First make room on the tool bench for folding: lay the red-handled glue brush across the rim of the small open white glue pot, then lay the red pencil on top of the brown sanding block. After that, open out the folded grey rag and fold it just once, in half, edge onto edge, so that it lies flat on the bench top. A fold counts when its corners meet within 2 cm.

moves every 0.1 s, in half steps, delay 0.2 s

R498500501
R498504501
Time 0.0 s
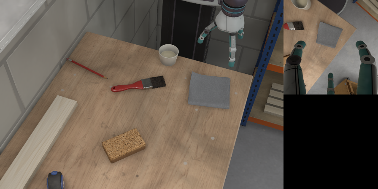C551 R559691449500600499593500464119t500431623i559534623m441534623e547601495

R498516501e500518500
R497534502e500536500
R497550502e502550499
R498556501e502552496
R498554501e502550496
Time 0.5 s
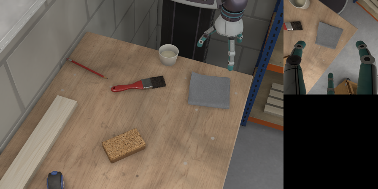C551 R559695449500600499593500464119t500431623i559534623m441534623e547605495

R499548503e502546499
R499542503e500544500
R498536501e499542503
R498526501e499538506
hold
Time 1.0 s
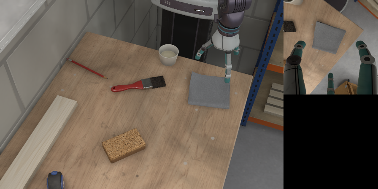C551 R559709449500600499593500464119t500431623i559534623m441534623e547617494

hold
hold
hold
hold
R455510504500524500500t500507500i493496500m507496500
R411520507500550500500t500512500i490494500m510494500
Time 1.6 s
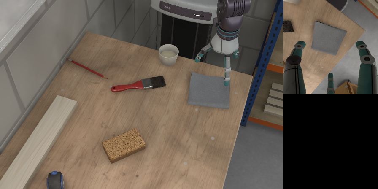C551 R559711449500600499593500464119t500431623i559534623m441534623e547621495

R385526508500564500500t500511500i490494500m510494500
R385526508500566500500t500509499i491495499m509495499
R385526508500566500500t500506500i491495500m509495500
R387524509500566500500t500505500i496498500m504498500
R387526509500564500500t500505500i497498500m503498500
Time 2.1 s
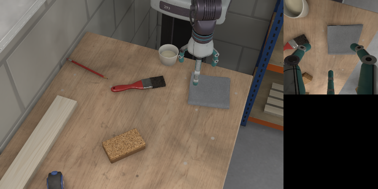C551 R539716450500600500573500432097t500445623i547527623m453527623e537621493

R392528508500562500500t500498500i495497500m505497500
R406536508500550500500t500508501i481489498m519489498
R427542506500534500500t500503500i499500500m501500500
R452546504500518500500
R471544503
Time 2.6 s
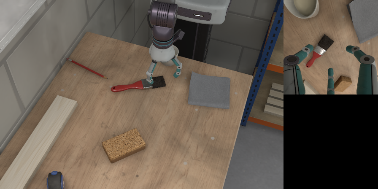C551 R513723452500600500530500404077t500450624i537521623m463521623e522625491

R485528503
hold
hold
R499500503
R499500503
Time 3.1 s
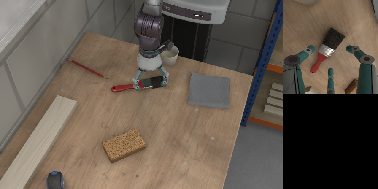C551 R505731452500600501522501402080t500453623i540523623m460523623e517631487

R499502503
R502504503
R505506504498502501500
R508506504
R506506506500502500500
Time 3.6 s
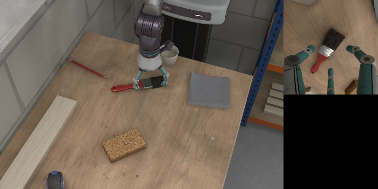C551 R506732453500600500522500402081t500453623i541523623m459523623e517631487

R506508506
R505508504
R505508504
R505508504500502500500
R503510505
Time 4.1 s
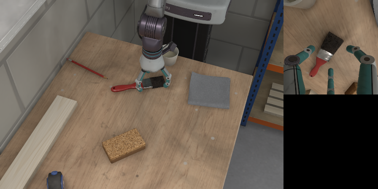C551 R508734453500600500521500402081t500453623i541523623m459523623e518631486

R501510504
R499510503
R498510501
R498510501
R498510501
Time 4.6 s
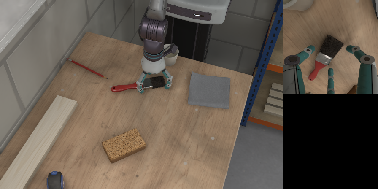C551 R509736454500600500520500402081t500453623i541523623m459523623e518633485

R499510503
R499510503
R498498501
R498498501
Ri501500500
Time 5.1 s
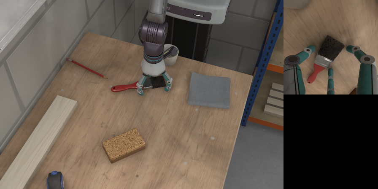C551 R509739453500600500520500402081t500453623i541523623m459524623e518634484

hold
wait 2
R498498504
R498496504
hold
hold
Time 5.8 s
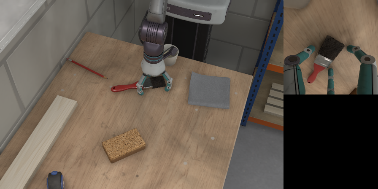C551 R509738453500600500520500402082t500453623i541524623m459524623e518634484

hold
hold
hold
R498498504
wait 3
Rt500504500i496497500m504498500
hold
Rt500504500i496497500m504498500
Ri496497500m504498500
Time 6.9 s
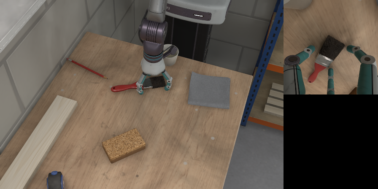C551 R508738454500600500520500402080t500453623i541524623m460523623e518634484

Rt500503500i496497500m504498500
Rt500504500i496497500m504498500
Rt500504500i496497500m504498500
Rt500505500i496498500m504497500
Rt500505500i496498500m504497500
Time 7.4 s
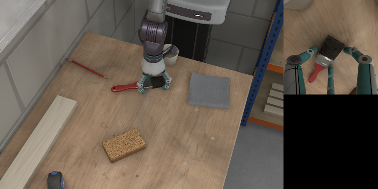C551 R508738454500600500520500402067t500459623i534520623m465520623e518634484

Rt500505500i496498500m504497500
Rt500505500i496497500m504497500
Rt500502500i496497500m505497500
Rt500500499i496497500m500500499
Ri498499500
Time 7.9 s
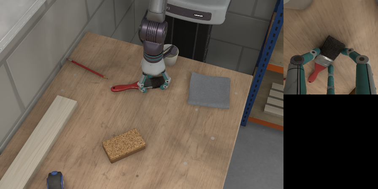C551 R508738454500600500520500402055t500465623i529517623m471517623e518634484

Rt500509498i493496498m509495498
Rt500517496i485491494m518490494
Rt500521494i479488491m523487491
Rt500521494i483490493m519489493
Rt500521494i486491494m515490494
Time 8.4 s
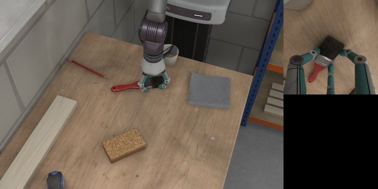C551 R508738454500600500520500402045t500465623i522513622m477514622e518634484

Rt500521494i487491494m514491494
Ri488491495m514490494
Ri488490495m513490494
R498490501i488490495m513489494
R498472501i489490494m513489494
R498452501i489489494m513488494
R498438504i489489494m512488494
R506432513i490488495m512487494
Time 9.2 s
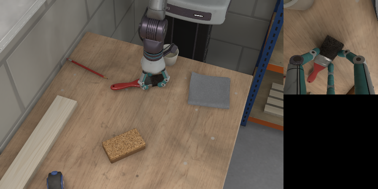C551 R508735453500600500520500402044t500465623i521512622m478513622e518632485

R519428528500498500500i490488495m512487494
R535438549500496500500i490487495m512486494
R549460568500494500500i491487495m511486494
R558482582i491487495m511486494
R561492587502494499500i491487495m511486494
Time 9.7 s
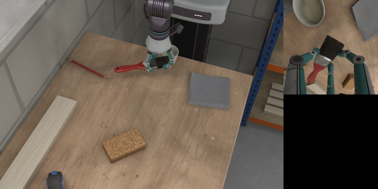C551 R512720458500600499521499402044t500465623i521512622m478513622e523621496

R559494583502494499500i492487495m510485494
R553496575i492486495m510485494
R543504560502496499500i492486495m510485494
R532518544i493486495m509485494
R518530526i493486495m509485494
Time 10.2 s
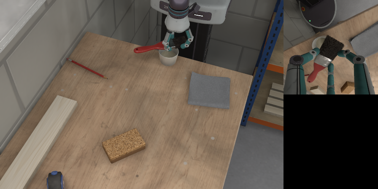C551 R528717479500600499525499403044t500465623i521512622m478513622e531612509

R506534513i493486495m509485494
R501528504i494486495m509484494
Ri494486495m508484494
Ri494486495m508484494
Ri495485496m508484494
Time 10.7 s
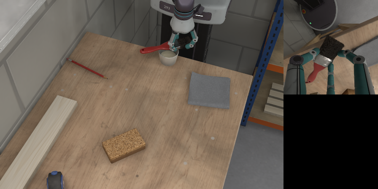C551 R532724484500600500527500404044t500465623i521512622m478513622e533613505

R498500501i495486496m508484495
Ri495486496m508484495
R499504498i495486496m508484495
R499508498i495486496m508484494
R500512500i495486496m508484494
R500512500i495486496m508484494
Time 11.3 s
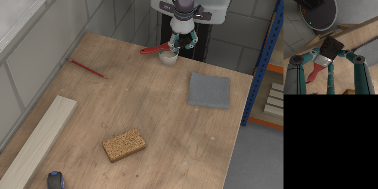C551 R532724484500600500527500404044t500465623i521512621m478513622e533614504

R500512500i495486496m508484495
R498510501i495486496m508484495
R498510501i495486496m508484495
R498500501i495486496m508484495
R498498501i495486496m508484495
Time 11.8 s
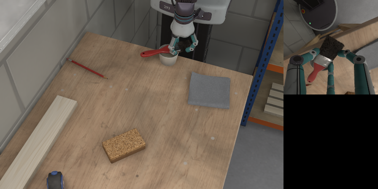C551 R532727484500600500527500404044t500465623i521512621m478513622e533616501

Ri495485496m508484495
Ri495486496m508484495
Ri495486496m508484495
Ri495486496m508484495
Rt500518495i495488497m507487496
Rt500508499i498496499m503495499
Rt500499500i501500500m499500500
Rt500497500i502501500m498501500
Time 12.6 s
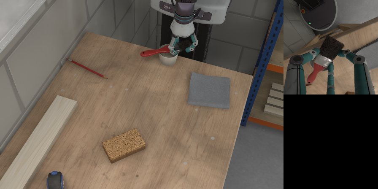C551 R532727484500600500527500404044t500465623i521512621m478513622e533616501

Rt500496500i504502500m496502500
Rt500490500i515509501m486508501
Rt500490500i515509501m485508501
Rt500496500i511506501m490506501
Rt500502500
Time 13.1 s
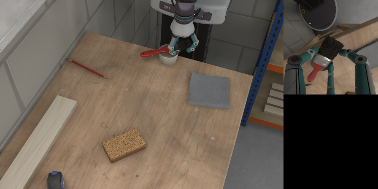C551 R532727484500600500527500404056t500458623i527516622m472516622e533616501

hold
hold
R498484501
R498466501
R497446499
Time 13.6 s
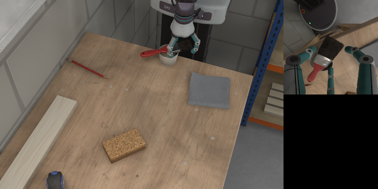C551 R532727484500600500527500404074t500456623i537522623m463522623e533616501

R498434501
R498448501
hold
hold
hold
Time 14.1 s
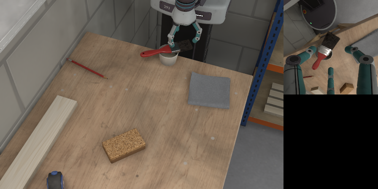C551 R532715484500600500527500404074t500456623i537522623m463522623e534609514

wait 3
Rt500498501i503502501m497502501
Rt500490502i509505502m491505502
Rt500482501i516509501m484509501
Rt500479499i518510499m482510499
Rt500486498i514508498m487508498
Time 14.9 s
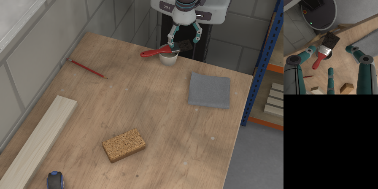C551 R532715484500600500527500404081t500452625i541524624m459524624e534609514

Rt500493498
hold
hold
R447508493500516500500t500502500i497498500m502499500
R395516484500532500500t500513500i490494500m510494500
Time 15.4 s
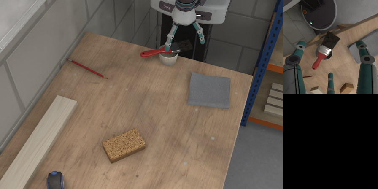C551 R532715484500600500527500404119t500432623i559534623m441534623e534609514

R363522479500542500500i490494500
R363522479500544500500t500510499i491495499m509495499
R366522480500544500500t500506500i491495500m509495500
R367522482498544501500t500505500i490494500m509495500
R366522480498544501500t500505500i490494499m510494499
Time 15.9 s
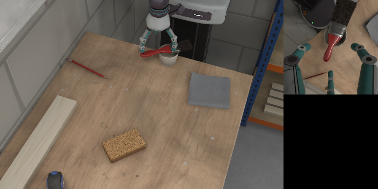C551 R512718481500600500506500400101t500443623i550529624m450529624e521613508

R364522481498544501500t500506500i490494496m509495496
R364522481498542501500t500507500i490494491m510494492
R367524482498542501500t500508498i489494489m511493489
R382534483498536501500t500508496i490494492m510494492
R406546486498526501500t500508494i490494496m510495495
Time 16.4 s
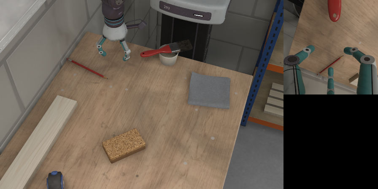C551 R476724475501600501465501406069t500453623i533519619m466520620e501624503

R437554492498514501500t500511491i491495498m509495498
R463554496498506501500t500512492i495497499m505497499
R484536498t500509495i496498500m505497500
Rt500507498
Rt500505499m502499500
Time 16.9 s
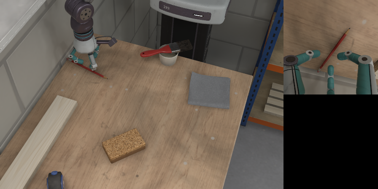C551 R455735472501600501448501415037t500469614i519511611m480511611e487640500

Rt500505500
R500500500t500504499i499499499m502499499
Rt500506498i495497497m505497497
Rt500501499i498499499m502499499
R499502503t500500501i501501501m498501501
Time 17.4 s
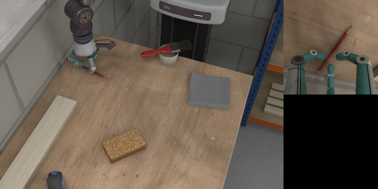C551 R454737472500600500448501415028t500478611i517510611m483510611e486641499

R499506503500502500500t500499501
R498510501
R499510498498504501500
R500510500
R500510500
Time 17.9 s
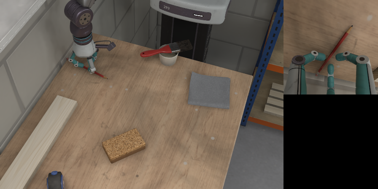C551 R454738472500600500447501415026t500480611i517510611m483510611e486642499

R498512501
R498512501
R501510502
R501510502
R501510502
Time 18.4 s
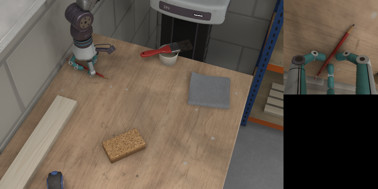C551 R454741472500600500446500416026t500480611i517510611m483510611e485644498

R501498502
hold
hold
hold
hold
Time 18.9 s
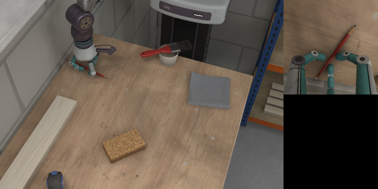C551 R454742472500600500446500416027t500480611i517510611m483510611e485644498

hold
R498500501t500504500i497498500m503498500
Rt500506500i495497500m504497500
Rm504497500
Rt500504500i495497500m504497500
Rt500503500i495497500m504497500
Rt500503500m504497500
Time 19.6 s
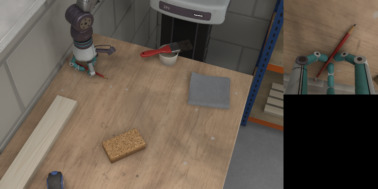C551 R454742472500600500446500416017t500486611i513508611m486508611e485645498

Rt500504500i495497500m504497500
Rt500499500i495497500m505497500
hold
R501502502i495497499m505497499
Ri495497499m505497499
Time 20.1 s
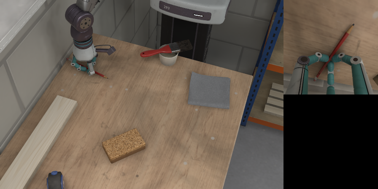C551 R454741472500600500446500416008t500487612i508504612m492505612e485645498

Rt500503499i497498498m503498498
Rt500505498i495497496m504498496
Rt500505497
Rt500505498m505497496
Rt500505498i495497496
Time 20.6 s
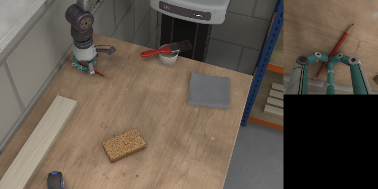C551 R454742472500600500446500416004t500487611i505503611m494503611e485645498

hold
hold
R500490500
R500480500
R501470497
R502462496
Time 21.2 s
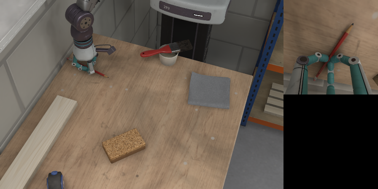C551 R454741472500600500446500416004t500487611i505503611m494503611e485644498

R505446489
R509434482498502501500
R524436453496504505500
R538450424491506508500
R548470400487508509500
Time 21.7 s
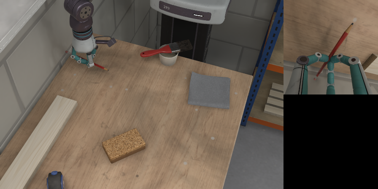C551 R455728469499600499445499416004t500487611i505503612m494503611e489638499

R552488392485508510500
R555498388484508508500
R555498388483508507500
R556496387482508505500
R556498387481508503500
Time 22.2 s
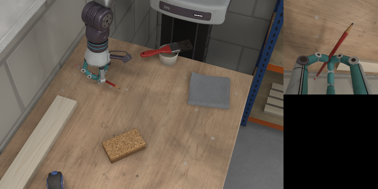C551 R467723443492599488441485421004t500487611i505503612m494503611e499637491

R556498387479508502500
R556498387478508503500
R556498390478508500500
R554502394478506500500
R546510408482506498500
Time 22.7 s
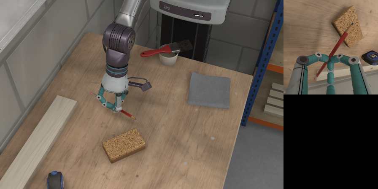C551 R481722414488596473436472429004t500487611i505503612m494503611e508646480

R536520428484504498500
R521534457490502500500
R509540482
R502530496
hold
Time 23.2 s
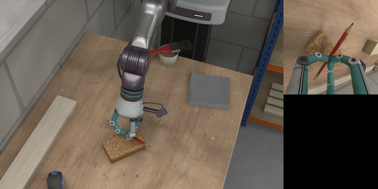C551 R489726396488592463433465434004t500487611i505503612m494503611e513663471

R499500503
hold
hold
hold
hold
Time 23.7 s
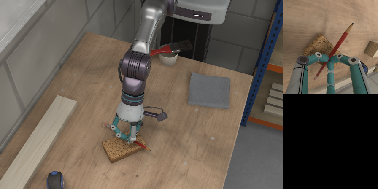C551 R490729395488592462433465435004t500487611i505503612m494503611e513666471

hold
R498498504
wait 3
R498502504
R498506504
R497510502498500501500
R497510502
R497510502
R498510504
R498510504
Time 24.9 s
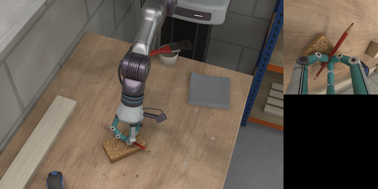C551 R489731395488592462433464435004t500487611i505503612m494503611e513666471

R499498503
hold
hold
hold
hold
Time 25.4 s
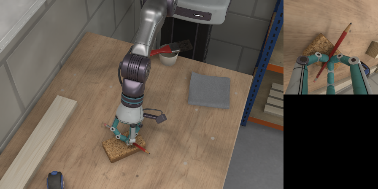C551 R489732395488592462433464435004t500487611i505503612m494503611e513667471

hold
Rt500504498i496498497m504498497
Rt500501499i498499499m502499499
R498500504498500501500t500499500i501500500m499500500
Rt500497500i503502500m497502500
Rt500495500i505503500m495503500
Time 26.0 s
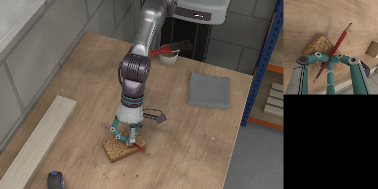C551 R489732395488592462433464435004t500487611i505503612m494503611e513667471

Rt500490500i512507499m488507499
R498500501t500489501i510506500m491505500
Rt500490501i506504500
Rt500492501i502501500m498501500
Rt500494502
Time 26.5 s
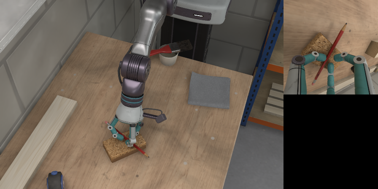C551 R489732396487591461433463435023t500480610i515508611m485509611e513666471

Rt500496502
hold
R497502502
R497488502t500498502
R497468502
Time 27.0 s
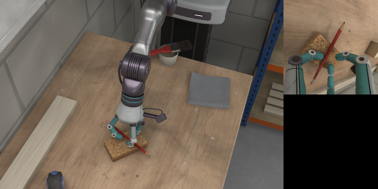C551 R489731396488591462433464435028t500475611i516509611m483510611e513666471

R497444502t500502500
R497432502t500507499
R497448502
hold
R498496504
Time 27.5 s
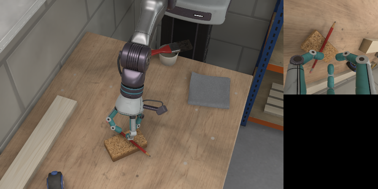C551 R489721395487591461434463435027t500478612i516509611m483510611e513661472

Rt500501500
hold
hold
R535500530508478504500t500489500i510506500m490506500
R572500560516458509500t500485504i514508504m487508504
R595498580521444510500t500487503
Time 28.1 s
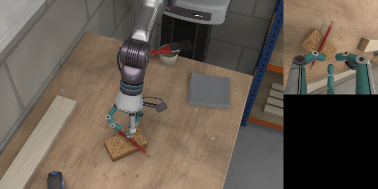C551 R489720396487591461434463435025t500481611i516509611m483510611e513660472

R596500585523440509500
R597502582523438509500
R598502581522438507500
R598502581522438507500
R598502581522438504500
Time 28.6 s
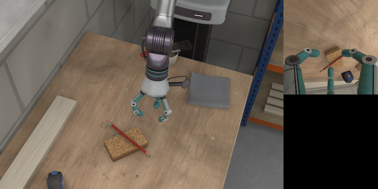C551 R510720413494596472472471408055t500466615i530517615m471517615e523639479

R598502581522438504500
R600504580522438504500
R598504581521438503500
R597508579519440504500
R583518569516452502500
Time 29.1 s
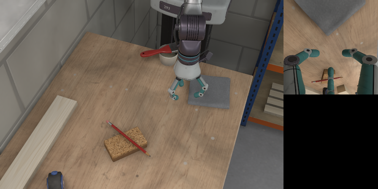C551 R534721433500599487524488404056t500466615i530517615m470517615e535630485

R569532555511466502500
R549542540
R531544528503494501500
R516532516
hold
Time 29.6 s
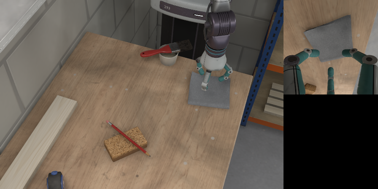C551 R554727448500600499557499418056t500466615i530517615m470517615e546628487

hold
hold
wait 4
Rt500505499i498499501m502499501
hold
Rt500505500
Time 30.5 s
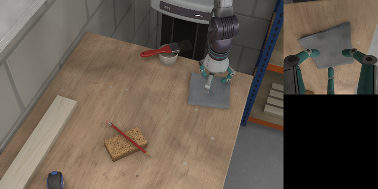C551 R556732450500600499557499418055t500466615i530517615m470517615e548630485

Rt500502502i498499501m502499501
hold
Rt500502502
Rt500504500i498499501m502499501
Rt500504499
hold
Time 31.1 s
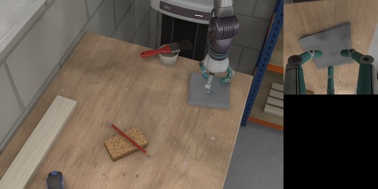C551 R556732450500600499557499418048t500471616i528516617m473516616e548630485

Rt500501500i498499501m502499501
Rt500499501
Rt500498502
Rt500498502i499499501m501499501
R500502500t500498502
R500506500t500499502
R498508501t500499502i500500501m500500501
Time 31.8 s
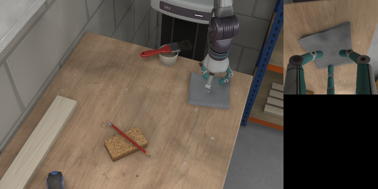C551 R556732450500600499557499418042t500473617i525514619m476514618e548630485

R498508501t500498502i501500501
R498510501t500498502m499501501
R498510501t500497502i501501501
R498510501t500497502m499501501
R498510501t500497502i501501501
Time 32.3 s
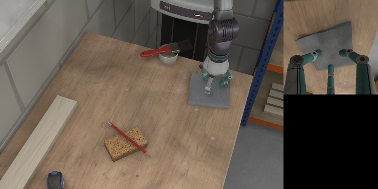C551 R556734449500600499557499418045t500470621i525515620m475514620e548632484

R498510501t500497501i501501501m499501501
R499510503m499501501
R499510503i501501501
R499510503i501501501m499501501
R498510501m499501501
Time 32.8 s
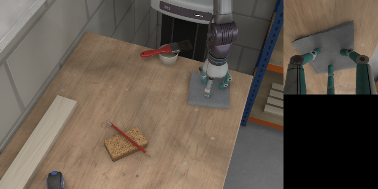C551 R556737449500600499557499418050t500466623i527516621m474515621e548633483

R498510501i501501501
R495508503502496499500m499501501
R498498501500500500500
Rt500499501
Ri502501501m498501501
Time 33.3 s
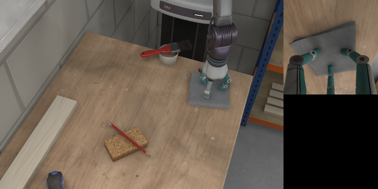C551 R556738450500600499558499418052t500466622i528516622m473516622e548635482

hold
Rm498501501
hold
R496500505500494500500
R489502512500482500500
R483502518500470500500
R480500521500466500500
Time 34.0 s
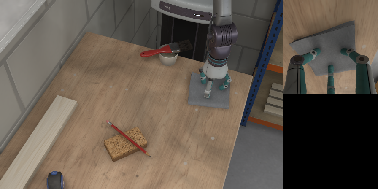C551 R556738449500600499557499418053t500466623i529517623m472516623e548634482

R480500521500464500500
R480502521500464500500
R485490517500470500500
R491466511
R496456505
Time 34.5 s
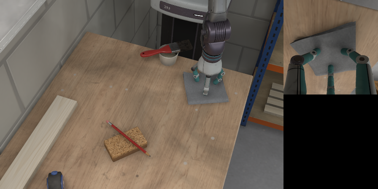C551 R552738454500600499578499438053t500466623i529517623m471517623e546632483

R498470501
R498490501
hold
hold
hold
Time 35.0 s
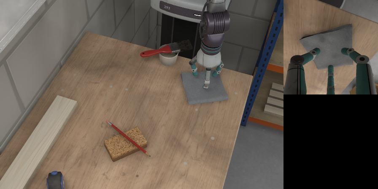C551 R551732455500600499582499443055t500465623i530517623m471517623e545628487

R498502501
R498506501
R498510501
R499512503
R499512503502500499500
R498512501
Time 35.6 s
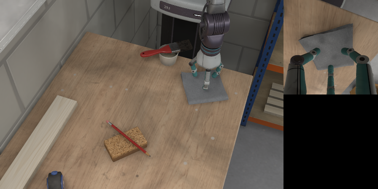C551 R551733455500600499582499443055t500465623i530517623m470517623e545628487

R498510501
R498512501500500500500
R498512501
R498512501
R498510501
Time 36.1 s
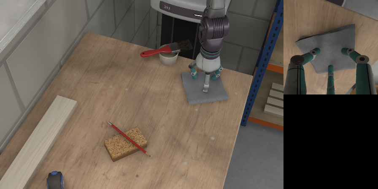C551 R551736455500600500582500443055t500465623i530517623m470517623e545631485

R499510503
R498498501
R498498501
hold
hold
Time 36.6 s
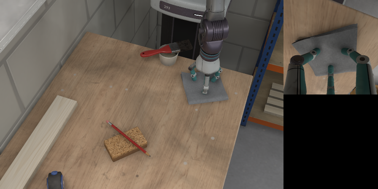C551 R551738455500600500582500443056t500465623i530517623m470517623e545632484

hold
hold
R496500508500490500500
R492496513500482500500
R491474511500484500500
R494456506
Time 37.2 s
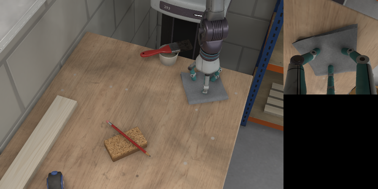C551 R550738456500600500585500447056t500465623i530517623m470517623e545632484

R498462501
R498482501
hold
R498500501
R498500501t500503500i497498500m503499500
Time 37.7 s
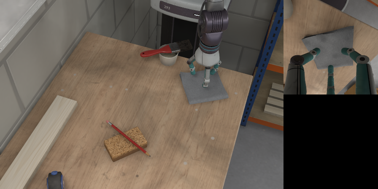C551 R550731457500600500587500451056t500465623i530517623m470517623e544627488

Rt500502501i498499501m502499501
Rt500503501
Rt500508498i498499500m502499500
Rt500508498i497498500m503498500
Rt500507498m503498500
Rt500507498i497498500m503498500
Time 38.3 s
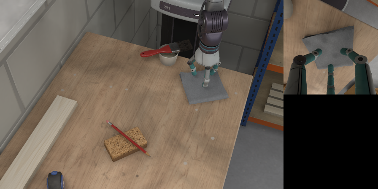C551 R550731456500600500587500451048t500472623i528516624m473516624e544627488

Rt500507497i497498500m503498500
Rt500507497m503498500
Rt500507497i497498500m503498500
Rt500507497i497498500m503498500
Rt500507497i497498500m503498500
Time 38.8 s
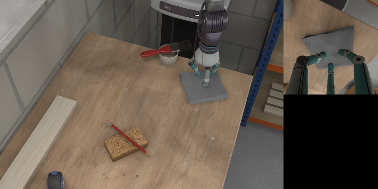C551 R550731456500600500587500451034t500483619i523514624m477513624e544627488

Rt500506496i497498499m503498499
Rt500506497i497498499m503498499
R503498508t500505497
R513496523500504500500t500504498
R523496538500508500500t500504498
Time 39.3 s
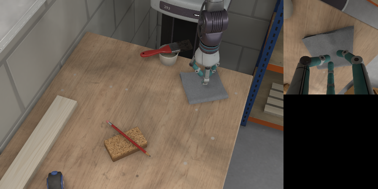C551 R550731456500600500587500451021t500493614i519511623m481511623e544627488

R528496544500510500500t500504499
R526500543500508500500t500503499
R522506536500508500500t500503499
R515510526t500504498
R507508514
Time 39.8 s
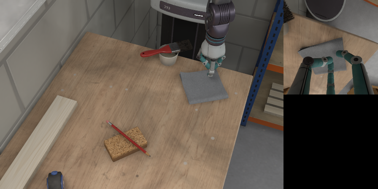C551 R556731465500600500584500445016t500498612i518511623m482510623e548624492

Rt500504498
Rt500504498
Rt500504498
Rt500505494
R499502503t500504496
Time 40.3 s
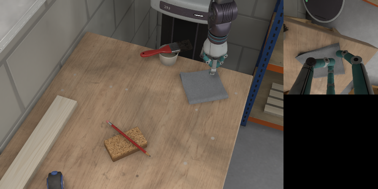C551 R557733468500600500583500444018t500505609i518511623m482510623e550624492

R499506506500502500500t500504496
R499510506t500504496
R499510506t500504496
R501510504t500504496
R501508504t500504496
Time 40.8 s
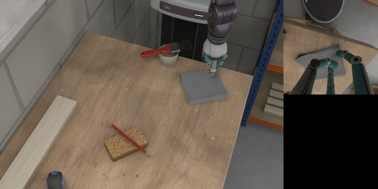C551 R557734468500600500582500443022t500511603i518511623m482510623e550625491

R501510504t500504496
R498510504t500504496
R498510504t500504496
R498510501t500504496
R498510501t500503496
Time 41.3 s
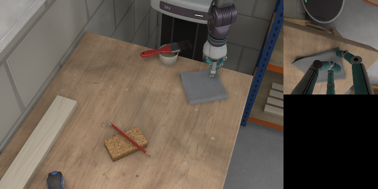C551 R558737469500600500582500443026t500517596i518511623m482510623e551627490

R498510501t500503496
R498510501
R498498501t500502497
Ri500500501
Rt500501498
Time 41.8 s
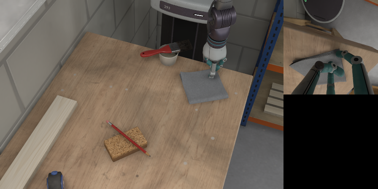C551 R558738469500600500582500443028t500522591i518510622m483510622e551628488

Rt500501498
hold
Rt500500498
Rt500500498
R498502501
Rt500501499
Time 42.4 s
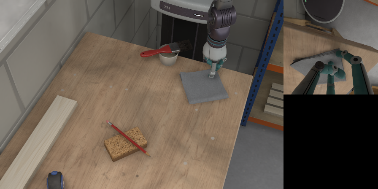C551 R558738469500600500582500443029t500523587i518510623m482510623e551628489

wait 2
Ri498499500m502499500
Ri496498499m504498499
Ri496498498m504498498
Ri496498498m504498498
Ri496498498m504498498
Rm503498499
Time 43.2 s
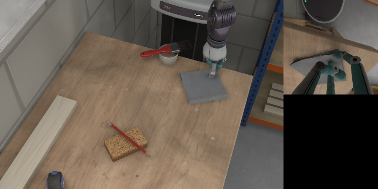C551 R558738469500600500582500443026t500524586i515509622m485509622e551628489

Ri497498499m503498499
Rm503498499
Ri497499500m503498499
Ri497499499m503498499
Ri497498499m503498499
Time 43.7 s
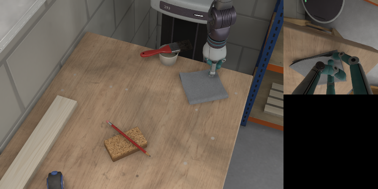C551 R558738469500600500582500443019t500524586i511506620m489506620e551628489

Rt500499500i497498499m503498499
Rt500499501m503498499
R498496501500498500500t500499501i497498499m503498499
R499484498500492500500t500499500m503498499
R499470496500486500500i497498499m503498499
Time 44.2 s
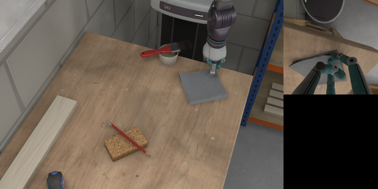C551 R558738469500600500582500443012t500523586i507504619m494503619e551628489

R500460493500480500500t500500499m503498498
R499456491500476500500t500500498i497498498m503498498
R500452483500470500500
R502454482500472500500t500500499m503498498
R501472487500482500500t500500499i497498498
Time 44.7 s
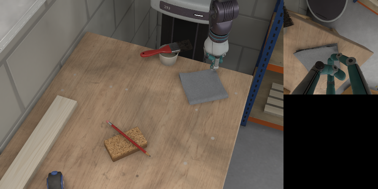C551 R558731468500600500589500455010t500523585i506503619m496503618e550623493

R499490496
Rt500499500
R498500501500500500500
Rt500500499i498499500m502499500
Ri504502502m496502502
Ri504502502m496502502
hold
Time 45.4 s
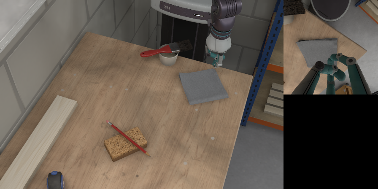C551 R558725465500600500594500467009t500522584i506503619m496503618e549621496

Ri503502501m497502501
Rt500500501i503502502m497502502
Ri503502501m497502501
Rt500500499i503502501m497502501
Rt500499500m497502501
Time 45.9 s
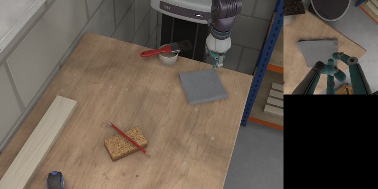C551 R558725465500600500594500467017t500523583i510506621m491505621e549621496

Rt500499500i503502501m497502501
Rt500500499i503502501m497502501
Rm497502501
Ri503502500
Rm497502500
R498504504500504500500t500500501i502501500
R494520509500518500500m498501500
R491536516500532500500t500501502
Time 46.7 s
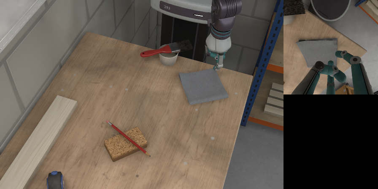C551 R558725465500600500594500467027t500522582i517510623m484509623e549621496

R491544518500536500500t500501502
R491536516500532500500t500501502
R492520510500518500500t500501502
hold
Rt500500501
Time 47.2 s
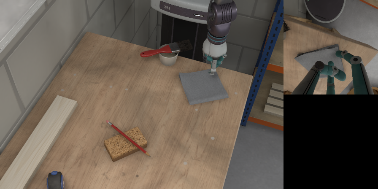C551 R557734468500600500583500445029t500524585i518510623m483510623e550625492

R498500501
Rt500500499
R498502501t500500499
R497506502500502500500t500500501
R497510502t500500501
R497510502
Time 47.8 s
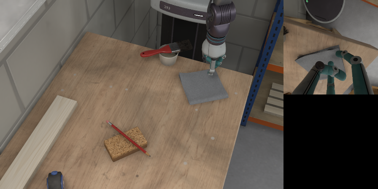C551 R556734468500600500583500444029t500524585i518510623m483510623e550625491

R497508502
R498510504
R499510503t500500499
R498510501
R498510501t500500501
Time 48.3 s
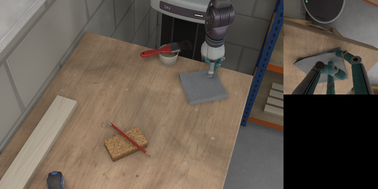C551 R556737469500600500582500443029t500524586i518510623m483510623e550627489

R498510501t500500501
R498498501
hold
Rt500500499
hold
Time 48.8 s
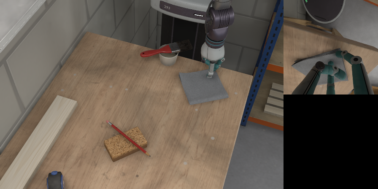C551 R556738469500600500582500443029t500524586i517510622m483510623e550628488

hold
Rt500500501
Rt500500501
R498502501
hold
Rt500500499
hold
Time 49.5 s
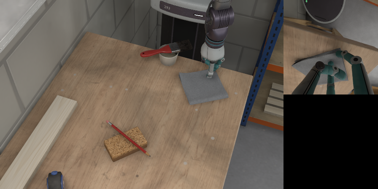C551 R556738469500600500582500443029t500524586i518510623m483510623e550628488

hold
R498502501
Rt500500501
hold
hold
Rt500500499
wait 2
Rt500500501i498499500m502499500
Ri496498499m504498499
Ri496498498m504498498
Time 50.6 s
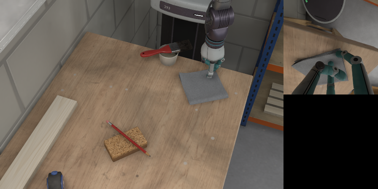C551 R556738469500600500582500443029t500524585i517510622m483510623e550628488

R498502501i496498498m504498498
Rt500500499i497498499m504498498
hold
Ri497499500m503498499
Ri497498499m503498499
Rt500500501
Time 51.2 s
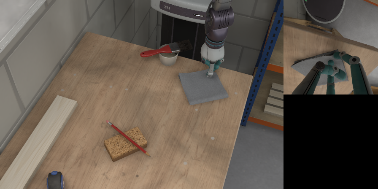C551 R556738469500600500582500443021t500524585i512507621m489507620e550628488

Ri497498499m503498499
Rt500499500
Rt500499500i497498499m503498499
Ri497498499
R498502501t500500499m503498499
Rt500499500i497498499
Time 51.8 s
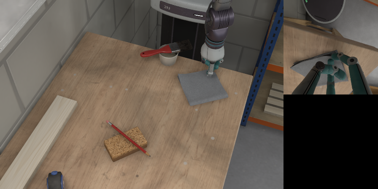C551 R556738469500600500582500443013t500523586i508505619m493504619e550628488

R498502501m503498499
Rt500499500
R498502501t500500499i497498498m503498498
hold
Rt500500498
Rt500500498
R498496501499498498500
R499488498499496498500t500501500
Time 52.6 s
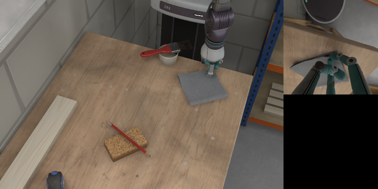C551 R556739469500600500582500443011t500522585i507504619m494503619e550628488

R499480498499492498500
R499476498500490500500t500500499
R499474498500490500500t500499500
R498474497500492500500
R498478497500492500500t500499500
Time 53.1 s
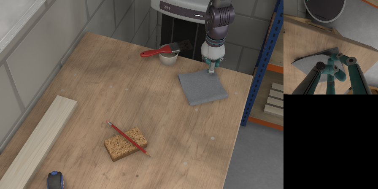C551 R556736468500600500585500447012t500523583i507504619m494503619e550626490

Rt500500499
R498496501
hold
hold
Rt500501501
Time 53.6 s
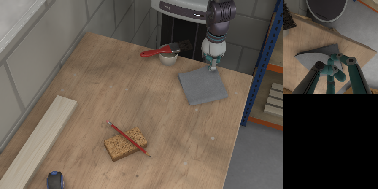C551 R556732468500600500588500452011t500522582i507504619m494503619e549624492

hold
Rt500500499
Rt500499500
hold
Rt500499500
Rt500500499
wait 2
Rt500501501
R500486493499490498500
R504462478500472500500t500501502
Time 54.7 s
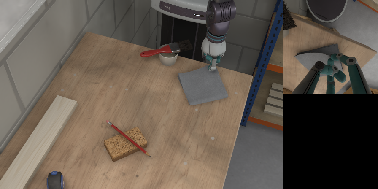C551 R556732468500600500588500452011t500522582i507504619m494503619e549624492

R509442460500456500500t500500501
R513436445500446500500t500499500
R518442430500442500500t500499500
R521452413500442500500
R523468402500442500500t500500499
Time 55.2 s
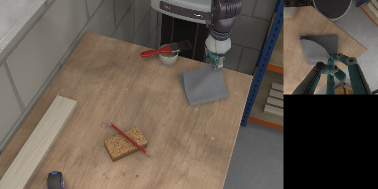C551 R558722461500600500597500476012t500523584i507504619m494503619e548621496

R524484397499442498500
R524502397499442498500
R525518398499444498500
R524534404497444499500
R522548415496444498500t500500501
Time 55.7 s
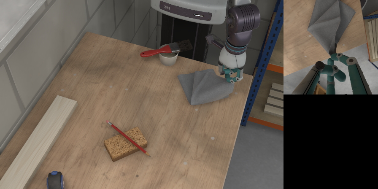C551 R564715437500600501596500526011t500523582i507504619m494503619e550631485

R517556433494448499500i497498499m503498499
R513560448493452497500t500500499
R510548464493464497500t500499500
R505526482m503498498
R501508497497494499500t500500499i496498498
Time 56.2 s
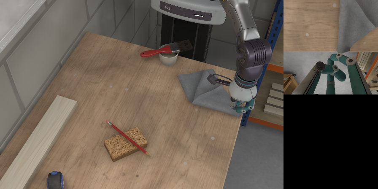C551 R569726417500600499575501567009t500523583i506503619m495503618e554657472

R499500503
hold
hold
Rt500500501i504502502m496502502
Rt500501502
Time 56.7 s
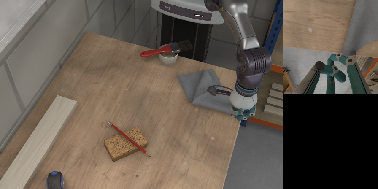C551 R570729414501600497568502573009t500522581i505503619m496503618e554662471

Rm496502502
Ri503502501m496502502
Rt500499500i503502501
Ri503502501m497502501
Ri503502501m497502501
Rt500500499i503502501
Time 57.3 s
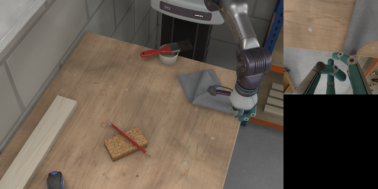C551 R570729414501600497569502573017t500523583i511506621m490506621e554662471

Ri503502501m497502501
Ri503502501
Ri503502501m497502501
hold
Rt500501501i503502500m497501500
Rt500501502
Rt500501502m497501500
R499498506t500500502
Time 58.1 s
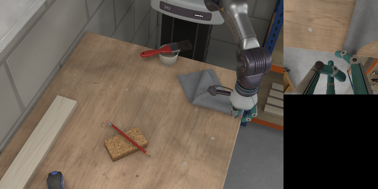C551 R570729414501600497569502573028t500523583i517510623m484509623e554662471

Rt500500502
hold
hold
R489486534502526499500t500500499
R482474566503552501500
R476466589503570501500
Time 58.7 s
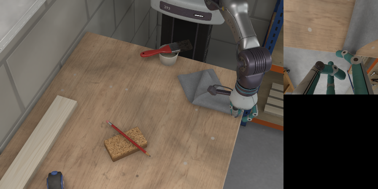C551 R570729415501600497569502573030t500523586i518510623m482510623e554661471

R472472606503580501500t500500501
R470480619503590501500
R469490629503594501500
R471500628503594501500
R473504620503588501500t500500499
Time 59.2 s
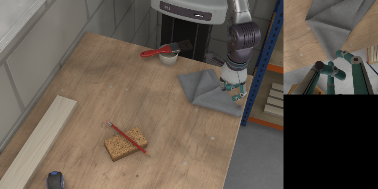C551 R564724436500600498597500522030t500523586i518510623m482510623e551635483

R474506607503580501500
R477504591503568501500
R482504573503554501500t500500501
R490502543503530501500
hold
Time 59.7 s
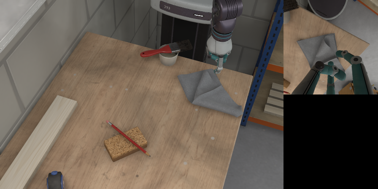C551 R559725462500600499590499457030t500524585i518510623m482510623e548621496

R498500501
R497500499500500500500t500500499
hold
hold
hold
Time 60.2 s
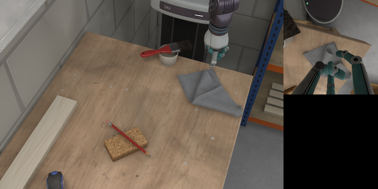C551 R557725469500600500581500441030t500524586i518510623m482510623e548619498

Rt500500501
hold
R499500498
Rt500500499
hold
hold
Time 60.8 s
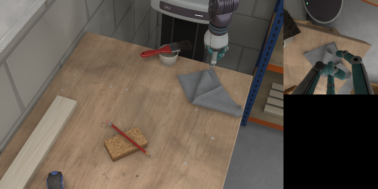C551 R557725469500600500581500441030t500523586i518510623m482510623e548619498

Rt500500501i498499500m501499500
hold
hold
hold
Rt500500499
hold
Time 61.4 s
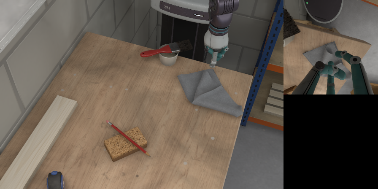C551 R557725469500600500581500441028t500524586i516509623m483510623e548620497

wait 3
R501502502500540500500t500500501
R504504502500580500500
R507506503500602500500t500500499
R507506503500604500500t500500499
R507506503500604500500
R506506501500604500500t500500501
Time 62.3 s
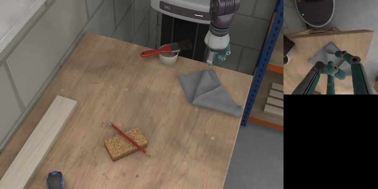C551 R558726469500600500549500413028t500524586i516509623m483510623e549620497

R507506503500604500500
R507506503500604500500
R507506503500604500500
R506506501500604500500t500500499
R507506503500604500500
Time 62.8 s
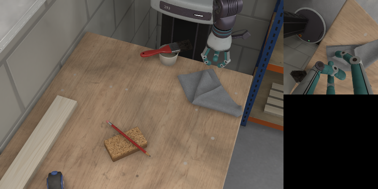C551 R560728469500600500471500404028t500524586i516509623m483510623e551621496

R507506503498604501500
R507506503498604501500t500500501
R507506503500596500500
R504504502500564500500
hold
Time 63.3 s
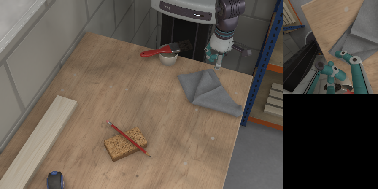C551 R562729470500600500404500472028t500524585i516509623m483510623e552622495

Rt500500499
hold
hold
R497500499t500500501
R496504498t500500501
R497508495
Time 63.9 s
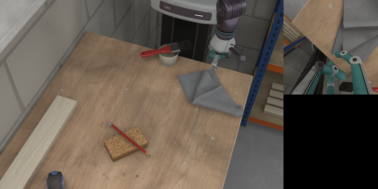C551 R563730470500600500400500500028t500524585i516509623m483510623e553623495

R497512495
R497512495t500500499
R497510495
R498510497499500498500
R498510497t500500501
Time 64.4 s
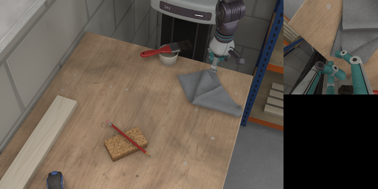C551 R562732469500600500400500500028t500524586i516509623m483510623e553625493

R497510495t500500501
R497510495
R498510497
R498510497t500500499
R499510498
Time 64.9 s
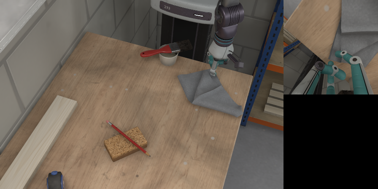C551 R562735467500600500400500500028t500524586i516509623m483510623e553627491

R497512499
R498512501
R498512501
R498510501t500500501
R498498501500500500500
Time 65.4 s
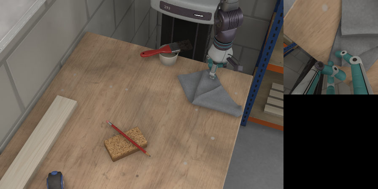C551 R562738466500600500400500500028t500524585i516509623m483510623e554629489

Rt500500499
Rt500500499
hold
Rt500500501
hold
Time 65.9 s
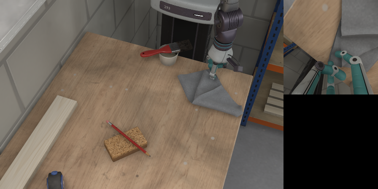C551 R562738466500600500400500500028t500524585i516509623m483510623e554629488

hold
R498502501
hold
Rt500500499
hold
Rt500500501
Rt500500501
Ri498499500m502499500
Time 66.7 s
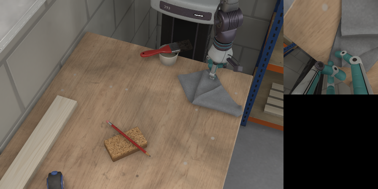C551 R562738467500600500400500500027t500524585i516509623m483510623e554629488

hold
Rt500500499
Ri498499500m502499500
hold
Ri498499500m502499500
hold
Rt500500501i498499500m502499500
hold
Rt500500499i498499500m502499500
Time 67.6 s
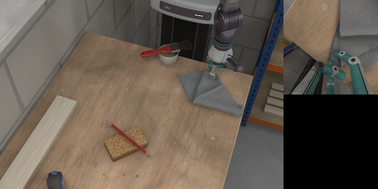C551 R562738466500600500400500500023t500524585i513508623m486508623e554629488

Rt500500499
Ri498499500m502499500
Rt500500501
Ri498499500m502499500
Ri497498499m503499499
Ri496498498m504498498
Rt500500499i496498498m504498498
Ri496498498m504498498
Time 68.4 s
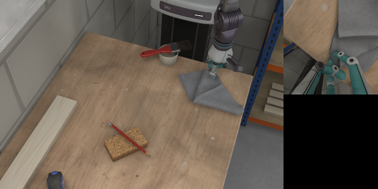C551 R562738466500600500400500500019t500524586i511506623m489506623e554629488

Ri496498498m504498498
Ri496498498m504498498
Rt500499501i496498498m504498498
hold
Ri496498498
Rt500499500
Rt500500499
hold
Rt500500499
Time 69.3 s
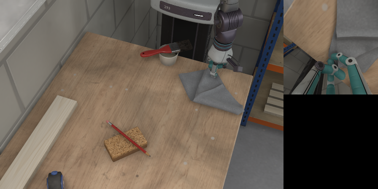C551 R562738466500600500400500500013t500523585i507504621m493504621e554629488

Rt500500499
hold
Rt500500499
hold
R498496501500498500500t500499500
R500486500500494500500t500499500
R499478498500492500500t500500499
R499474498500490500500
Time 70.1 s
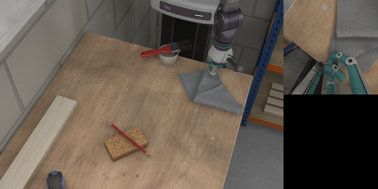C551 R562738466500600500400500499013t500523584i507504621m493504621e554629488

R499476498500490500500t500500499
R499476498500490500500t500500499
R499480498500494500500
R500488500500496500500t500501501m504498498
Rt500500501
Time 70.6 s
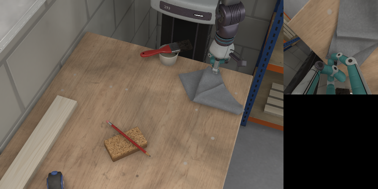C551 R562732466500600500400500491012t500522582i507504621m493504621e553625492

Rt500500499
Rt500499500
Rt500499500
Rt500500499
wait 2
Rt500500501
Rt500500501
Rt500501502
Rt500500501
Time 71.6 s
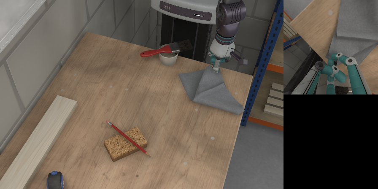C551 R562731466500600500401500490012t500522582i507504621m493504621e552625492

R497498499t500500499
R498490494500494500500t500499500
R498482487500484500500t500499500
R498474479499478498500t500500499
R498472475499474498500
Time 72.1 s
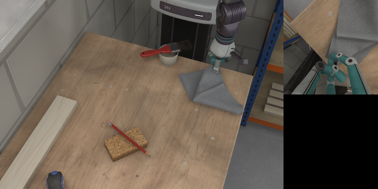C551 R562730465500600500401500487012t500522583i507504621m493504621e552624493

R499470470500470500500
R501470466500466500500
R501472458500460500500t500500501
R499474452500456500500
R497476446500452500500
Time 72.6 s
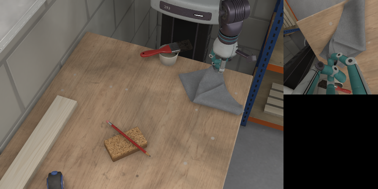C551 R563723457500600500407500462012t500522582i507504621m493504621e551623494

R497476442499448498500t500500499
R497482439499444498500
R496490437499442498500
R494500441500442500500
R492508445500442500500
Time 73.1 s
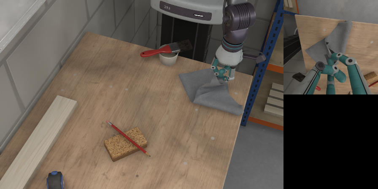C551 R562717443500600500433500426012t500522582i507504621m493504621e550627489

R494512451499444498500m504498498
R493514454499448498500t500500501
R494514458499452498500
R493514461499458498500t500501502
R495508475499470498500t500500501
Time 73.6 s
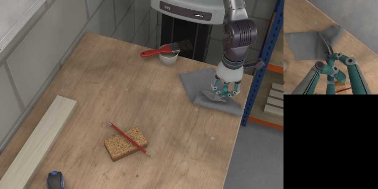C551 R561720430500600500475500403012t500522582i507504621m493504621e549637480

Rt500500499
Rt500499500
Rt500499500
Rt500500499
hold
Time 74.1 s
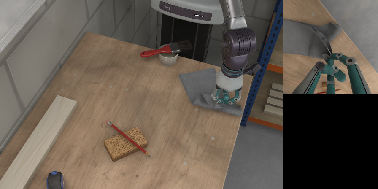C551 R560721425500600500492500400012t500522583i507504621m494504621e549643477

hold
Rt500500501
R498498504t500500501
Rt500500502
Rt500500501
Rt500500499
Rt500500499
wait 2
Rt500500499
hold
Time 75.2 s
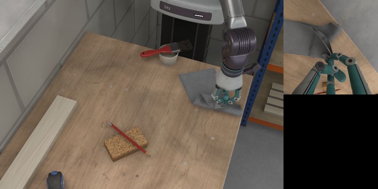C551 R560721425500600500491500400012t500523582i507504621m493504621e549642477

Rt500500501
Rt500500501
R497498502500496500500t500500502
R486498500500484500500t500500501
R473498499500472500500t500500499
R463498499499462498500t500499500
R460498498499456498500t500500499
R456498496500452500500t500500499
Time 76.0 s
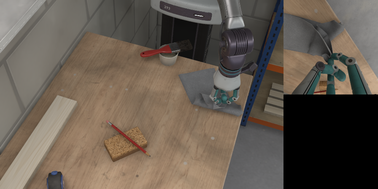C551 R558721425500600500501500400012t500523583i507504621m494504621e547642477

R452498496500450500500
R446498495500448500500
R442496496500448500500
R441498494500450500500t500500501
R444500492500452500500
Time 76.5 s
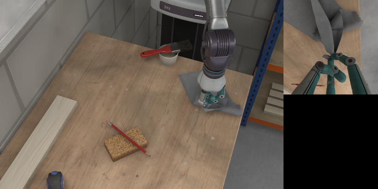C551 R548721424500600500537500407012t500522582i507504621m494504621e541642476

R448502492500456500500
R451504492500462500500t500500499
R456504491500466500500
R463504491500470500500
R475502495500482500500
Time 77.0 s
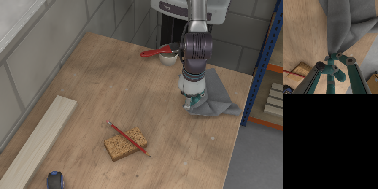C551 R533722421500600500573500432012t500522582i507504621m494504620e534644475

R490500500
hold
Rt500500501
hold
Rt500501502
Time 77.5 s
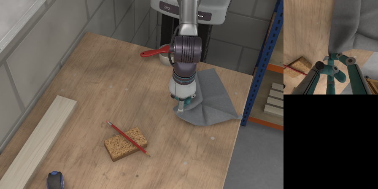C551 R528722420500600500582500443012t500522581i507504621m494504620e531647474

Rt500500501
Rt500500499
Rt500499500
Rt500499500
Rt500500499
R493500500500496500500
R484504494500488500500
R473506489499480498500t500500501
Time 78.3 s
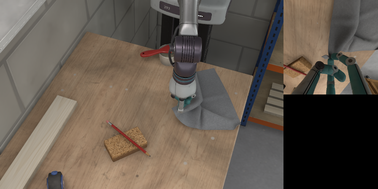C551 R528722420500600500582500443012t500522582i507504621m494504620e531647474

R469508487497476499500t500500501
R467508486497474499500
R467510484497472499500m504498498
R467514479496470501500t500500499
R467520476491468501500
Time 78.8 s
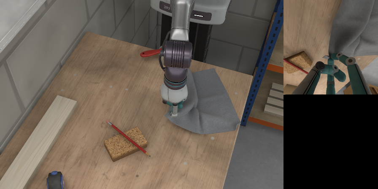C551 R521724416500600500591500459012t500522583i507504621m494504620e528651472

R470522474489470502500
R475522474488472503500
R480524475488474503500
R485524478488476503500
R489524481488478503500
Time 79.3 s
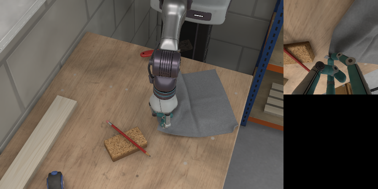C551 R514730409499600493599500484012t500522582i507504621m494503620e524661469

R490522482489482505500t500500501
R493516486492486503500i496498498
R496508493
Rt500500499
hold
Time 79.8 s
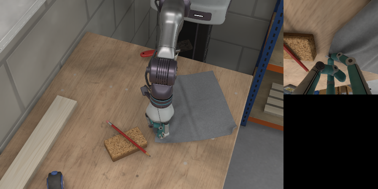C551 R512735404497599485600503499012t500522582i507504621m494503620e523666468

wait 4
Rt500500501
hold
Rt500501502
Rt500500501
Rt500500499
Rt500499500
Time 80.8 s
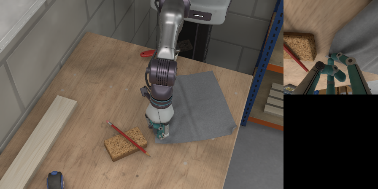C551 R512735404497599484600503500012t500522582i507504621m494503620e523666468

Rt500499500
Rt500500499
hold
Ri499500500m502499500
Rt500500501i502501500m498501500
Rt500500501
Rt500500502
Rt500500501i502501500m497502500
Rt500500499i503501500m497502501
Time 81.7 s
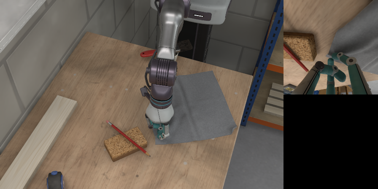C551 R512735404497599484600503500013t500522582i508505621m493504620e523666468

Rt500500499i503502501
Ri503502501m496502501
Rt500500499i503502501m497502501
Ri503502501m497502501
Ri503502501m497502501
Rt500500501i503502501m497502501
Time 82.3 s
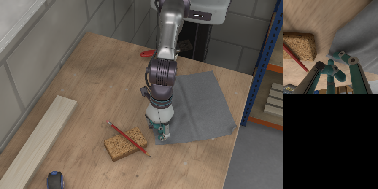C551 R512735404497599484600503500020t500523582i512507622m489506621e523666468

Rm497502501
Rt500500502i503502501m497502501
R499494506t500501502i502501500m497502501
R501476509t500501502
R503458519499504498500t500501502
R505450543499524496500
R503452565503548493500t500500501
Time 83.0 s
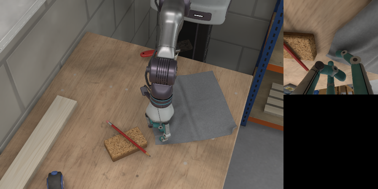C551 R512734404497599484600503500029t500523584i517510623m483510623e523664469

R503466587505572489500
R502480600508588487500
R501490605508598487500t500500499
R500492604509600489500
R500494604509600489500t500500501
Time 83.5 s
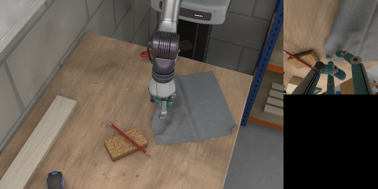C551 R513725421497599487590497456030t500524586i518510623m482510623e524641478

R501494605509600492500t500500501
R501494605509600492500
R501498598510596493500
R501512579509578496500t500500499
R500522558508556497500
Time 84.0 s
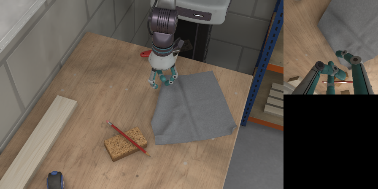C551 R514723444498600494534495406030t500524586i518510623m482510623e524626489

R500518532503530498500
R499508513502512499500t500500501
hold
hold
hold
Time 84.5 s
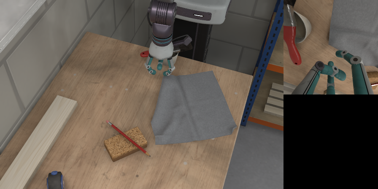C551 R514726459500600499483499401030t500524585i518510623m482510623e523624492

R508506497t500500499
R515516494500498500500
R522520493
R522522493500498500500t500500501
R518524495t500500501
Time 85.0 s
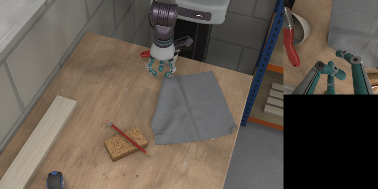C551 R516728458500600500484500401030t500524585i518510623m482510623e524625491

R514526495500498500500
R509528499
R503528501t500500499
R499520503
hold
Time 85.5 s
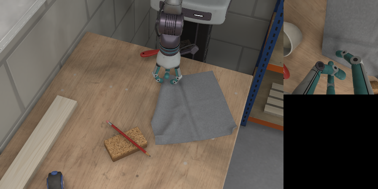C551 R520734456500600500485500401030t500524586i518510623m482510623e526629486

Rt500500501
Rt500500501
hold
Ri498499500m502499500
Rt500500499i496498498m504498498
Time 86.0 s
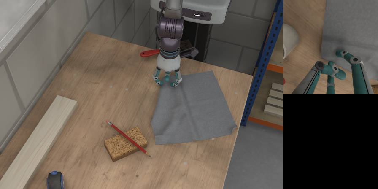C551 R521737456500600500485500401030t500524586i518510623m482510623e525631485

hold
Ri496498498m504498498
Ri496498498m504498498
Rt500500501i497498499m504498498
Ri497498499m503498499
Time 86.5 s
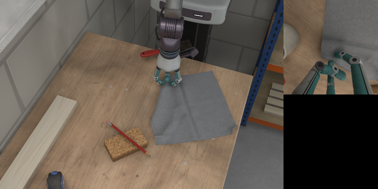C551 R521737456500600500485500401024t500524585i514508621m486508622e525631485

Rm503498499
Rt500500499i497498499
Rm503498499
Ri497498499m503498499
hold
Rt500499500i497498499m503498499
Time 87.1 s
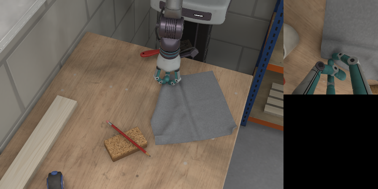C551 R521737456500600500485500401016t500524585i509505619m492505619e525631485

Rt500499501m503498499
R498498501i497498499m503498499
R502486499t500499500
R503472498t500500499m503498498
R505464497i497498498
R503466498t500500498
R502478499t500500499
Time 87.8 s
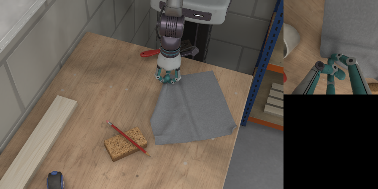C551 R521734456500600500485500401011t500523585i506504619m494504619e526629486

R500490500
hold
Rt500500499
Rt500499500
R500494500
R505484497t500500499
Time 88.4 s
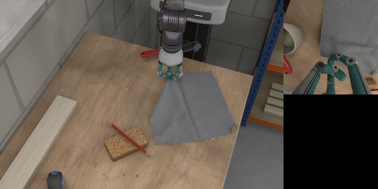C551 R522730455500600500485500401011t500523584i506504619m494503619e527626488

R509474496
R511468495
R513466494
R513466491
R513464491t500500501
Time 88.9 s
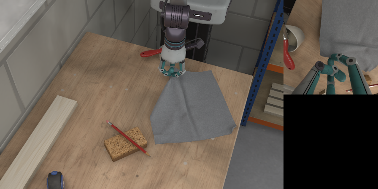C551 R524725454500600500485500401011t500523583i506504619m494503619e528624490

R513462491
R513466494t500500499
R508480497t500500499
hold
hold
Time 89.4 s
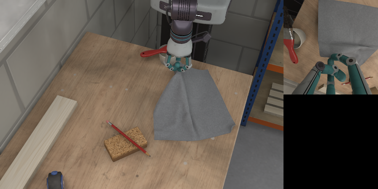C551 R527717452500600500485500401011t500523583i506504619m494503619e531621494

Rt500500499
hold
Rt500500501
hold
hold
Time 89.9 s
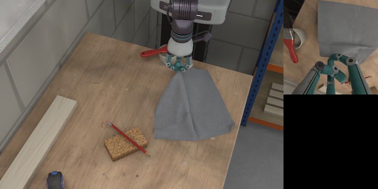C551 R528716452500600500485500401011t500523581i506504619m494503619e531621494

hold
Rt500500499
R498504501t500499500
R501522502t500499500
R506538501502500499500t500500499
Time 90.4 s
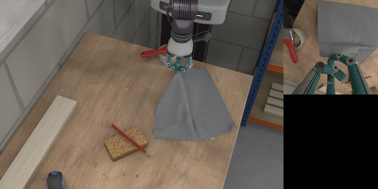C551 R528716452500600500485500401011t500523583i506504619m494503619e531621494

R518540498
R530532494500500500500
R542524494
R545518496t500500501
R545520496t500501502
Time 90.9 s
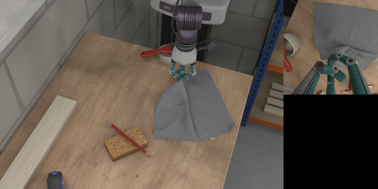C551 R532724451500600501485501401011t500522582i506504619m494503619e533625489

R539520497t500500501
R523514499t500500499
Rt500499500
Rt500499500
Rt500500499
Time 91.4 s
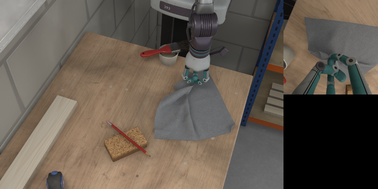C551 R541728449500600501485501401011t500523583i506504619m494503619e539628486

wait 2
Rt500500501
Rt500500501
Rt500501502i502501502m497502502
Ri504502502m496502502
Rt500500499
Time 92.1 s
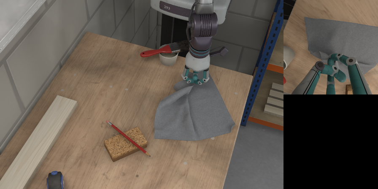C551 R541728449500600500485500401011t500522582i506504619m494503619e539628486

Rt500499500i503502501m497502501
Ri503502501m497502501
Rt500499499i503502501m497502501
Rt500500499i503502501m497502501
Ri503502501m497502501
Ri503502501m497502501
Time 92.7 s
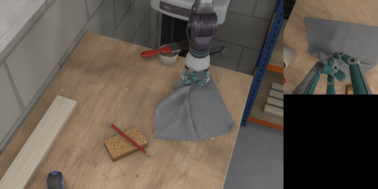C551 R541728449500600500485500401018t500522583i511506621m489506621e539628486

Rt500500501i503502501m497502501
Rt500501501i503502501m497502501
Rt500501502i503502501m497502501
Rt500501502
Rt500501502
R499498503t500500502
R498486501500502500500t500500501
R494474502500506500500
R480474506500522500500
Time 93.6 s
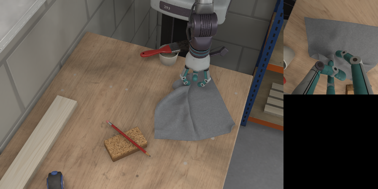C551 R541728449500600500485500401029t500524585i517510623m483510623e539628486

R466486511498540501500t500500499
R457498512498552501500
R456504510500552500500t500500501
R470504509500534500500t500500501
hold
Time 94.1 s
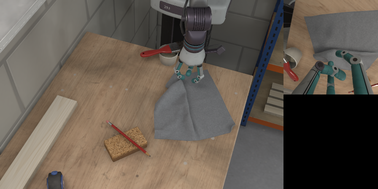C551 R536724451500600500462500407029t500524585i518510623m483510623e535625489

hold
Rt500500499
hold
R496498501500478500500
R492498498500442500500t500500501
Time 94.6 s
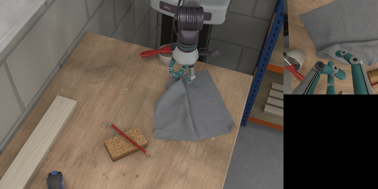C551 R532725452500600500449500414029t500524586i518510623m483510623e533625489

R486500497500412500500
R485502496500400500500
R485500496500396500500
R485500496499396498500t500500499
R483500497500398500500
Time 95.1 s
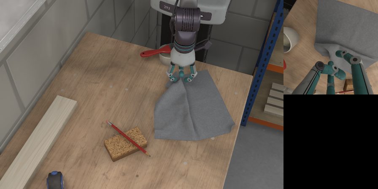C551 R530725451500600500497500400029t500524586i518510623m483510623e532626489

R484500498500398500500
R486500497500398500500t500500501
R486500497500398500500t500500501
R485500496500398500500
R485500496500398500500
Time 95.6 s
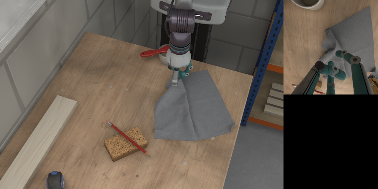C551 R526725449500600500581500442029t500524586i518510623m483510623e530626488

R485500496500398500500t500500499
R486500497500398500500
R486500497499396498500
R483500497499396498500t500500501
R487500499500418500500t500500501
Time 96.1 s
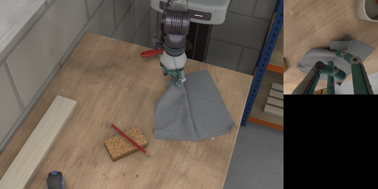C551 R523726448500600500597500526029t500524585i518510623m483510623e528627487

R493500500500456500500
hold
Rt500500499
hold
Ri498499500m502499500
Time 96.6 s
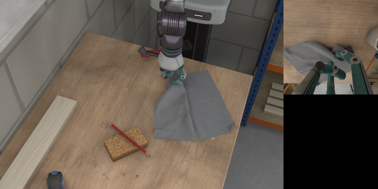C551 R521726447500600500575500566029t500524586i518510623m483510623e527628487

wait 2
Ri498499500m502499500
hold
Ri498499500m502499500
hold
Ri498499500m502499500
Rt500500501
Ri498499500m502499500
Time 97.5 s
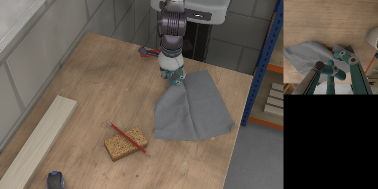C551 R521726447500600500575500566024t500524585i514508623m486508623e527628487

hold
Ri498499500m502499500
Rt500500499
Ri498499500m502499500
R500508510i498499500m502499500
R503524522t500500501i498499500m502499500
R504538527t500500501i498499500m502499500
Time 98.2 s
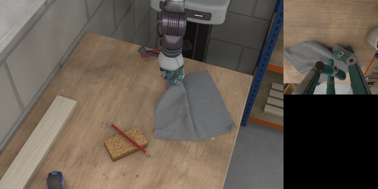C551 R521726447500600500575500566019t500524585i511506623m489506623e527628487

R503544522
R501534512t500500499
R499518506
hold
hold
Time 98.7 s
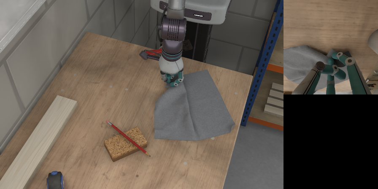C551 R522735452500600500575500566016t500524586i509505624m491505623e527631484

Rt500499501
hold
R498502501
R498506501t500499500
R498510501t500500499
R499510503500498500500
R499510503t500500498
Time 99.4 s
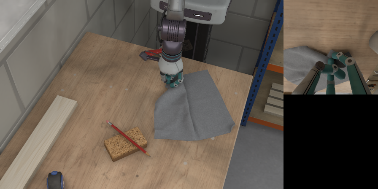C551 R522735452500600500575500566015t500523586i509505623m491505623e527632484

R499510503
R498510501t500501500
R498510501t500500499
R499498503
Rt500499500
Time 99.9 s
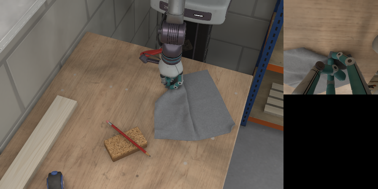C551 R522738452500600500574500567015t500523584i509505623m492505623e526633482

R498500501t500499500
Rt500500499
hold
hold
hold
R492500503
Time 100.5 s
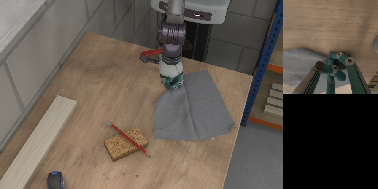C551 R522738452500600500574500567014t500523583i509505623m492505623e526633482

R486502505t500500501
R482502505
R480502506t500500499
R477500506t500499500
R476500507
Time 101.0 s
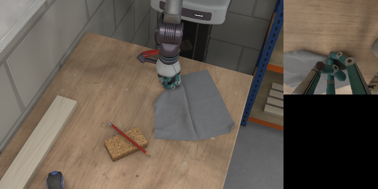C551 R520738452500600500574500567014t500523583i508505623m492505623e525633483

R473502506t500500499
R471502507
R468500507
R467500508t500501500
R462502509t500500501
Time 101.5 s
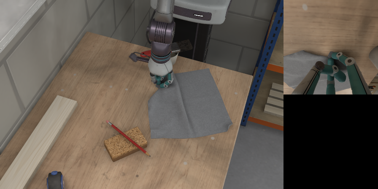C551 R513738453500600500574500567014t500522582i508505623m492505623e521633483

R462502509t500500502
R462500509t500500501
R465500509t500500499
R467502508t500499500
R470502506t500499500
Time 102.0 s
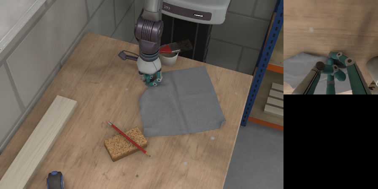C551 R505738455500600500574500567014t500523583i508505623m492505623e516634485

R473500506t500500499
R473500506
R473502506
R475502505t500501500
R483500504t500500501
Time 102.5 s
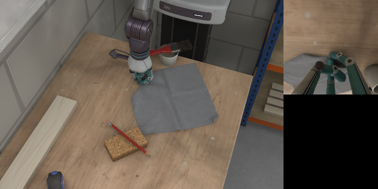C551 R498738457500600500574500567014t500522582i508505623m492505623e511634486

Rt500500502
Rt500500501
Rt500500499
Rt500499500
R499496503t500499500
R497484502t500500499
R492474503500502500500
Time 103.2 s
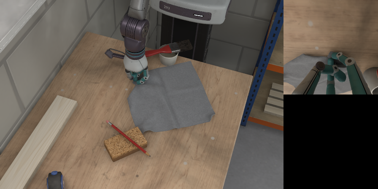C551 R495738457500600500574500567014t500523582i508505623m492505623e509635487

R483474507
R480482509t500501500
R483490507t500500501
Rt500500502
R499500503t500500501
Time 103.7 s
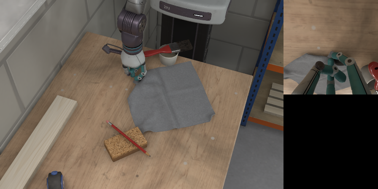C551 R492734458500600500575500566015t500523582i508505623m492505623e509632489

Rt500500499
Rt500499500
R499502503t500499500
R498508504t500500499
R496510505
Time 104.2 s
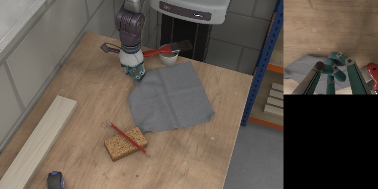C551 R492733458500600500575500566014t500522583i508505623m492505623e508632490

R496510505
R496510505t500501500
R497512507t500500501
R499512506t500500502
R498510504t500500501
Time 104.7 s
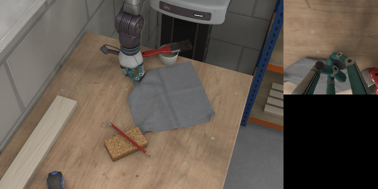C551 R491736459500600500575500566014t500523582i508505623m492505623e507633489

R499510503t500500499
R499510503t500499500
R499512503t500499500
R499498503t500500499
hold
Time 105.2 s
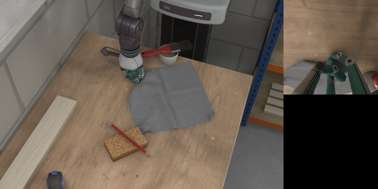C551 R491738459500600500575500566014t500522583i508505623m492504623e507635488

hold
R498500501t500500501
Rt500500501
R498500501t500501502
Rt500501501
R493502504t500500499
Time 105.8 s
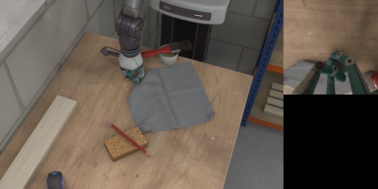C551 R491738459500600500575500566014t500522582i508505623m492505623e507635488

R488502508t500499500
R485502510
R483502511t500499500
R482500512500498500500t500500499
R479502512
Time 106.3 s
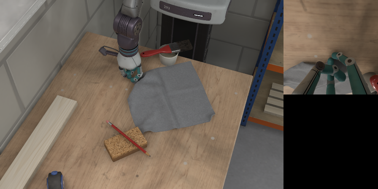C551 R489738460500600500575500566014t500522583i508505623m492505623e506635489

R479502512
R480502513t500501501
R478502515
R477500516t500501502
R476502514t500500501
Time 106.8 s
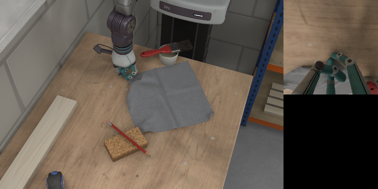C551 R485738463500600500574500567014t500522582i508505623m492504623e503635490

R476502514500502500500t500499500
R476502514500504500500t500499500
R478502515500506500500
R485500510t500500499
hold
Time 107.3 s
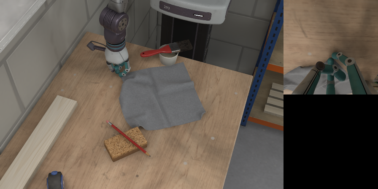C551 R480738466500600500575500566014t500523584i508505623m492505623e499635492

hold
hold
hold
R498486501500502500500t500501501
R497470499
R494456492t500500499
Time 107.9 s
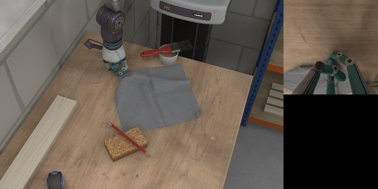C551 R477738467500600500576500564014t500522583i509505623m492505623e498635493

R492454481t500499500
R489452469
R485454464t500499500
R489470476t500500499
R494488492
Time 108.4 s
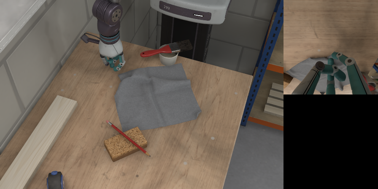C551 R476727463500600500577500564014t500522583i509505623m492505623e501631495

hold
hold
Rt500501501i502501500m498501500
Rt500500501
Rt500500499i504502502m496502502
Rt500499500i504502502m496502502
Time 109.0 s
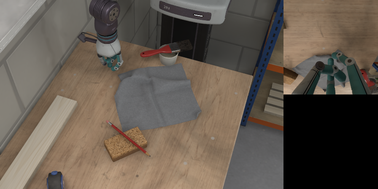C551 R475725460500600500577500564015t500522582i509505623m492505623e501631495

Rt500499500i504502502m496502502
Rt500500499i504502502m496502502
Rt500500499i504502502m496502502
Ri504502501m496502501
Ri504503501m496503501
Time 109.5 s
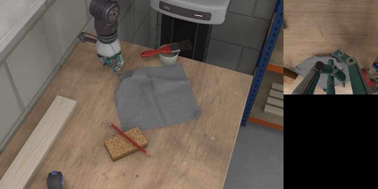C551 R475725460500600500577500564022t500522582i514508626m486508626e501631495

Rt500501501i504502501m496502501
Rt500501502i504502501m496503501
Ri504502501m496502501
Rt500501502m496502500
R499502496500512500500t500501502i503502500m496502500
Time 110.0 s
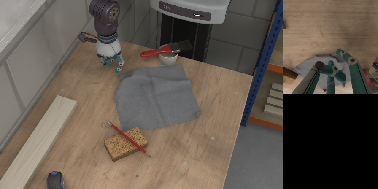C551 R475725460500600500577500564032t500523583i519511628m481511627e501631495

R499508484500536500500t500500502i503502500m497502500
R498512472500554500500i503502500m496502500
R499514470498562501500t500500501i503502501m496502501
R499516470498564501500t500500499i503502500m496502500
R498518472498564501500t500500499i503502500m496502500
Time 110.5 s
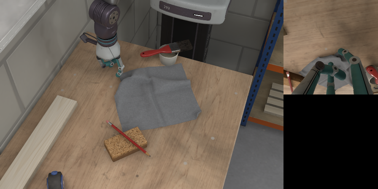C551 R475726457500600500588500547039t500524586i524514628m476514628e501634493

R499524477500552500500m497502500
R500532486500534500500t500500501i503502500m496502500
R500528493500518500500i503502500m496502500
Ri503502500
Ri503502500m496502500
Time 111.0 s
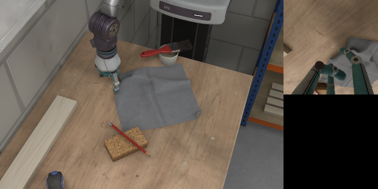C551 R474732451500600500600500502046t500524585i528516628m471517628e500640488

Ri503502500
R499500503t500500499i503502500m497502500
Ri503502500m497502500
R498500504t500500501
R499500506t500500501i503501500m497501500
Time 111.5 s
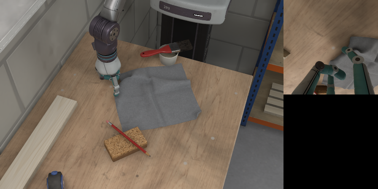C551 R474734450500600500600500499053t500524586i532518628m466520628e499641487

R499502506498498501500m498501499
R499502506i502501499m498501499
R499502506t500500499i502501499m498501499
R500502507i502501499m497502499
Ri503502500m496502500
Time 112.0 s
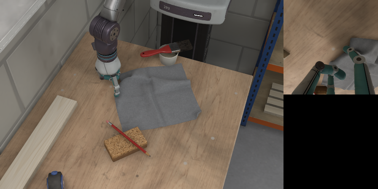C551 R474734451499600499600501500058t500524586i535520628m463521627e499641487

Rt500500501i504502500m496502500
Rt500500501m496502500
Ri503502499
Rm498501499
Rt500500499i503501499m498501499
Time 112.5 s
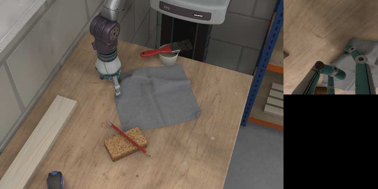C551 R474735451499600499600501500065t500524586i539523628m458524627e499641488

Ri503502499m498501499
Ri504502499m497502499
Rt500500499i504502499
Rt500499500i504502499m497502499
Ri504502499m497502499
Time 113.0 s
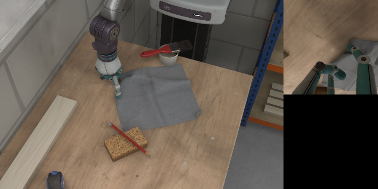C551 R474735451499600499600501500070t500524585i543525626m455526626e499641488

Rt500499500i504502499m497502499
Rt500500499i504502499m497502499
Ri503502499m497502499
Rt500500499i503502499m497502499
Rt500499500i503502499
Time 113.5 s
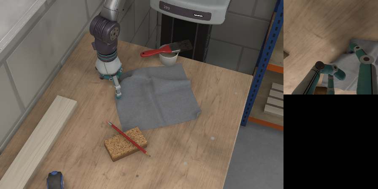C551 R474735451499600499600501500077t500523585i548528625m451528625e499641488

Rt500499501i503502499m498501499
hold
Rt500499500
R498504501
R498508501502500499500t500500499
R499510503t500500499
R499508503t500501498
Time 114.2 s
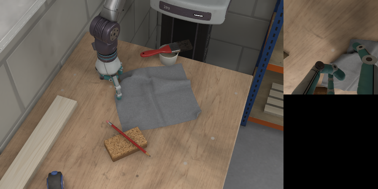C551 R474735451500600500600500500082t500521584i553530623m447530623e499641488

R499508503
R499510503t500500498
R501510502t500500499
R501510502
R500510500
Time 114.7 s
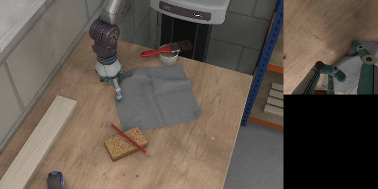C551 R474738451500600500600500500082t500522582i553530623m447530623e498643487

R499498503t500499500
hold
hold
Rt500500499
hold
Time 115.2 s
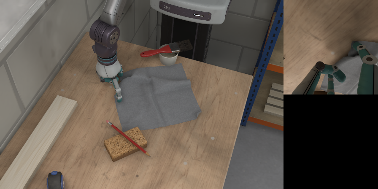C551 R474738451500600500600500500082t500521582i553531623m447530623e498644487

Rt500500499
Rt500500499
R498502501
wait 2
Rt500501501
hold
R501502502
R501504502t500499500
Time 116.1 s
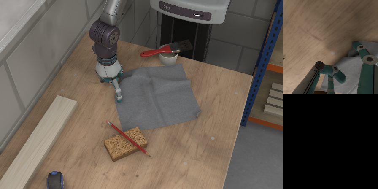C551 R474738451500600500600500500083t500521580i554531623m447530623e498644486

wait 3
R498504501t500500499i500500501
hold
Ri501500500
Ri501501500
hold
Rt500501501
Ri501501500
Rt500501501
hold
Rt500499500i501501500
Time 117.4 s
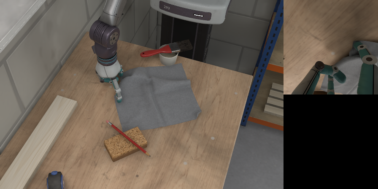C551 R474739451500600500600500500084t500522580i555532623m447531623e498644486

Rt500499501
hold
Rt500499500i501501500
Rt500500499
hold
Rt500500499i501501500
Rt500500499
Ri501501500
Ri501501500
Rt500501501i501501500
Ri502501499
Ri502501499
Rt500499500
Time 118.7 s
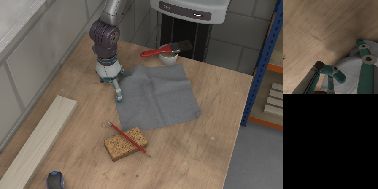C551 R474739451500600500600500500089t500521580i561535622m447531623e498644486

hold
hold
R500504500503500498500
R500504500505500497500t500500499
hold
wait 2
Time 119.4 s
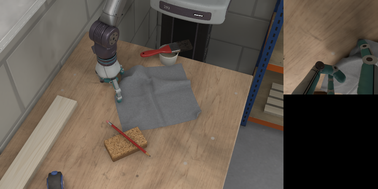C551 R474739451501600501600499500090t500521581i562536621m447531623e498644486

hold
Rt500501501
hold
Rt500501501
hold
Rt500499500
Rt500499501
Rt500499500
hold
Rt500500499
Rt500500499
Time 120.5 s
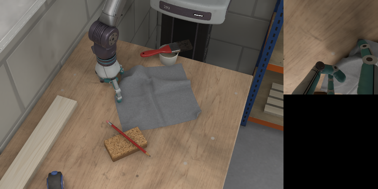C551 R474739451501600501600499500090t500521582i562536621m446531622e498645486

Rt500500499
hold
R500506500503500498500
R500506500505500497500
R500506500505500497500t500501501
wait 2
Rt500499500i501501499
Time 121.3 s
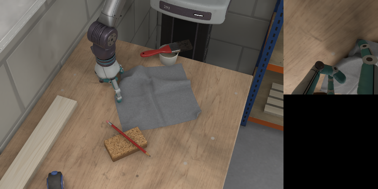C551 R474739452502600503600498500091t500521580i562536621m446531622e498646486

Ri504502497
Rm501499501
Ri504502498
Rt500500499i502501499
hold
Ri501501499
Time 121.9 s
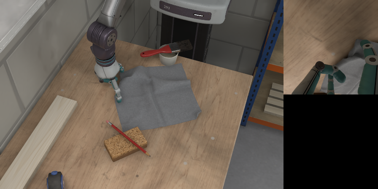C551 R474739452502600503600498501094t500521581i566538619m445532622e497646486

hold
Rt500501501i501500500
hold
Rt500501501
Ri501501500
Ri502501499
hold
R503496498
R503482498500502500500t500500502
R502466499497500502500t500501502
R501456502495500503500
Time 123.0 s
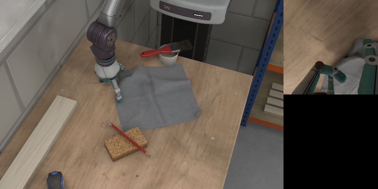C551 R474738451502600503600498500097t500522581i570540617m446531623e498646486

R499462503
R499480503
R499494503t500500501
hold
Rt500499500
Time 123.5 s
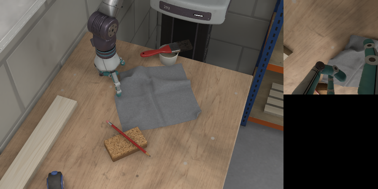C551 R474731451501600501600499500097t500523583i570540617m446531623e500640488

Rt500499501i496498503m503498501
Rm504497501
Rt500499500i496498503
Ri496498502m504497501
Rt500500499i496498502m504497501
Rt500500499i496498503m504497501
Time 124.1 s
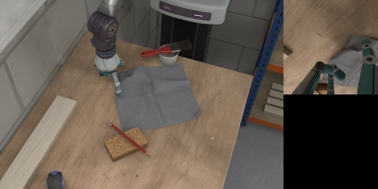C551 R474731451501600501600499500092t500522584i567539619m449529624e500640488

Rt500500498i496498502m504497501
Ri496498502m504498500
Rt500501500i498499501
Rt500500499i498499501m502499500
Rt500499500i498499501m502499500
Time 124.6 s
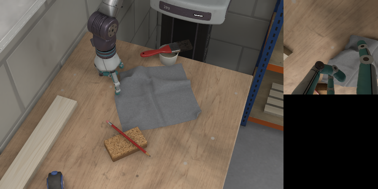C551 R474731451501600501600499500082t500522582i561535623m455526625e500640488

Rt500499501m502499500
Rt500499500
Rm502499500
R523496494498508501500
R565490482498522501500t500500499
R600484473498532501500t500500499
R614482469500536500500t500500499
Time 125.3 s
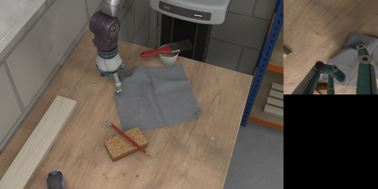C551 R477730450500600501600500496077t500521582i559534624m459524625e500639488

R615482470500536500500
R614482469500536500500t500501500
R612484470498536501500
R612488470500536500500t500501501
R606496471500530500500
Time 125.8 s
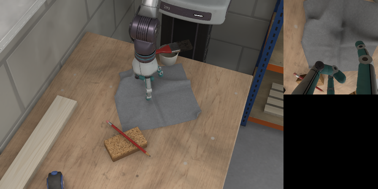C551 R505726442500600500594500466077t500522581i559534624m459523625e516633485

R593508473500522500500t500499500
R574520477498512501500t500499501
R559528480t500499500
R539524486
R518512495500500500500t500500499
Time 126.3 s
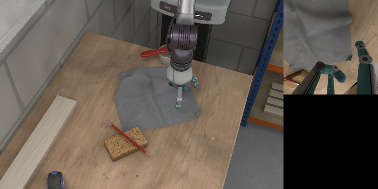C551 R528728435500600499586500449077t500521582i559534624m459523625e530635481

Rt500500499
Rt500500499
hold
Ri502501499m496502499
hold
Rt500501501
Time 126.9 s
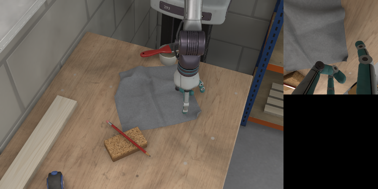C551 R532730433500600500586500449077t500521580i559534624m459523625e533638478

Rm496502499
Ri502501499m496502499
R499500503t500499500
hold
Ri502501499
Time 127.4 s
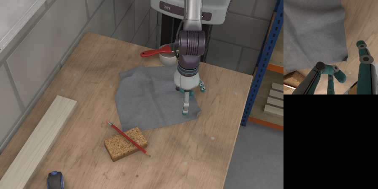C551 R532730433500600500586500449083t500522581i560535623m454526623e533638478

hold
Rt500500499
Ri501501499
hold
Ri501501499
hold
R497500502t500501501i499500500
R495504503
R493508504t500501501
R491508504i499499500
R491508504t500499500
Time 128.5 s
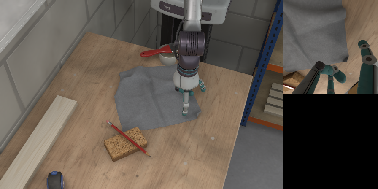C551 R532731434500600500586500449086t500522581i563536622m453527623e533638478

R492508506i499499500
R493510504i498499501
R493510504i498499501
R493508504t500500499i498499501
R492508506
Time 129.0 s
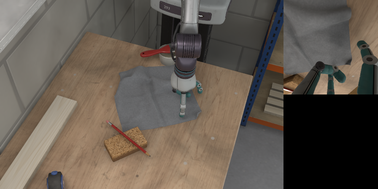C551 R530734434500600500586500449084t500521581i561535622m453527623e532639478

R492508506
R492508503
R492508503
R495510503
R496512505t500501501
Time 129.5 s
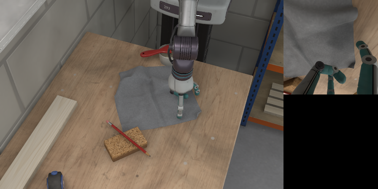C551 R528736434500600500586500449083t500521580i559534623m453527623e531640477

R499512503
R498510501
R498510501t500499500
R499498503
hold
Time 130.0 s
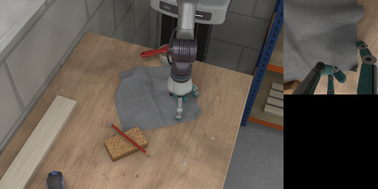C551 R528739435500600499586500449083t500522581i559534623m453527623e531642476

hold
Rt500500499
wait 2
R500500500
R506502498
R514502495t500501501
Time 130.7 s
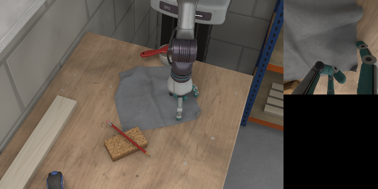C551 R528738435500600499586500449083t500521580i559534623m452528623e531642476

R518502495
R520502494t500501501
R522502493
R523500492t500499500
R525502490t500499501
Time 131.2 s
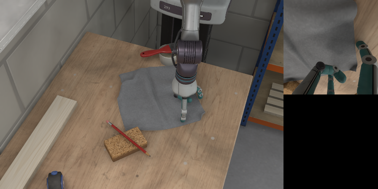C551 R532739433500600499586500448084t500522581i559534623m452528623e533643475

R529502490t500499500
R531502489
R534502486
R534500486t500500499
R533502488
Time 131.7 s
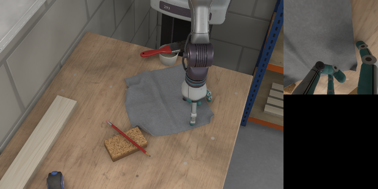C551 R538739430500600499586500448083t500521581i559534623m452528623e537645474

R530502487
R528502488
R527500489503498501500
R522500493t500501501
R512502497
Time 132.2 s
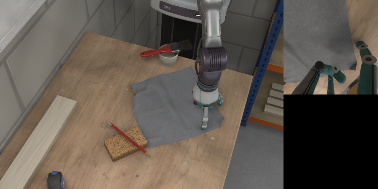C551 R547739426500600499586500448084t500521580i559534623m452528623e542648473

hold
R499502503t500499500
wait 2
R507500500
R517498496t500500499
R515488494
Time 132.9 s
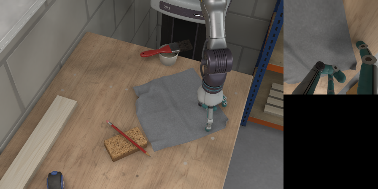C551 R549738425500600500586500449083t500521581i559534623m452528623e544650472

R508476497
R501466502
R498464504
R498474504t500501501
hold
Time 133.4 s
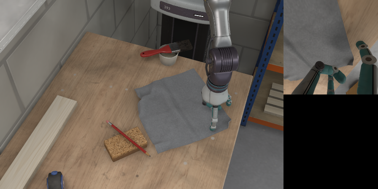C551 R552735424500600500586500449083t500521580i559534623m452528623e545649473

Rt500501501
hold
Rt500499500
Rt500499501m504497501
Ri496497502
Rt500499500m504497501
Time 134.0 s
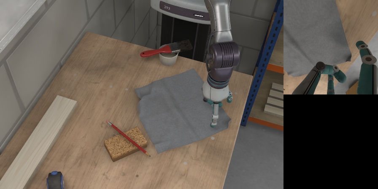C551 R552732424500600500586500449083t500522581i559534623m452527623e545647474

Rt500500499i496497501m504497500
Ri496497502m504497501
Rt500500498i496497501m504497500
Rt500500499i496497501m504498500
Ri496497501m504497500
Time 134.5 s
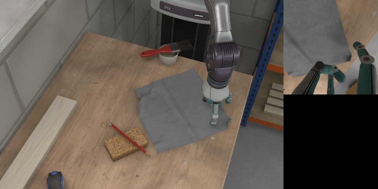C551 R552732424500600500586500449074t500521581i554531625m459524624e545647474

Ri496497501m504498500
Rt500501501i496497501m504498500
Ri496497501m504498500
Rt500501502i496497501m504498500
Ri496497501m504498500
R497498502500502500500t500501502i495497501m504498500
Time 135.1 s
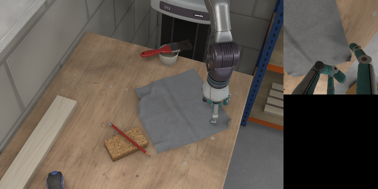C551 R552732424500600500586500449064t500522581i547527626m465520624e545647474

R472494516500522500500t500501502i495497501m503498500
R443488534500546500500t500501502i495497500m503498500
R422482546498564501500t500501502i495497500m503498500
R417480549500568500500t500500502i495497500m503498500
R417482549500568500500i496497500m503498500
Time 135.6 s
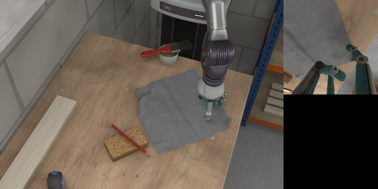C551 R547731427500600500578500437057t500523584i541523628m470518624e542644475

R418484546500568500500t500500501i496497500m503498500
R418484546500568500500t500500499i496497500m503498500
R419482548502568499500i496497500m503498500
R417484549502564499500i496497500m503498500
R416490547502562499500t500500501i496497500m503498500
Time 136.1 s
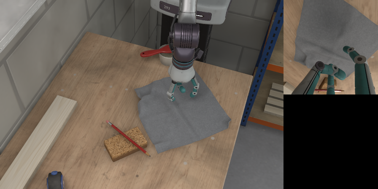C551 R526727438500600499529500404049t500524586i534520628m474515624e530633482

R422500541500548500500i496497499m503498499
R430512535500532500500i496497499m503498499
R441522528500516500500i496497499m503498499
R452526523t500500499i496497499
R470520513i496497499m502499500
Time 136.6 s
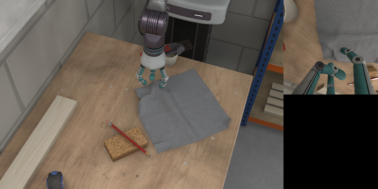C551 R507726448500600500484500401040t500523586i528516627m478513623e519629488

R487508506500500500500i496498499m502499500
Rt500500501i496498499m502499500
Ri497498499
hold
R498500501i498499499
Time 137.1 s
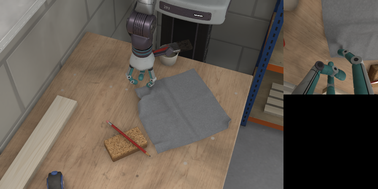C551 R500730451500600500481500402033t500524586i522513625m482511623e514631487

R497504499t500500499
R497508499500502500500
R497512499i498499499
R497512499500502500500t500500501
R497510499t500500501
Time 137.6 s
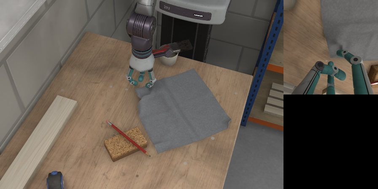C551 R500731451500600500480500402031t500524585i520511624m482510623e514632487

R497510499
R498510501500502500500
R498510501t500500499
R497510499
R497510499
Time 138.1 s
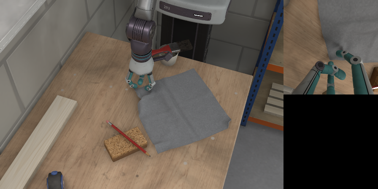C551 R500734450500600501479501402030t500524586i518511624m482510623e514634485

R497510499498502501500t500500501
R497510499t500500501
R498510501500502500500
R498510501
R498510501t500500499
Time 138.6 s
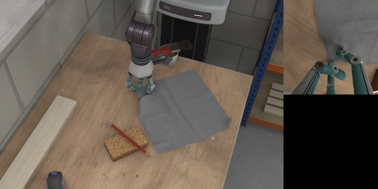C551 R499737449500600500478500402030t500524586i518511624m482510623e513636484

R499510503
R498510504
R499498503t500500501
R498498501t500500501
hold
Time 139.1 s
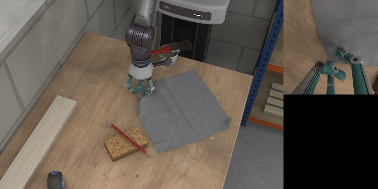C551 R499738449500600500478500403029t500524585i518510623m483510622e513637483

hold
Rt500500499
hold
hold
R499500503t500500501
R499502503t500500501
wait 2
Rt500500499i498499500m502499500
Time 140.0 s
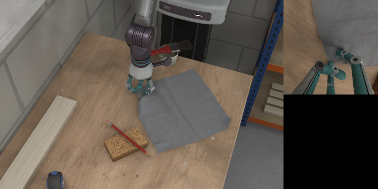C551 R499738449500600500478500403030t500524586i518510623m482510623e513637483

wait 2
Ri498499500m502499500
hold
Ri498499500m502499500
hold
Ri498499500m502499500
hold
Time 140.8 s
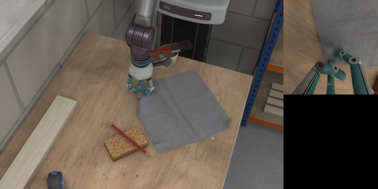C551 R499738449500600500478500403024t500524585i515508623m486508622e513637483

Ri498499500m502499500
Rt500500501
Ri498499500m502499500
hold
Ri496498498m504498498
Rt500500499i496498498m504498498
Ri496498498m504498498
Ri496498498m504498498
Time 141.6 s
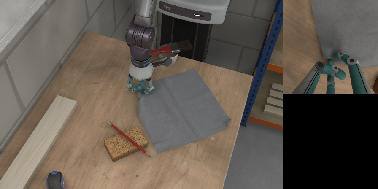C551 R499739449500600500478500403018t500524586i511506622m490506621e513638483

Rt500500501i496498498m504498498
Rt500499500i496498498m504498498
Rt500499500m504498498
Rt500499501i496498498
Rt500499500
hold
Rt500500499
Rt500500499
Rt500501498
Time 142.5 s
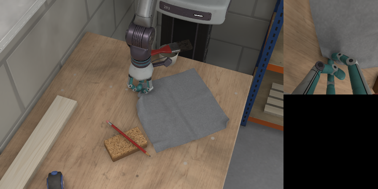C551 R499739449500600500478500403013t500522585i508505621m493504620e513638483

R499498503
R499490503500504500500
R502480503500506500500
R502476503500508500500t500499500
R503476505500508500500
R502476503498508501500
R504476502498506501500t500500499
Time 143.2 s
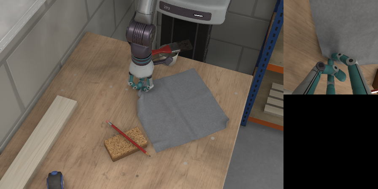C551 R500736450500600500474500403014t500523584i508505621m493504620e513636484

R502484503500504500500
Rt500500499
hold
hold
R507484500500486500500t500501501
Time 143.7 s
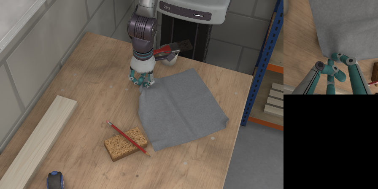C551 R501731450500600500470500405013t500522582i508505621m493504620e514633486

R517468500500470500500t500500501
R527456501500458500500t500500499
R534454501500450500500t500499500
R547450502500440500500t500499500
R557450505500430500500t500500499
R568456512500424500500
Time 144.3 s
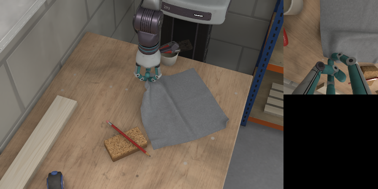C551 R506724449500600500495500400013t500522582i508505621m493504620e519628489

R573468518500420500500
R575490529500420500500t500500501
R572510538502422499500t500500501
R565526543502428499500t500500502
R555536542500434500500t500500501
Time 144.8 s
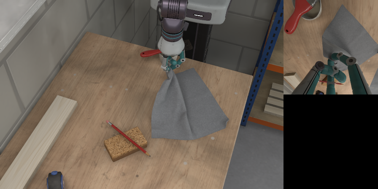C551 R521715452500600499551500414013t500523581i508505621m493504620e529620495

R544542540500442500500t500500499m504498498
R535542537500452500500t500500499
R518528524500472500500
R505512511500488500500
Rt500500499
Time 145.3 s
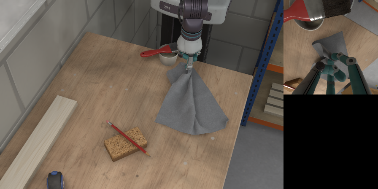C551 R537724462500600499591500460013t500522582i508505621m493504620e536620495

hold
R498498501t500500501
hold
R499500503
R501508509500496500500
R504518517502492499500t500500499
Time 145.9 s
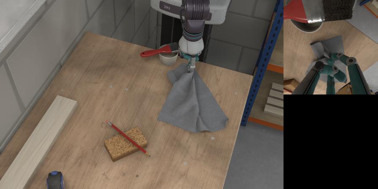C551 R537726463500600500593500465013t500523582i508505621m494504620e536621494

R506524520502488499500
R506524520502488499500
R505522518500490500500
R506520515500492500500
R507520514500492500500
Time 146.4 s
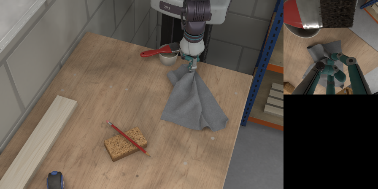C551 R539730467500600500596500471013t500523582i508505621m494504620e537622492

R506518513500494500500
R503512508500496500500t500500501
hold
hold
Rt500500499
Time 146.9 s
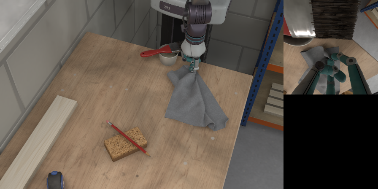C551 R541735470500600501597500477013t500522582i508505621m494504620e539625490

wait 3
R498500501
hold
hold
R489488495500506500500t500500501
R480474492500514500500
R471462489500518500500
R468460488499520498500t500500499
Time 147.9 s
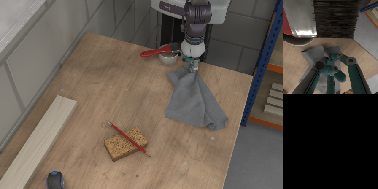C551 R540734469500600501597500476013t500522582i508505621m494504620e538624490

R462458483497524499500
R455458480500528500500
R444462478500534500500
R437468475500536500500
R434476474500538500500
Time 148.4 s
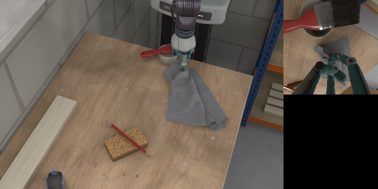C551 R530724465500600500589500455013t500523582i508505621m494504620e533619496

R435486476500536500500t500500501
R439496478500532500500
R445504479500528500500t500500502
R452510482500524500500t500500501
R458510485498520501500t500500499
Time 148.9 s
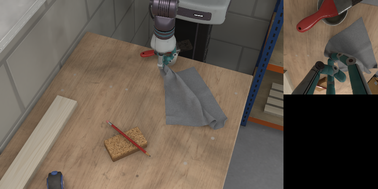C551 R514719459500600501572500430013t500522583i508505621m493504620e525620496

R473506492498512501500t500500499
hold
hold
R499500503t500500499
hold
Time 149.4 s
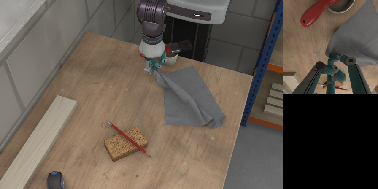C551 R508721456500600500563500422013t500523582i508504621m493504620e520623493

R503500505500498500500t500500501
R513498513500492500500t500500501
R522498519500488500500t500500502
R527496523500486500500t500500501
R532498522500484500500t500500499
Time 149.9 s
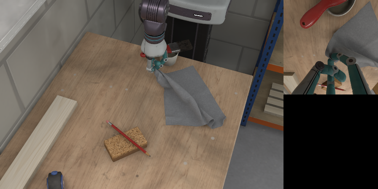C551 R509721457500600500566500425013t500523583i508504621m493504620e521623494

R533498524500480500500t500499500
R538500525500476500500t500499500
R541504525500474500500t500500499
R547510524500470500500
R548516521500468500500
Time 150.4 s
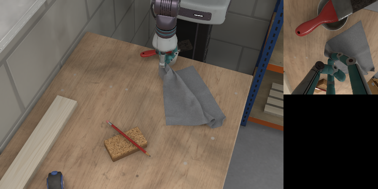C551 R518721462500600500577500437012t500522583i508505621m493504620e525620497

R548522518500468500500
R544526516500470500500t500500501
R538528513500474500500t500501502
R531528510500478500500
R528528510500482500500
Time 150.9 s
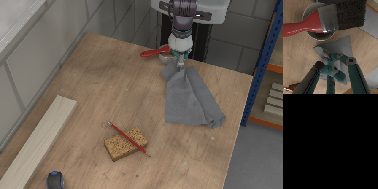C551 R530726466500600499591500459013t500522582i508505621m494504620e532620496

R527528508500484500500t500499500
R519522507500488500500
R508512504
Rt500500499
hold
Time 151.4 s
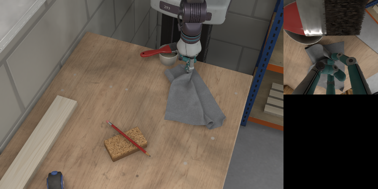C551 R537733468500600500596500472012t500522583i508505621m494504620e536623491

Rt500500499
R498498501
R489490498500506500500
R481482496500512500500t500501501
R472476495500518500500
R468472492500520500500t500500499
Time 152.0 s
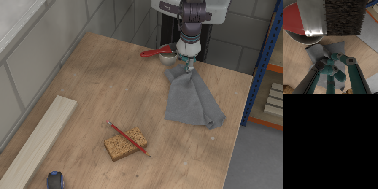C551 R537732468500600500596500471012t500522582i508505621m494504620e536623491

R460470491500524500500t500499500
R451472488500530500500
R441476487500534500500t500499500
R433480483500538500500t500500499
R426484483500542500500
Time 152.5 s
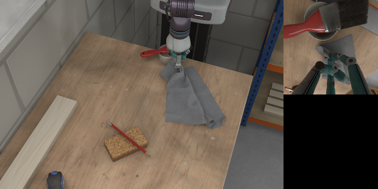C551 R526725465500600500587500450012t500522583i508505621m494504620e531620495

R424490484500542500500
R427498484500540500500t500501501
R434506484500536500500
R441512487500532500500t500501502
R447514490498528501500t500500501
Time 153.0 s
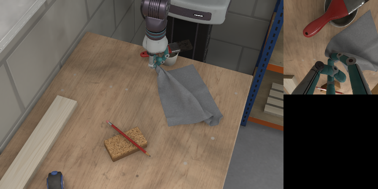C551 R508723461500600501565500424013t500523582i508504621m494504620e521621496

R454514493498524501500t500499500
R461512493498522501500t500499501
R476508497t500499500
R490502500t500500499
R498498501500500500500
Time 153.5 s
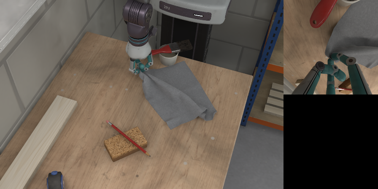C551 R497726459500600500547500412013t500522584i508504621m494504620e513626493

hold
hold
hold
R511498505500494500500t500500501
R524496508500486500500
R533494509500480500500t500500499i496498498
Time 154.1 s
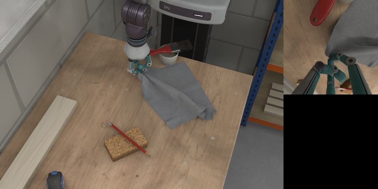C551 R496726458500600500546500411013t500522583i508504621m494504620e513627493

R537494509498476501500t500500499
R540496509500474500500
R544498509500470500500
R548500511500468500500t500500499
R552504513500464500500
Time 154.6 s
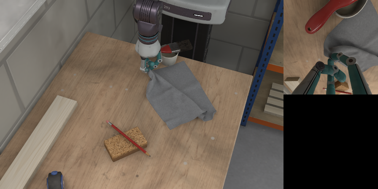C551 R505725460500600500562500421013t500523582i508504621m494504620e517624494

R554510512500464500500t500500501
R551512511500464500500t500500501
R547516512500468500500t500500502
R539518512500470500500t500500501
R537520511500472500500t500500499
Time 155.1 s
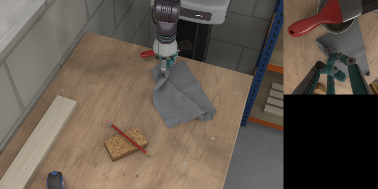C551 R519727462500600500583500444013t500523583i508504621m494504620e525623493

R531518510500476500500t500499500
R520512508500484500500t500499500
Rt500500499
hold
hold
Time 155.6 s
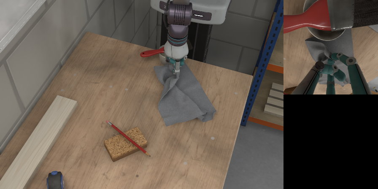C551 R527731464500600500592500461012t500522583i508504621m494504620e529624491

R501494509
R504488517t500500501
R507484522t500501502
R507484522
R506490515
Rt500499500
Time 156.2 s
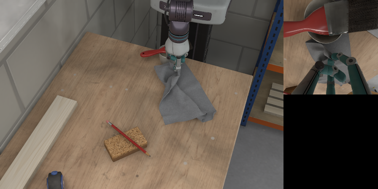C551 R528730467500600499592500461013t500523583i508504621m494504620e530622493

hold
hold
Rt500500499i503502501m496502502
hold
Rt500500499
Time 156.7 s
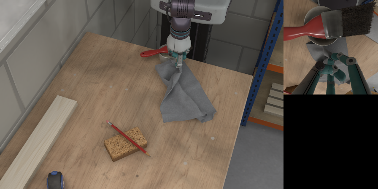C551 R528728468500600500592500461012t500522583i508505621m494504620e531621494

Ri503502501m497502501
hold
Rt500501501i503502501m497501501
Rt500501502i503502501m497501501
Rt500501501
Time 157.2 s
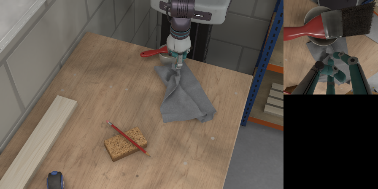C551 R528729468500600500592500461019t500522582i512507622m489506622e531621494

Rt500499499i503502500m498501500
Rt500499500m498501500
Rt500499500i502501500m498501500
Rt500500499m497502500
hold
R498488501
R498470501t500500501
R495458489500502500500
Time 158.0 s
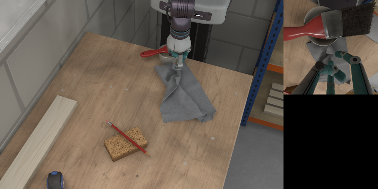C551 R528728468500600500592500461026t500522583i516509623m484509623e531621494

R491460465500504500500t500501502
R485474435502508499500
R483492410502510499500t500501502
R480504395500510500500
R478508389498510501500t500500501
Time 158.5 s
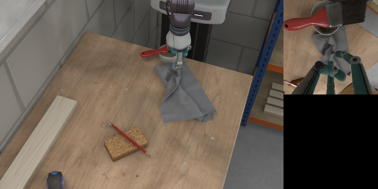C551 R527720462500600500591500458028t500523584i516509623m483510623e531619497

R477510388498512501500t500500501
R477510388498512501500t500500499
R480514395498512501500t500500499
R483524410497510499500t500500499
R487536439t500500501
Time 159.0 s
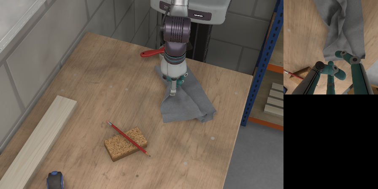C551 R522722435500600501586501450028t500524586i516509623m483510623e528634482

R493548471
R497542492497502499500
R499524503
R499506503
Rt500500499
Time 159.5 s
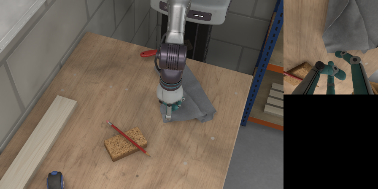C551 R519730421500600501584501446028t500524586i516509623m483510623e526650472

hold
Rt500500501
R498502504t500500501
R497506507500502500500
R497508509500504500500
R497508509500506500500t500500499
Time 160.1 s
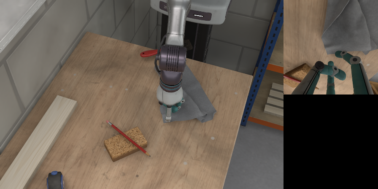C551 R520732421500600500584500445028t500524586i516509623m483510623e526651472

R497508509
R498508508500504500500
R500508510500504500500t500500501
R497506509498506501500
R497506509
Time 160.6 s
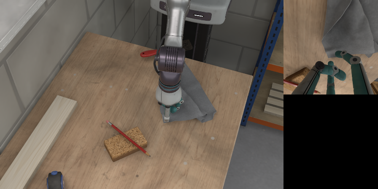C551 R519734423500600501582500442028t500524585i516509623m483510623e526650472

R497508509500504500500
R497510507t500500499
R498510504500502500500
R499510503
R501510504
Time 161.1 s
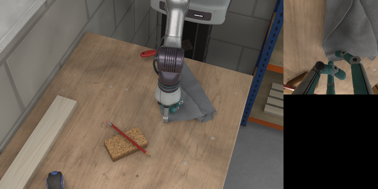C551 R519737424500600500579500439028t500524586i516509623m483510623e525650473

R499510503t500500501
R499498503
Rm500500501
Rt500500499
hold
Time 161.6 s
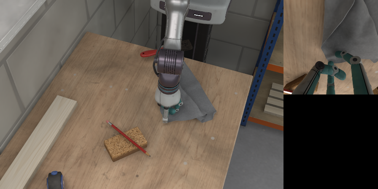C551 R519738424500600500579500439028t500524586i516509623m484510622e525651472

hold
Rt500500501
Rt500500501
hold
R499502503
Rt500500499
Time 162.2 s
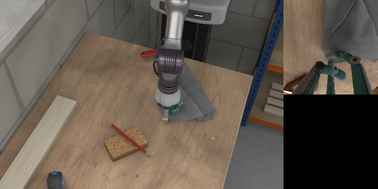C551 R519738424500600500579500439028t500524586i516509623m484509623e525651472

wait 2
Rt500500501i498499500m502499500
Rt500500501
hold
Ri498499500m502499500
Rt500500499
Ri498499500m502499500
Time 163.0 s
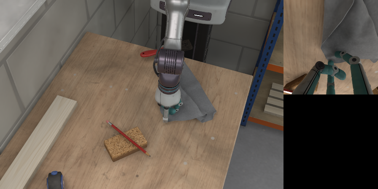C551 R519738424500600500579500439025t500524586i515509623m486508622e525651472

Rm502499500
Rt500500501i498499500
Rm502499500
Ri498499500
Ri498499500m502499500
Rt500500499m502499500
Ri498499500
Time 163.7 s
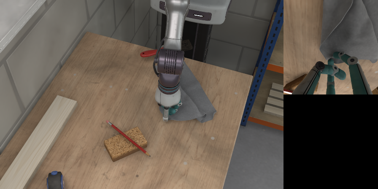C551 R519738424500600500579500439020t500524586i512507623m489506622e525651472

Rm502499499
Ri496498498m504498498
Ri496498498
Rt500499500i496498498m504498498
Rt500499501i496498498m504498498
Ri496498498m504498498
Rt500499500
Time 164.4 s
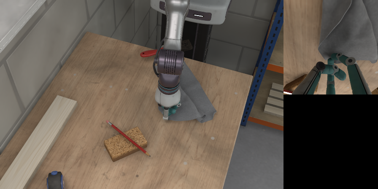C551 R519739424500600500579500439012t500523586i507504621m494503620e525651472

Rt500500499
hold
Rt500501499
Rt500500499
Rt500499500
hold
Rt500499500
Rt500500499
hold
Rt500500499
Rt500500499
hold
Rt500501500
hold
Rt500500499
R499494503t500499500
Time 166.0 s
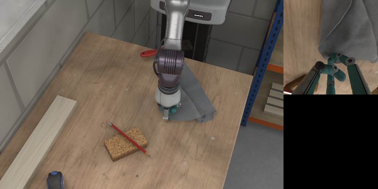C551 R519739424500600500579500439011t500523583i507504621m494503620e525651472

R497484502
R496472501t500499500
R497466499t500500499
R499462498500502500500m504498498
R502460496500506500500
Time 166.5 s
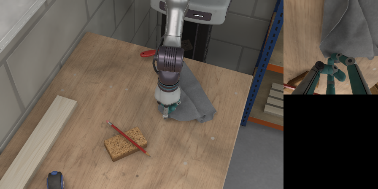C551 R518735424500600500579500439011t500522583i507504621m494503620e525649473

R504458495500510500500
R507460496500512500500t500501501i496498498m504498498
R508462497500512500500
R504476499t500500499
Rt500499500
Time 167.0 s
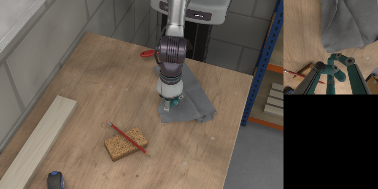C551 R520725423500600500575500434009t500523583i506503620m496502620e526646475

hold
Rt500499500
Rt500500499i499499500m502499500
Ri502501500m498501500
Ri502501500m498501500
Rt500501501i502501500m498501500
Ri503502501m497502501
Rt500501502
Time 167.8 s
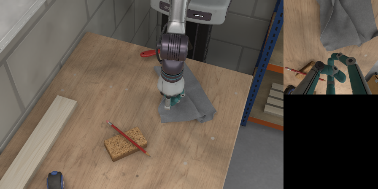C551 R520723422500600500574500432012t500522582i508504621m494503620e527645475

Rt500500501i503502501m497502501
Rt500499500i503502501m497502501
Rt500499500m497502501
Ri503502501m497502501
Rt500500499m497502501
Ri503502501m497502501
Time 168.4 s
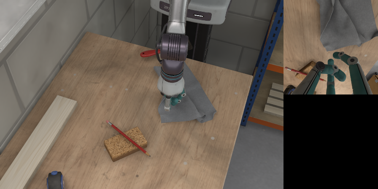C551 R520723422500600500574500432018t500522583i512507622m490506621e527645475

Rm497502501
Ri503501501m497502501
R498502504i502501500
R493520507500496500500t500501501m498501500
R489540512500494500500t500501502m498501500
R487550513498494501500
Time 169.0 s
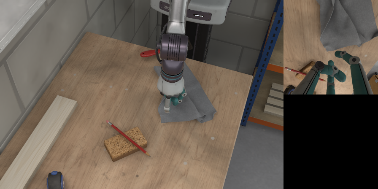C551 R520724423500600500574500432025t500523582i516509623m485509623e527645475

R491544511497494499500t500501502
R494524509t500500502
R496508505500498500500
hold
Rt500500499
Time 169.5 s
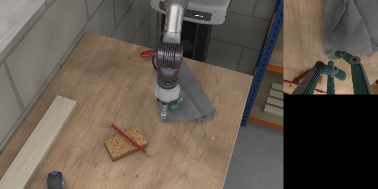C551 R518733425500600499577500436028t500524586i516509623m483510623e525647474

hold
R499500503
R501506502t500500501
R501510502
R499510503
R499510503
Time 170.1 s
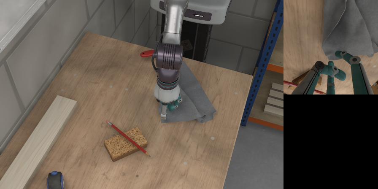C551 R518734425500600500577500436028t500524585i516509623m483510623e525648474

R499512503t500500499
R499512503
R498510501
R498510501t500500501
R499510503
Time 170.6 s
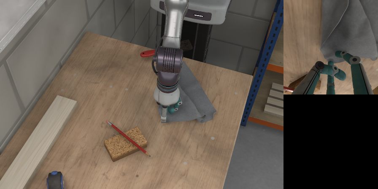C551 R518737425500600500577500436028t500524585i516509623m483510623e525650473

R499498503
hold
Rt500500499
hold
hold
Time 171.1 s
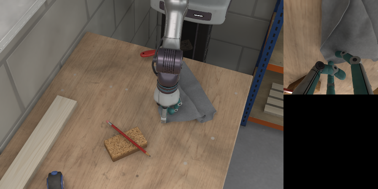C551 R518738424500600500577500436027t500524586i516509623m484509623e525651472

Rt500500501
Rt500500501
R498500501
R499502503
Rt500500499
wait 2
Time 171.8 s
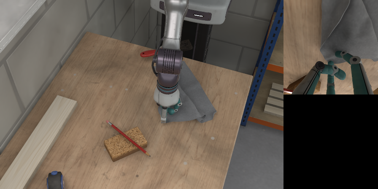C551 R518738424500600500577500436027t500524586i516509623m484509623e525651472

Rt500500501
R499504503t500500501
hold
hold
Rt500500499
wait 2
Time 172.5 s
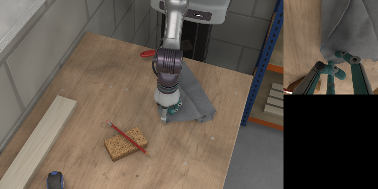C551 R518738424500600499577500436027t500524586i516509623m484509622e525651472

Ri498499500m502499500
Rt500500501
hold
Ri498499500m502499500
Rt500500499
Ri498499500m502499500
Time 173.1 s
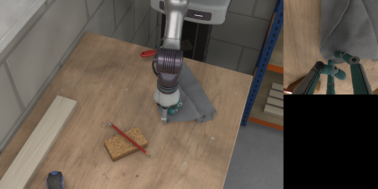C551 R518738424500600499577500436025t500524586i514508622m486508622e525651472

Ri498499500m502499500
Rt500500501
Ri498499500m502499500
Rm502499500
Ri498499500
Rt500500499i498499500m502499500
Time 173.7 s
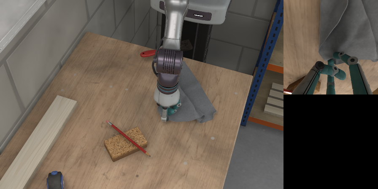C551 R518739424500600500577500436019t500524586i511506622m489506622e525651472

Rm502499500
Ri498499500m502499499
Ri496498498m504498498
Rt500499500i496498498m504498498
Ri496498498m504498498
Ri496498498m504498498
hold
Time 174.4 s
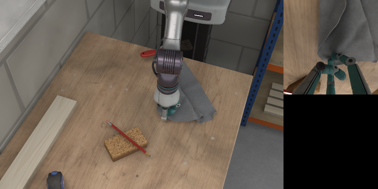C551 R518739424500600500577500436013t500524585i507504621m493504620e525651472

Rt500500499
hold
Rt500500499
hold
Rt500500499
hold
Rt500499500
Rt500499500
R497492502
R496482501t500500499
R497474499
R499470498t500501499
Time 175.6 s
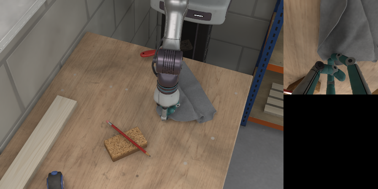C551 R518738424500600500577500436011t500522584i506504620m494503620e525651472

R500470500500502500500
R502470499500504500500t500501501
R504468499500506500500t500500501
R506468498500508500500t500499500
R504474499t500499500
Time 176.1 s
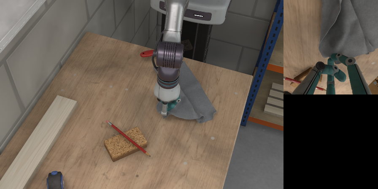C551 R518731424500600500576500435011t500523583i506504620m494503620e525648474

hold
Rt500500499
hold
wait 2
R503488501500504500500t500500501
R505476497500506500500
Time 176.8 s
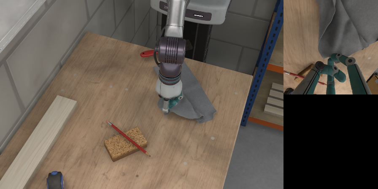C551 R519727423500600500574500432011t500522582i506504620m494503620e526646475

R508466494500508500500
R508464494500508500500t500500499m504498498
R510462493500508500500i496498498
R510460493500508500500i496498497m504498497
R512458492500510500500t500500499
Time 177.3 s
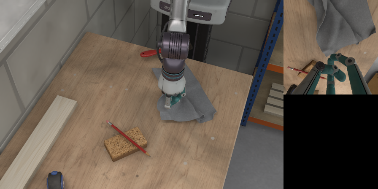C551 R521721422500600500570500428009t500522582i505503620m495503619e527644475

R513458491500512500500i496498498
R513458491500512500500i496498498
R513460491500512500500t500500501
R513460491500514500500
R513464494500512500500t500501502
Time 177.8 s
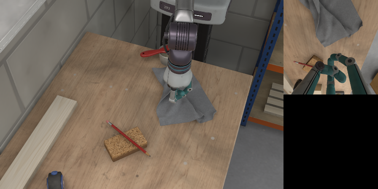C551 R524710419500600500563500422009t500522581i505503620m495503619e529644475

R508476497500508500500t500500501
Rt500500499
Rt500499500
Rt500499500
Rt500500499
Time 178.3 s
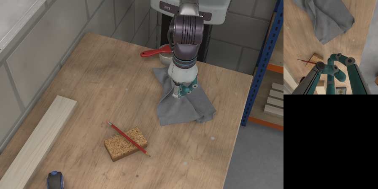C551 R526705417500600500557500418009t500522582i505503620m495503619e530645475

Ri502501501m497502502
hold
Rt500500501i502501500m497502501
Rt500500501i502501500
Rt500500502m498501501
Rt500500501i503502501m497502501
Rt500500499
Rt500500499i503502501
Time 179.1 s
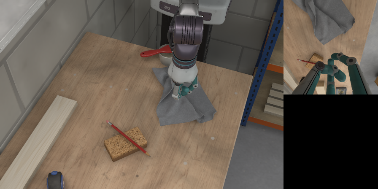C551 R526705417500600500557500418013t500522582i507504620m492505620e530645474

Ri503502501m497502501
Rt500500499i503502501
Ri503502501m497502501
Ri503502501
Rt500500501i503502501m497502501
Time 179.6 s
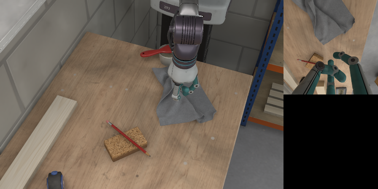C551 R526705417500600500557500418021t500522581i512507622m487507622e530645474

R498502504500494500500
R486520507500466500500t500500502i503502501
R473542511499432498500t500501502m498501500
R466554514499412498500t500501502i502501500m498501500
R464556515499408498500t500501502i502501500m498501500
R464556515499410498500t500501502i502501500m497502500
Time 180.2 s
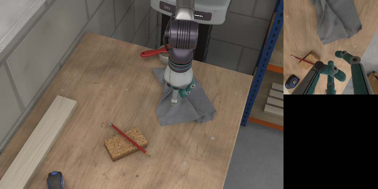C551 R523710418500600500579500439027t500523584i517510623m484509623e529645475

R466558514499412498500i503502500
R472558512499422498500m497502500
R478554510499438498500
R486550507500462500500
R493542504
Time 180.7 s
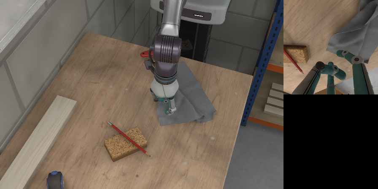C551 R515725421500600500600500507033t500524586i520511623m481511623e524647474

R499526503
R499510503
R499500503
hold
hold
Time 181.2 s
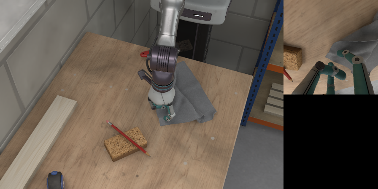C551 R514733421500600500598500519034t500524586i520512623m480512623e523651472

R498500501
R498506501
R497510502
R498510504498498501500
R498510504
R499508503
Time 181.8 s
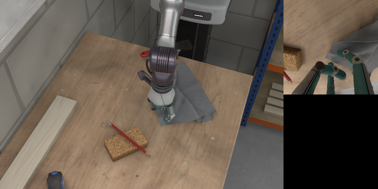C551 R514734421500600500598500518034t500524586i520512623m480512623e523652472

R498510501
R498510501
R498510504
R498510504
R499510503
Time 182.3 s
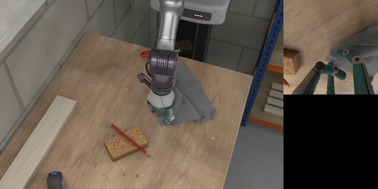C551 R514737421500600500598500519034t500524586i520512623m480512623e523654472

R498510501
R499498503500500500500m500500501
hold
Rt500499500
hold
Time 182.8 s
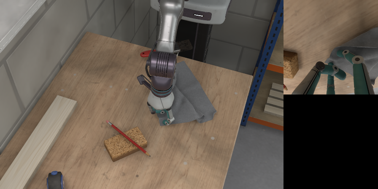C551 R514738422500600500598500519034t500524586i520512623m480512622e523655471

hold
hold
R498502501
hold
Rt500500499
hold
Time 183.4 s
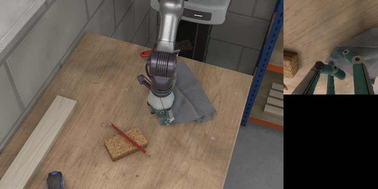C551 R514738421500600500598500519033t500523586i520512623m480511623e523654471

hold
Rt500501501i498499501m502499501
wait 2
Rm502499501
Rt500500499i498499500
Rm502499500
Rm502499500
Ri498499500
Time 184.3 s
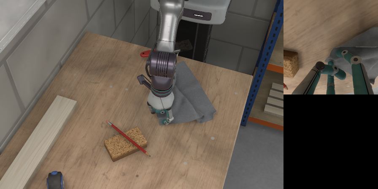C551 R514738421500600500598500519030t500524586i518511624m483510624e523654471

Rm502499500
hold
Ri498499500m502499500
hold
Ri498499500m502499500
hold
R499502503t500500501i496498498m504498498
Ri496498498m504498498
Ri496498498m504498498
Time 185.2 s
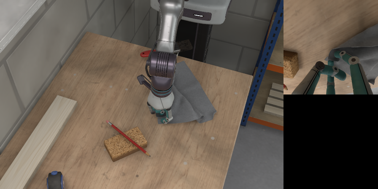C551 R514738421500600500598500519023t500524585i514508623m487507623e523655471

Ri496498498m504498498
Rt500500499i496498498m504498498
Ri496498498m504498498
Rt500499500i496498498m504498498
Rm504498498
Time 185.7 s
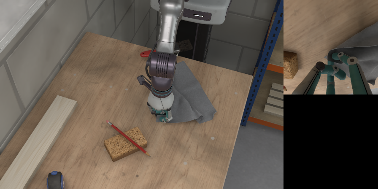C551 R514739421500600500598500519015t500524586i509505620m493504620e523655471

Rt500499501i497498498m504498498
Rt500499500
hold
Rt500500499
Rt500500498
R499492503
R499482503t500500499
R502472503t500500499
R505468504
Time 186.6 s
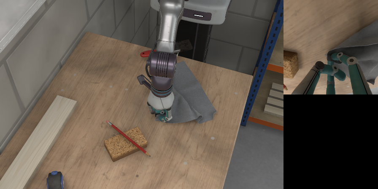C551 R514738421500600500598500519012t500523584i508504620m494503619e523654471

R507468503t500499500m504498498
R508468502t500499500
R508466502t500500499
R510464500
R507474500
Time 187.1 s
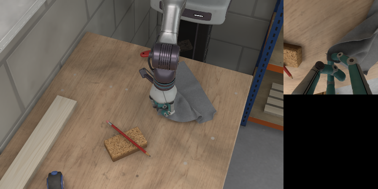C551 R515730421500600500598500519012t500522584i508504620m494503619e524650473

R503486501
hold
Rt500500501
hold
R499496503t500500499
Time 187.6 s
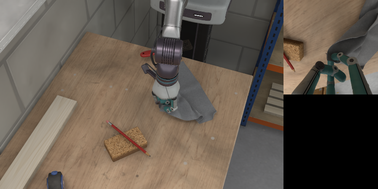C551 R517726421500600500598500519012t500523583i508504620m494503619e525648474

R504486502t500499500
R507476500500498500500t500499500
R509470499500496500500t500500499
R509468499500496500500
R512464499500494500500
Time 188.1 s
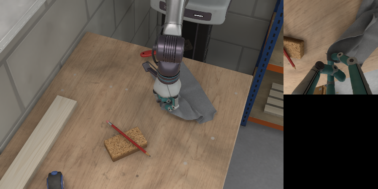C551 R518723421500600500598500520011t500522583i508504620m494503619e525647474

R512462499500494500500t500501500
R513460498500494500500t500500501
R512458497500492500500t500500502
R513458498500490500500t500500501
R513460498500490500500t500500499
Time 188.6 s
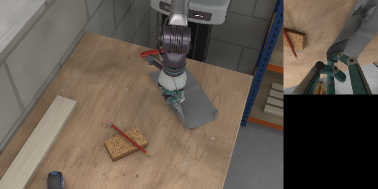C551 R521715420500600500597500524012t500523582i508504620m494503619e527644475

R513462498500492500500t500499500
R511468498500492500500t500499500
R507480500t500500499
hold
hold
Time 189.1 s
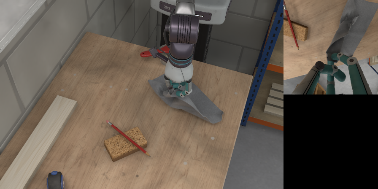C551 R524705419500600500595500532011t500522583i508504620m494503619e529643476

Rt500501500
Rt500500501
Rt500500502
Rt500500501
R500504493497496499500t500500499
R505512482496492501500t500499500
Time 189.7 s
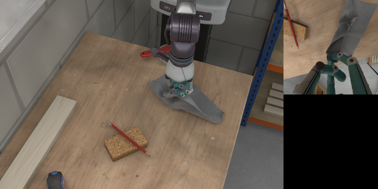C551 R525705419500600500595500532012t500522583i508504620m494503619e529643476

R506520474493488500500t500499500
R510524472493488500500t500500499
R510528472493486500500
R511534471491484501500
R516542474491482501500t500501500
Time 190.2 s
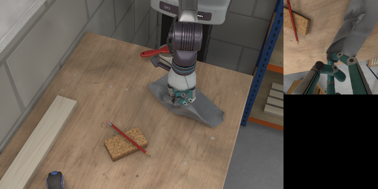C551 R526709413500600496592502540012t500522582i508505620m494503619e530648473

R525546480493480500500t500500501
R537542494500482500500t500500502
R548534511506484501500t500500501
R553526525509488499500t500500499
R554520533507490500500t500499500
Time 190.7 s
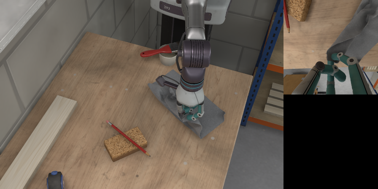C551 R533720408500600493584504553012t500522583i508505620m494503619e533656470

R551516536507492500500t500499500
R548516535506494501500t500500499
R546516532504496499500
R540516531
R536516529t500501500
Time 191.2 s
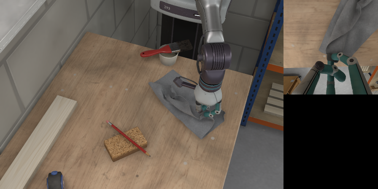C551 R546725415500600499580501560011t500522582i508505620m495503619e540653471

R532514526t500500501
R520508518t500500502
Rt500500501
R499500503t500500499
Rt500499500
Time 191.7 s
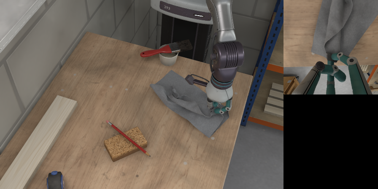C551 R554728420500600499580500560012t500522583i508505620m495503619e545649473

Rt500499500
R502496506500498500500t500500499
R510492510500492500500
R517490515500488500500
R522488519500488500500t500501500
R523490520502488499500t500500501
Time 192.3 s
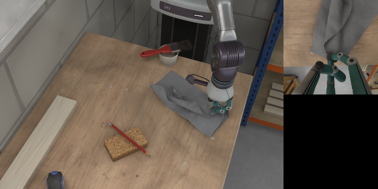C551 R555728421500600500579500562012t500522582i508505620m495503619e546648473

R523496520502488499500t500500502
R523500520500490500500t500500502
R525506522500494500500
R520506518500496500500t500500499
Rt500499500
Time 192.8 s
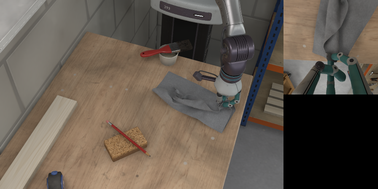C551 R561727425500600500572500570012t500522583i508505620m495503619e549645476

hold
Rt500500499
R499498503
R499498503
R496488501
R492474498500502500500t500500501
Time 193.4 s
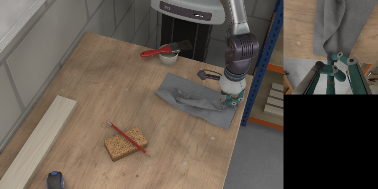C551 R563728427500600500571500571012t500522582i508505620m495503619e551644477

R489464495500504500500t500501501
R489462495500504500500t500500501
R488460493500506500500t500500499
R487458495500508500500t500499500
R485456496500510500500
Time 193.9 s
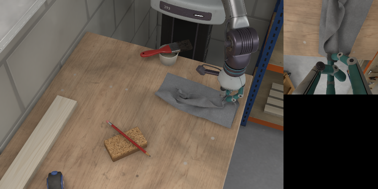C551 R562721426500600500572500569012t500523583i508505620m495503619e550642477

R484460498500510500500t500500499
R490472500500508500500
R496488501
Rt500500501
Rt500500501
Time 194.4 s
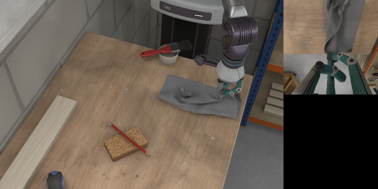C551 R559712425500600500577500563012t500522582i508505620m495503619e548639479

Rt500501502
R499500506500514500500t500501500
R502500511500540500500t500500499
R507502514500562500500t500499500
R510504518500572500500
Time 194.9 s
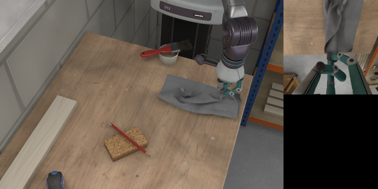C551 R559713425500600500581500558012t500523583i508505620m495503619e548639479

R508506519498574501500t500499500
R509510520498574501500t500500499
R511514524500574500500
R511516527500572500500
R508514523500560500500t500501501
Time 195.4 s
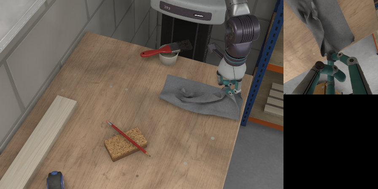C551 R562715429500600500600500500012t500522582i508505620m495503619e549637481

R505508514500534500500
Rt500501502
Rt500500501
Rt500499500
R497500502t500499500
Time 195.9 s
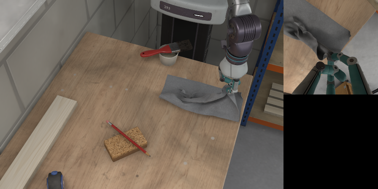C551 R563717432500600500594500467012t500523583i508505620m495503619e550635482

R499508506
R501518509t500500499
R504526509
R504528509500498500500
R505530511
R503530512
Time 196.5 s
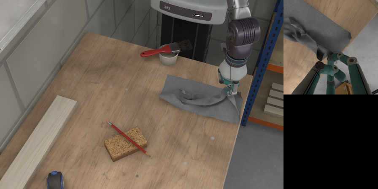C551 R564721433500600500595500467012t500523583i508505620m495503619e551636482

R503532512t500500501
R502530511
R500520507t500500499
Rt500499500
R498500501t500499500
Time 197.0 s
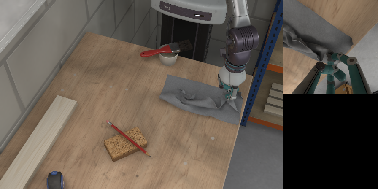C551 R565729436500600500595500468012t500523583i508505620m495503619e552638480

Rt500500499
hold
Ri504502502m497502501
hold
Rt500500501i504502502
Ri503502501m497502501
Rt500501502i503502501m497502501
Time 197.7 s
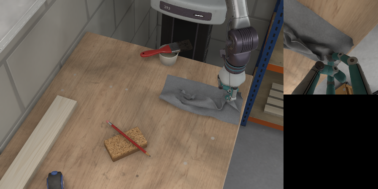C551 R565730436500600500595500468014t500522582i509505620m494504620e552639480

Ri503502501m497502501
Rt500500499i503502501m497502501
Rt500499500i503502501m497502501
Rm497502501
Rt500499499i503502500m497502501
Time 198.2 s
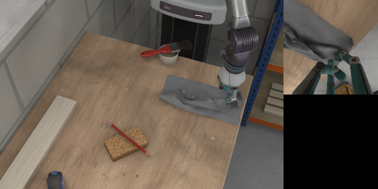C551 R565730436500600500595500468022t500523583i514508622m489506621e552639480

Rt500500499m497502501
Ri503502500m497502501
Rm497502501
R499498503m497502501
R499484503t500501501
R497468502m498501500
R487458502t500501502
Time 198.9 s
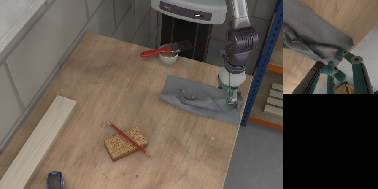C551 R565730436500600500595500468029t500522582i519511623m483510623e552639480

R476458504500502500500t500501502
R458470506t500500502
R443484509500504500500
R436492512t500500501
R437494511500504500500t500500499
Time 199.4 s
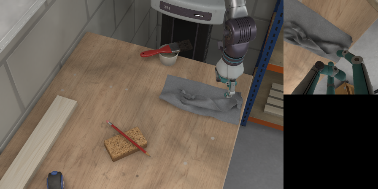C551 R561721436500600500595500467032t500524585i520511623m481511623e549634483

R442496510t500500499
R448498509502502499500t500500499
R468498507t500500501
R486500505500502500500
hold
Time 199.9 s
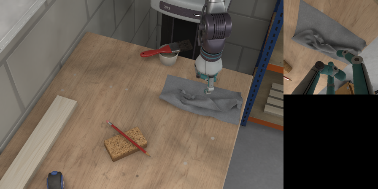C551 R546720438500600500594500465032t500524585i520511623m481511623e541630485

hold
hold
R498498501t500497506i498499500m502499500
hold
Rt500497506
Rt500497506i498499500m502499500
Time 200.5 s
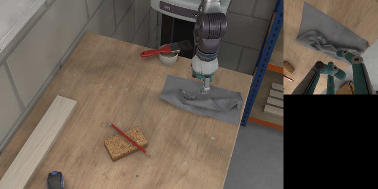C551 R545720438500600500593500464031t500523587i519511623m481511623e540630485

Rt500497506
Rt500496506i498499500m502499500
Rt500496506
Rt500496506i498499500m502499500
Rt500496506
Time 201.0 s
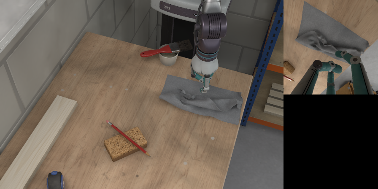C551 R545720438500600500593500464024t500518597i517510623m484509623e540630485

Rt500495506i498499500m502499500
Rt500495505
Rt500495505i498499500m502499500
Rt500495505
R499500498502486499500t500496504i498499500m502499500
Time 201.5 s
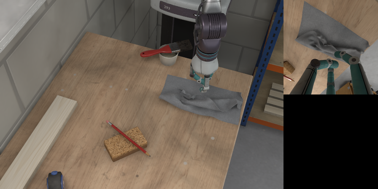C551 R545720438500600500593500464016t500511607i514508623m486508623e540630485

R498502494504460499500t500498501
R496506491504438499500t500498501i498499500m502499500
R498506489505430497500t500498501
R498506489505430497500t500498501i498499500m502499500
R498504489505430497500t500498501
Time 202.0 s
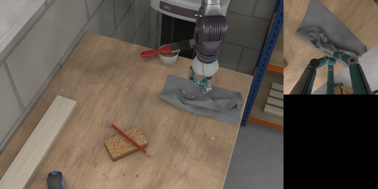C551 R544721437500600502599501487009t500506611i512507623m488507623e540632483

R497506488505430497500t500498501i498499500m502499500
R497506488505430497500t500497501
R498508489506430494500i498499500
R498506489506430494500t500497501
R498508489506430494500t500496502
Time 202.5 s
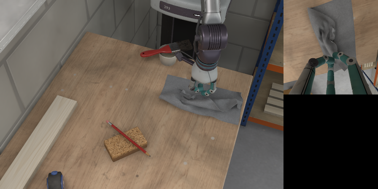C551 R544722434499600506591498540004t500503613i510506623m490506623e540637479

R498512489504432492500t500495504
R499518491504440492500t500497503
R498530494503454493500t500498502
R498528497502472496500t500498502
R498516501t500498502
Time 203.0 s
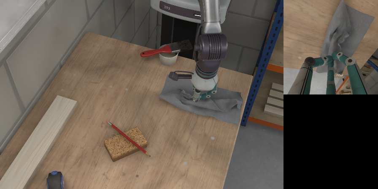C551 R543725431499599511552491585002t500498616i509505623m491505623e540643475

Rt500498502
R499498503t500498502
Rt500498502
Rt500498502
R501500502t500498502
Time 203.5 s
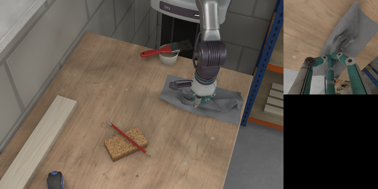C551 R543730430499599513537489592004t500494619i509505623m491505623e540646474

R517500496496500501500t500498502
R532502490493500500500t500498502
R539504486493500500500
R534506486493500500500
R523514492494500499500
R512522497
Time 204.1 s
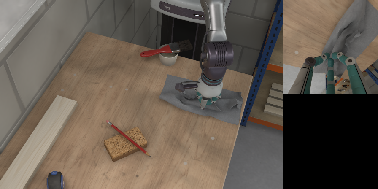C551 R548730428499600510537491592006t500491623i509505623m491505623e543647473

R503516501497500499500
hold
hold
R499500503
hold
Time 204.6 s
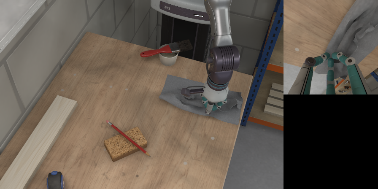C551 R552734426499600506537494593007t500490623i509505623m491505623e545649473

R499502503
R499504503
R497508502
R497508502
R498508501502500499500
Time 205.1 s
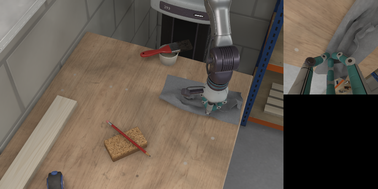C551 R552734426499600506537495593007t500490623i509505623m491505623e545650473

R499508503
R499510503
R499510503500500500500
R499508503
R499508503
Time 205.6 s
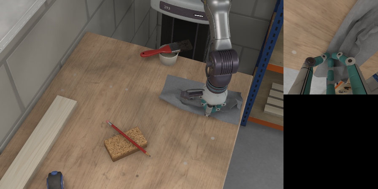C551 R552737426499600507537494593007t500490623i509505623m491505623e545652472

R499508503
R499498503
hold
hold
hold
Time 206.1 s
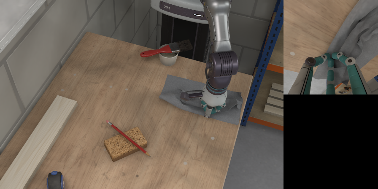C551 R552738426499600507537494593006t500491623i509505623m491505623e545653471

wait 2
Rt500498500i502501500m498501500
hold
Rt500494502i504502502m496502502
Ri504502502m496502502
Rt500494502i504502502m496502502
Rt500494502i504502502m496502502
Rt500494502i504502502m496502502
Rt500494502i504502502m496502502
Rt500494502i504502502m496502502
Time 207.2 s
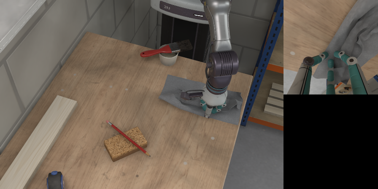C551 R552738426499600507537494593017t500486624i514508626m488507625e545653472

Ri504502501
Rt500494501i504503501m496502501
hold
Rt500494501i504503501
R499502503t500494501m496502501
R500502507t500494501m496502501
R501502509497500499500t500494501i504503501m496502501
R502502511t500494501m496502501
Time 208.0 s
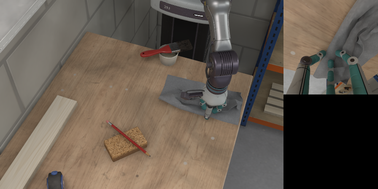C551 R552738426499600507537494593024t500480625i517510627m486508625e545652472

R502502511t500494501i504503501m496502501
R501502509t500494501m496502501
Rt500494501i504503501m496502501
Rt500494501i504503501m496502501
R498500501500500500500t500494501i504503501m496502501
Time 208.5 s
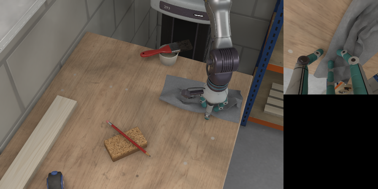C551 R553737428499600506537495593034t500473626i521512627m483510626e546650473

Rt500494501i504503501m496502501
R498500501t500494501i504503501m496503501
Rt500494501i504503501m496503501
Rt500494500i504503500m496503501
Rt500494500i505503500m496503501
Rt500494500i505503500m496503501
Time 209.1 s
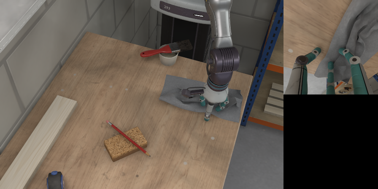C551 R553737428499600506537495593046t500466627i526515629m478513627e546650473

Rt500494500i505503500
Rt500494500i505503500m496503501
Rt500494500i505503500
Rt500494500i505503500m496503501
Rt500494500i505503500
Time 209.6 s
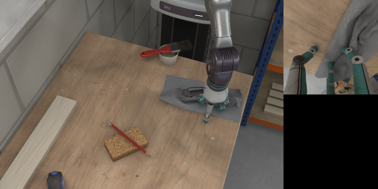C551 R553737428499600506537495593058t500458627i533519629m476514627e546650473

Rt500494500i505503500
Rt500494499i505503500m496503501
Rt500494499i505503500
Rt500494499i505503500
Rt500494499i505503500
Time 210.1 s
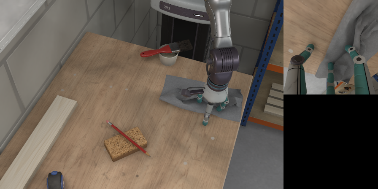C551 R553737428499600506537495593070t500449627i540523629m475514628e546650473

Rt500494499i505503499
Rt500495499m496503501
Rt500496499
Rt500496499i503502499
hold
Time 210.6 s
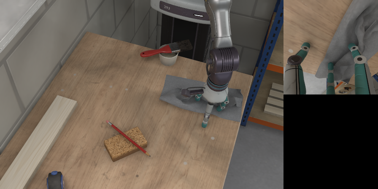C551 R553737428499600506537495593082t500440625i547527628m475514628e546650473

R499494503i503502499
R499476503t500498500i503502499m496503501
R499458503m495503501
R499448503t500498499i503502499m495503500
R499456503t500497499m495503500
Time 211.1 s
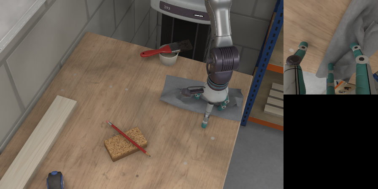C551 R553735428499600506537495593090t500435624i550529627m472516629e546649473

Ri502501499m495503500
Rt500499500i502501499m495503500
R498498501t500499500i502501499m495503500
Rt500499500i503502499m495503500
Rt500499499i502501499m498501499
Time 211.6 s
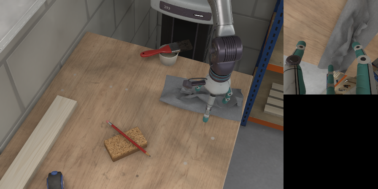C551 R553728428499600506537495593100t500432624i553531626m465520629e545644475

Rt500498499m502499500
Rt500506502i496497501m505497500
hold
Ri496497501m505497500
Rt500506502i496497501m505497500
Rt500506502i496497501
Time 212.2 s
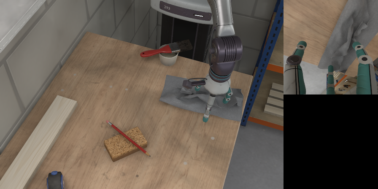C551 R553727428499600506537495593098t500435625i553531626m465520629e545644475

Rt500506502i495497501m505497500
Rt500506502i495497501m505497500
Rt500506502i495497501
Rt500506501i495497500m504497499
Rt500506501i495497500m504497499
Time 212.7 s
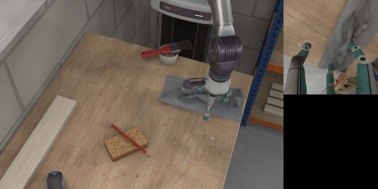C551 R553727428499600506537495593084t500442627i547527627m471517629e545644475

Rt500507501i495497500m504497499
Rt500507501i495497500m504497499
R501502504t500507500i495497500m504497499
R506510508500496500500t500508500i496497500m504497499
R511518512500494500500t500508500i496497500m504497499
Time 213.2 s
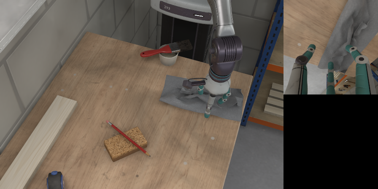C551 R553727428499600506537495593065t500453629i539523627m477513628e545644475

R512522514500494500500t500508500i496497500m504498499
R511522512500494500500t500508500i496497500m504498499
R507524510t500508500i496497500m504498499
R504522507t500508499i496497499m504498498
Ri496497499m504498498
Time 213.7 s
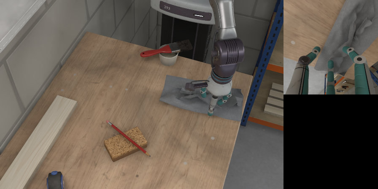C551 R555732430499600506533495594048t500466629i533519627m483510627e547645475

R499504503i496497499m504498498
Rt500503499i496497500m504498499
Rt500503499i496498500m503498499
Rt500503499i496498500m503498499
Rt500503499i496498499
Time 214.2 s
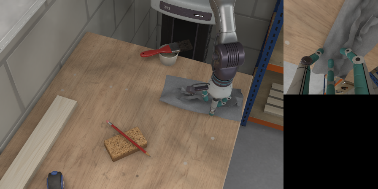C551 R556735431499600506533495594034t500474628i527516626m488507624e547647474

R498504501499498498500i496498499
R498508501t500502499i496498499
R499510503t500502499
R499510503i497498500
R499512503t500502499
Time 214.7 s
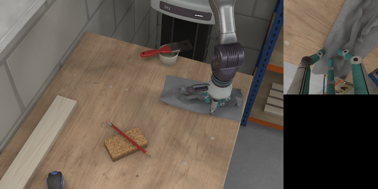C551 R556736430499600506532495595025t500478627i522512626m491505623e547647474

R498512501t500502499i497498500
R499498503500500500500t500502499i497498500
Rt500502499i497498499
Rt500502499i496498499
hold
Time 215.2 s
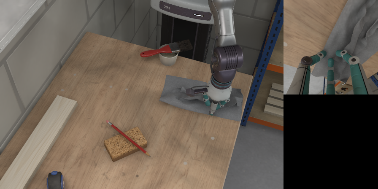C551 R556737430499600505532495595019t500481625i518510626m491505623e548648474

Rt500502499i497498499
Rt500501499i497498499
hold
Ri497498500
Ri497498500
Ri497498499
hold
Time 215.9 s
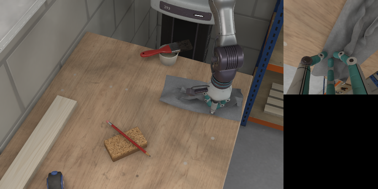C551 R556737430499600505532495595013t500484623i512507624m491505623e548648474

hold
Rt500502501
hold
hold
Rt500503500
Rt500504499
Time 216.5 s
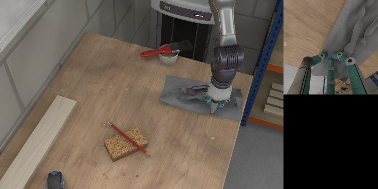C551 R556737430499600505532495595010t500486624i509505623m491505623e548648474

Rt500504499
hold
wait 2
R496498498502500499500
R494496494503500501500
R494496492504500499500
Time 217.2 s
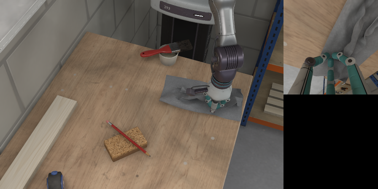C551 R556737430499600506532495595007t500490623i509505623m491505623e548648474

R494496492506502501500
hold
hold
hold
hold
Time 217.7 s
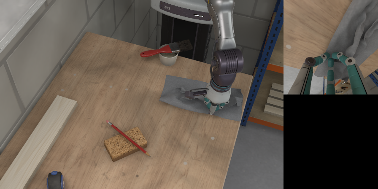C551 R555737428498600509533492594007t500490623i509505623m491505623e547651472

R499500503
R501504504499498498500
R501504504
R499504503
R499502503500500500500
R499502503
hold
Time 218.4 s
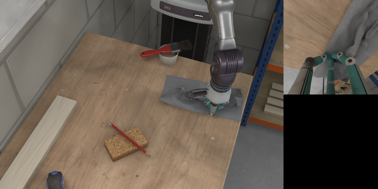C551 R555738429498600509532492595007t500490623i509505623m491505623e547651472

hold
hold
Ri502501500m498501500
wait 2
Ri502501500m498501500
hold
Ri502501500m498501500
hold
Ri502501500m498501500
hold
Ri502501500m498501500
hold
Ri502501500m498501500
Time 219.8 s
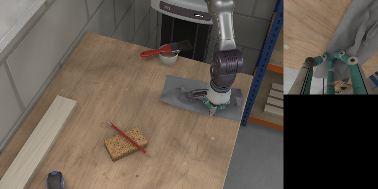C551 R555738429498600509532492594013t500490623i514508623m487507623e547652472

Ri502501500m498501500
hold
hold
Ri502501499m498501499
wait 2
Ri502501500m497501500
Ri503502500
Rm497502500
Ri503502500m497502500
Ri503502501m497502501
Ri503502501m496502501
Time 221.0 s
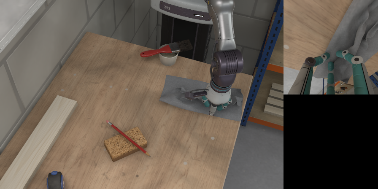C551 R555738429498600509532492594022t500490623i519511622m481511622e547652472

Ri503502501
Ri503502500m497502500
Rm497502500
R499500503497500499500i503501500
R499500503494500499500i503502500m497502500
R499500503494500499500m497502500
R498500504494500499500i503502500m497502500
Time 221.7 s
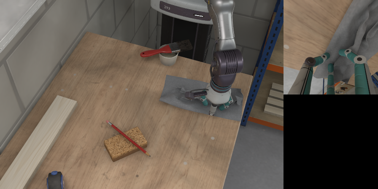C551 R555738429499600508532493595031t500491623i525514623m475514623e547651472

R499500503494500499500m497502500
hold
hold
Rt500498500i502501500m498501500
Ri504502501m496502501
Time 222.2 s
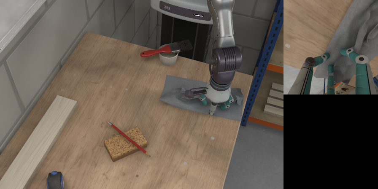C551 R555738429499600504532497595036t500491623i528516623m472516623e547649473

hold
Rt500498499i504502500m496502500
Rm496502501
Rt500498499i503501499m496502500
Rt500497500i503502500m496502500
Rt500496500
Rt500496501i503502500m496502500
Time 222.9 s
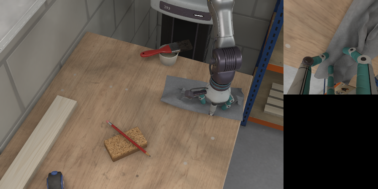C551 R555738429499600504532497595044t500488622i533519623m469518623e547649473

Rt500496501m496502500
Rt500495501
hold
Rt500496501
hold
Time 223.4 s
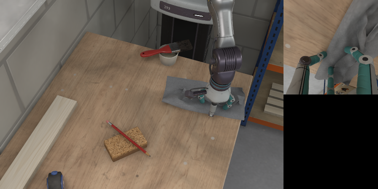C551 R555738429499600504532497595054t500482623i537521623m465520623e547649473

Rt500497500i504502500m496502500
hold
Rt500498499i504502500m496502500
Rt500497500i504502500m496502500
Rt500496500m496502500
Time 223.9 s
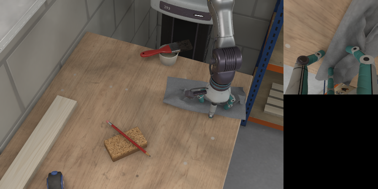C551 R555738429499600504532497595062t500477623i540523623m462522623e547649473

Rt500495501
Rt500495500m497502500
Rt500495500
Rt500495500
Rt500495500
Rt500494501
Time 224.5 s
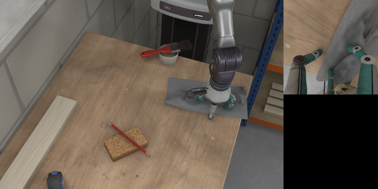C551 R555738429499600504532497595072t500470623i543525623m458524623e547649473

Rt500494501
Rt500494500m499501500
hold
R497500502497500499500
R497500502492500498500t500500499
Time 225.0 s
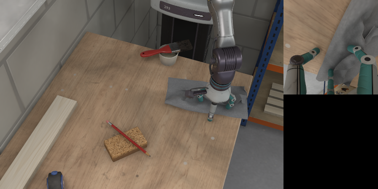C551 R555738429499600504532497595077t500463624i543525623m457525623e547649473

R498500504489500498500t500503500
R498500504489500498500t500503500
R491500504494502499500
R481500503497506499500
R472502502
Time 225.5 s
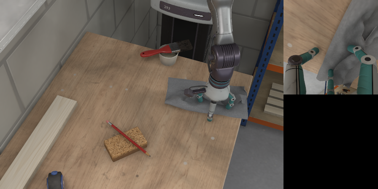C551 R555738429500600498532502595078t500463623i543525623m457525623e547646475

R470502501500506500500
R468502502500506500500
R470502501500508500500
R471502503500506500500
R471502503500506500500
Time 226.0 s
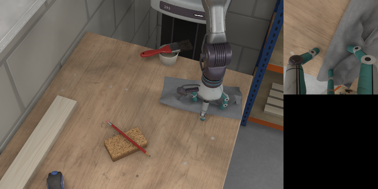C551 R549738429500600497536503593077t500464623i542524623m457525623e543645475

R471502503499506498500
R472502502497506499500
R482502502
R491502501
R497502502500500500500
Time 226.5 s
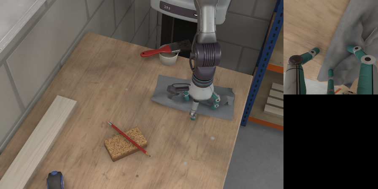C551 R542738429500600497541503591077t500464623i542524623m457525623e539644475

R498502501
hold
hold
R498488501
R498472501
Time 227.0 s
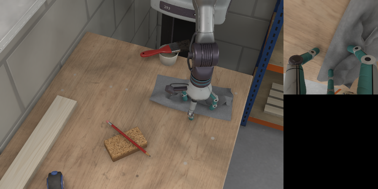C551 R542738429500600497542503591077t500464623i542524623m457525623e539644475

R498462501
R498464504
R498476504
hold
hold
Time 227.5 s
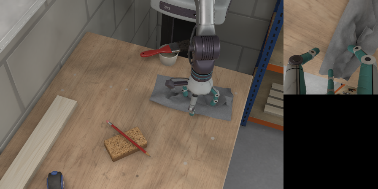C551 R541731429500600497542503591077t500464623i543525623m457525623e539641477

hold
R498498501t500501501i496498500m504498500
Ri497498501m502499501
Rt500502501i498499501
Rt500502501i498499501m502499501
Rt500502501
Rt500502501i498499501m502499501
Rt500502501
Rt500502501i498499501m502499501
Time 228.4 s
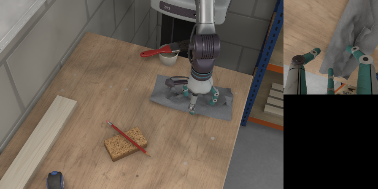C551 R541731429500600497542503591070t500466625i540523624m460523624e539640477

Rt500502501i497499501
Rt500503501m502499501
Rt500503500i497498500m502499500
Rt500504500i497498500m502499501
Rt500505499i497498500m503498500
Rt500503501i496497500m504497500
Rt500508498i496497500m504497500
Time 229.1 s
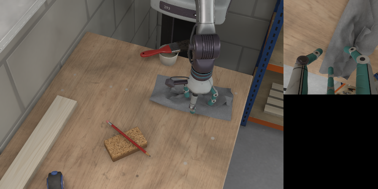C551 R541731429500600497542503591062t500471626i535520626m463522625e539640477

Rt500508498i496497500m504497500
Rt500508498i496498500m504498500
Rt500507497i496498499m504498499
Rt500507497i496498499m504498499
Rt500507497i496498499m504498499
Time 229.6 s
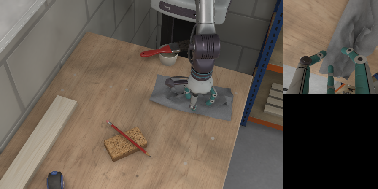C551 R541731429500600497542503591048t500481624i531518626m468519625e539640477

Rt500507496i496498499m504498499
Rt500507496i496498499m504498499
Rt500507496i496498499m504498499
Rt500506496i496498499
Rt500506496m503498500
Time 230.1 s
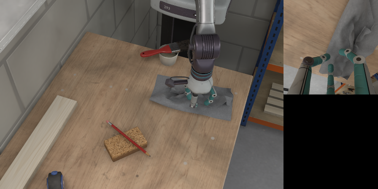C551 R541731429500600497542503591032t500491620i525515624m473516624e539640477

Rt500506495i497498499
R499496503500504500500t500506495m502499500
R498484508500524500500t500506495i498499500m503498500
R496474515502546499500t500505495
R494474523502568499500t500505495
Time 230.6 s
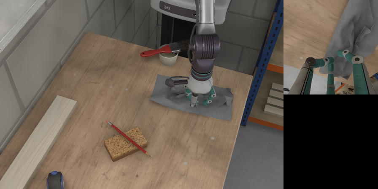C551 R541731429500600497542503591021t500501613i521512623m477513624e539640477

R494482526502582499500t500505496m502499500
R493490529502588499500t500504497
R492492527502590499500t500504496
R492494527502590499500t500504496
R494494526502590499500t500504496
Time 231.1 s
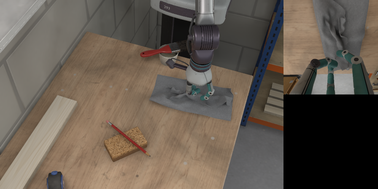C551 R540726434500600498585501553023t500510605i519511623m481511623e538635481

R495494528504588499500t500504496
R494494526504584499500t500504496
R495496518503556501500t500504496
Rt500504496
Rt500504496
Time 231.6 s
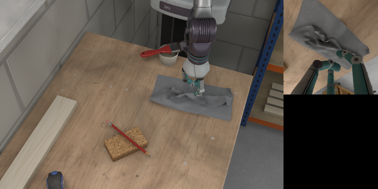C551 R539725440500600500598500479027t500516599i519511623m481511623e537631484

Rt500503496
Rt500502497
Rt500501498i498499500m502499500
Rt500501498
Rt500501498m502499500
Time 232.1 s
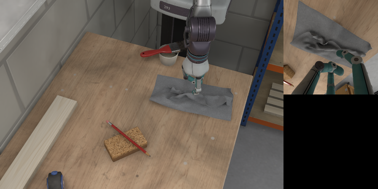C551 R539725441500600500595500470030t500522593i519511623m481511623e537630484

Rt500501498i498499500m503499500
Rt500501498i498499500
Ri498499500
Rt500501498
hold
Rt500500497
Rt500500497
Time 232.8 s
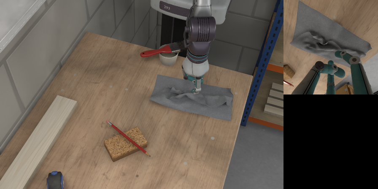C551 R539725441500600500595500470026t500523589i516509623m485509623e537630484

Rt500500499
Rt500500499
hold
R499500506
R497510514503500501500
R497522524504500499500
R497528528507500500500
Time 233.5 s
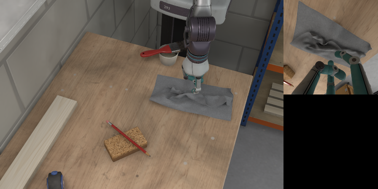C551 R539725441500600501595500470026t500524586i515509623m485509623e537630484

R498528526507500500500
R498528518
R498528511
R499518506t500500499
hold
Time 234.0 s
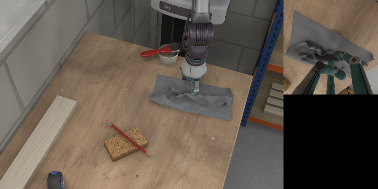C551 R538732447500600505595502470026t500524586i515509623m485509623e537633482

R499500503t500500501
Rt500500501
hold
R498500501
R498504501500502500500
R498508501t500500499
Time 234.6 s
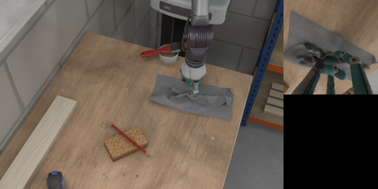C551 R538734447500600505595502470026t500524586i515509623m485509623e537634481

R498510501
R498510501t500500501
R498512501502500499500t500500501
R498512501
R498512501
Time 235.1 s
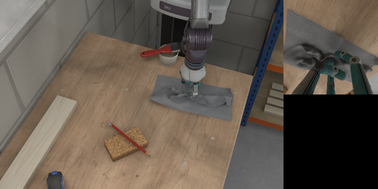C551 R538736447500600505595502469026t500524585i515509623m485509623e537635480

R498510501t500500499
R499498503500500500500
hold
Rt500500501
Rt500500501
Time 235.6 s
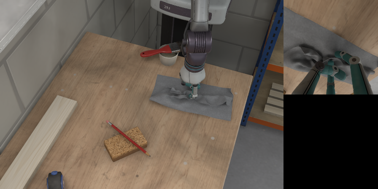C551 R538738447500600506595502469026t500524585i515509623m485508623e537637479

hold
hold
R498500501t500500499
hold
hold
Rt500500501
Rt500500501
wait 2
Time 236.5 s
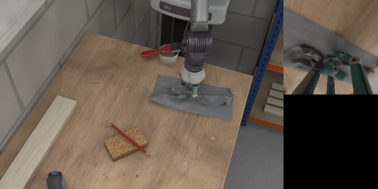C551 R538738447500600506595502469026t500524586i515509623m485508623e537637479

Rt500500499i498499500m502499500
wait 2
Ri498499500m502499500
hold
Rt500500501i498499500m502499500
Ri498499500m502499500
Rt500500499
Rt500500499i498499500m502499500
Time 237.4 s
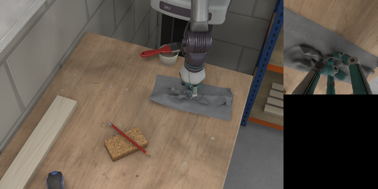C551 R538738447500600506595502469021t500524586i513507623m488507623e537637479

hold
Rt500500501i498499500m502499500
Ri498499500
Rm502499500
Rt500499500i496498498m504498498
Ri496498498m504498498
Ri496498498m504498498
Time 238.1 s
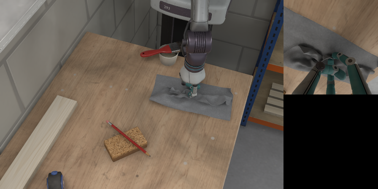C551 R538738447500600506595502469016t500524586i509505623m491505623e537637479

Rt500500499i496498498m504498498
hold
Rt500500499i496498498m504498498
Rt500499500
hold
Rt500500499
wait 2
R499488503494500499500t500500499
R498476504490500500500
R498468504490500500500
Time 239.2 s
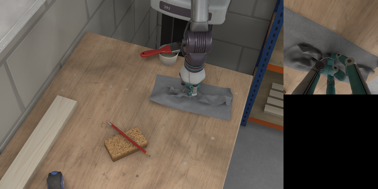C551 R538738447500600506595502469012t500523584i507504622m494503622e537637479

R497466502493500500500
R496464498
R497466495
R498478497
hold
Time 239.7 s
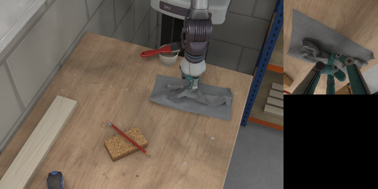C551 R538730446500600500595500469011t500523583i507504622m494503622e537631484

Rt500500499
hold
hold
Rt500500501
hold
hold
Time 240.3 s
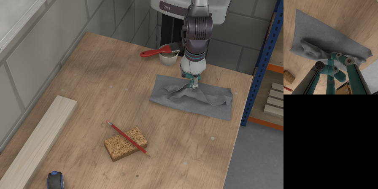C551 R538728446500600500595500469011t500523582i507504622m494503622e537629485

hold
Rt500499500
R498494501
R497484499
R496474498t500500499
R495468496
R496466493t500501499
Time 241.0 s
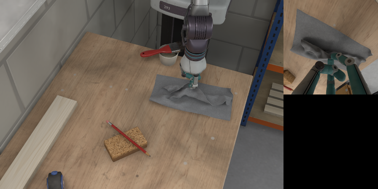C551 R538727445500600500595500469011t500522583i507504622m494503622e537629485

R494464492t500501500
R496462491t500501501
R495460489t500501502
R495460489t500500501
R495460486t500499500
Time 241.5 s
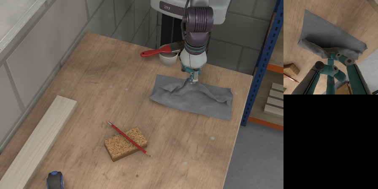C551 R537718443500600500595500469012t500523583i507504622m494503622e536626488

R495462486t500499501
R494464485t500499500
R494464485t500500499
R495466486
R497472488t500500499
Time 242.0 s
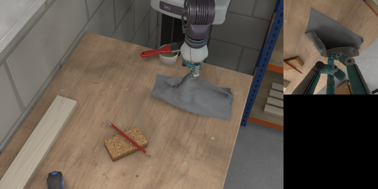C551 R536709440500600500595500469011t500522584i507504622m494503622e536624490

R498484494
R497494499
Rt500501501
Rt500501500
Rt500500499
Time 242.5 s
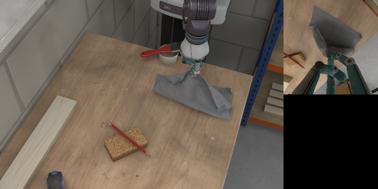C551 R535703437500600500595500469011t500522583i507504622m494503622e535624490

Rt500499500
Rt500499500
Rt500499500
Rt500500499
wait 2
R499508506t500501501
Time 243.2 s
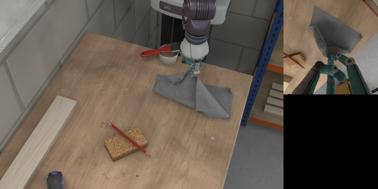C551 R535703437500600500595500469011t500522582i507504622m494503622e535624490

R499520513500498500500
R500526517500496500500t500501502
R499528520500496500500t500500501
R500528524500496500500t500499500
R500530529500496500500t500499501
R502530535t500499500
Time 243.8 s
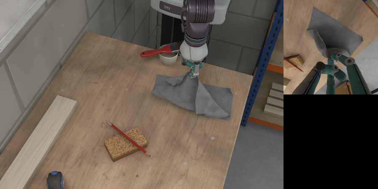C551 R535708440500600500596500471012t500523584i507504622m494503622e535624490

R503532537500498500500t500500499
R504536538500498500500
R503538537
R504540534
R504540531
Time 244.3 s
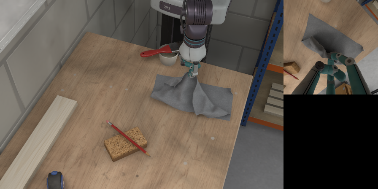C551 R536716446500600500596500473011t500522583i507504622m494503622e536623491

R502538528t500501501
R502536525t500501500
R500536522t500500499
R501534519t500499501
R499522513t500499501
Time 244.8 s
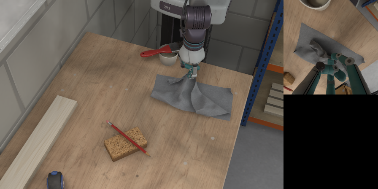C551 R537727454500600500596500473012t500523583i507504622m494503622e536625489

R500508507t500499500
Rt500500499
Rt500500499
hold
Ri502501500m498501500
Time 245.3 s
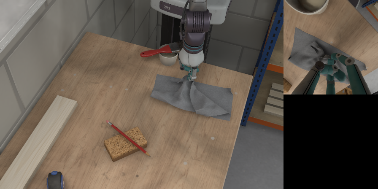C551 R538732457500600500596500473011t500522583i507504622m494503622e537627488

Rt500501501
Rt500501500
Rt500500499i502501500m498501500
Rt500499500
Rt500499500i502501500m498501500
Rt500499500i502501500m498501500
Rt500500499i502501500m498501500
Ri502501500m498501500
Ri503502501m497502501
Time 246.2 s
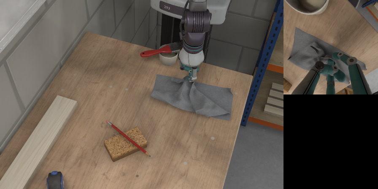C551 R538732457500600500596500473017t500522582i511506622m490506622e537627488

Rt500501501
Ri503502501m497502501
Rt500501502m497502501
R498496501t500501502i503502500
R498482501t500501502m497502500
R498464497t500500502i502501500
R498462479500512500500m498501500
R501470458500524500500
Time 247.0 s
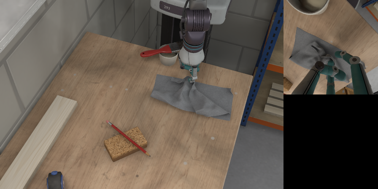C551 R538729457500600500596500473026t500524585i516509623m485509623e537626488

R502484436500536500500
R503494423498542501500t500500499
R503502418497544499500
R502502424497542499500t500500501
R502502431497538499500t500500501
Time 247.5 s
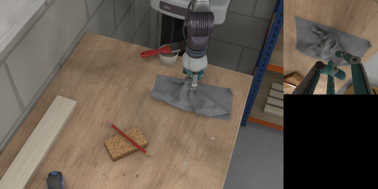C551 R538724443500600500586500450028t500524585i516509623m484509623e537628486

R501500441498532501500
R500500464500520500500
Rt500500499
R500498500497502499500
R499498503
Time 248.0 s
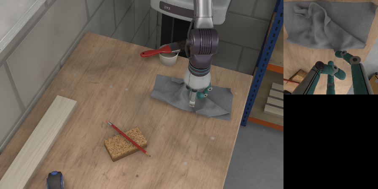C551 R539725429500600501570501429028t500524586i516509623m484509623e537638478

Rt500500501
hold
R502504503
R512514504504498499500
R518524505506496501500t500500499
R519528504506496501500
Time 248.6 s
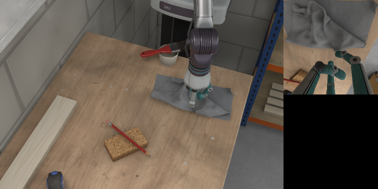C551 R539725429500600499570500429028t500524586i516509623m484509623e537638478

R514526503504496499500
R508526502
R504522502
hold
hold
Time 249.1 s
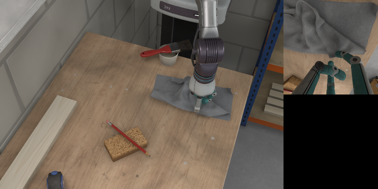C551 R543731429500600504572503431028t500524585i516509623m484509623e540644475

hold
R498500504
R498506504
R499508506
R501510504
R501508504
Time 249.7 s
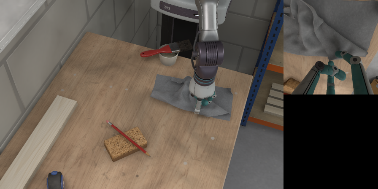C551 R543734429500600504572503431028t500524585i516509623m484509623e540645474

R501510504
R501510504
R501510504
R499508503
R499508503
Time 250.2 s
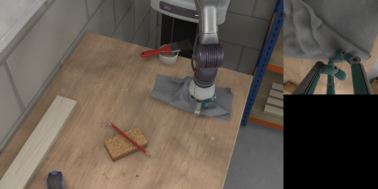C551 R544736430500600504572503431028t500524585i516509623m484509623e540646474

R499510503
R498512504t500500501
R498498504
Rt500500499m500500501
R498498501t500500499m500500501
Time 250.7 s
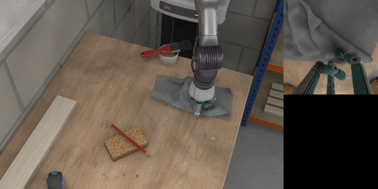C551 R544738430500600503572503431027t500524585i516509623m484509622e540647473

Rm500500501
Rt500500501
hold
R499500503
hold
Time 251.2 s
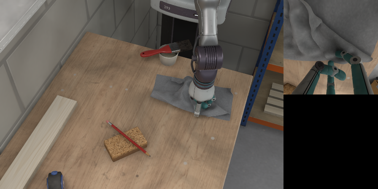C551 R544738430500600504572503431027t500524586i517510623m485509623e540647473

R499502503t500500499
hold
hold
Rt500500501i498499500m502499500
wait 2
Ri498499500m502499500
Rt500500499
Rm502499500
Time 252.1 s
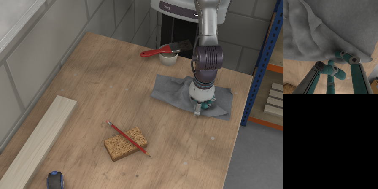C551 R544738430500600504572503431025t500524586i515509623m486508623e540647473

Ri498499500m502499500
Rt500500501
Rt500500501m502499500
Ri498499500
Rm502499500
Rt500500499
Ri498499500m502499500
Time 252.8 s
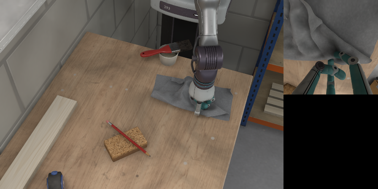C551 R544738430500600504572503431021t500524586i513508623m489506622e540647473

Ri496498498m504498498
Rt500500501
Rt500500501i496498498m504498498
Ri496498498m504498498
Rt500500499i496498498m504498498
Ri496498498m504498498
Ri496498498m504498498
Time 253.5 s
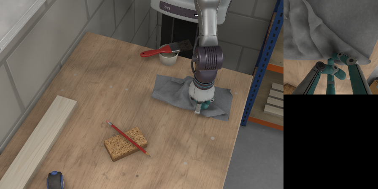C551 R544738430500600504572503431013t500524586i508505621m495503620e540647473

hold
hold
Rt500499501
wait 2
R501490504497500499500t500499500
R499482506t500500499
R502476506494500499500
R503474508t500500499
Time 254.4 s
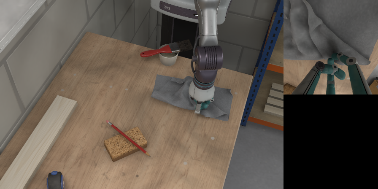C551 R544738430500600503572503431012t500523586i508505621m495503620e540646474

R506474508497500499500t500500499
R505474511497500499500
R507474510t500500499
R507474510
R504482507
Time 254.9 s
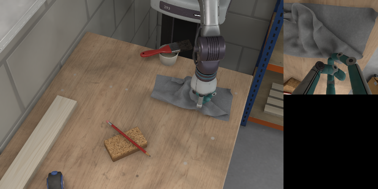C551 R545732431500600500572500431011t500523585i508505621m495503620e541640477

hold
Rm504498498
Rt500500499
hold
hold
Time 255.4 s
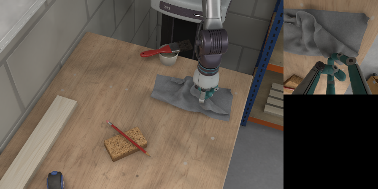C551 R546728432500600500572500431011t500523584i508505621m495503620e541638479

Rm504498498
Rt500500501
Rt500500501i496498498m504498498
Rt500500499i496498498m504498498
Rt500499500
Rt500499500
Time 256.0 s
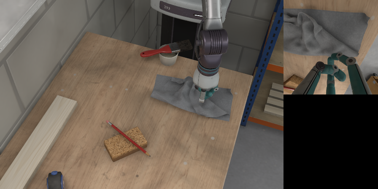C551 R546728432500600500572500431009t500523584i507504620m497502619e541638479

Rt500500499
R501496504
R504486507
R511476509
R517470510t500500501
R521470513
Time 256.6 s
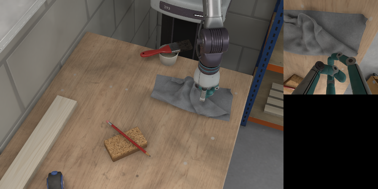C551 R547727433500600500572500431009t500522582i507504620m498501619e541637479

R524472518
R528474520502502499500t500500499
R536482524502506499500
R540490526500508500500
R539500529500508500500
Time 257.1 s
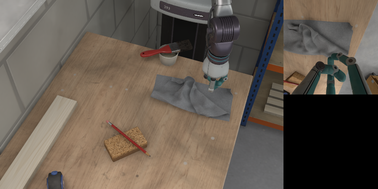C551 R553720436500600500571500430009t500522582i507504620m498501619e544632483

R535506527500506500500
R531514528500506500500
R530518526500506500500
R526518524500506500500t500500501
R522516521500504500500
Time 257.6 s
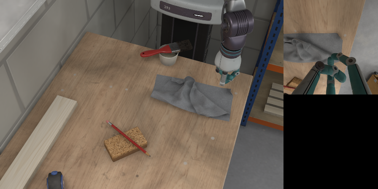C551 R562721442500600500567500426009t500522582i507504620m498501619e550630486

R512510514
Rt500500499
hold
hold
Ri503502502m497502502
Ri502501501m498501500
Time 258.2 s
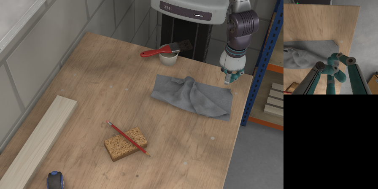C551 R566725446500600500565500424009t500522582i507504621m498501619e553630487

Ri502501500m498501500
Rt500500501i502501500m498501500
Rm498501500
Rt500501501i502501500m498501500
Ri502501500m498501500
Rt500500499i503502501m497502501
Rt500499500
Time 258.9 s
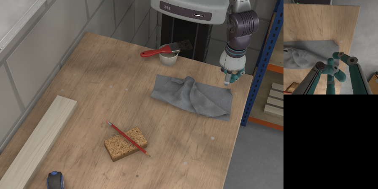C551 R566725446500600500565500424015t500523583i511506621m494503620e553630487

Ri503502501m497502501
Rt500499500m497502501
Rt500500499i503501500m497502501
Ri503501500m497502501
R487500492t500501500i503502500m497502501
R464502471500498500500t500500501i503502501m497502501
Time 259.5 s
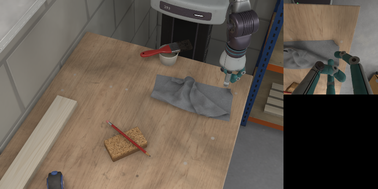C551 R566725446500600500565500424020t500522582i515508622m490506621e553630487

R444504456500496500500t500500502i503502501m497502501
R437504453500494500500t500501502m497502501
R442504457t500501502
R447504461500496500500t500501502m497502500
R452504465500496500500
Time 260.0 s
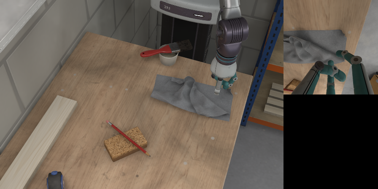C551 R557725439500600500567500426027t500523583i519511623m486508622e548633483

R457504469500496500500t500500501m497502500
R468502478
R483500490m498501501
hold
hold
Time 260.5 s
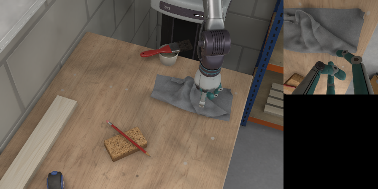C551 R546726430500600501569501428031t500524586i519511623m482510623e541639478

hold
Ri498499500m503499500
hold
Ri498499500
hold
Rt500500499
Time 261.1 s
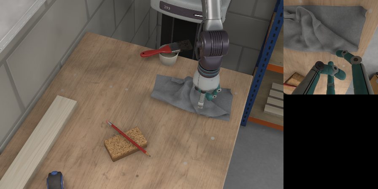C551 R545726429500600501569501428030t500524586i518510623m482510623e541639478

hold
Rt500500501
Rt500500501
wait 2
R500504493499478498500t500500499
R500510483499458498500
R501514477499452498500
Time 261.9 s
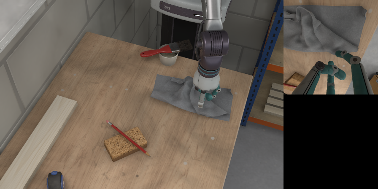C551 R545726429500600501569501428028t500524586i517510623m483510623e541639478

R501514480499458498500t500500501
R500516490499470498500
R499518496497484499500
R500514500
Rt500500499
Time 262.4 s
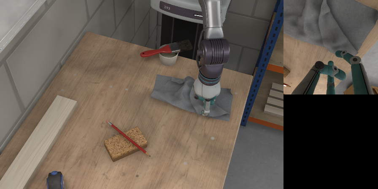C551 R546729425500600500588500453028t500524586i517510623m483510623e541645474

R499498503500500500500
hold
Rt500500501
Rt500500501
R498502501
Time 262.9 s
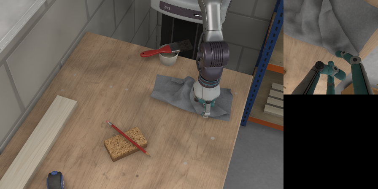C551 R546732424500600500590500457028t500524585i517510623m483510623e541646474

R499506503502500499500
R498510504503500501500t500500499
R498510504503500501500
R497510502503500501500
R499510503503500501500t500500501
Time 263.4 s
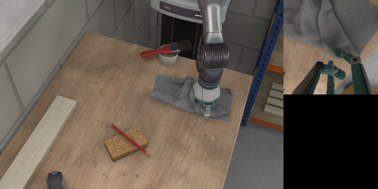C551 R546733424500600501590501457028t500524586i517510623m483510623e541647473

R499510503503502501500t500500501
R499510503
R498510501502500499500
R498510501t500500499
R499510503
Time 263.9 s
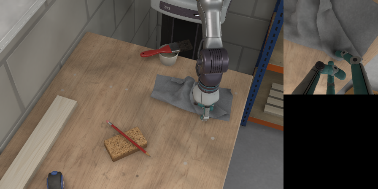C551 R546736425500600503590502456028t500524586i517510623m483510623e541650472

R499510503500500500500
R499510503t500500501
R499510503t500500501
R499498503
hold
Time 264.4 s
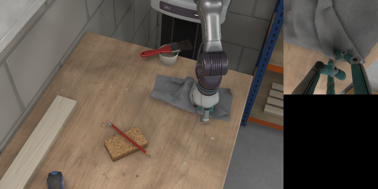C551 R546738424500600504590502456028t500524586i517510623m483510623e541652471

Rt500500499
hold
hold
hold
Rt500500501
hold
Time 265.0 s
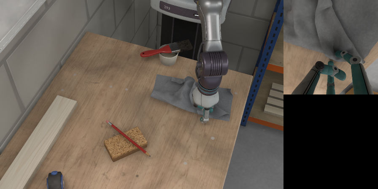C551 R546738424500600504590502456028t500524585i517510623m483510623e542652471

hold
Rt500500499
R499500503
hold
Rt500500501
R498500501t500500501
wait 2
Rt500500499
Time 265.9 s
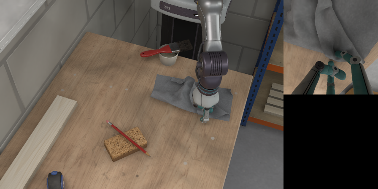C551 R546738424500600504590502456028t500524586i517510623m483510623e542652471

hold
Ri498499500m502499500
Rt500500501
Rt500500501
Ri498499500m502499500
hold
Rt500500499i498499500m502499500
hold
Ri498499500m502499500
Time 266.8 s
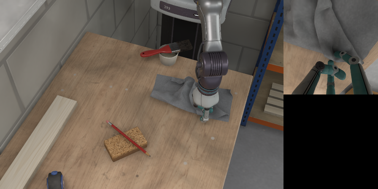C551 R546738424500600504590502456024t500524586i514508623m486508623e542652471

Rt500500501
Rt500500501i498499500m502499500
hold
Ri498499500m502499500
Rt500500499
Ri498499500m502499500
Ri496498498m504498498
Rt500500501i496498498m504498498
Rt500500501i496498498m504498498
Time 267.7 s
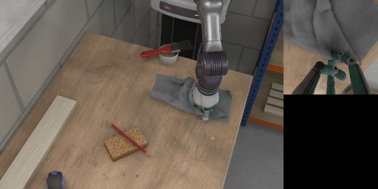C551 R546738424500600504590502456018t500524585i510506622m490506623e542652471

Ri496498498m504498498
Rt500499500i496498498m504498498
hold
Ri496498498m504498498
Rt500500499
hold
Rt500500499
Rt500500499
Rt500499500
hold
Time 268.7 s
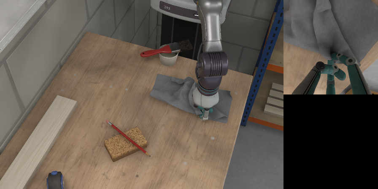C551 R546738424500600504590502456013t500523585i507504621m493504622e542652471

R501494504t500499500
R500486507497500499500t500500499
R501478509494500499500
R503474508494502499500t500500499
R504472509496504501500t500500499
R506472513497508499500
R509472513500512500500t500501500
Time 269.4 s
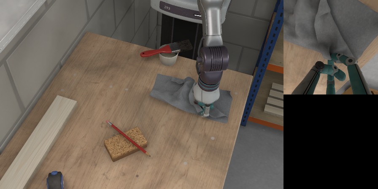C551 R546735425500600501590501456012t500522584i507504621m493504622e542648473

R510472515500514500500
R508476512500510500500t500500499
Rt500499500
R499496503500502500500
Rt500499500
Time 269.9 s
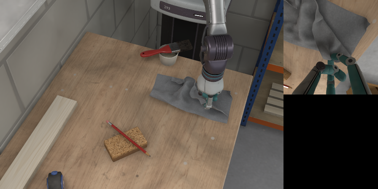C551 R548729428500600500586500449013t500523584i507504621m493504622e543641476

Rt500500499
R499498503
R502492503500504500500
R508482504500510500500
R513474505500516500500t500501501
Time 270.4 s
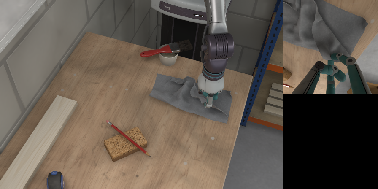C551 R549728428500600500585500447012t500522582i507504621m493504622e543641477

R517470508500520500500
R519472511500526500500t500500499
R523476516500532500500t500499500
R528482520500538500500
R531488525500542500500t500499500
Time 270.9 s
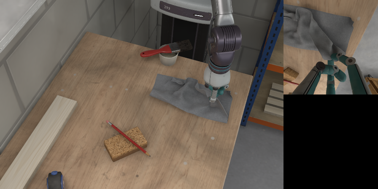C551 R552723429500600500577500436013t500523583i507504621m493504622e545638479

R532496526500544500500t500500499
R533502528500546500500
R532510526500544500500
R528516524500542500500t500501501
R526520524500540500500
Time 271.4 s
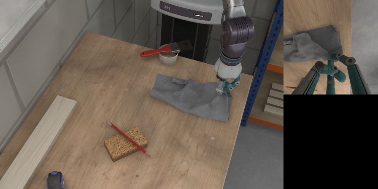C551 R561721435500600500545500411012t500522582i507504621m493504622e549634482

R526520524500538500500t500501502
R518514517500528500500t500500501
R508506509500514500500t500499500
Rt500499501
Rt500499500
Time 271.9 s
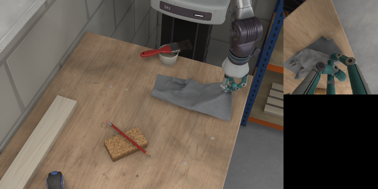C551 R568725440500600500517500401013t500523584i507504621m493504622e553634484

Rt500500499
hold
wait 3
Rt500500501
hold
Rt500500499
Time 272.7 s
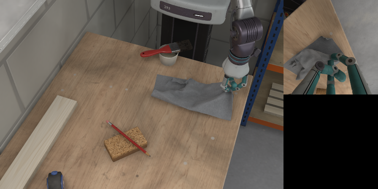C551 R568725440500600500516500401012t500523583i507504621m493504622e553634484

Rt500500499
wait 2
R506504508499506498500t500500499
R511510517499512498500
R515514522500516500500t500500501
R515514522500516500500t500500501
R516516520500516500500t500500502
R513516520499514498500t500500501
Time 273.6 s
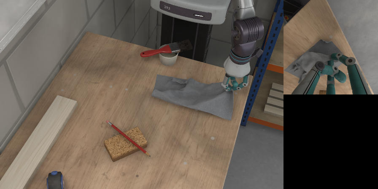C551 R569727442500600500511500401012t500523582i507504621m493504622e555634484

R513518520499512498500t500500499i496498498
R511518517500510500500t500499500
R508514512500508500500t500499500
Rt500500499
hold
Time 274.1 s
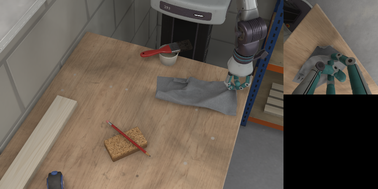C551 R573732446500600500498500400012t500522583i507504621m493504622e558635485

hold
Ri503501501m498501500
Rt500500501i502501500
Rt500501502
Rt500500501i502501500m498501500
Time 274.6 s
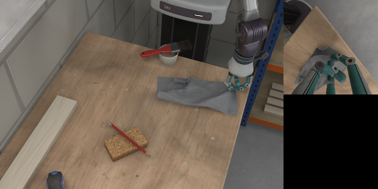C551 R574733447500600499497499400013t500522582i507504621m492504622e558635485

Ri503501501
Rm498501500
Ri503502501
Rm498501500
Rt500500499i502501500m498501500
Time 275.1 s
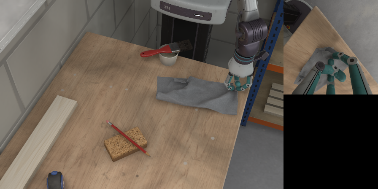C551 R574733447500600499497499400017t500522583i510506621m490506622e558635485

Ri502501500m498501500
Ri503502501m498501501
Rt500500501m497502501
Ri503502501
R501496504t500501502
R506492506t500501502i502501500m498501500
R510486508t500501502i502501500m498501500
R509482506t500500502i503501500m498501500
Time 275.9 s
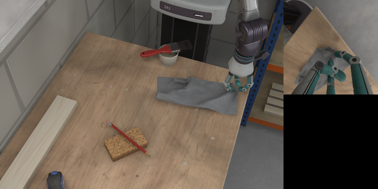C551 R574732447500600499497499400025t500523584i516509623m485508623e558635485

R503478505t500500501m497502500
R502476503i502501500
R502474503m497502500
R501470502t500500499
R499476503
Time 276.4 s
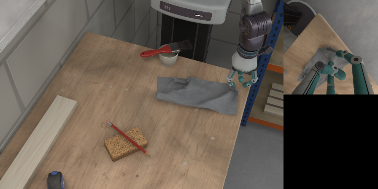C551 R576727448500600499497499400030t500523586i519511623m482510623e559632487

Rt500500501
R499496503t500500501
hold
hold
Rt500500499i498499500m502499500
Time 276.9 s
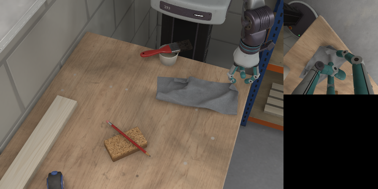C551 R576724448500600499497499400032t500524586i519511623m480511623e558630489

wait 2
Rt500500501i498499501m502499501
hold
Ri498499500
Ri498499500m502499500
Rt500500499m502499500
Ri498499500
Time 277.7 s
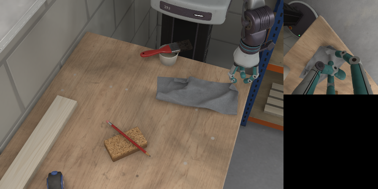C551 R576724448500600499497499400027t500524586i516509624m484509624e558630489

Rm502499500
Ri498499500
Rm502499500
Rt500500501i498499500
R491500497500484500500i498499500m502499500
R476504492503454501500t500500499i498499500m502499500
R466506489506432501500t500500499i498499500m502499500
R461506488507424500500i498499500m502499500
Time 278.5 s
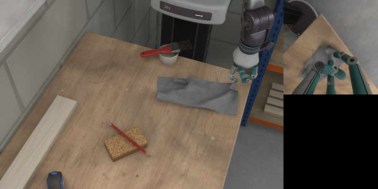C551 R576724448500600500504500400022t500524586i512507624m487508624e558630489

R462506487506422498500t500500501m502499500
R461508488506422498500
R463510489506424498500
R466512489507428496500
R473520492505444497500t500500499
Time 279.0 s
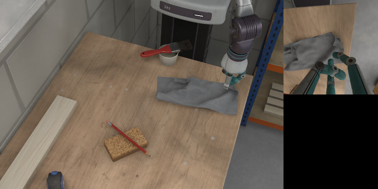C551 R567726445499600504559504419019t500524586i510506624m489506624e554633485

R485528496503466498500
R496526501
hold
R499502503t500500501
hold
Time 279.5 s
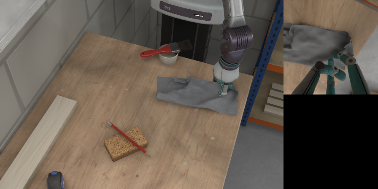C551 R562731443498600507586506449018t500524585i510506624m490506624e551637481

Rt500499500
Ri502501500m502499500
hold
Rt500500499
Ri502501500
hold
Ri502501500
Rt500501501
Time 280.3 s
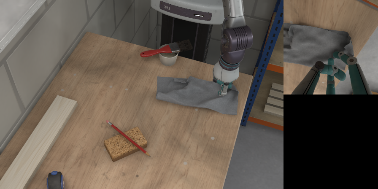C551 R562731443498600507586505449018t500523585i512507624m491505624e551637481

Ri502501500
Rt500500499
Rt500499500i502501500
Rt500499500
Rt500500499
Rt500500499i502501499
Ri502501500
R498502501t500500501
R497506502t500501502i502501500
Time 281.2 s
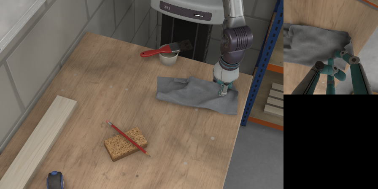C551 R562731443498600507586505449021t500523584i516509623m491505624e551637481

R496510501i502501500
R496510501i502501500
R496510501
R496510501502500499500
R496512501
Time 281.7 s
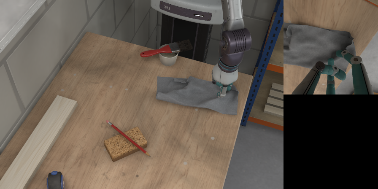C551 R561733443498600507586505449024t500524586i519511623m491505624e551638480

R496512501
R497510499500500500500
R497510499
R498510501
R497512502
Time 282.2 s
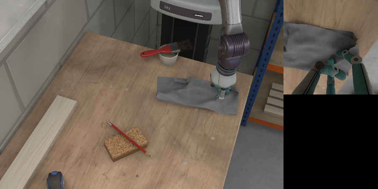C551 R560736442498600508586506449024t500524586i519511623m491505624e551641479

R499512503
R499498503
hold
hold
R498500501
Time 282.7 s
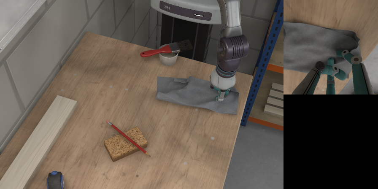C551 R560738442498600508586506449023t500524586i519511623m492504623e551642478

hold
hold
hold
R499500503
hold
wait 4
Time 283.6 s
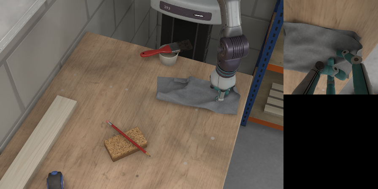C551 R560738442498600508586506449024t500524586i519511623m492505623e551642478

hold
hold
hold
R498502501
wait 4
Ri502501499
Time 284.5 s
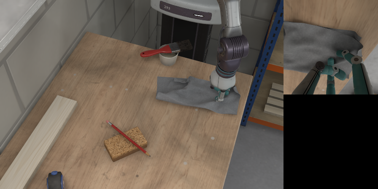C551 R560738442498600508586506449023t500524586i519511623m493504623e551642478

Ri502501500
Ri502501500
Ri503502500
hold
Ri503502500
Ri503502500
Ri503502500
Ri503502500
Ri503502500
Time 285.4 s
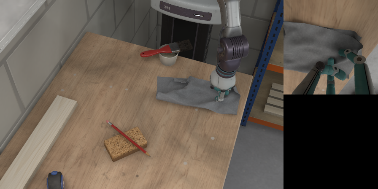C551 R560738442498600508586506449027t500524586i524514623m493504623e551642478

Ri503502500
Ri503502500
Ri503502500
Ri504502501
Ri504502500
Ri504502500
Ri504502500
Ri504502500
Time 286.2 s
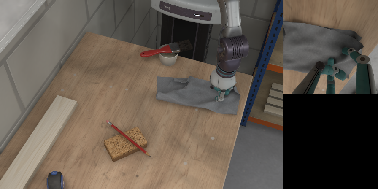C551 R560738442498600508586506449033t500524586i532519623m493504623e551642478

Ri504502500
Ri504502500
Ri504502500
Ri504502500
Ri504502500
Ri504502500
Ri504502499
Ri503501499
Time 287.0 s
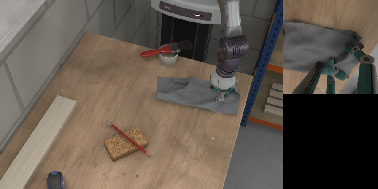C551 R560738442498600508586506449040t500524586i541524623m493504623e551642478

Ri504502499
hold
Ri502501500
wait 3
Ri501500500
hold
hold
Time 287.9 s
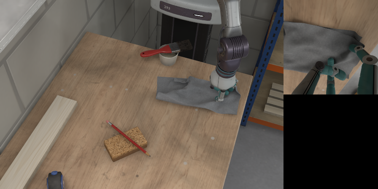C551 R560738442498600508586506449043t500524586i546526623m493504623e551642478

hold
Ri498499501m498501500
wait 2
Rm498501500
Ri500500501
Rm498501500
Ri501500500m498501500
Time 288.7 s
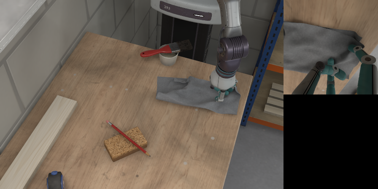C551 R560738442498600508586506449044t500524586i545526624m491505622e551642478

Ri501501500m497502501
R499500503
Rm497502501
hold
Ri501501500m497502501
Rm497502501
Rm498501499
Rm498501500
Rm498501500
Rm497502500
hold
Rm497502501
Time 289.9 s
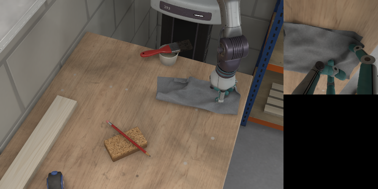C551 R560738442498600508586506449047t500524586i546526624m488507621e551642478

Rm496502501
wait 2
Rm496502501
hold
Rm496502501
Rm496502501
hold
R498498501506500501500m496502501
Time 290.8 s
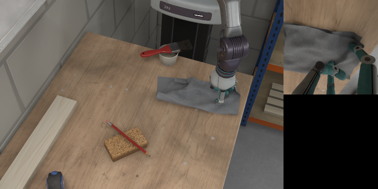C551 R560738442498600508586506449050t500524586i546526624m484509621e551642478

R498498501511500502500
R499498498515500504500i501501500m496502501
R500498500514500503500m496502501
R500498500509500503500
Rm496502501
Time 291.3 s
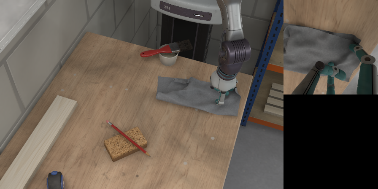C551 R560738442496599514586511450052t500524586i546527624m482511621e551644476

Rm496502501
Ri501501500
R498500501500498500500m496502501
hold
R498502501500500500500m496502501
hold
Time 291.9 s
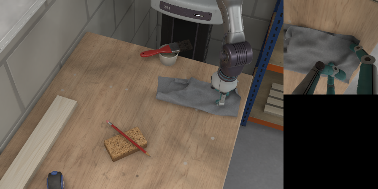C551 R560738442495598519586514450055t500524586i547527624m480512622e552647475

hold
Rm497502501
hold
hold
hold
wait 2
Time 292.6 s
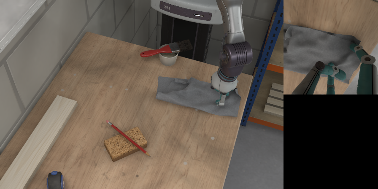C551 R560738442495598519586514450055t500524586i548527624m480512621e552647475

hold
hold
R498500504496500498500
R498500504493500497500
R498500504491500497500
R499502503492500498500
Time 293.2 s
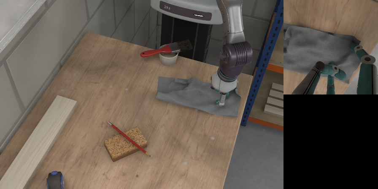C551 R560738442495598518586513450055t500524586i548527624m480512621e552646476

R499500503494500499500
hold
R498500501
hold
hold
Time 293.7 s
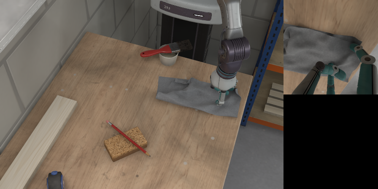C551 R560738442497599512586509450056t500524586i548527624m479512622e551643477

Rm496502501
hold
hold
Rm496502501
hold
Rm496502501
hold
Rm496502501
hold
Rm496502501
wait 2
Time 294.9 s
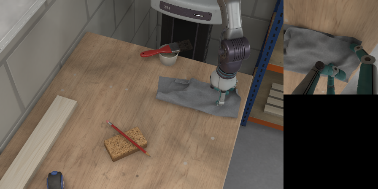C551 R560738442497599512586509450057t500524586i548527624m477513622e551643477

Rm496502501
hold
hold
Rm496502501
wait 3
Rm496502501
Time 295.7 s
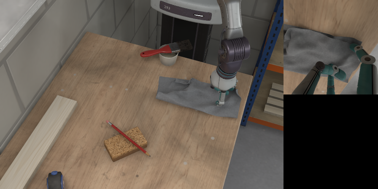C551 R560738442497599512586509450058t500524586i548527624m476514622e551643477

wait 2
R498490501
R497476502
R495466503497500499500m496502501
R490464507496500498500m496502501
R483462511493500497500m496502500
R478460515491500497500m496502500
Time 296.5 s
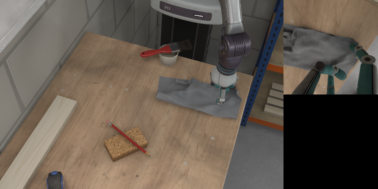C551 R560734442497599512586508450061t500524586i548527624m472516623e551641478

R474458518485500496500m496502500
R470460520485500496500m496502500
R480472516m496502500
R491488508497500499500m496502500
Rm496502500
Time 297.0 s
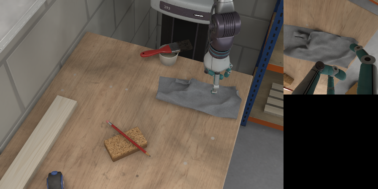C551 R554724446500600501586500449065t500524586i548527624m466519623e546629486

Rm496502500
Rm496502500
Ri496497500m504498500
Rm503498500
hold
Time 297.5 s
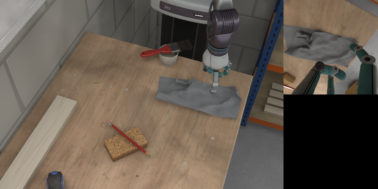C551 R554723446500600500586500449069t500524586i548527624m461522623e545627488

Rt500499500i496497501m502499501
Ri496497500
Ri496497500m502499500
Rt500500499i496497500m503498500
Ri496497500m503498500
Ri496498500
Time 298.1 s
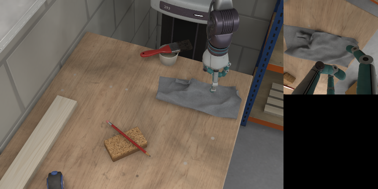C551 R553723446500600500586500449060t500523586i540523624m465520624e545628488

Rt500500501i496498500m503499501
Ri496498500
Ri496498500m503498500
Ri496498500m504498500
R497500502500506500500i496498500
R489500505500540500500i496498500m503498500
R480500509500576500500t500500499i496498500m503498500
R473500511498598501500i497498500m503498500
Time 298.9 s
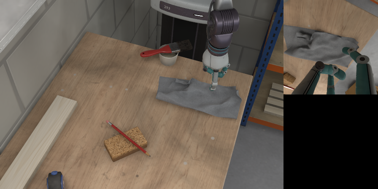C551 R553723446500600500586500449049t500523586i532519624m472516624e545628488

R472500512498602501500t500500501i497498500m503498500
R472500512500602500500t500500501i497498500m503498500
R475500512500602500500i497498500m503498500
R475500512500602500500i497498500m503498500
R475500512500602500500t500500499i497498499m504498499
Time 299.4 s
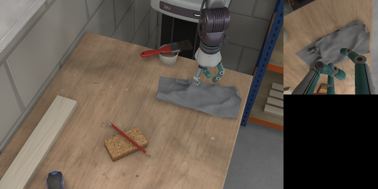C551 R548723448500600500534500406042t500524586i528516624m476514624e542626488

R472500512500600500500i497498499m504498499
R473502511500600500500i497498499m504498499
R473502511500602500500t500500501
R475502512500602500500i498499500m502499500
R473502514500602500500i498499501
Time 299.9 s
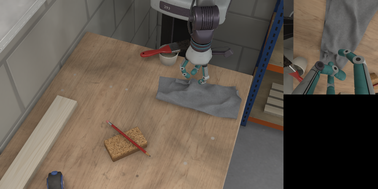C551 R541724451500600500442500419034t500524585i523513624m481511624e539625489

R472502512500602500500i498499500
R473506511500602500500t500500499i497498500
R476510511500598500500
R481522511500576500500i497498500
R487530506500548500500
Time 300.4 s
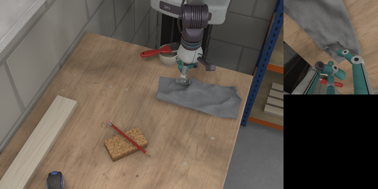C551 R535725454500600500400500494031t500524586i520512624m483510623e535624490

R493524504500524500500t500500501
hold
hold
Rt500500499i499500499
hold
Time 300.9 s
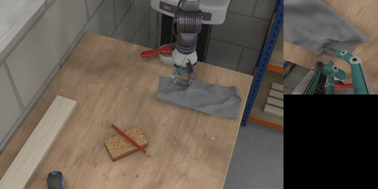C551 R532730455500600501406500533029t500524586i517510624m483510623e533626488

Ri502501499m502499500
Rt500500501i502501500
Rt500500501i502501500
Ri502501500m502499500
Ri502501500
Rt500500499i502501500m502499500
Ri503502500
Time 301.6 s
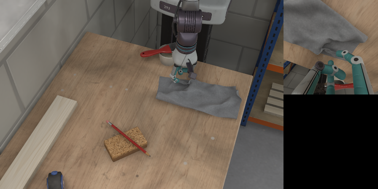C551 R532730455500600500405500533028t500524586i518511623m485509623e533626488

Rm502499500
Rt500500501i503502500
Rt500500501i503502500m502499500
hold
Rm502499500
Rt500500499m502499500
R499500503497498499500m502499500
R503508508494486499500m502499499
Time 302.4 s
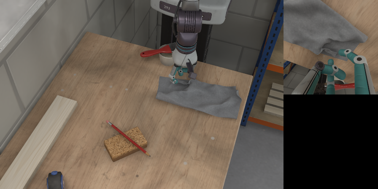C551 R532730455500600500405500533030t500524586i524514623m488507624e533626488

R505516514491476501500t500500501
R507520517488468501500t500500501m501499500
R507518517488470501500
R503510512493480500500
Rt500500499
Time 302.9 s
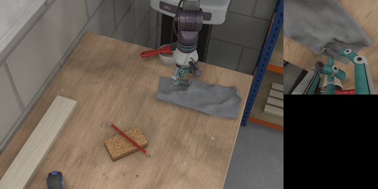C551 R533733457500600494401501516028t500524586i524514623m491505623e534626488

R498500501500498500500
hold
Rt500500501
Rt500500501
hold
R498504501
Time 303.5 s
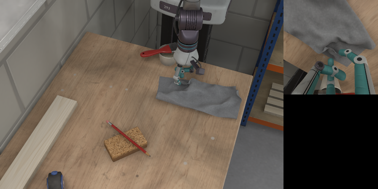C551 R534734458500600492401500510028t500524586i524514623m491505623e534626488

R498508501t500500499
R498510501
R498510501
R498512501t500500501
R498512501t500500501
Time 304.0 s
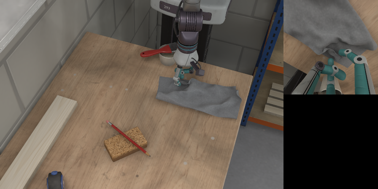C551 R534735458500600492401500510028t500524586i524514623m491505623e534627487

R498510501
R498510501
R498510501t500500499
R498500501
hold
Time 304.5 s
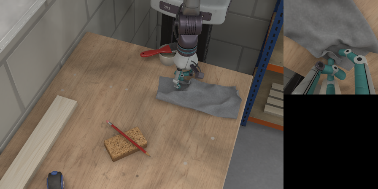C551 R534738457500600492401500510028t500524586i524514623m491505623e534629485

Rt500500501
hold
hold
hold
Rt500500499i499499500
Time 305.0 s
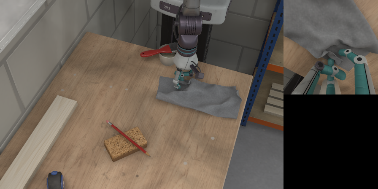C551 R534738457500600492401500510027t500524586i524514623m492505623e534629485

Ri498499501
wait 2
Ri497498500
hold
Ri497498499
Ri497498500
hold
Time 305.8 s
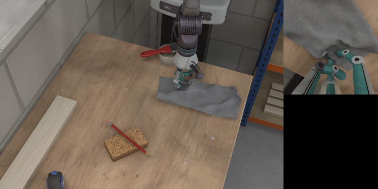C551 R534738457500600492401500510024t500524586i520512624m492505623e534629485

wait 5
Ri498499500
hold
hold
Ri498499500
Ri498499500
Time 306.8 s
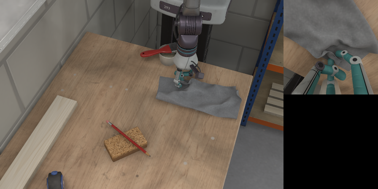C551 R534738457500600492401500510022t500524585i517510624m492505623e534629485

Ri498499500
Ri497498499
hold
hold
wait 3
R497500502494500499500
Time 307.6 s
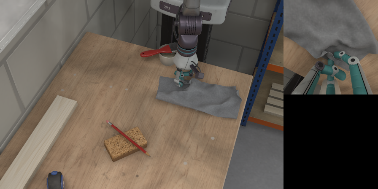C551 R534738457500600492401500510019t500524585i513508623m492505623e534629485

R498500504490500500500
R498498504487500499500t500499500
R499498503487500499500
hold
Rt500500498
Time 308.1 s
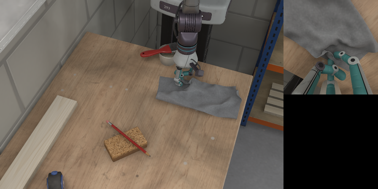C551 R534738458500599486401501510018t500523585i513508623m492505623e534629486

Rt500501499
Rt500501500
Rt500501501
Rt500500501
Rt500499500
Rt500499500i498499500
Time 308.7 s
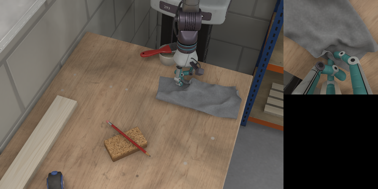C551 R534738458500599483401501510019t500524585i513508623m492505623e534628486

hold
Rt500500499
Ri498499500
hold
Ri498499500
Ri498499500
Rt500499500
Ri498499500
Rt500500499
Ri498499500
hold
Ri498499500
hold
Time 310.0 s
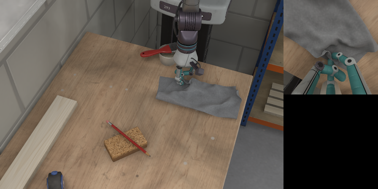C551 R534738458500599483401501510014t500523583i508505623m492505623e534628486

R498498501t500499500
hold
R498498501
Rt500500499
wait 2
Ri496498498m504498498
Rt500500501
Rt500501501i496498498
Rm504498498
Rt500500499
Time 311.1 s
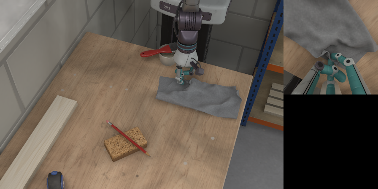C551 R534738457500599483401501510012t500522582i506503623m492505623e534628486

Rt500499500i496498498
hold
Rt500499500
Rt500500499
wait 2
R494490499502500499500t500501501
R492484498504502499500
R488478496504502499500t500501502
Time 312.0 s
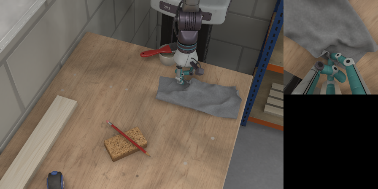C551 R534738457500599484401501510012t500522582i506503623m492505623e534628486

R486478497504502499500t500500501
R485478496507502500500t500499500
R483478497507500500500t500499500
R482478495507500500500
R481478496507500500500t500500499
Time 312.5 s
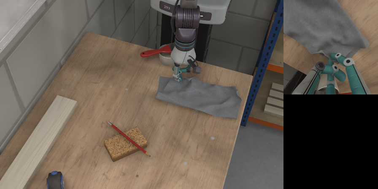C551 R531733456499599489401501512012t500523584i506503623m492505623e533626489

R478482500509500499500
R475486502512500499500
R475492505511500498500
R474498508509500499500
Rt500501501
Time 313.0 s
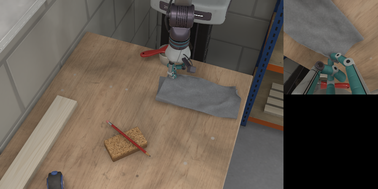C551 R526728456499600497401500512012t500522582i506503623m492505623e530624490

hold
R499500503t500500499
Rt500499500
hold
R498500504t500499500
R496506508502498499500t500500499
R495512513504496499500
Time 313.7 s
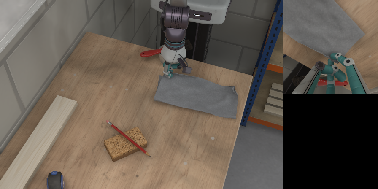C551 R524728457500600499401500512012t500522583i506503623m492505623e528625490

R494516516504496499500
R494516516t500500501
R496516515502498499500t500501501
R496516512504498499500t500500501
R495516511t500500499
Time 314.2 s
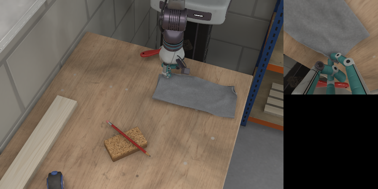C551 R523731460500600502400500509012t500522582i506503623m492505623e527626489

R495514511504500499500t500499500
R497514509504500499500
R497514509t500500499
hold
hold
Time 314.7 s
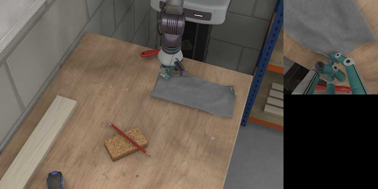C551 R522736462501600505400500509012t500522583i506503623m492505623e526629486

Rt500500501
Rt500500501
Rt500501501i499500499m501499499
Ri501501500m498501500
Rt500500499
Rt500499500m498501500
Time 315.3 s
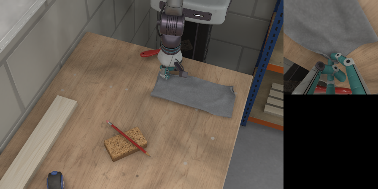C551 R522737463501600506400500509012t500523583i506503623m492505623e526629486

Rm498501500
Rt500499500
Rt500500499m498501500
Rm498501500
Rm498501500
Rt500501501m498501500
Rm498501500
Rt500501502
Rt500500501
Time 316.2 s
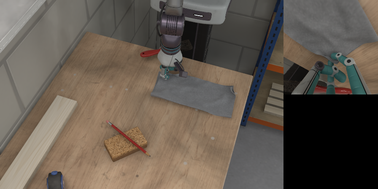C551 R522737463501600506400500509017t500523582i507504623m487507623e526629486

Rt500499500
Rt500499500
R498488501
R498478501t500500499
R500470500
R502466499
R506462494
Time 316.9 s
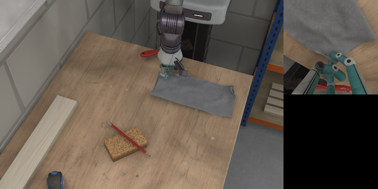C551 R522735463501600506400500509018t500522583i507504623m486508623e526628487

R512460485497500499500t500500501
R523464473496504501500
R532468461494508502500t500501502
R542474452496512501500t500501501
R547478449496514501500t500500499
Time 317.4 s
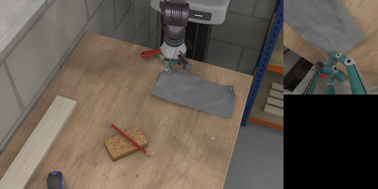C551 R524726460501600505400500509018t500523583i507504623m486508623e529623491

R552482448496514501500t500499500
R547484451496514501500t500499500
R529490471t500500499
hold
R498498501
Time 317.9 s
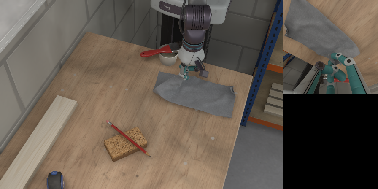C551 R537720447500600501402500520018t500523584i507504623m486508623e536625489

Rt500500501
hold
Rt500500502
R492500506500498500500
R481500508500492500500t500500499
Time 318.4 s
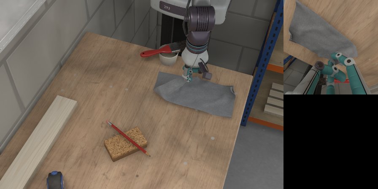C551 R538720445500600500402500522018t500523583i507504623m486508623e537626488

R475500510499488498500t500500499
R473502511499488498500
R470502513500486500500t500500499
R468504514500484500500
R466506514500480500500
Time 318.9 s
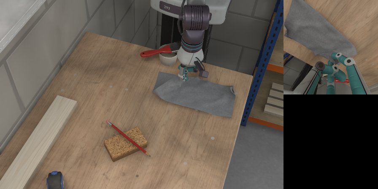C551 R534720447500600500401500515018t500523583i507504623m486508623e535625489

R464508515500476500500t500500501
R465510516500474500500
R469512519500472500500t500500502
R473516521500472500500t500500501
R479518522500474500500t500500499
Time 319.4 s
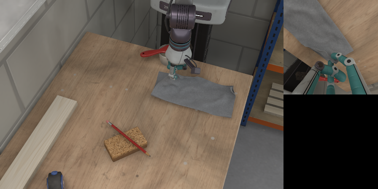C551 R526722450500600500400500497018t500523583i507504623m486508623e530625490

R484518523500480500500t500499499
R490516524500484500500
R492516524500486500500t500500499
R494514523500486500500
R496510515500490500500
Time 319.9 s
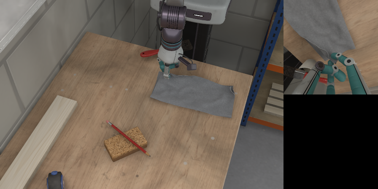C551 R521726454500600500402500479018t500522583i507504623m486508623e527625490

R498504508t500500501
Rt500500501
Rt500501502
hold
R498502504500498500500t500500499
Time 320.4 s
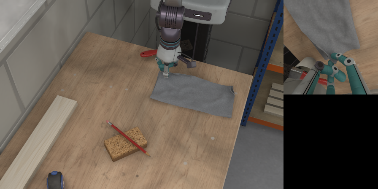C551 R520729458500600500404500471018t500523583i507504623m486508623e526625490

R497508509500488500500t500499500
R497512517502480499500
R496514519502478499500t500500499
R496514519502478499500
R495514518502480499500t500500499
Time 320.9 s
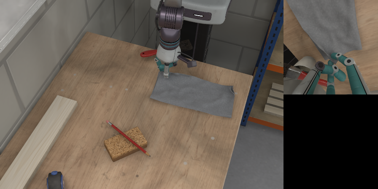C551 R520730459500600500407500464018t500523584i507504623m486508623e526625490

R497514517502482499500
R497516514502484499500t500500501
R499516513502486499500t500501502
R498516511502486499500
R497514509502488499500t500500499
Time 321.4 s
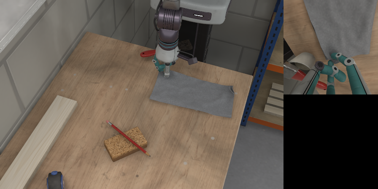C551 R520734463500600502414501449018t500523583i507504623m486508623e525627488

Rt500499500
hold
Rt500499499
Rt500500499
hold
R499500503498494501500
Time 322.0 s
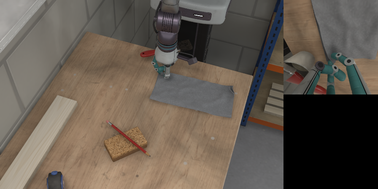C551 R519737465501600503418502442018t500522583i507504623m486508623e524628487

R502500506497486499500t500501501
R503500508499482498500
R501500509500480500500
R499500506500486500500t500499500
hold
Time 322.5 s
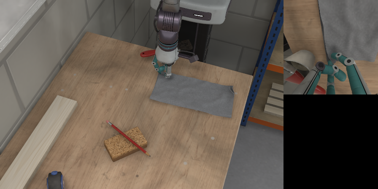C551 R520737466500600503424502435018t500524584i507504623m486508623e524628487

R499498503500498500500
Rt500500499
hold
R498500501
Rt500500501i502501500m498501500
hold
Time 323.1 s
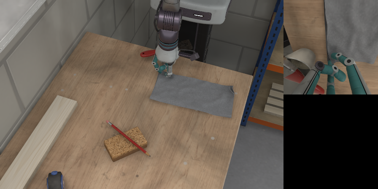C551 R520737466500600503427502431018t500523583i507504623m486508623e524628487

hold
Rt500500499i502501500m498501500
hold
Ri502501500m498501500
Rt500500499
Ri502501500m498501500
Rt500500501
Ri502501500m498501500
Rt500500502m498501500
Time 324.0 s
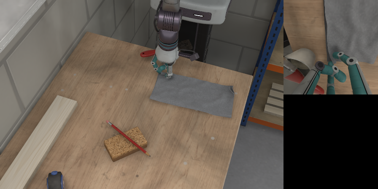C551 R520737466500600503427502431024t500523582i511506623m482510623e524628487

Rt500501502i502501500m498501500
Rt500501502m498501500
Ri502501500m498501500
R498496501t500500501i502501500m498501500
R498488501i502501500m497501500
R498482501i502501500
R499478503t500500499i502501500m497502500
R499480503i503501500
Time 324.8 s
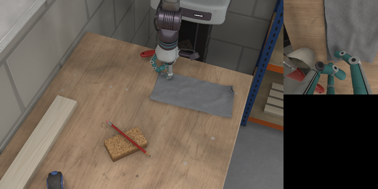C551 R520736466500600503427502431031t500524586i515508623m478513623e524627488

R498486501t500500501m497502500
Rt500500501m498501500
R498500501
hold
Rt500500499
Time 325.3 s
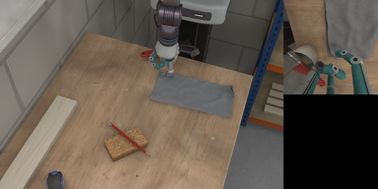C551 R520732466500600503427502431035t500524586i517510623m474515623e525625490

R498490501
R498476501
R498476501
Rt500500501
hold
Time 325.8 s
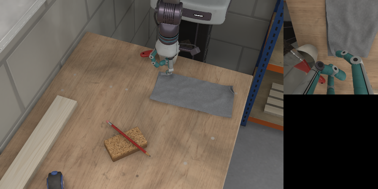C551 R520730466500600503427502431036t500524585i517510623m474515623e525624492

hold
Rt500500499i502501500m502499501
hold
Ri502501500
Rt500500501i502501500m502499501
Rt500500501i502501500
Ri502501500m502499500
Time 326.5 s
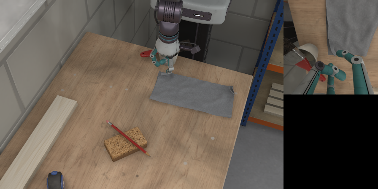C551 R520729466500600503427502431036t500524585i519511623m476514624e525623493

Ri503502500m503498500
Rt500500499
Ri503502500m503498500
Ri503502500m503498499
Rt500500501i503502500m503498499
Rt500500501m503498499
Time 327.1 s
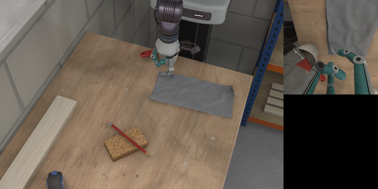C551 R520729466500600503427502431036t500524585i523514623m479512625e525623493

hold
R498498494500520500500m502499500
R498498479501554502500t500500499m502499500
R498500468504582502500m502499500
R500500464504594502500m503498499
R500502464503594505500t500500501
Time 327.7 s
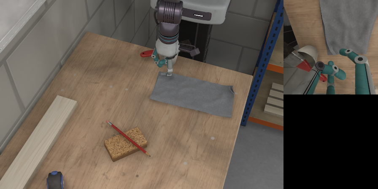C551 R520729464500600503417502444035t500524586i526515623m483510624e525623492

R498506465503592505500t500500501m502499500
R498516472502574503500
R499528484501544502500
R499528496t500500499
R500516500498504501500
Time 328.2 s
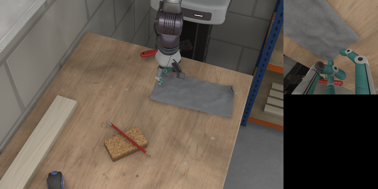C551 R520730455501600506401500517033t500524586i526515623m486508623e525629486

hold
Rt500500501
Rt500500501
hold
hold
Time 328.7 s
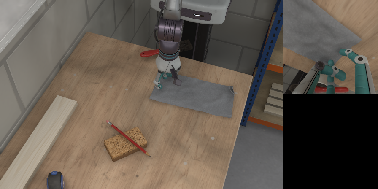C551 R520734454501600506403499524033t500524585i526515623m486508623e525631484

R498502501t500500499
R498504501
R499508503
R499510503t500500501
R499510503500498500500t500500501
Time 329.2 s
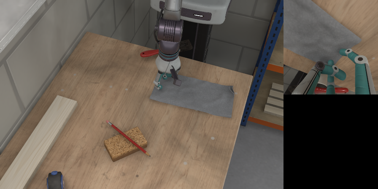C551 R520735454501600506403500524033t500524585i526515623m486508623e525632484

R498508501
R498508501500500500500
R498508501t500500499
R499510503
R499510503
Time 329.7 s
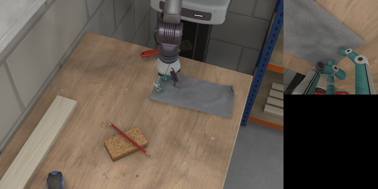C551 R520737454501600506403500523033t500524586i526515623m486508623e525633483

R499498503t500500501
Ri500500501
hold
hold
Rt500500499
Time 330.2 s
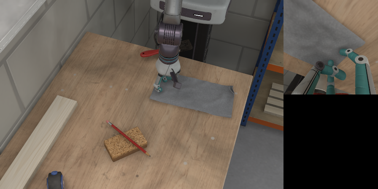C551 R520738454501600506403500524033t500524586i526515623m486508623e525634482

hold
R498500501m498501499
hold
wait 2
Rm498501500
Rm498501500
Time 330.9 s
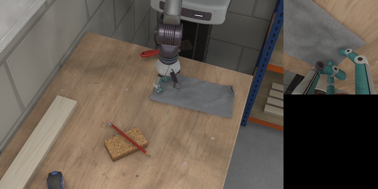C551 R520738454501600506403500524034t500524585i526515623m485509622e525634482

Rm498501500
Rm498501500
Rm498501500
Rm497501500
Rm497502500
hold
Rm497502500
Rm497502500
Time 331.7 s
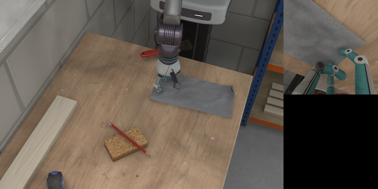C551 R520738454501600506403500524038t500524586i526515623m480512623e525634482

Rm496502501
Rt500500501m496502501
Rm496502501
Rm496502500
Rm496502500
Rt500500499m497502500
Rm496502500
Rm496502500
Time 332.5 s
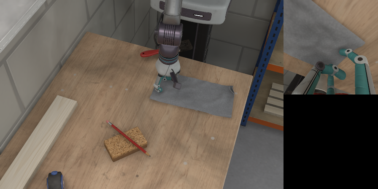C551 R520738454501600506403500524043t500524586i526515623m473515623e525634482

Rm496502500
Rm496502500
Rt500500501m497502500
Rm497502500
Rt500499500m497502500
hold
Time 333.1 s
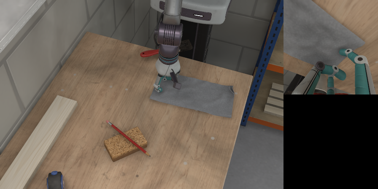C551 R520738454501600506403500524049t500524586i526515623m466520623e525634482

hold
Rm498501500
Rt500501500m496502500
Rm496502500
Rm496502500
Rm496502500
Rm496502499
Rm496502500
Rm496502499
Rm497502500
hold
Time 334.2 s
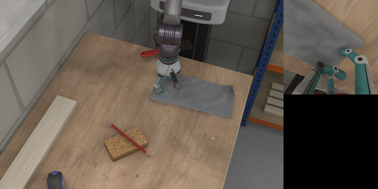C551 R520738454501600506403500524055t500524586i526515623m458524623e525634482

hold
R499500503496500501500
R498502504491500501500
R498502504491500501500
R499502503491500501500
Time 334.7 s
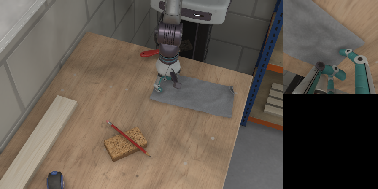C551 R520738454501600504403500524058t500524586i526515623m454526623e525634482

R499502503
hold
hold
hold
R498490501
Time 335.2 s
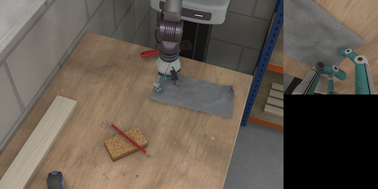C551 R520738454500600499403500524058t500524586i526515623m454526623e525632483

R498480501
R501472502500496500500
R505468504500490500500
R515468504500470500500
R524472508500450500500
R534478511500434500500
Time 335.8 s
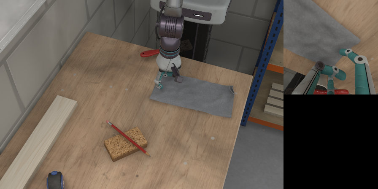C551 R521734454500600499402500521058t500524586i526515623m454526623e526629486

R537482511500428500500t500499500
R538486510502424499500
R536486510502428499500
R523492509500452500500
hold
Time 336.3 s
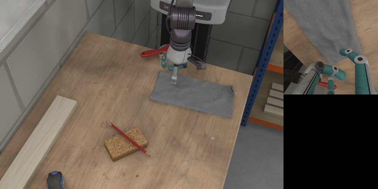C551 R528729456500600499403500474058t500524586i526515623m454526623e531625490

hold
hold
Rt500500499i498499500m504498500
Ri498499501
Rt500501501m504498501
Ri498499500m504498500
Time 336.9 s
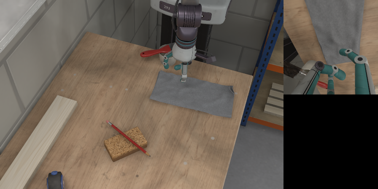C551 R532727457500600499414500448057t500523586i526515623m454526623e533624490

Ri498499501m504498500
Rm504498500
Rt500500499i498499500m504498500
Ri497498500m504498500
Rm504498500
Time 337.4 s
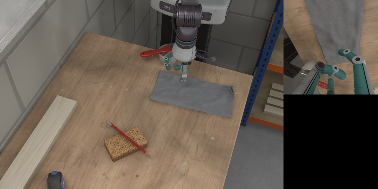C551 R532727457500600499414500448051t500524586i523513624m460523623e533624490

Ri497498500m504498500
Ri497498500m504498500
Ri497498500m504498500
Rt500500501i497498499m504498500
R512498497500478500500t500499500i496498499m504498500
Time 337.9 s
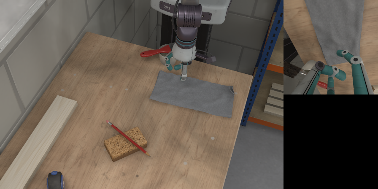C551 R532727457500600499414500448044t500524585i519511624m466520623e533624490

R534498489500440500500m503498500
R550500485502410499500m503498500
R558500482500400500500t500500501i498499500m503498500
R559500484500398500500m503498500
R556500483500398500500
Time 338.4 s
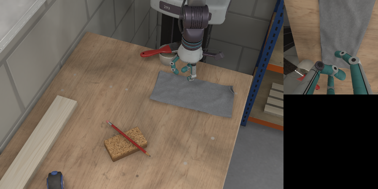C551 R538727455500600500437500422036t500523585i515509624m471517623e537625490

R556500483500398500500
R556500483500398500500t500500499
R556500483500402500500
R552500484500408500500
R537500490500430500500
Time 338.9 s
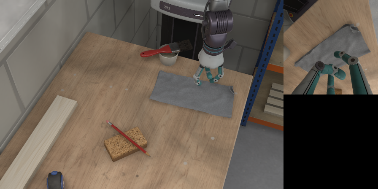C551 R551727451500600500511500401033t500523587i514508624m474515623e545628488

R518500495500464500500
hold
hold
hold
R501508497506490501500
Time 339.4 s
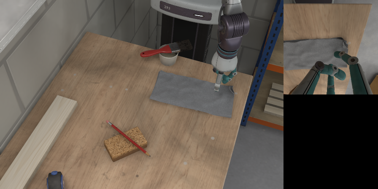C551 R561728448500600501563501423033t500523586i514508624m474515623e550630486

R503516493514480503500
R504522492517476503500
R504522492514480503500
R505524497510486500500
R504522499
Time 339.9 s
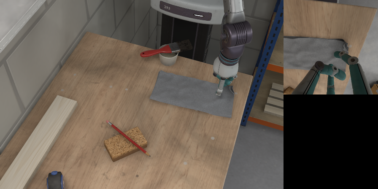C551 R562731447497600509572508431033t500523586i514508624m474515623e551635483

R504514502
hold
hold
hold
hold
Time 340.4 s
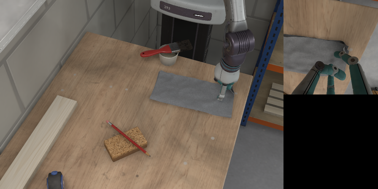C551 R563735446496599512575511435033t500523586i514508624m474515623e553639480

R498498501500500500500
R499500503
R499504503
R499508503
R498510501
R498510501
R499510503
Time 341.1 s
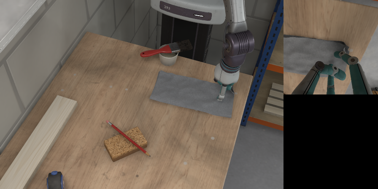C551 R563736446496599512575511435033t500523586i514508624m474515623e553640480

R499510503
R499510503
R499498503
hold
hold
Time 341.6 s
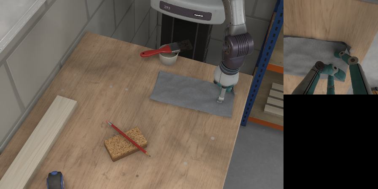C551 R563738446497599512575510435032t500523586i514508624m475515622e553641479

hold
hold
hold
hold
R499502503
Rt500500499
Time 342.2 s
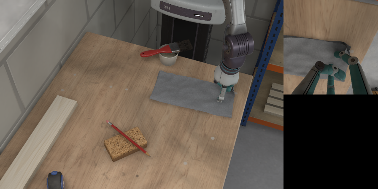C551 R563737446496599512575511435033t500523586i514508624m474515623e553641479

Rt500501500
R498500501t500500501
Rt500500501
hold
hold
Rt500500499i502501500
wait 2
Rt500500501i502501500
Rt500500501
Ri502501500
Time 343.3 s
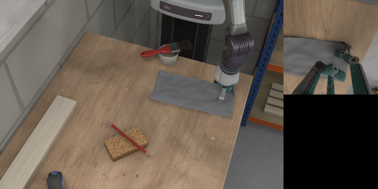C551 R563737446496599512575511435034t500524585i515509624m474515623e553641479

hold
Rt500500499i502501499
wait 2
Rt500500501i503502500
Rt500500501
Ri503502500
Ri503502501
Rt500500499i503502500
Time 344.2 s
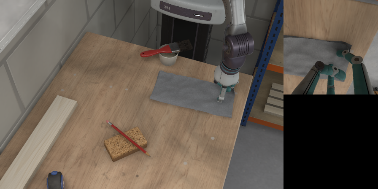C551 R563737446496599512575511435037t500524586i520511623m474515623e553641479

Ri503502500
Ri503502500
Rt500500501i503502500
Rt500500501i504502500
hold
Ri504502500
Rt500500499i504502500
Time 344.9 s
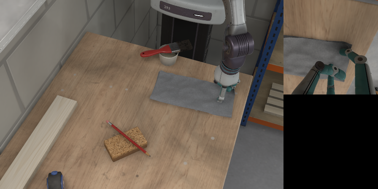C551 R563737446496599512575511435043t500524586i526515623m474515623e553641479

Ri504502500
Ri504502500
Rt500500501i504502500
Rt500500501
Ri504502500
Ri504502500
Rt500500499i504502500
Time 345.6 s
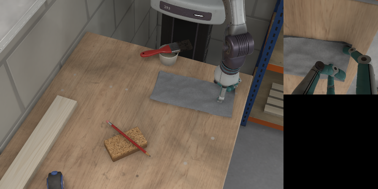C551 R563737446496599512575511435048t500524586i533519623m474515623e553641479

Ri504502500
Ri504502500
Rt500500501i504502500
Rt500500501i504502500
Ri504502500
Ri504502500
Rt500500499i504502500
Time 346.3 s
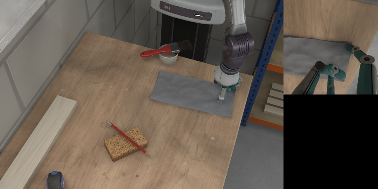C551 R563737446496599512575511435054t500524586i541523623m474515623e553641479

Ri503502500
Ri503502500
Rt500500501i502501500
Rt500500501
R499502503496500498500
R498504504488500496500
R499506506478500493500t500500499
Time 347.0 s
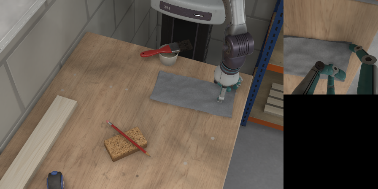C551 R563737446496599512575510435058t500524586i546526623m474515623e553641479

R499506506476500492500
R499506506478500493500
hold
Rt500500501
hold
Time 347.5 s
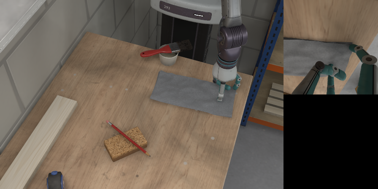C551 R563738447501600496575497434058t500524585i546526623m474515623e552636482

hold
R497502499t500500499
R497500499
hold
Rt500500501
hold
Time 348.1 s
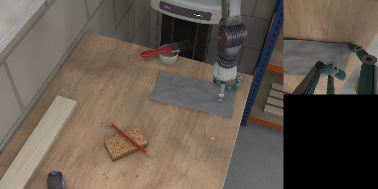C551 R563738447501600495575496434058t500524585i546526623m474515623e553636482

hold
hold
Rt500500499
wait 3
Rt500500501
hold
hold
Rt500500499
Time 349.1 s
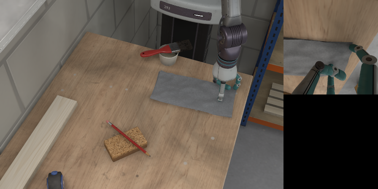C551 R563738447501600495575496434058t500524585i546527623m474515623e552636482

hold
hold
Rt500500501
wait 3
Rt500500499
hold
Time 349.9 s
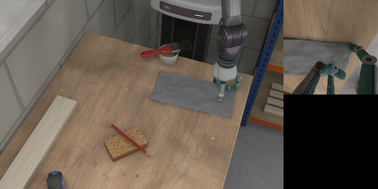C551 R563738447501600495575496434058t500524586i546527623m474515623e552636482

hold
hold
Rt500500501
hold
hold
Rt500500499
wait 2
R498492501t500500501
R497482502
R496474501
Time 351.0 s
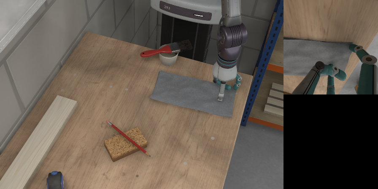C551 R563738447501600495575496434058t500524585i546527623m474515623e552636482

R494472502
R489470502503502501500t500500499
R483468504506506501500
R475466505506508501500
R471468507508510502500
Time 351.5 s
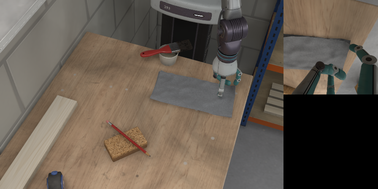C551 R562733447501600495575496434058t500524586i546527623m474515623e551632485

R478478507t500500501
hold
hold
Rt500500499
hold
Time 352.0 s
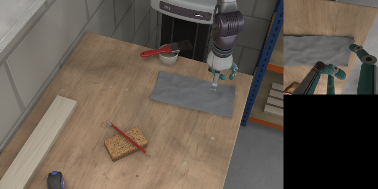C551 R557727448500600500571500430058t500524586i546527623m474515623e548629487

R492480498t500480517i484491493m495503493
R479446490500496500500t500452535i495497500m485509500
R470418484500494500500t500429534i509505501m475514501
R464408483500494500500t500436522i522513503m471517503
R465408485500494500500t500453504
R467408484500494500500
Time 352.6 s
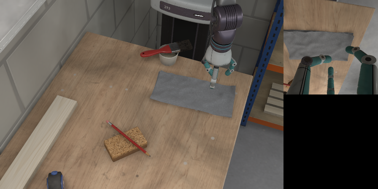C551 R554718446500600500573500431061t500482619i542524623m461523623e545625490

R474428486500494500500t500487497
R484462494
hold
hold
hold
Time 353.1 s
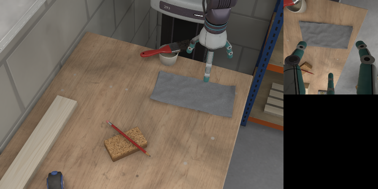C551 R548699443500600500576500435119t500433623i559534623m440534623e541620495

hold
hold
hold
hold
hold
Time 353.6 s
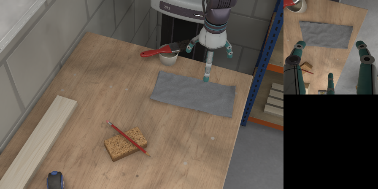C551 R548699443500600500576500435119t500432623i559534623m440534623e541620495

hold
hold
hold
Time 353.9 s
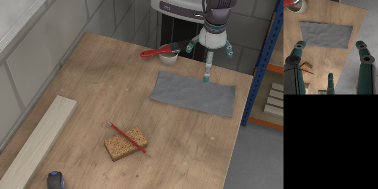C551 R548699443500600500576500435119t500432623i559534623m440534623e541620495

hold
hold
hold
hold
hold
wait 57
done
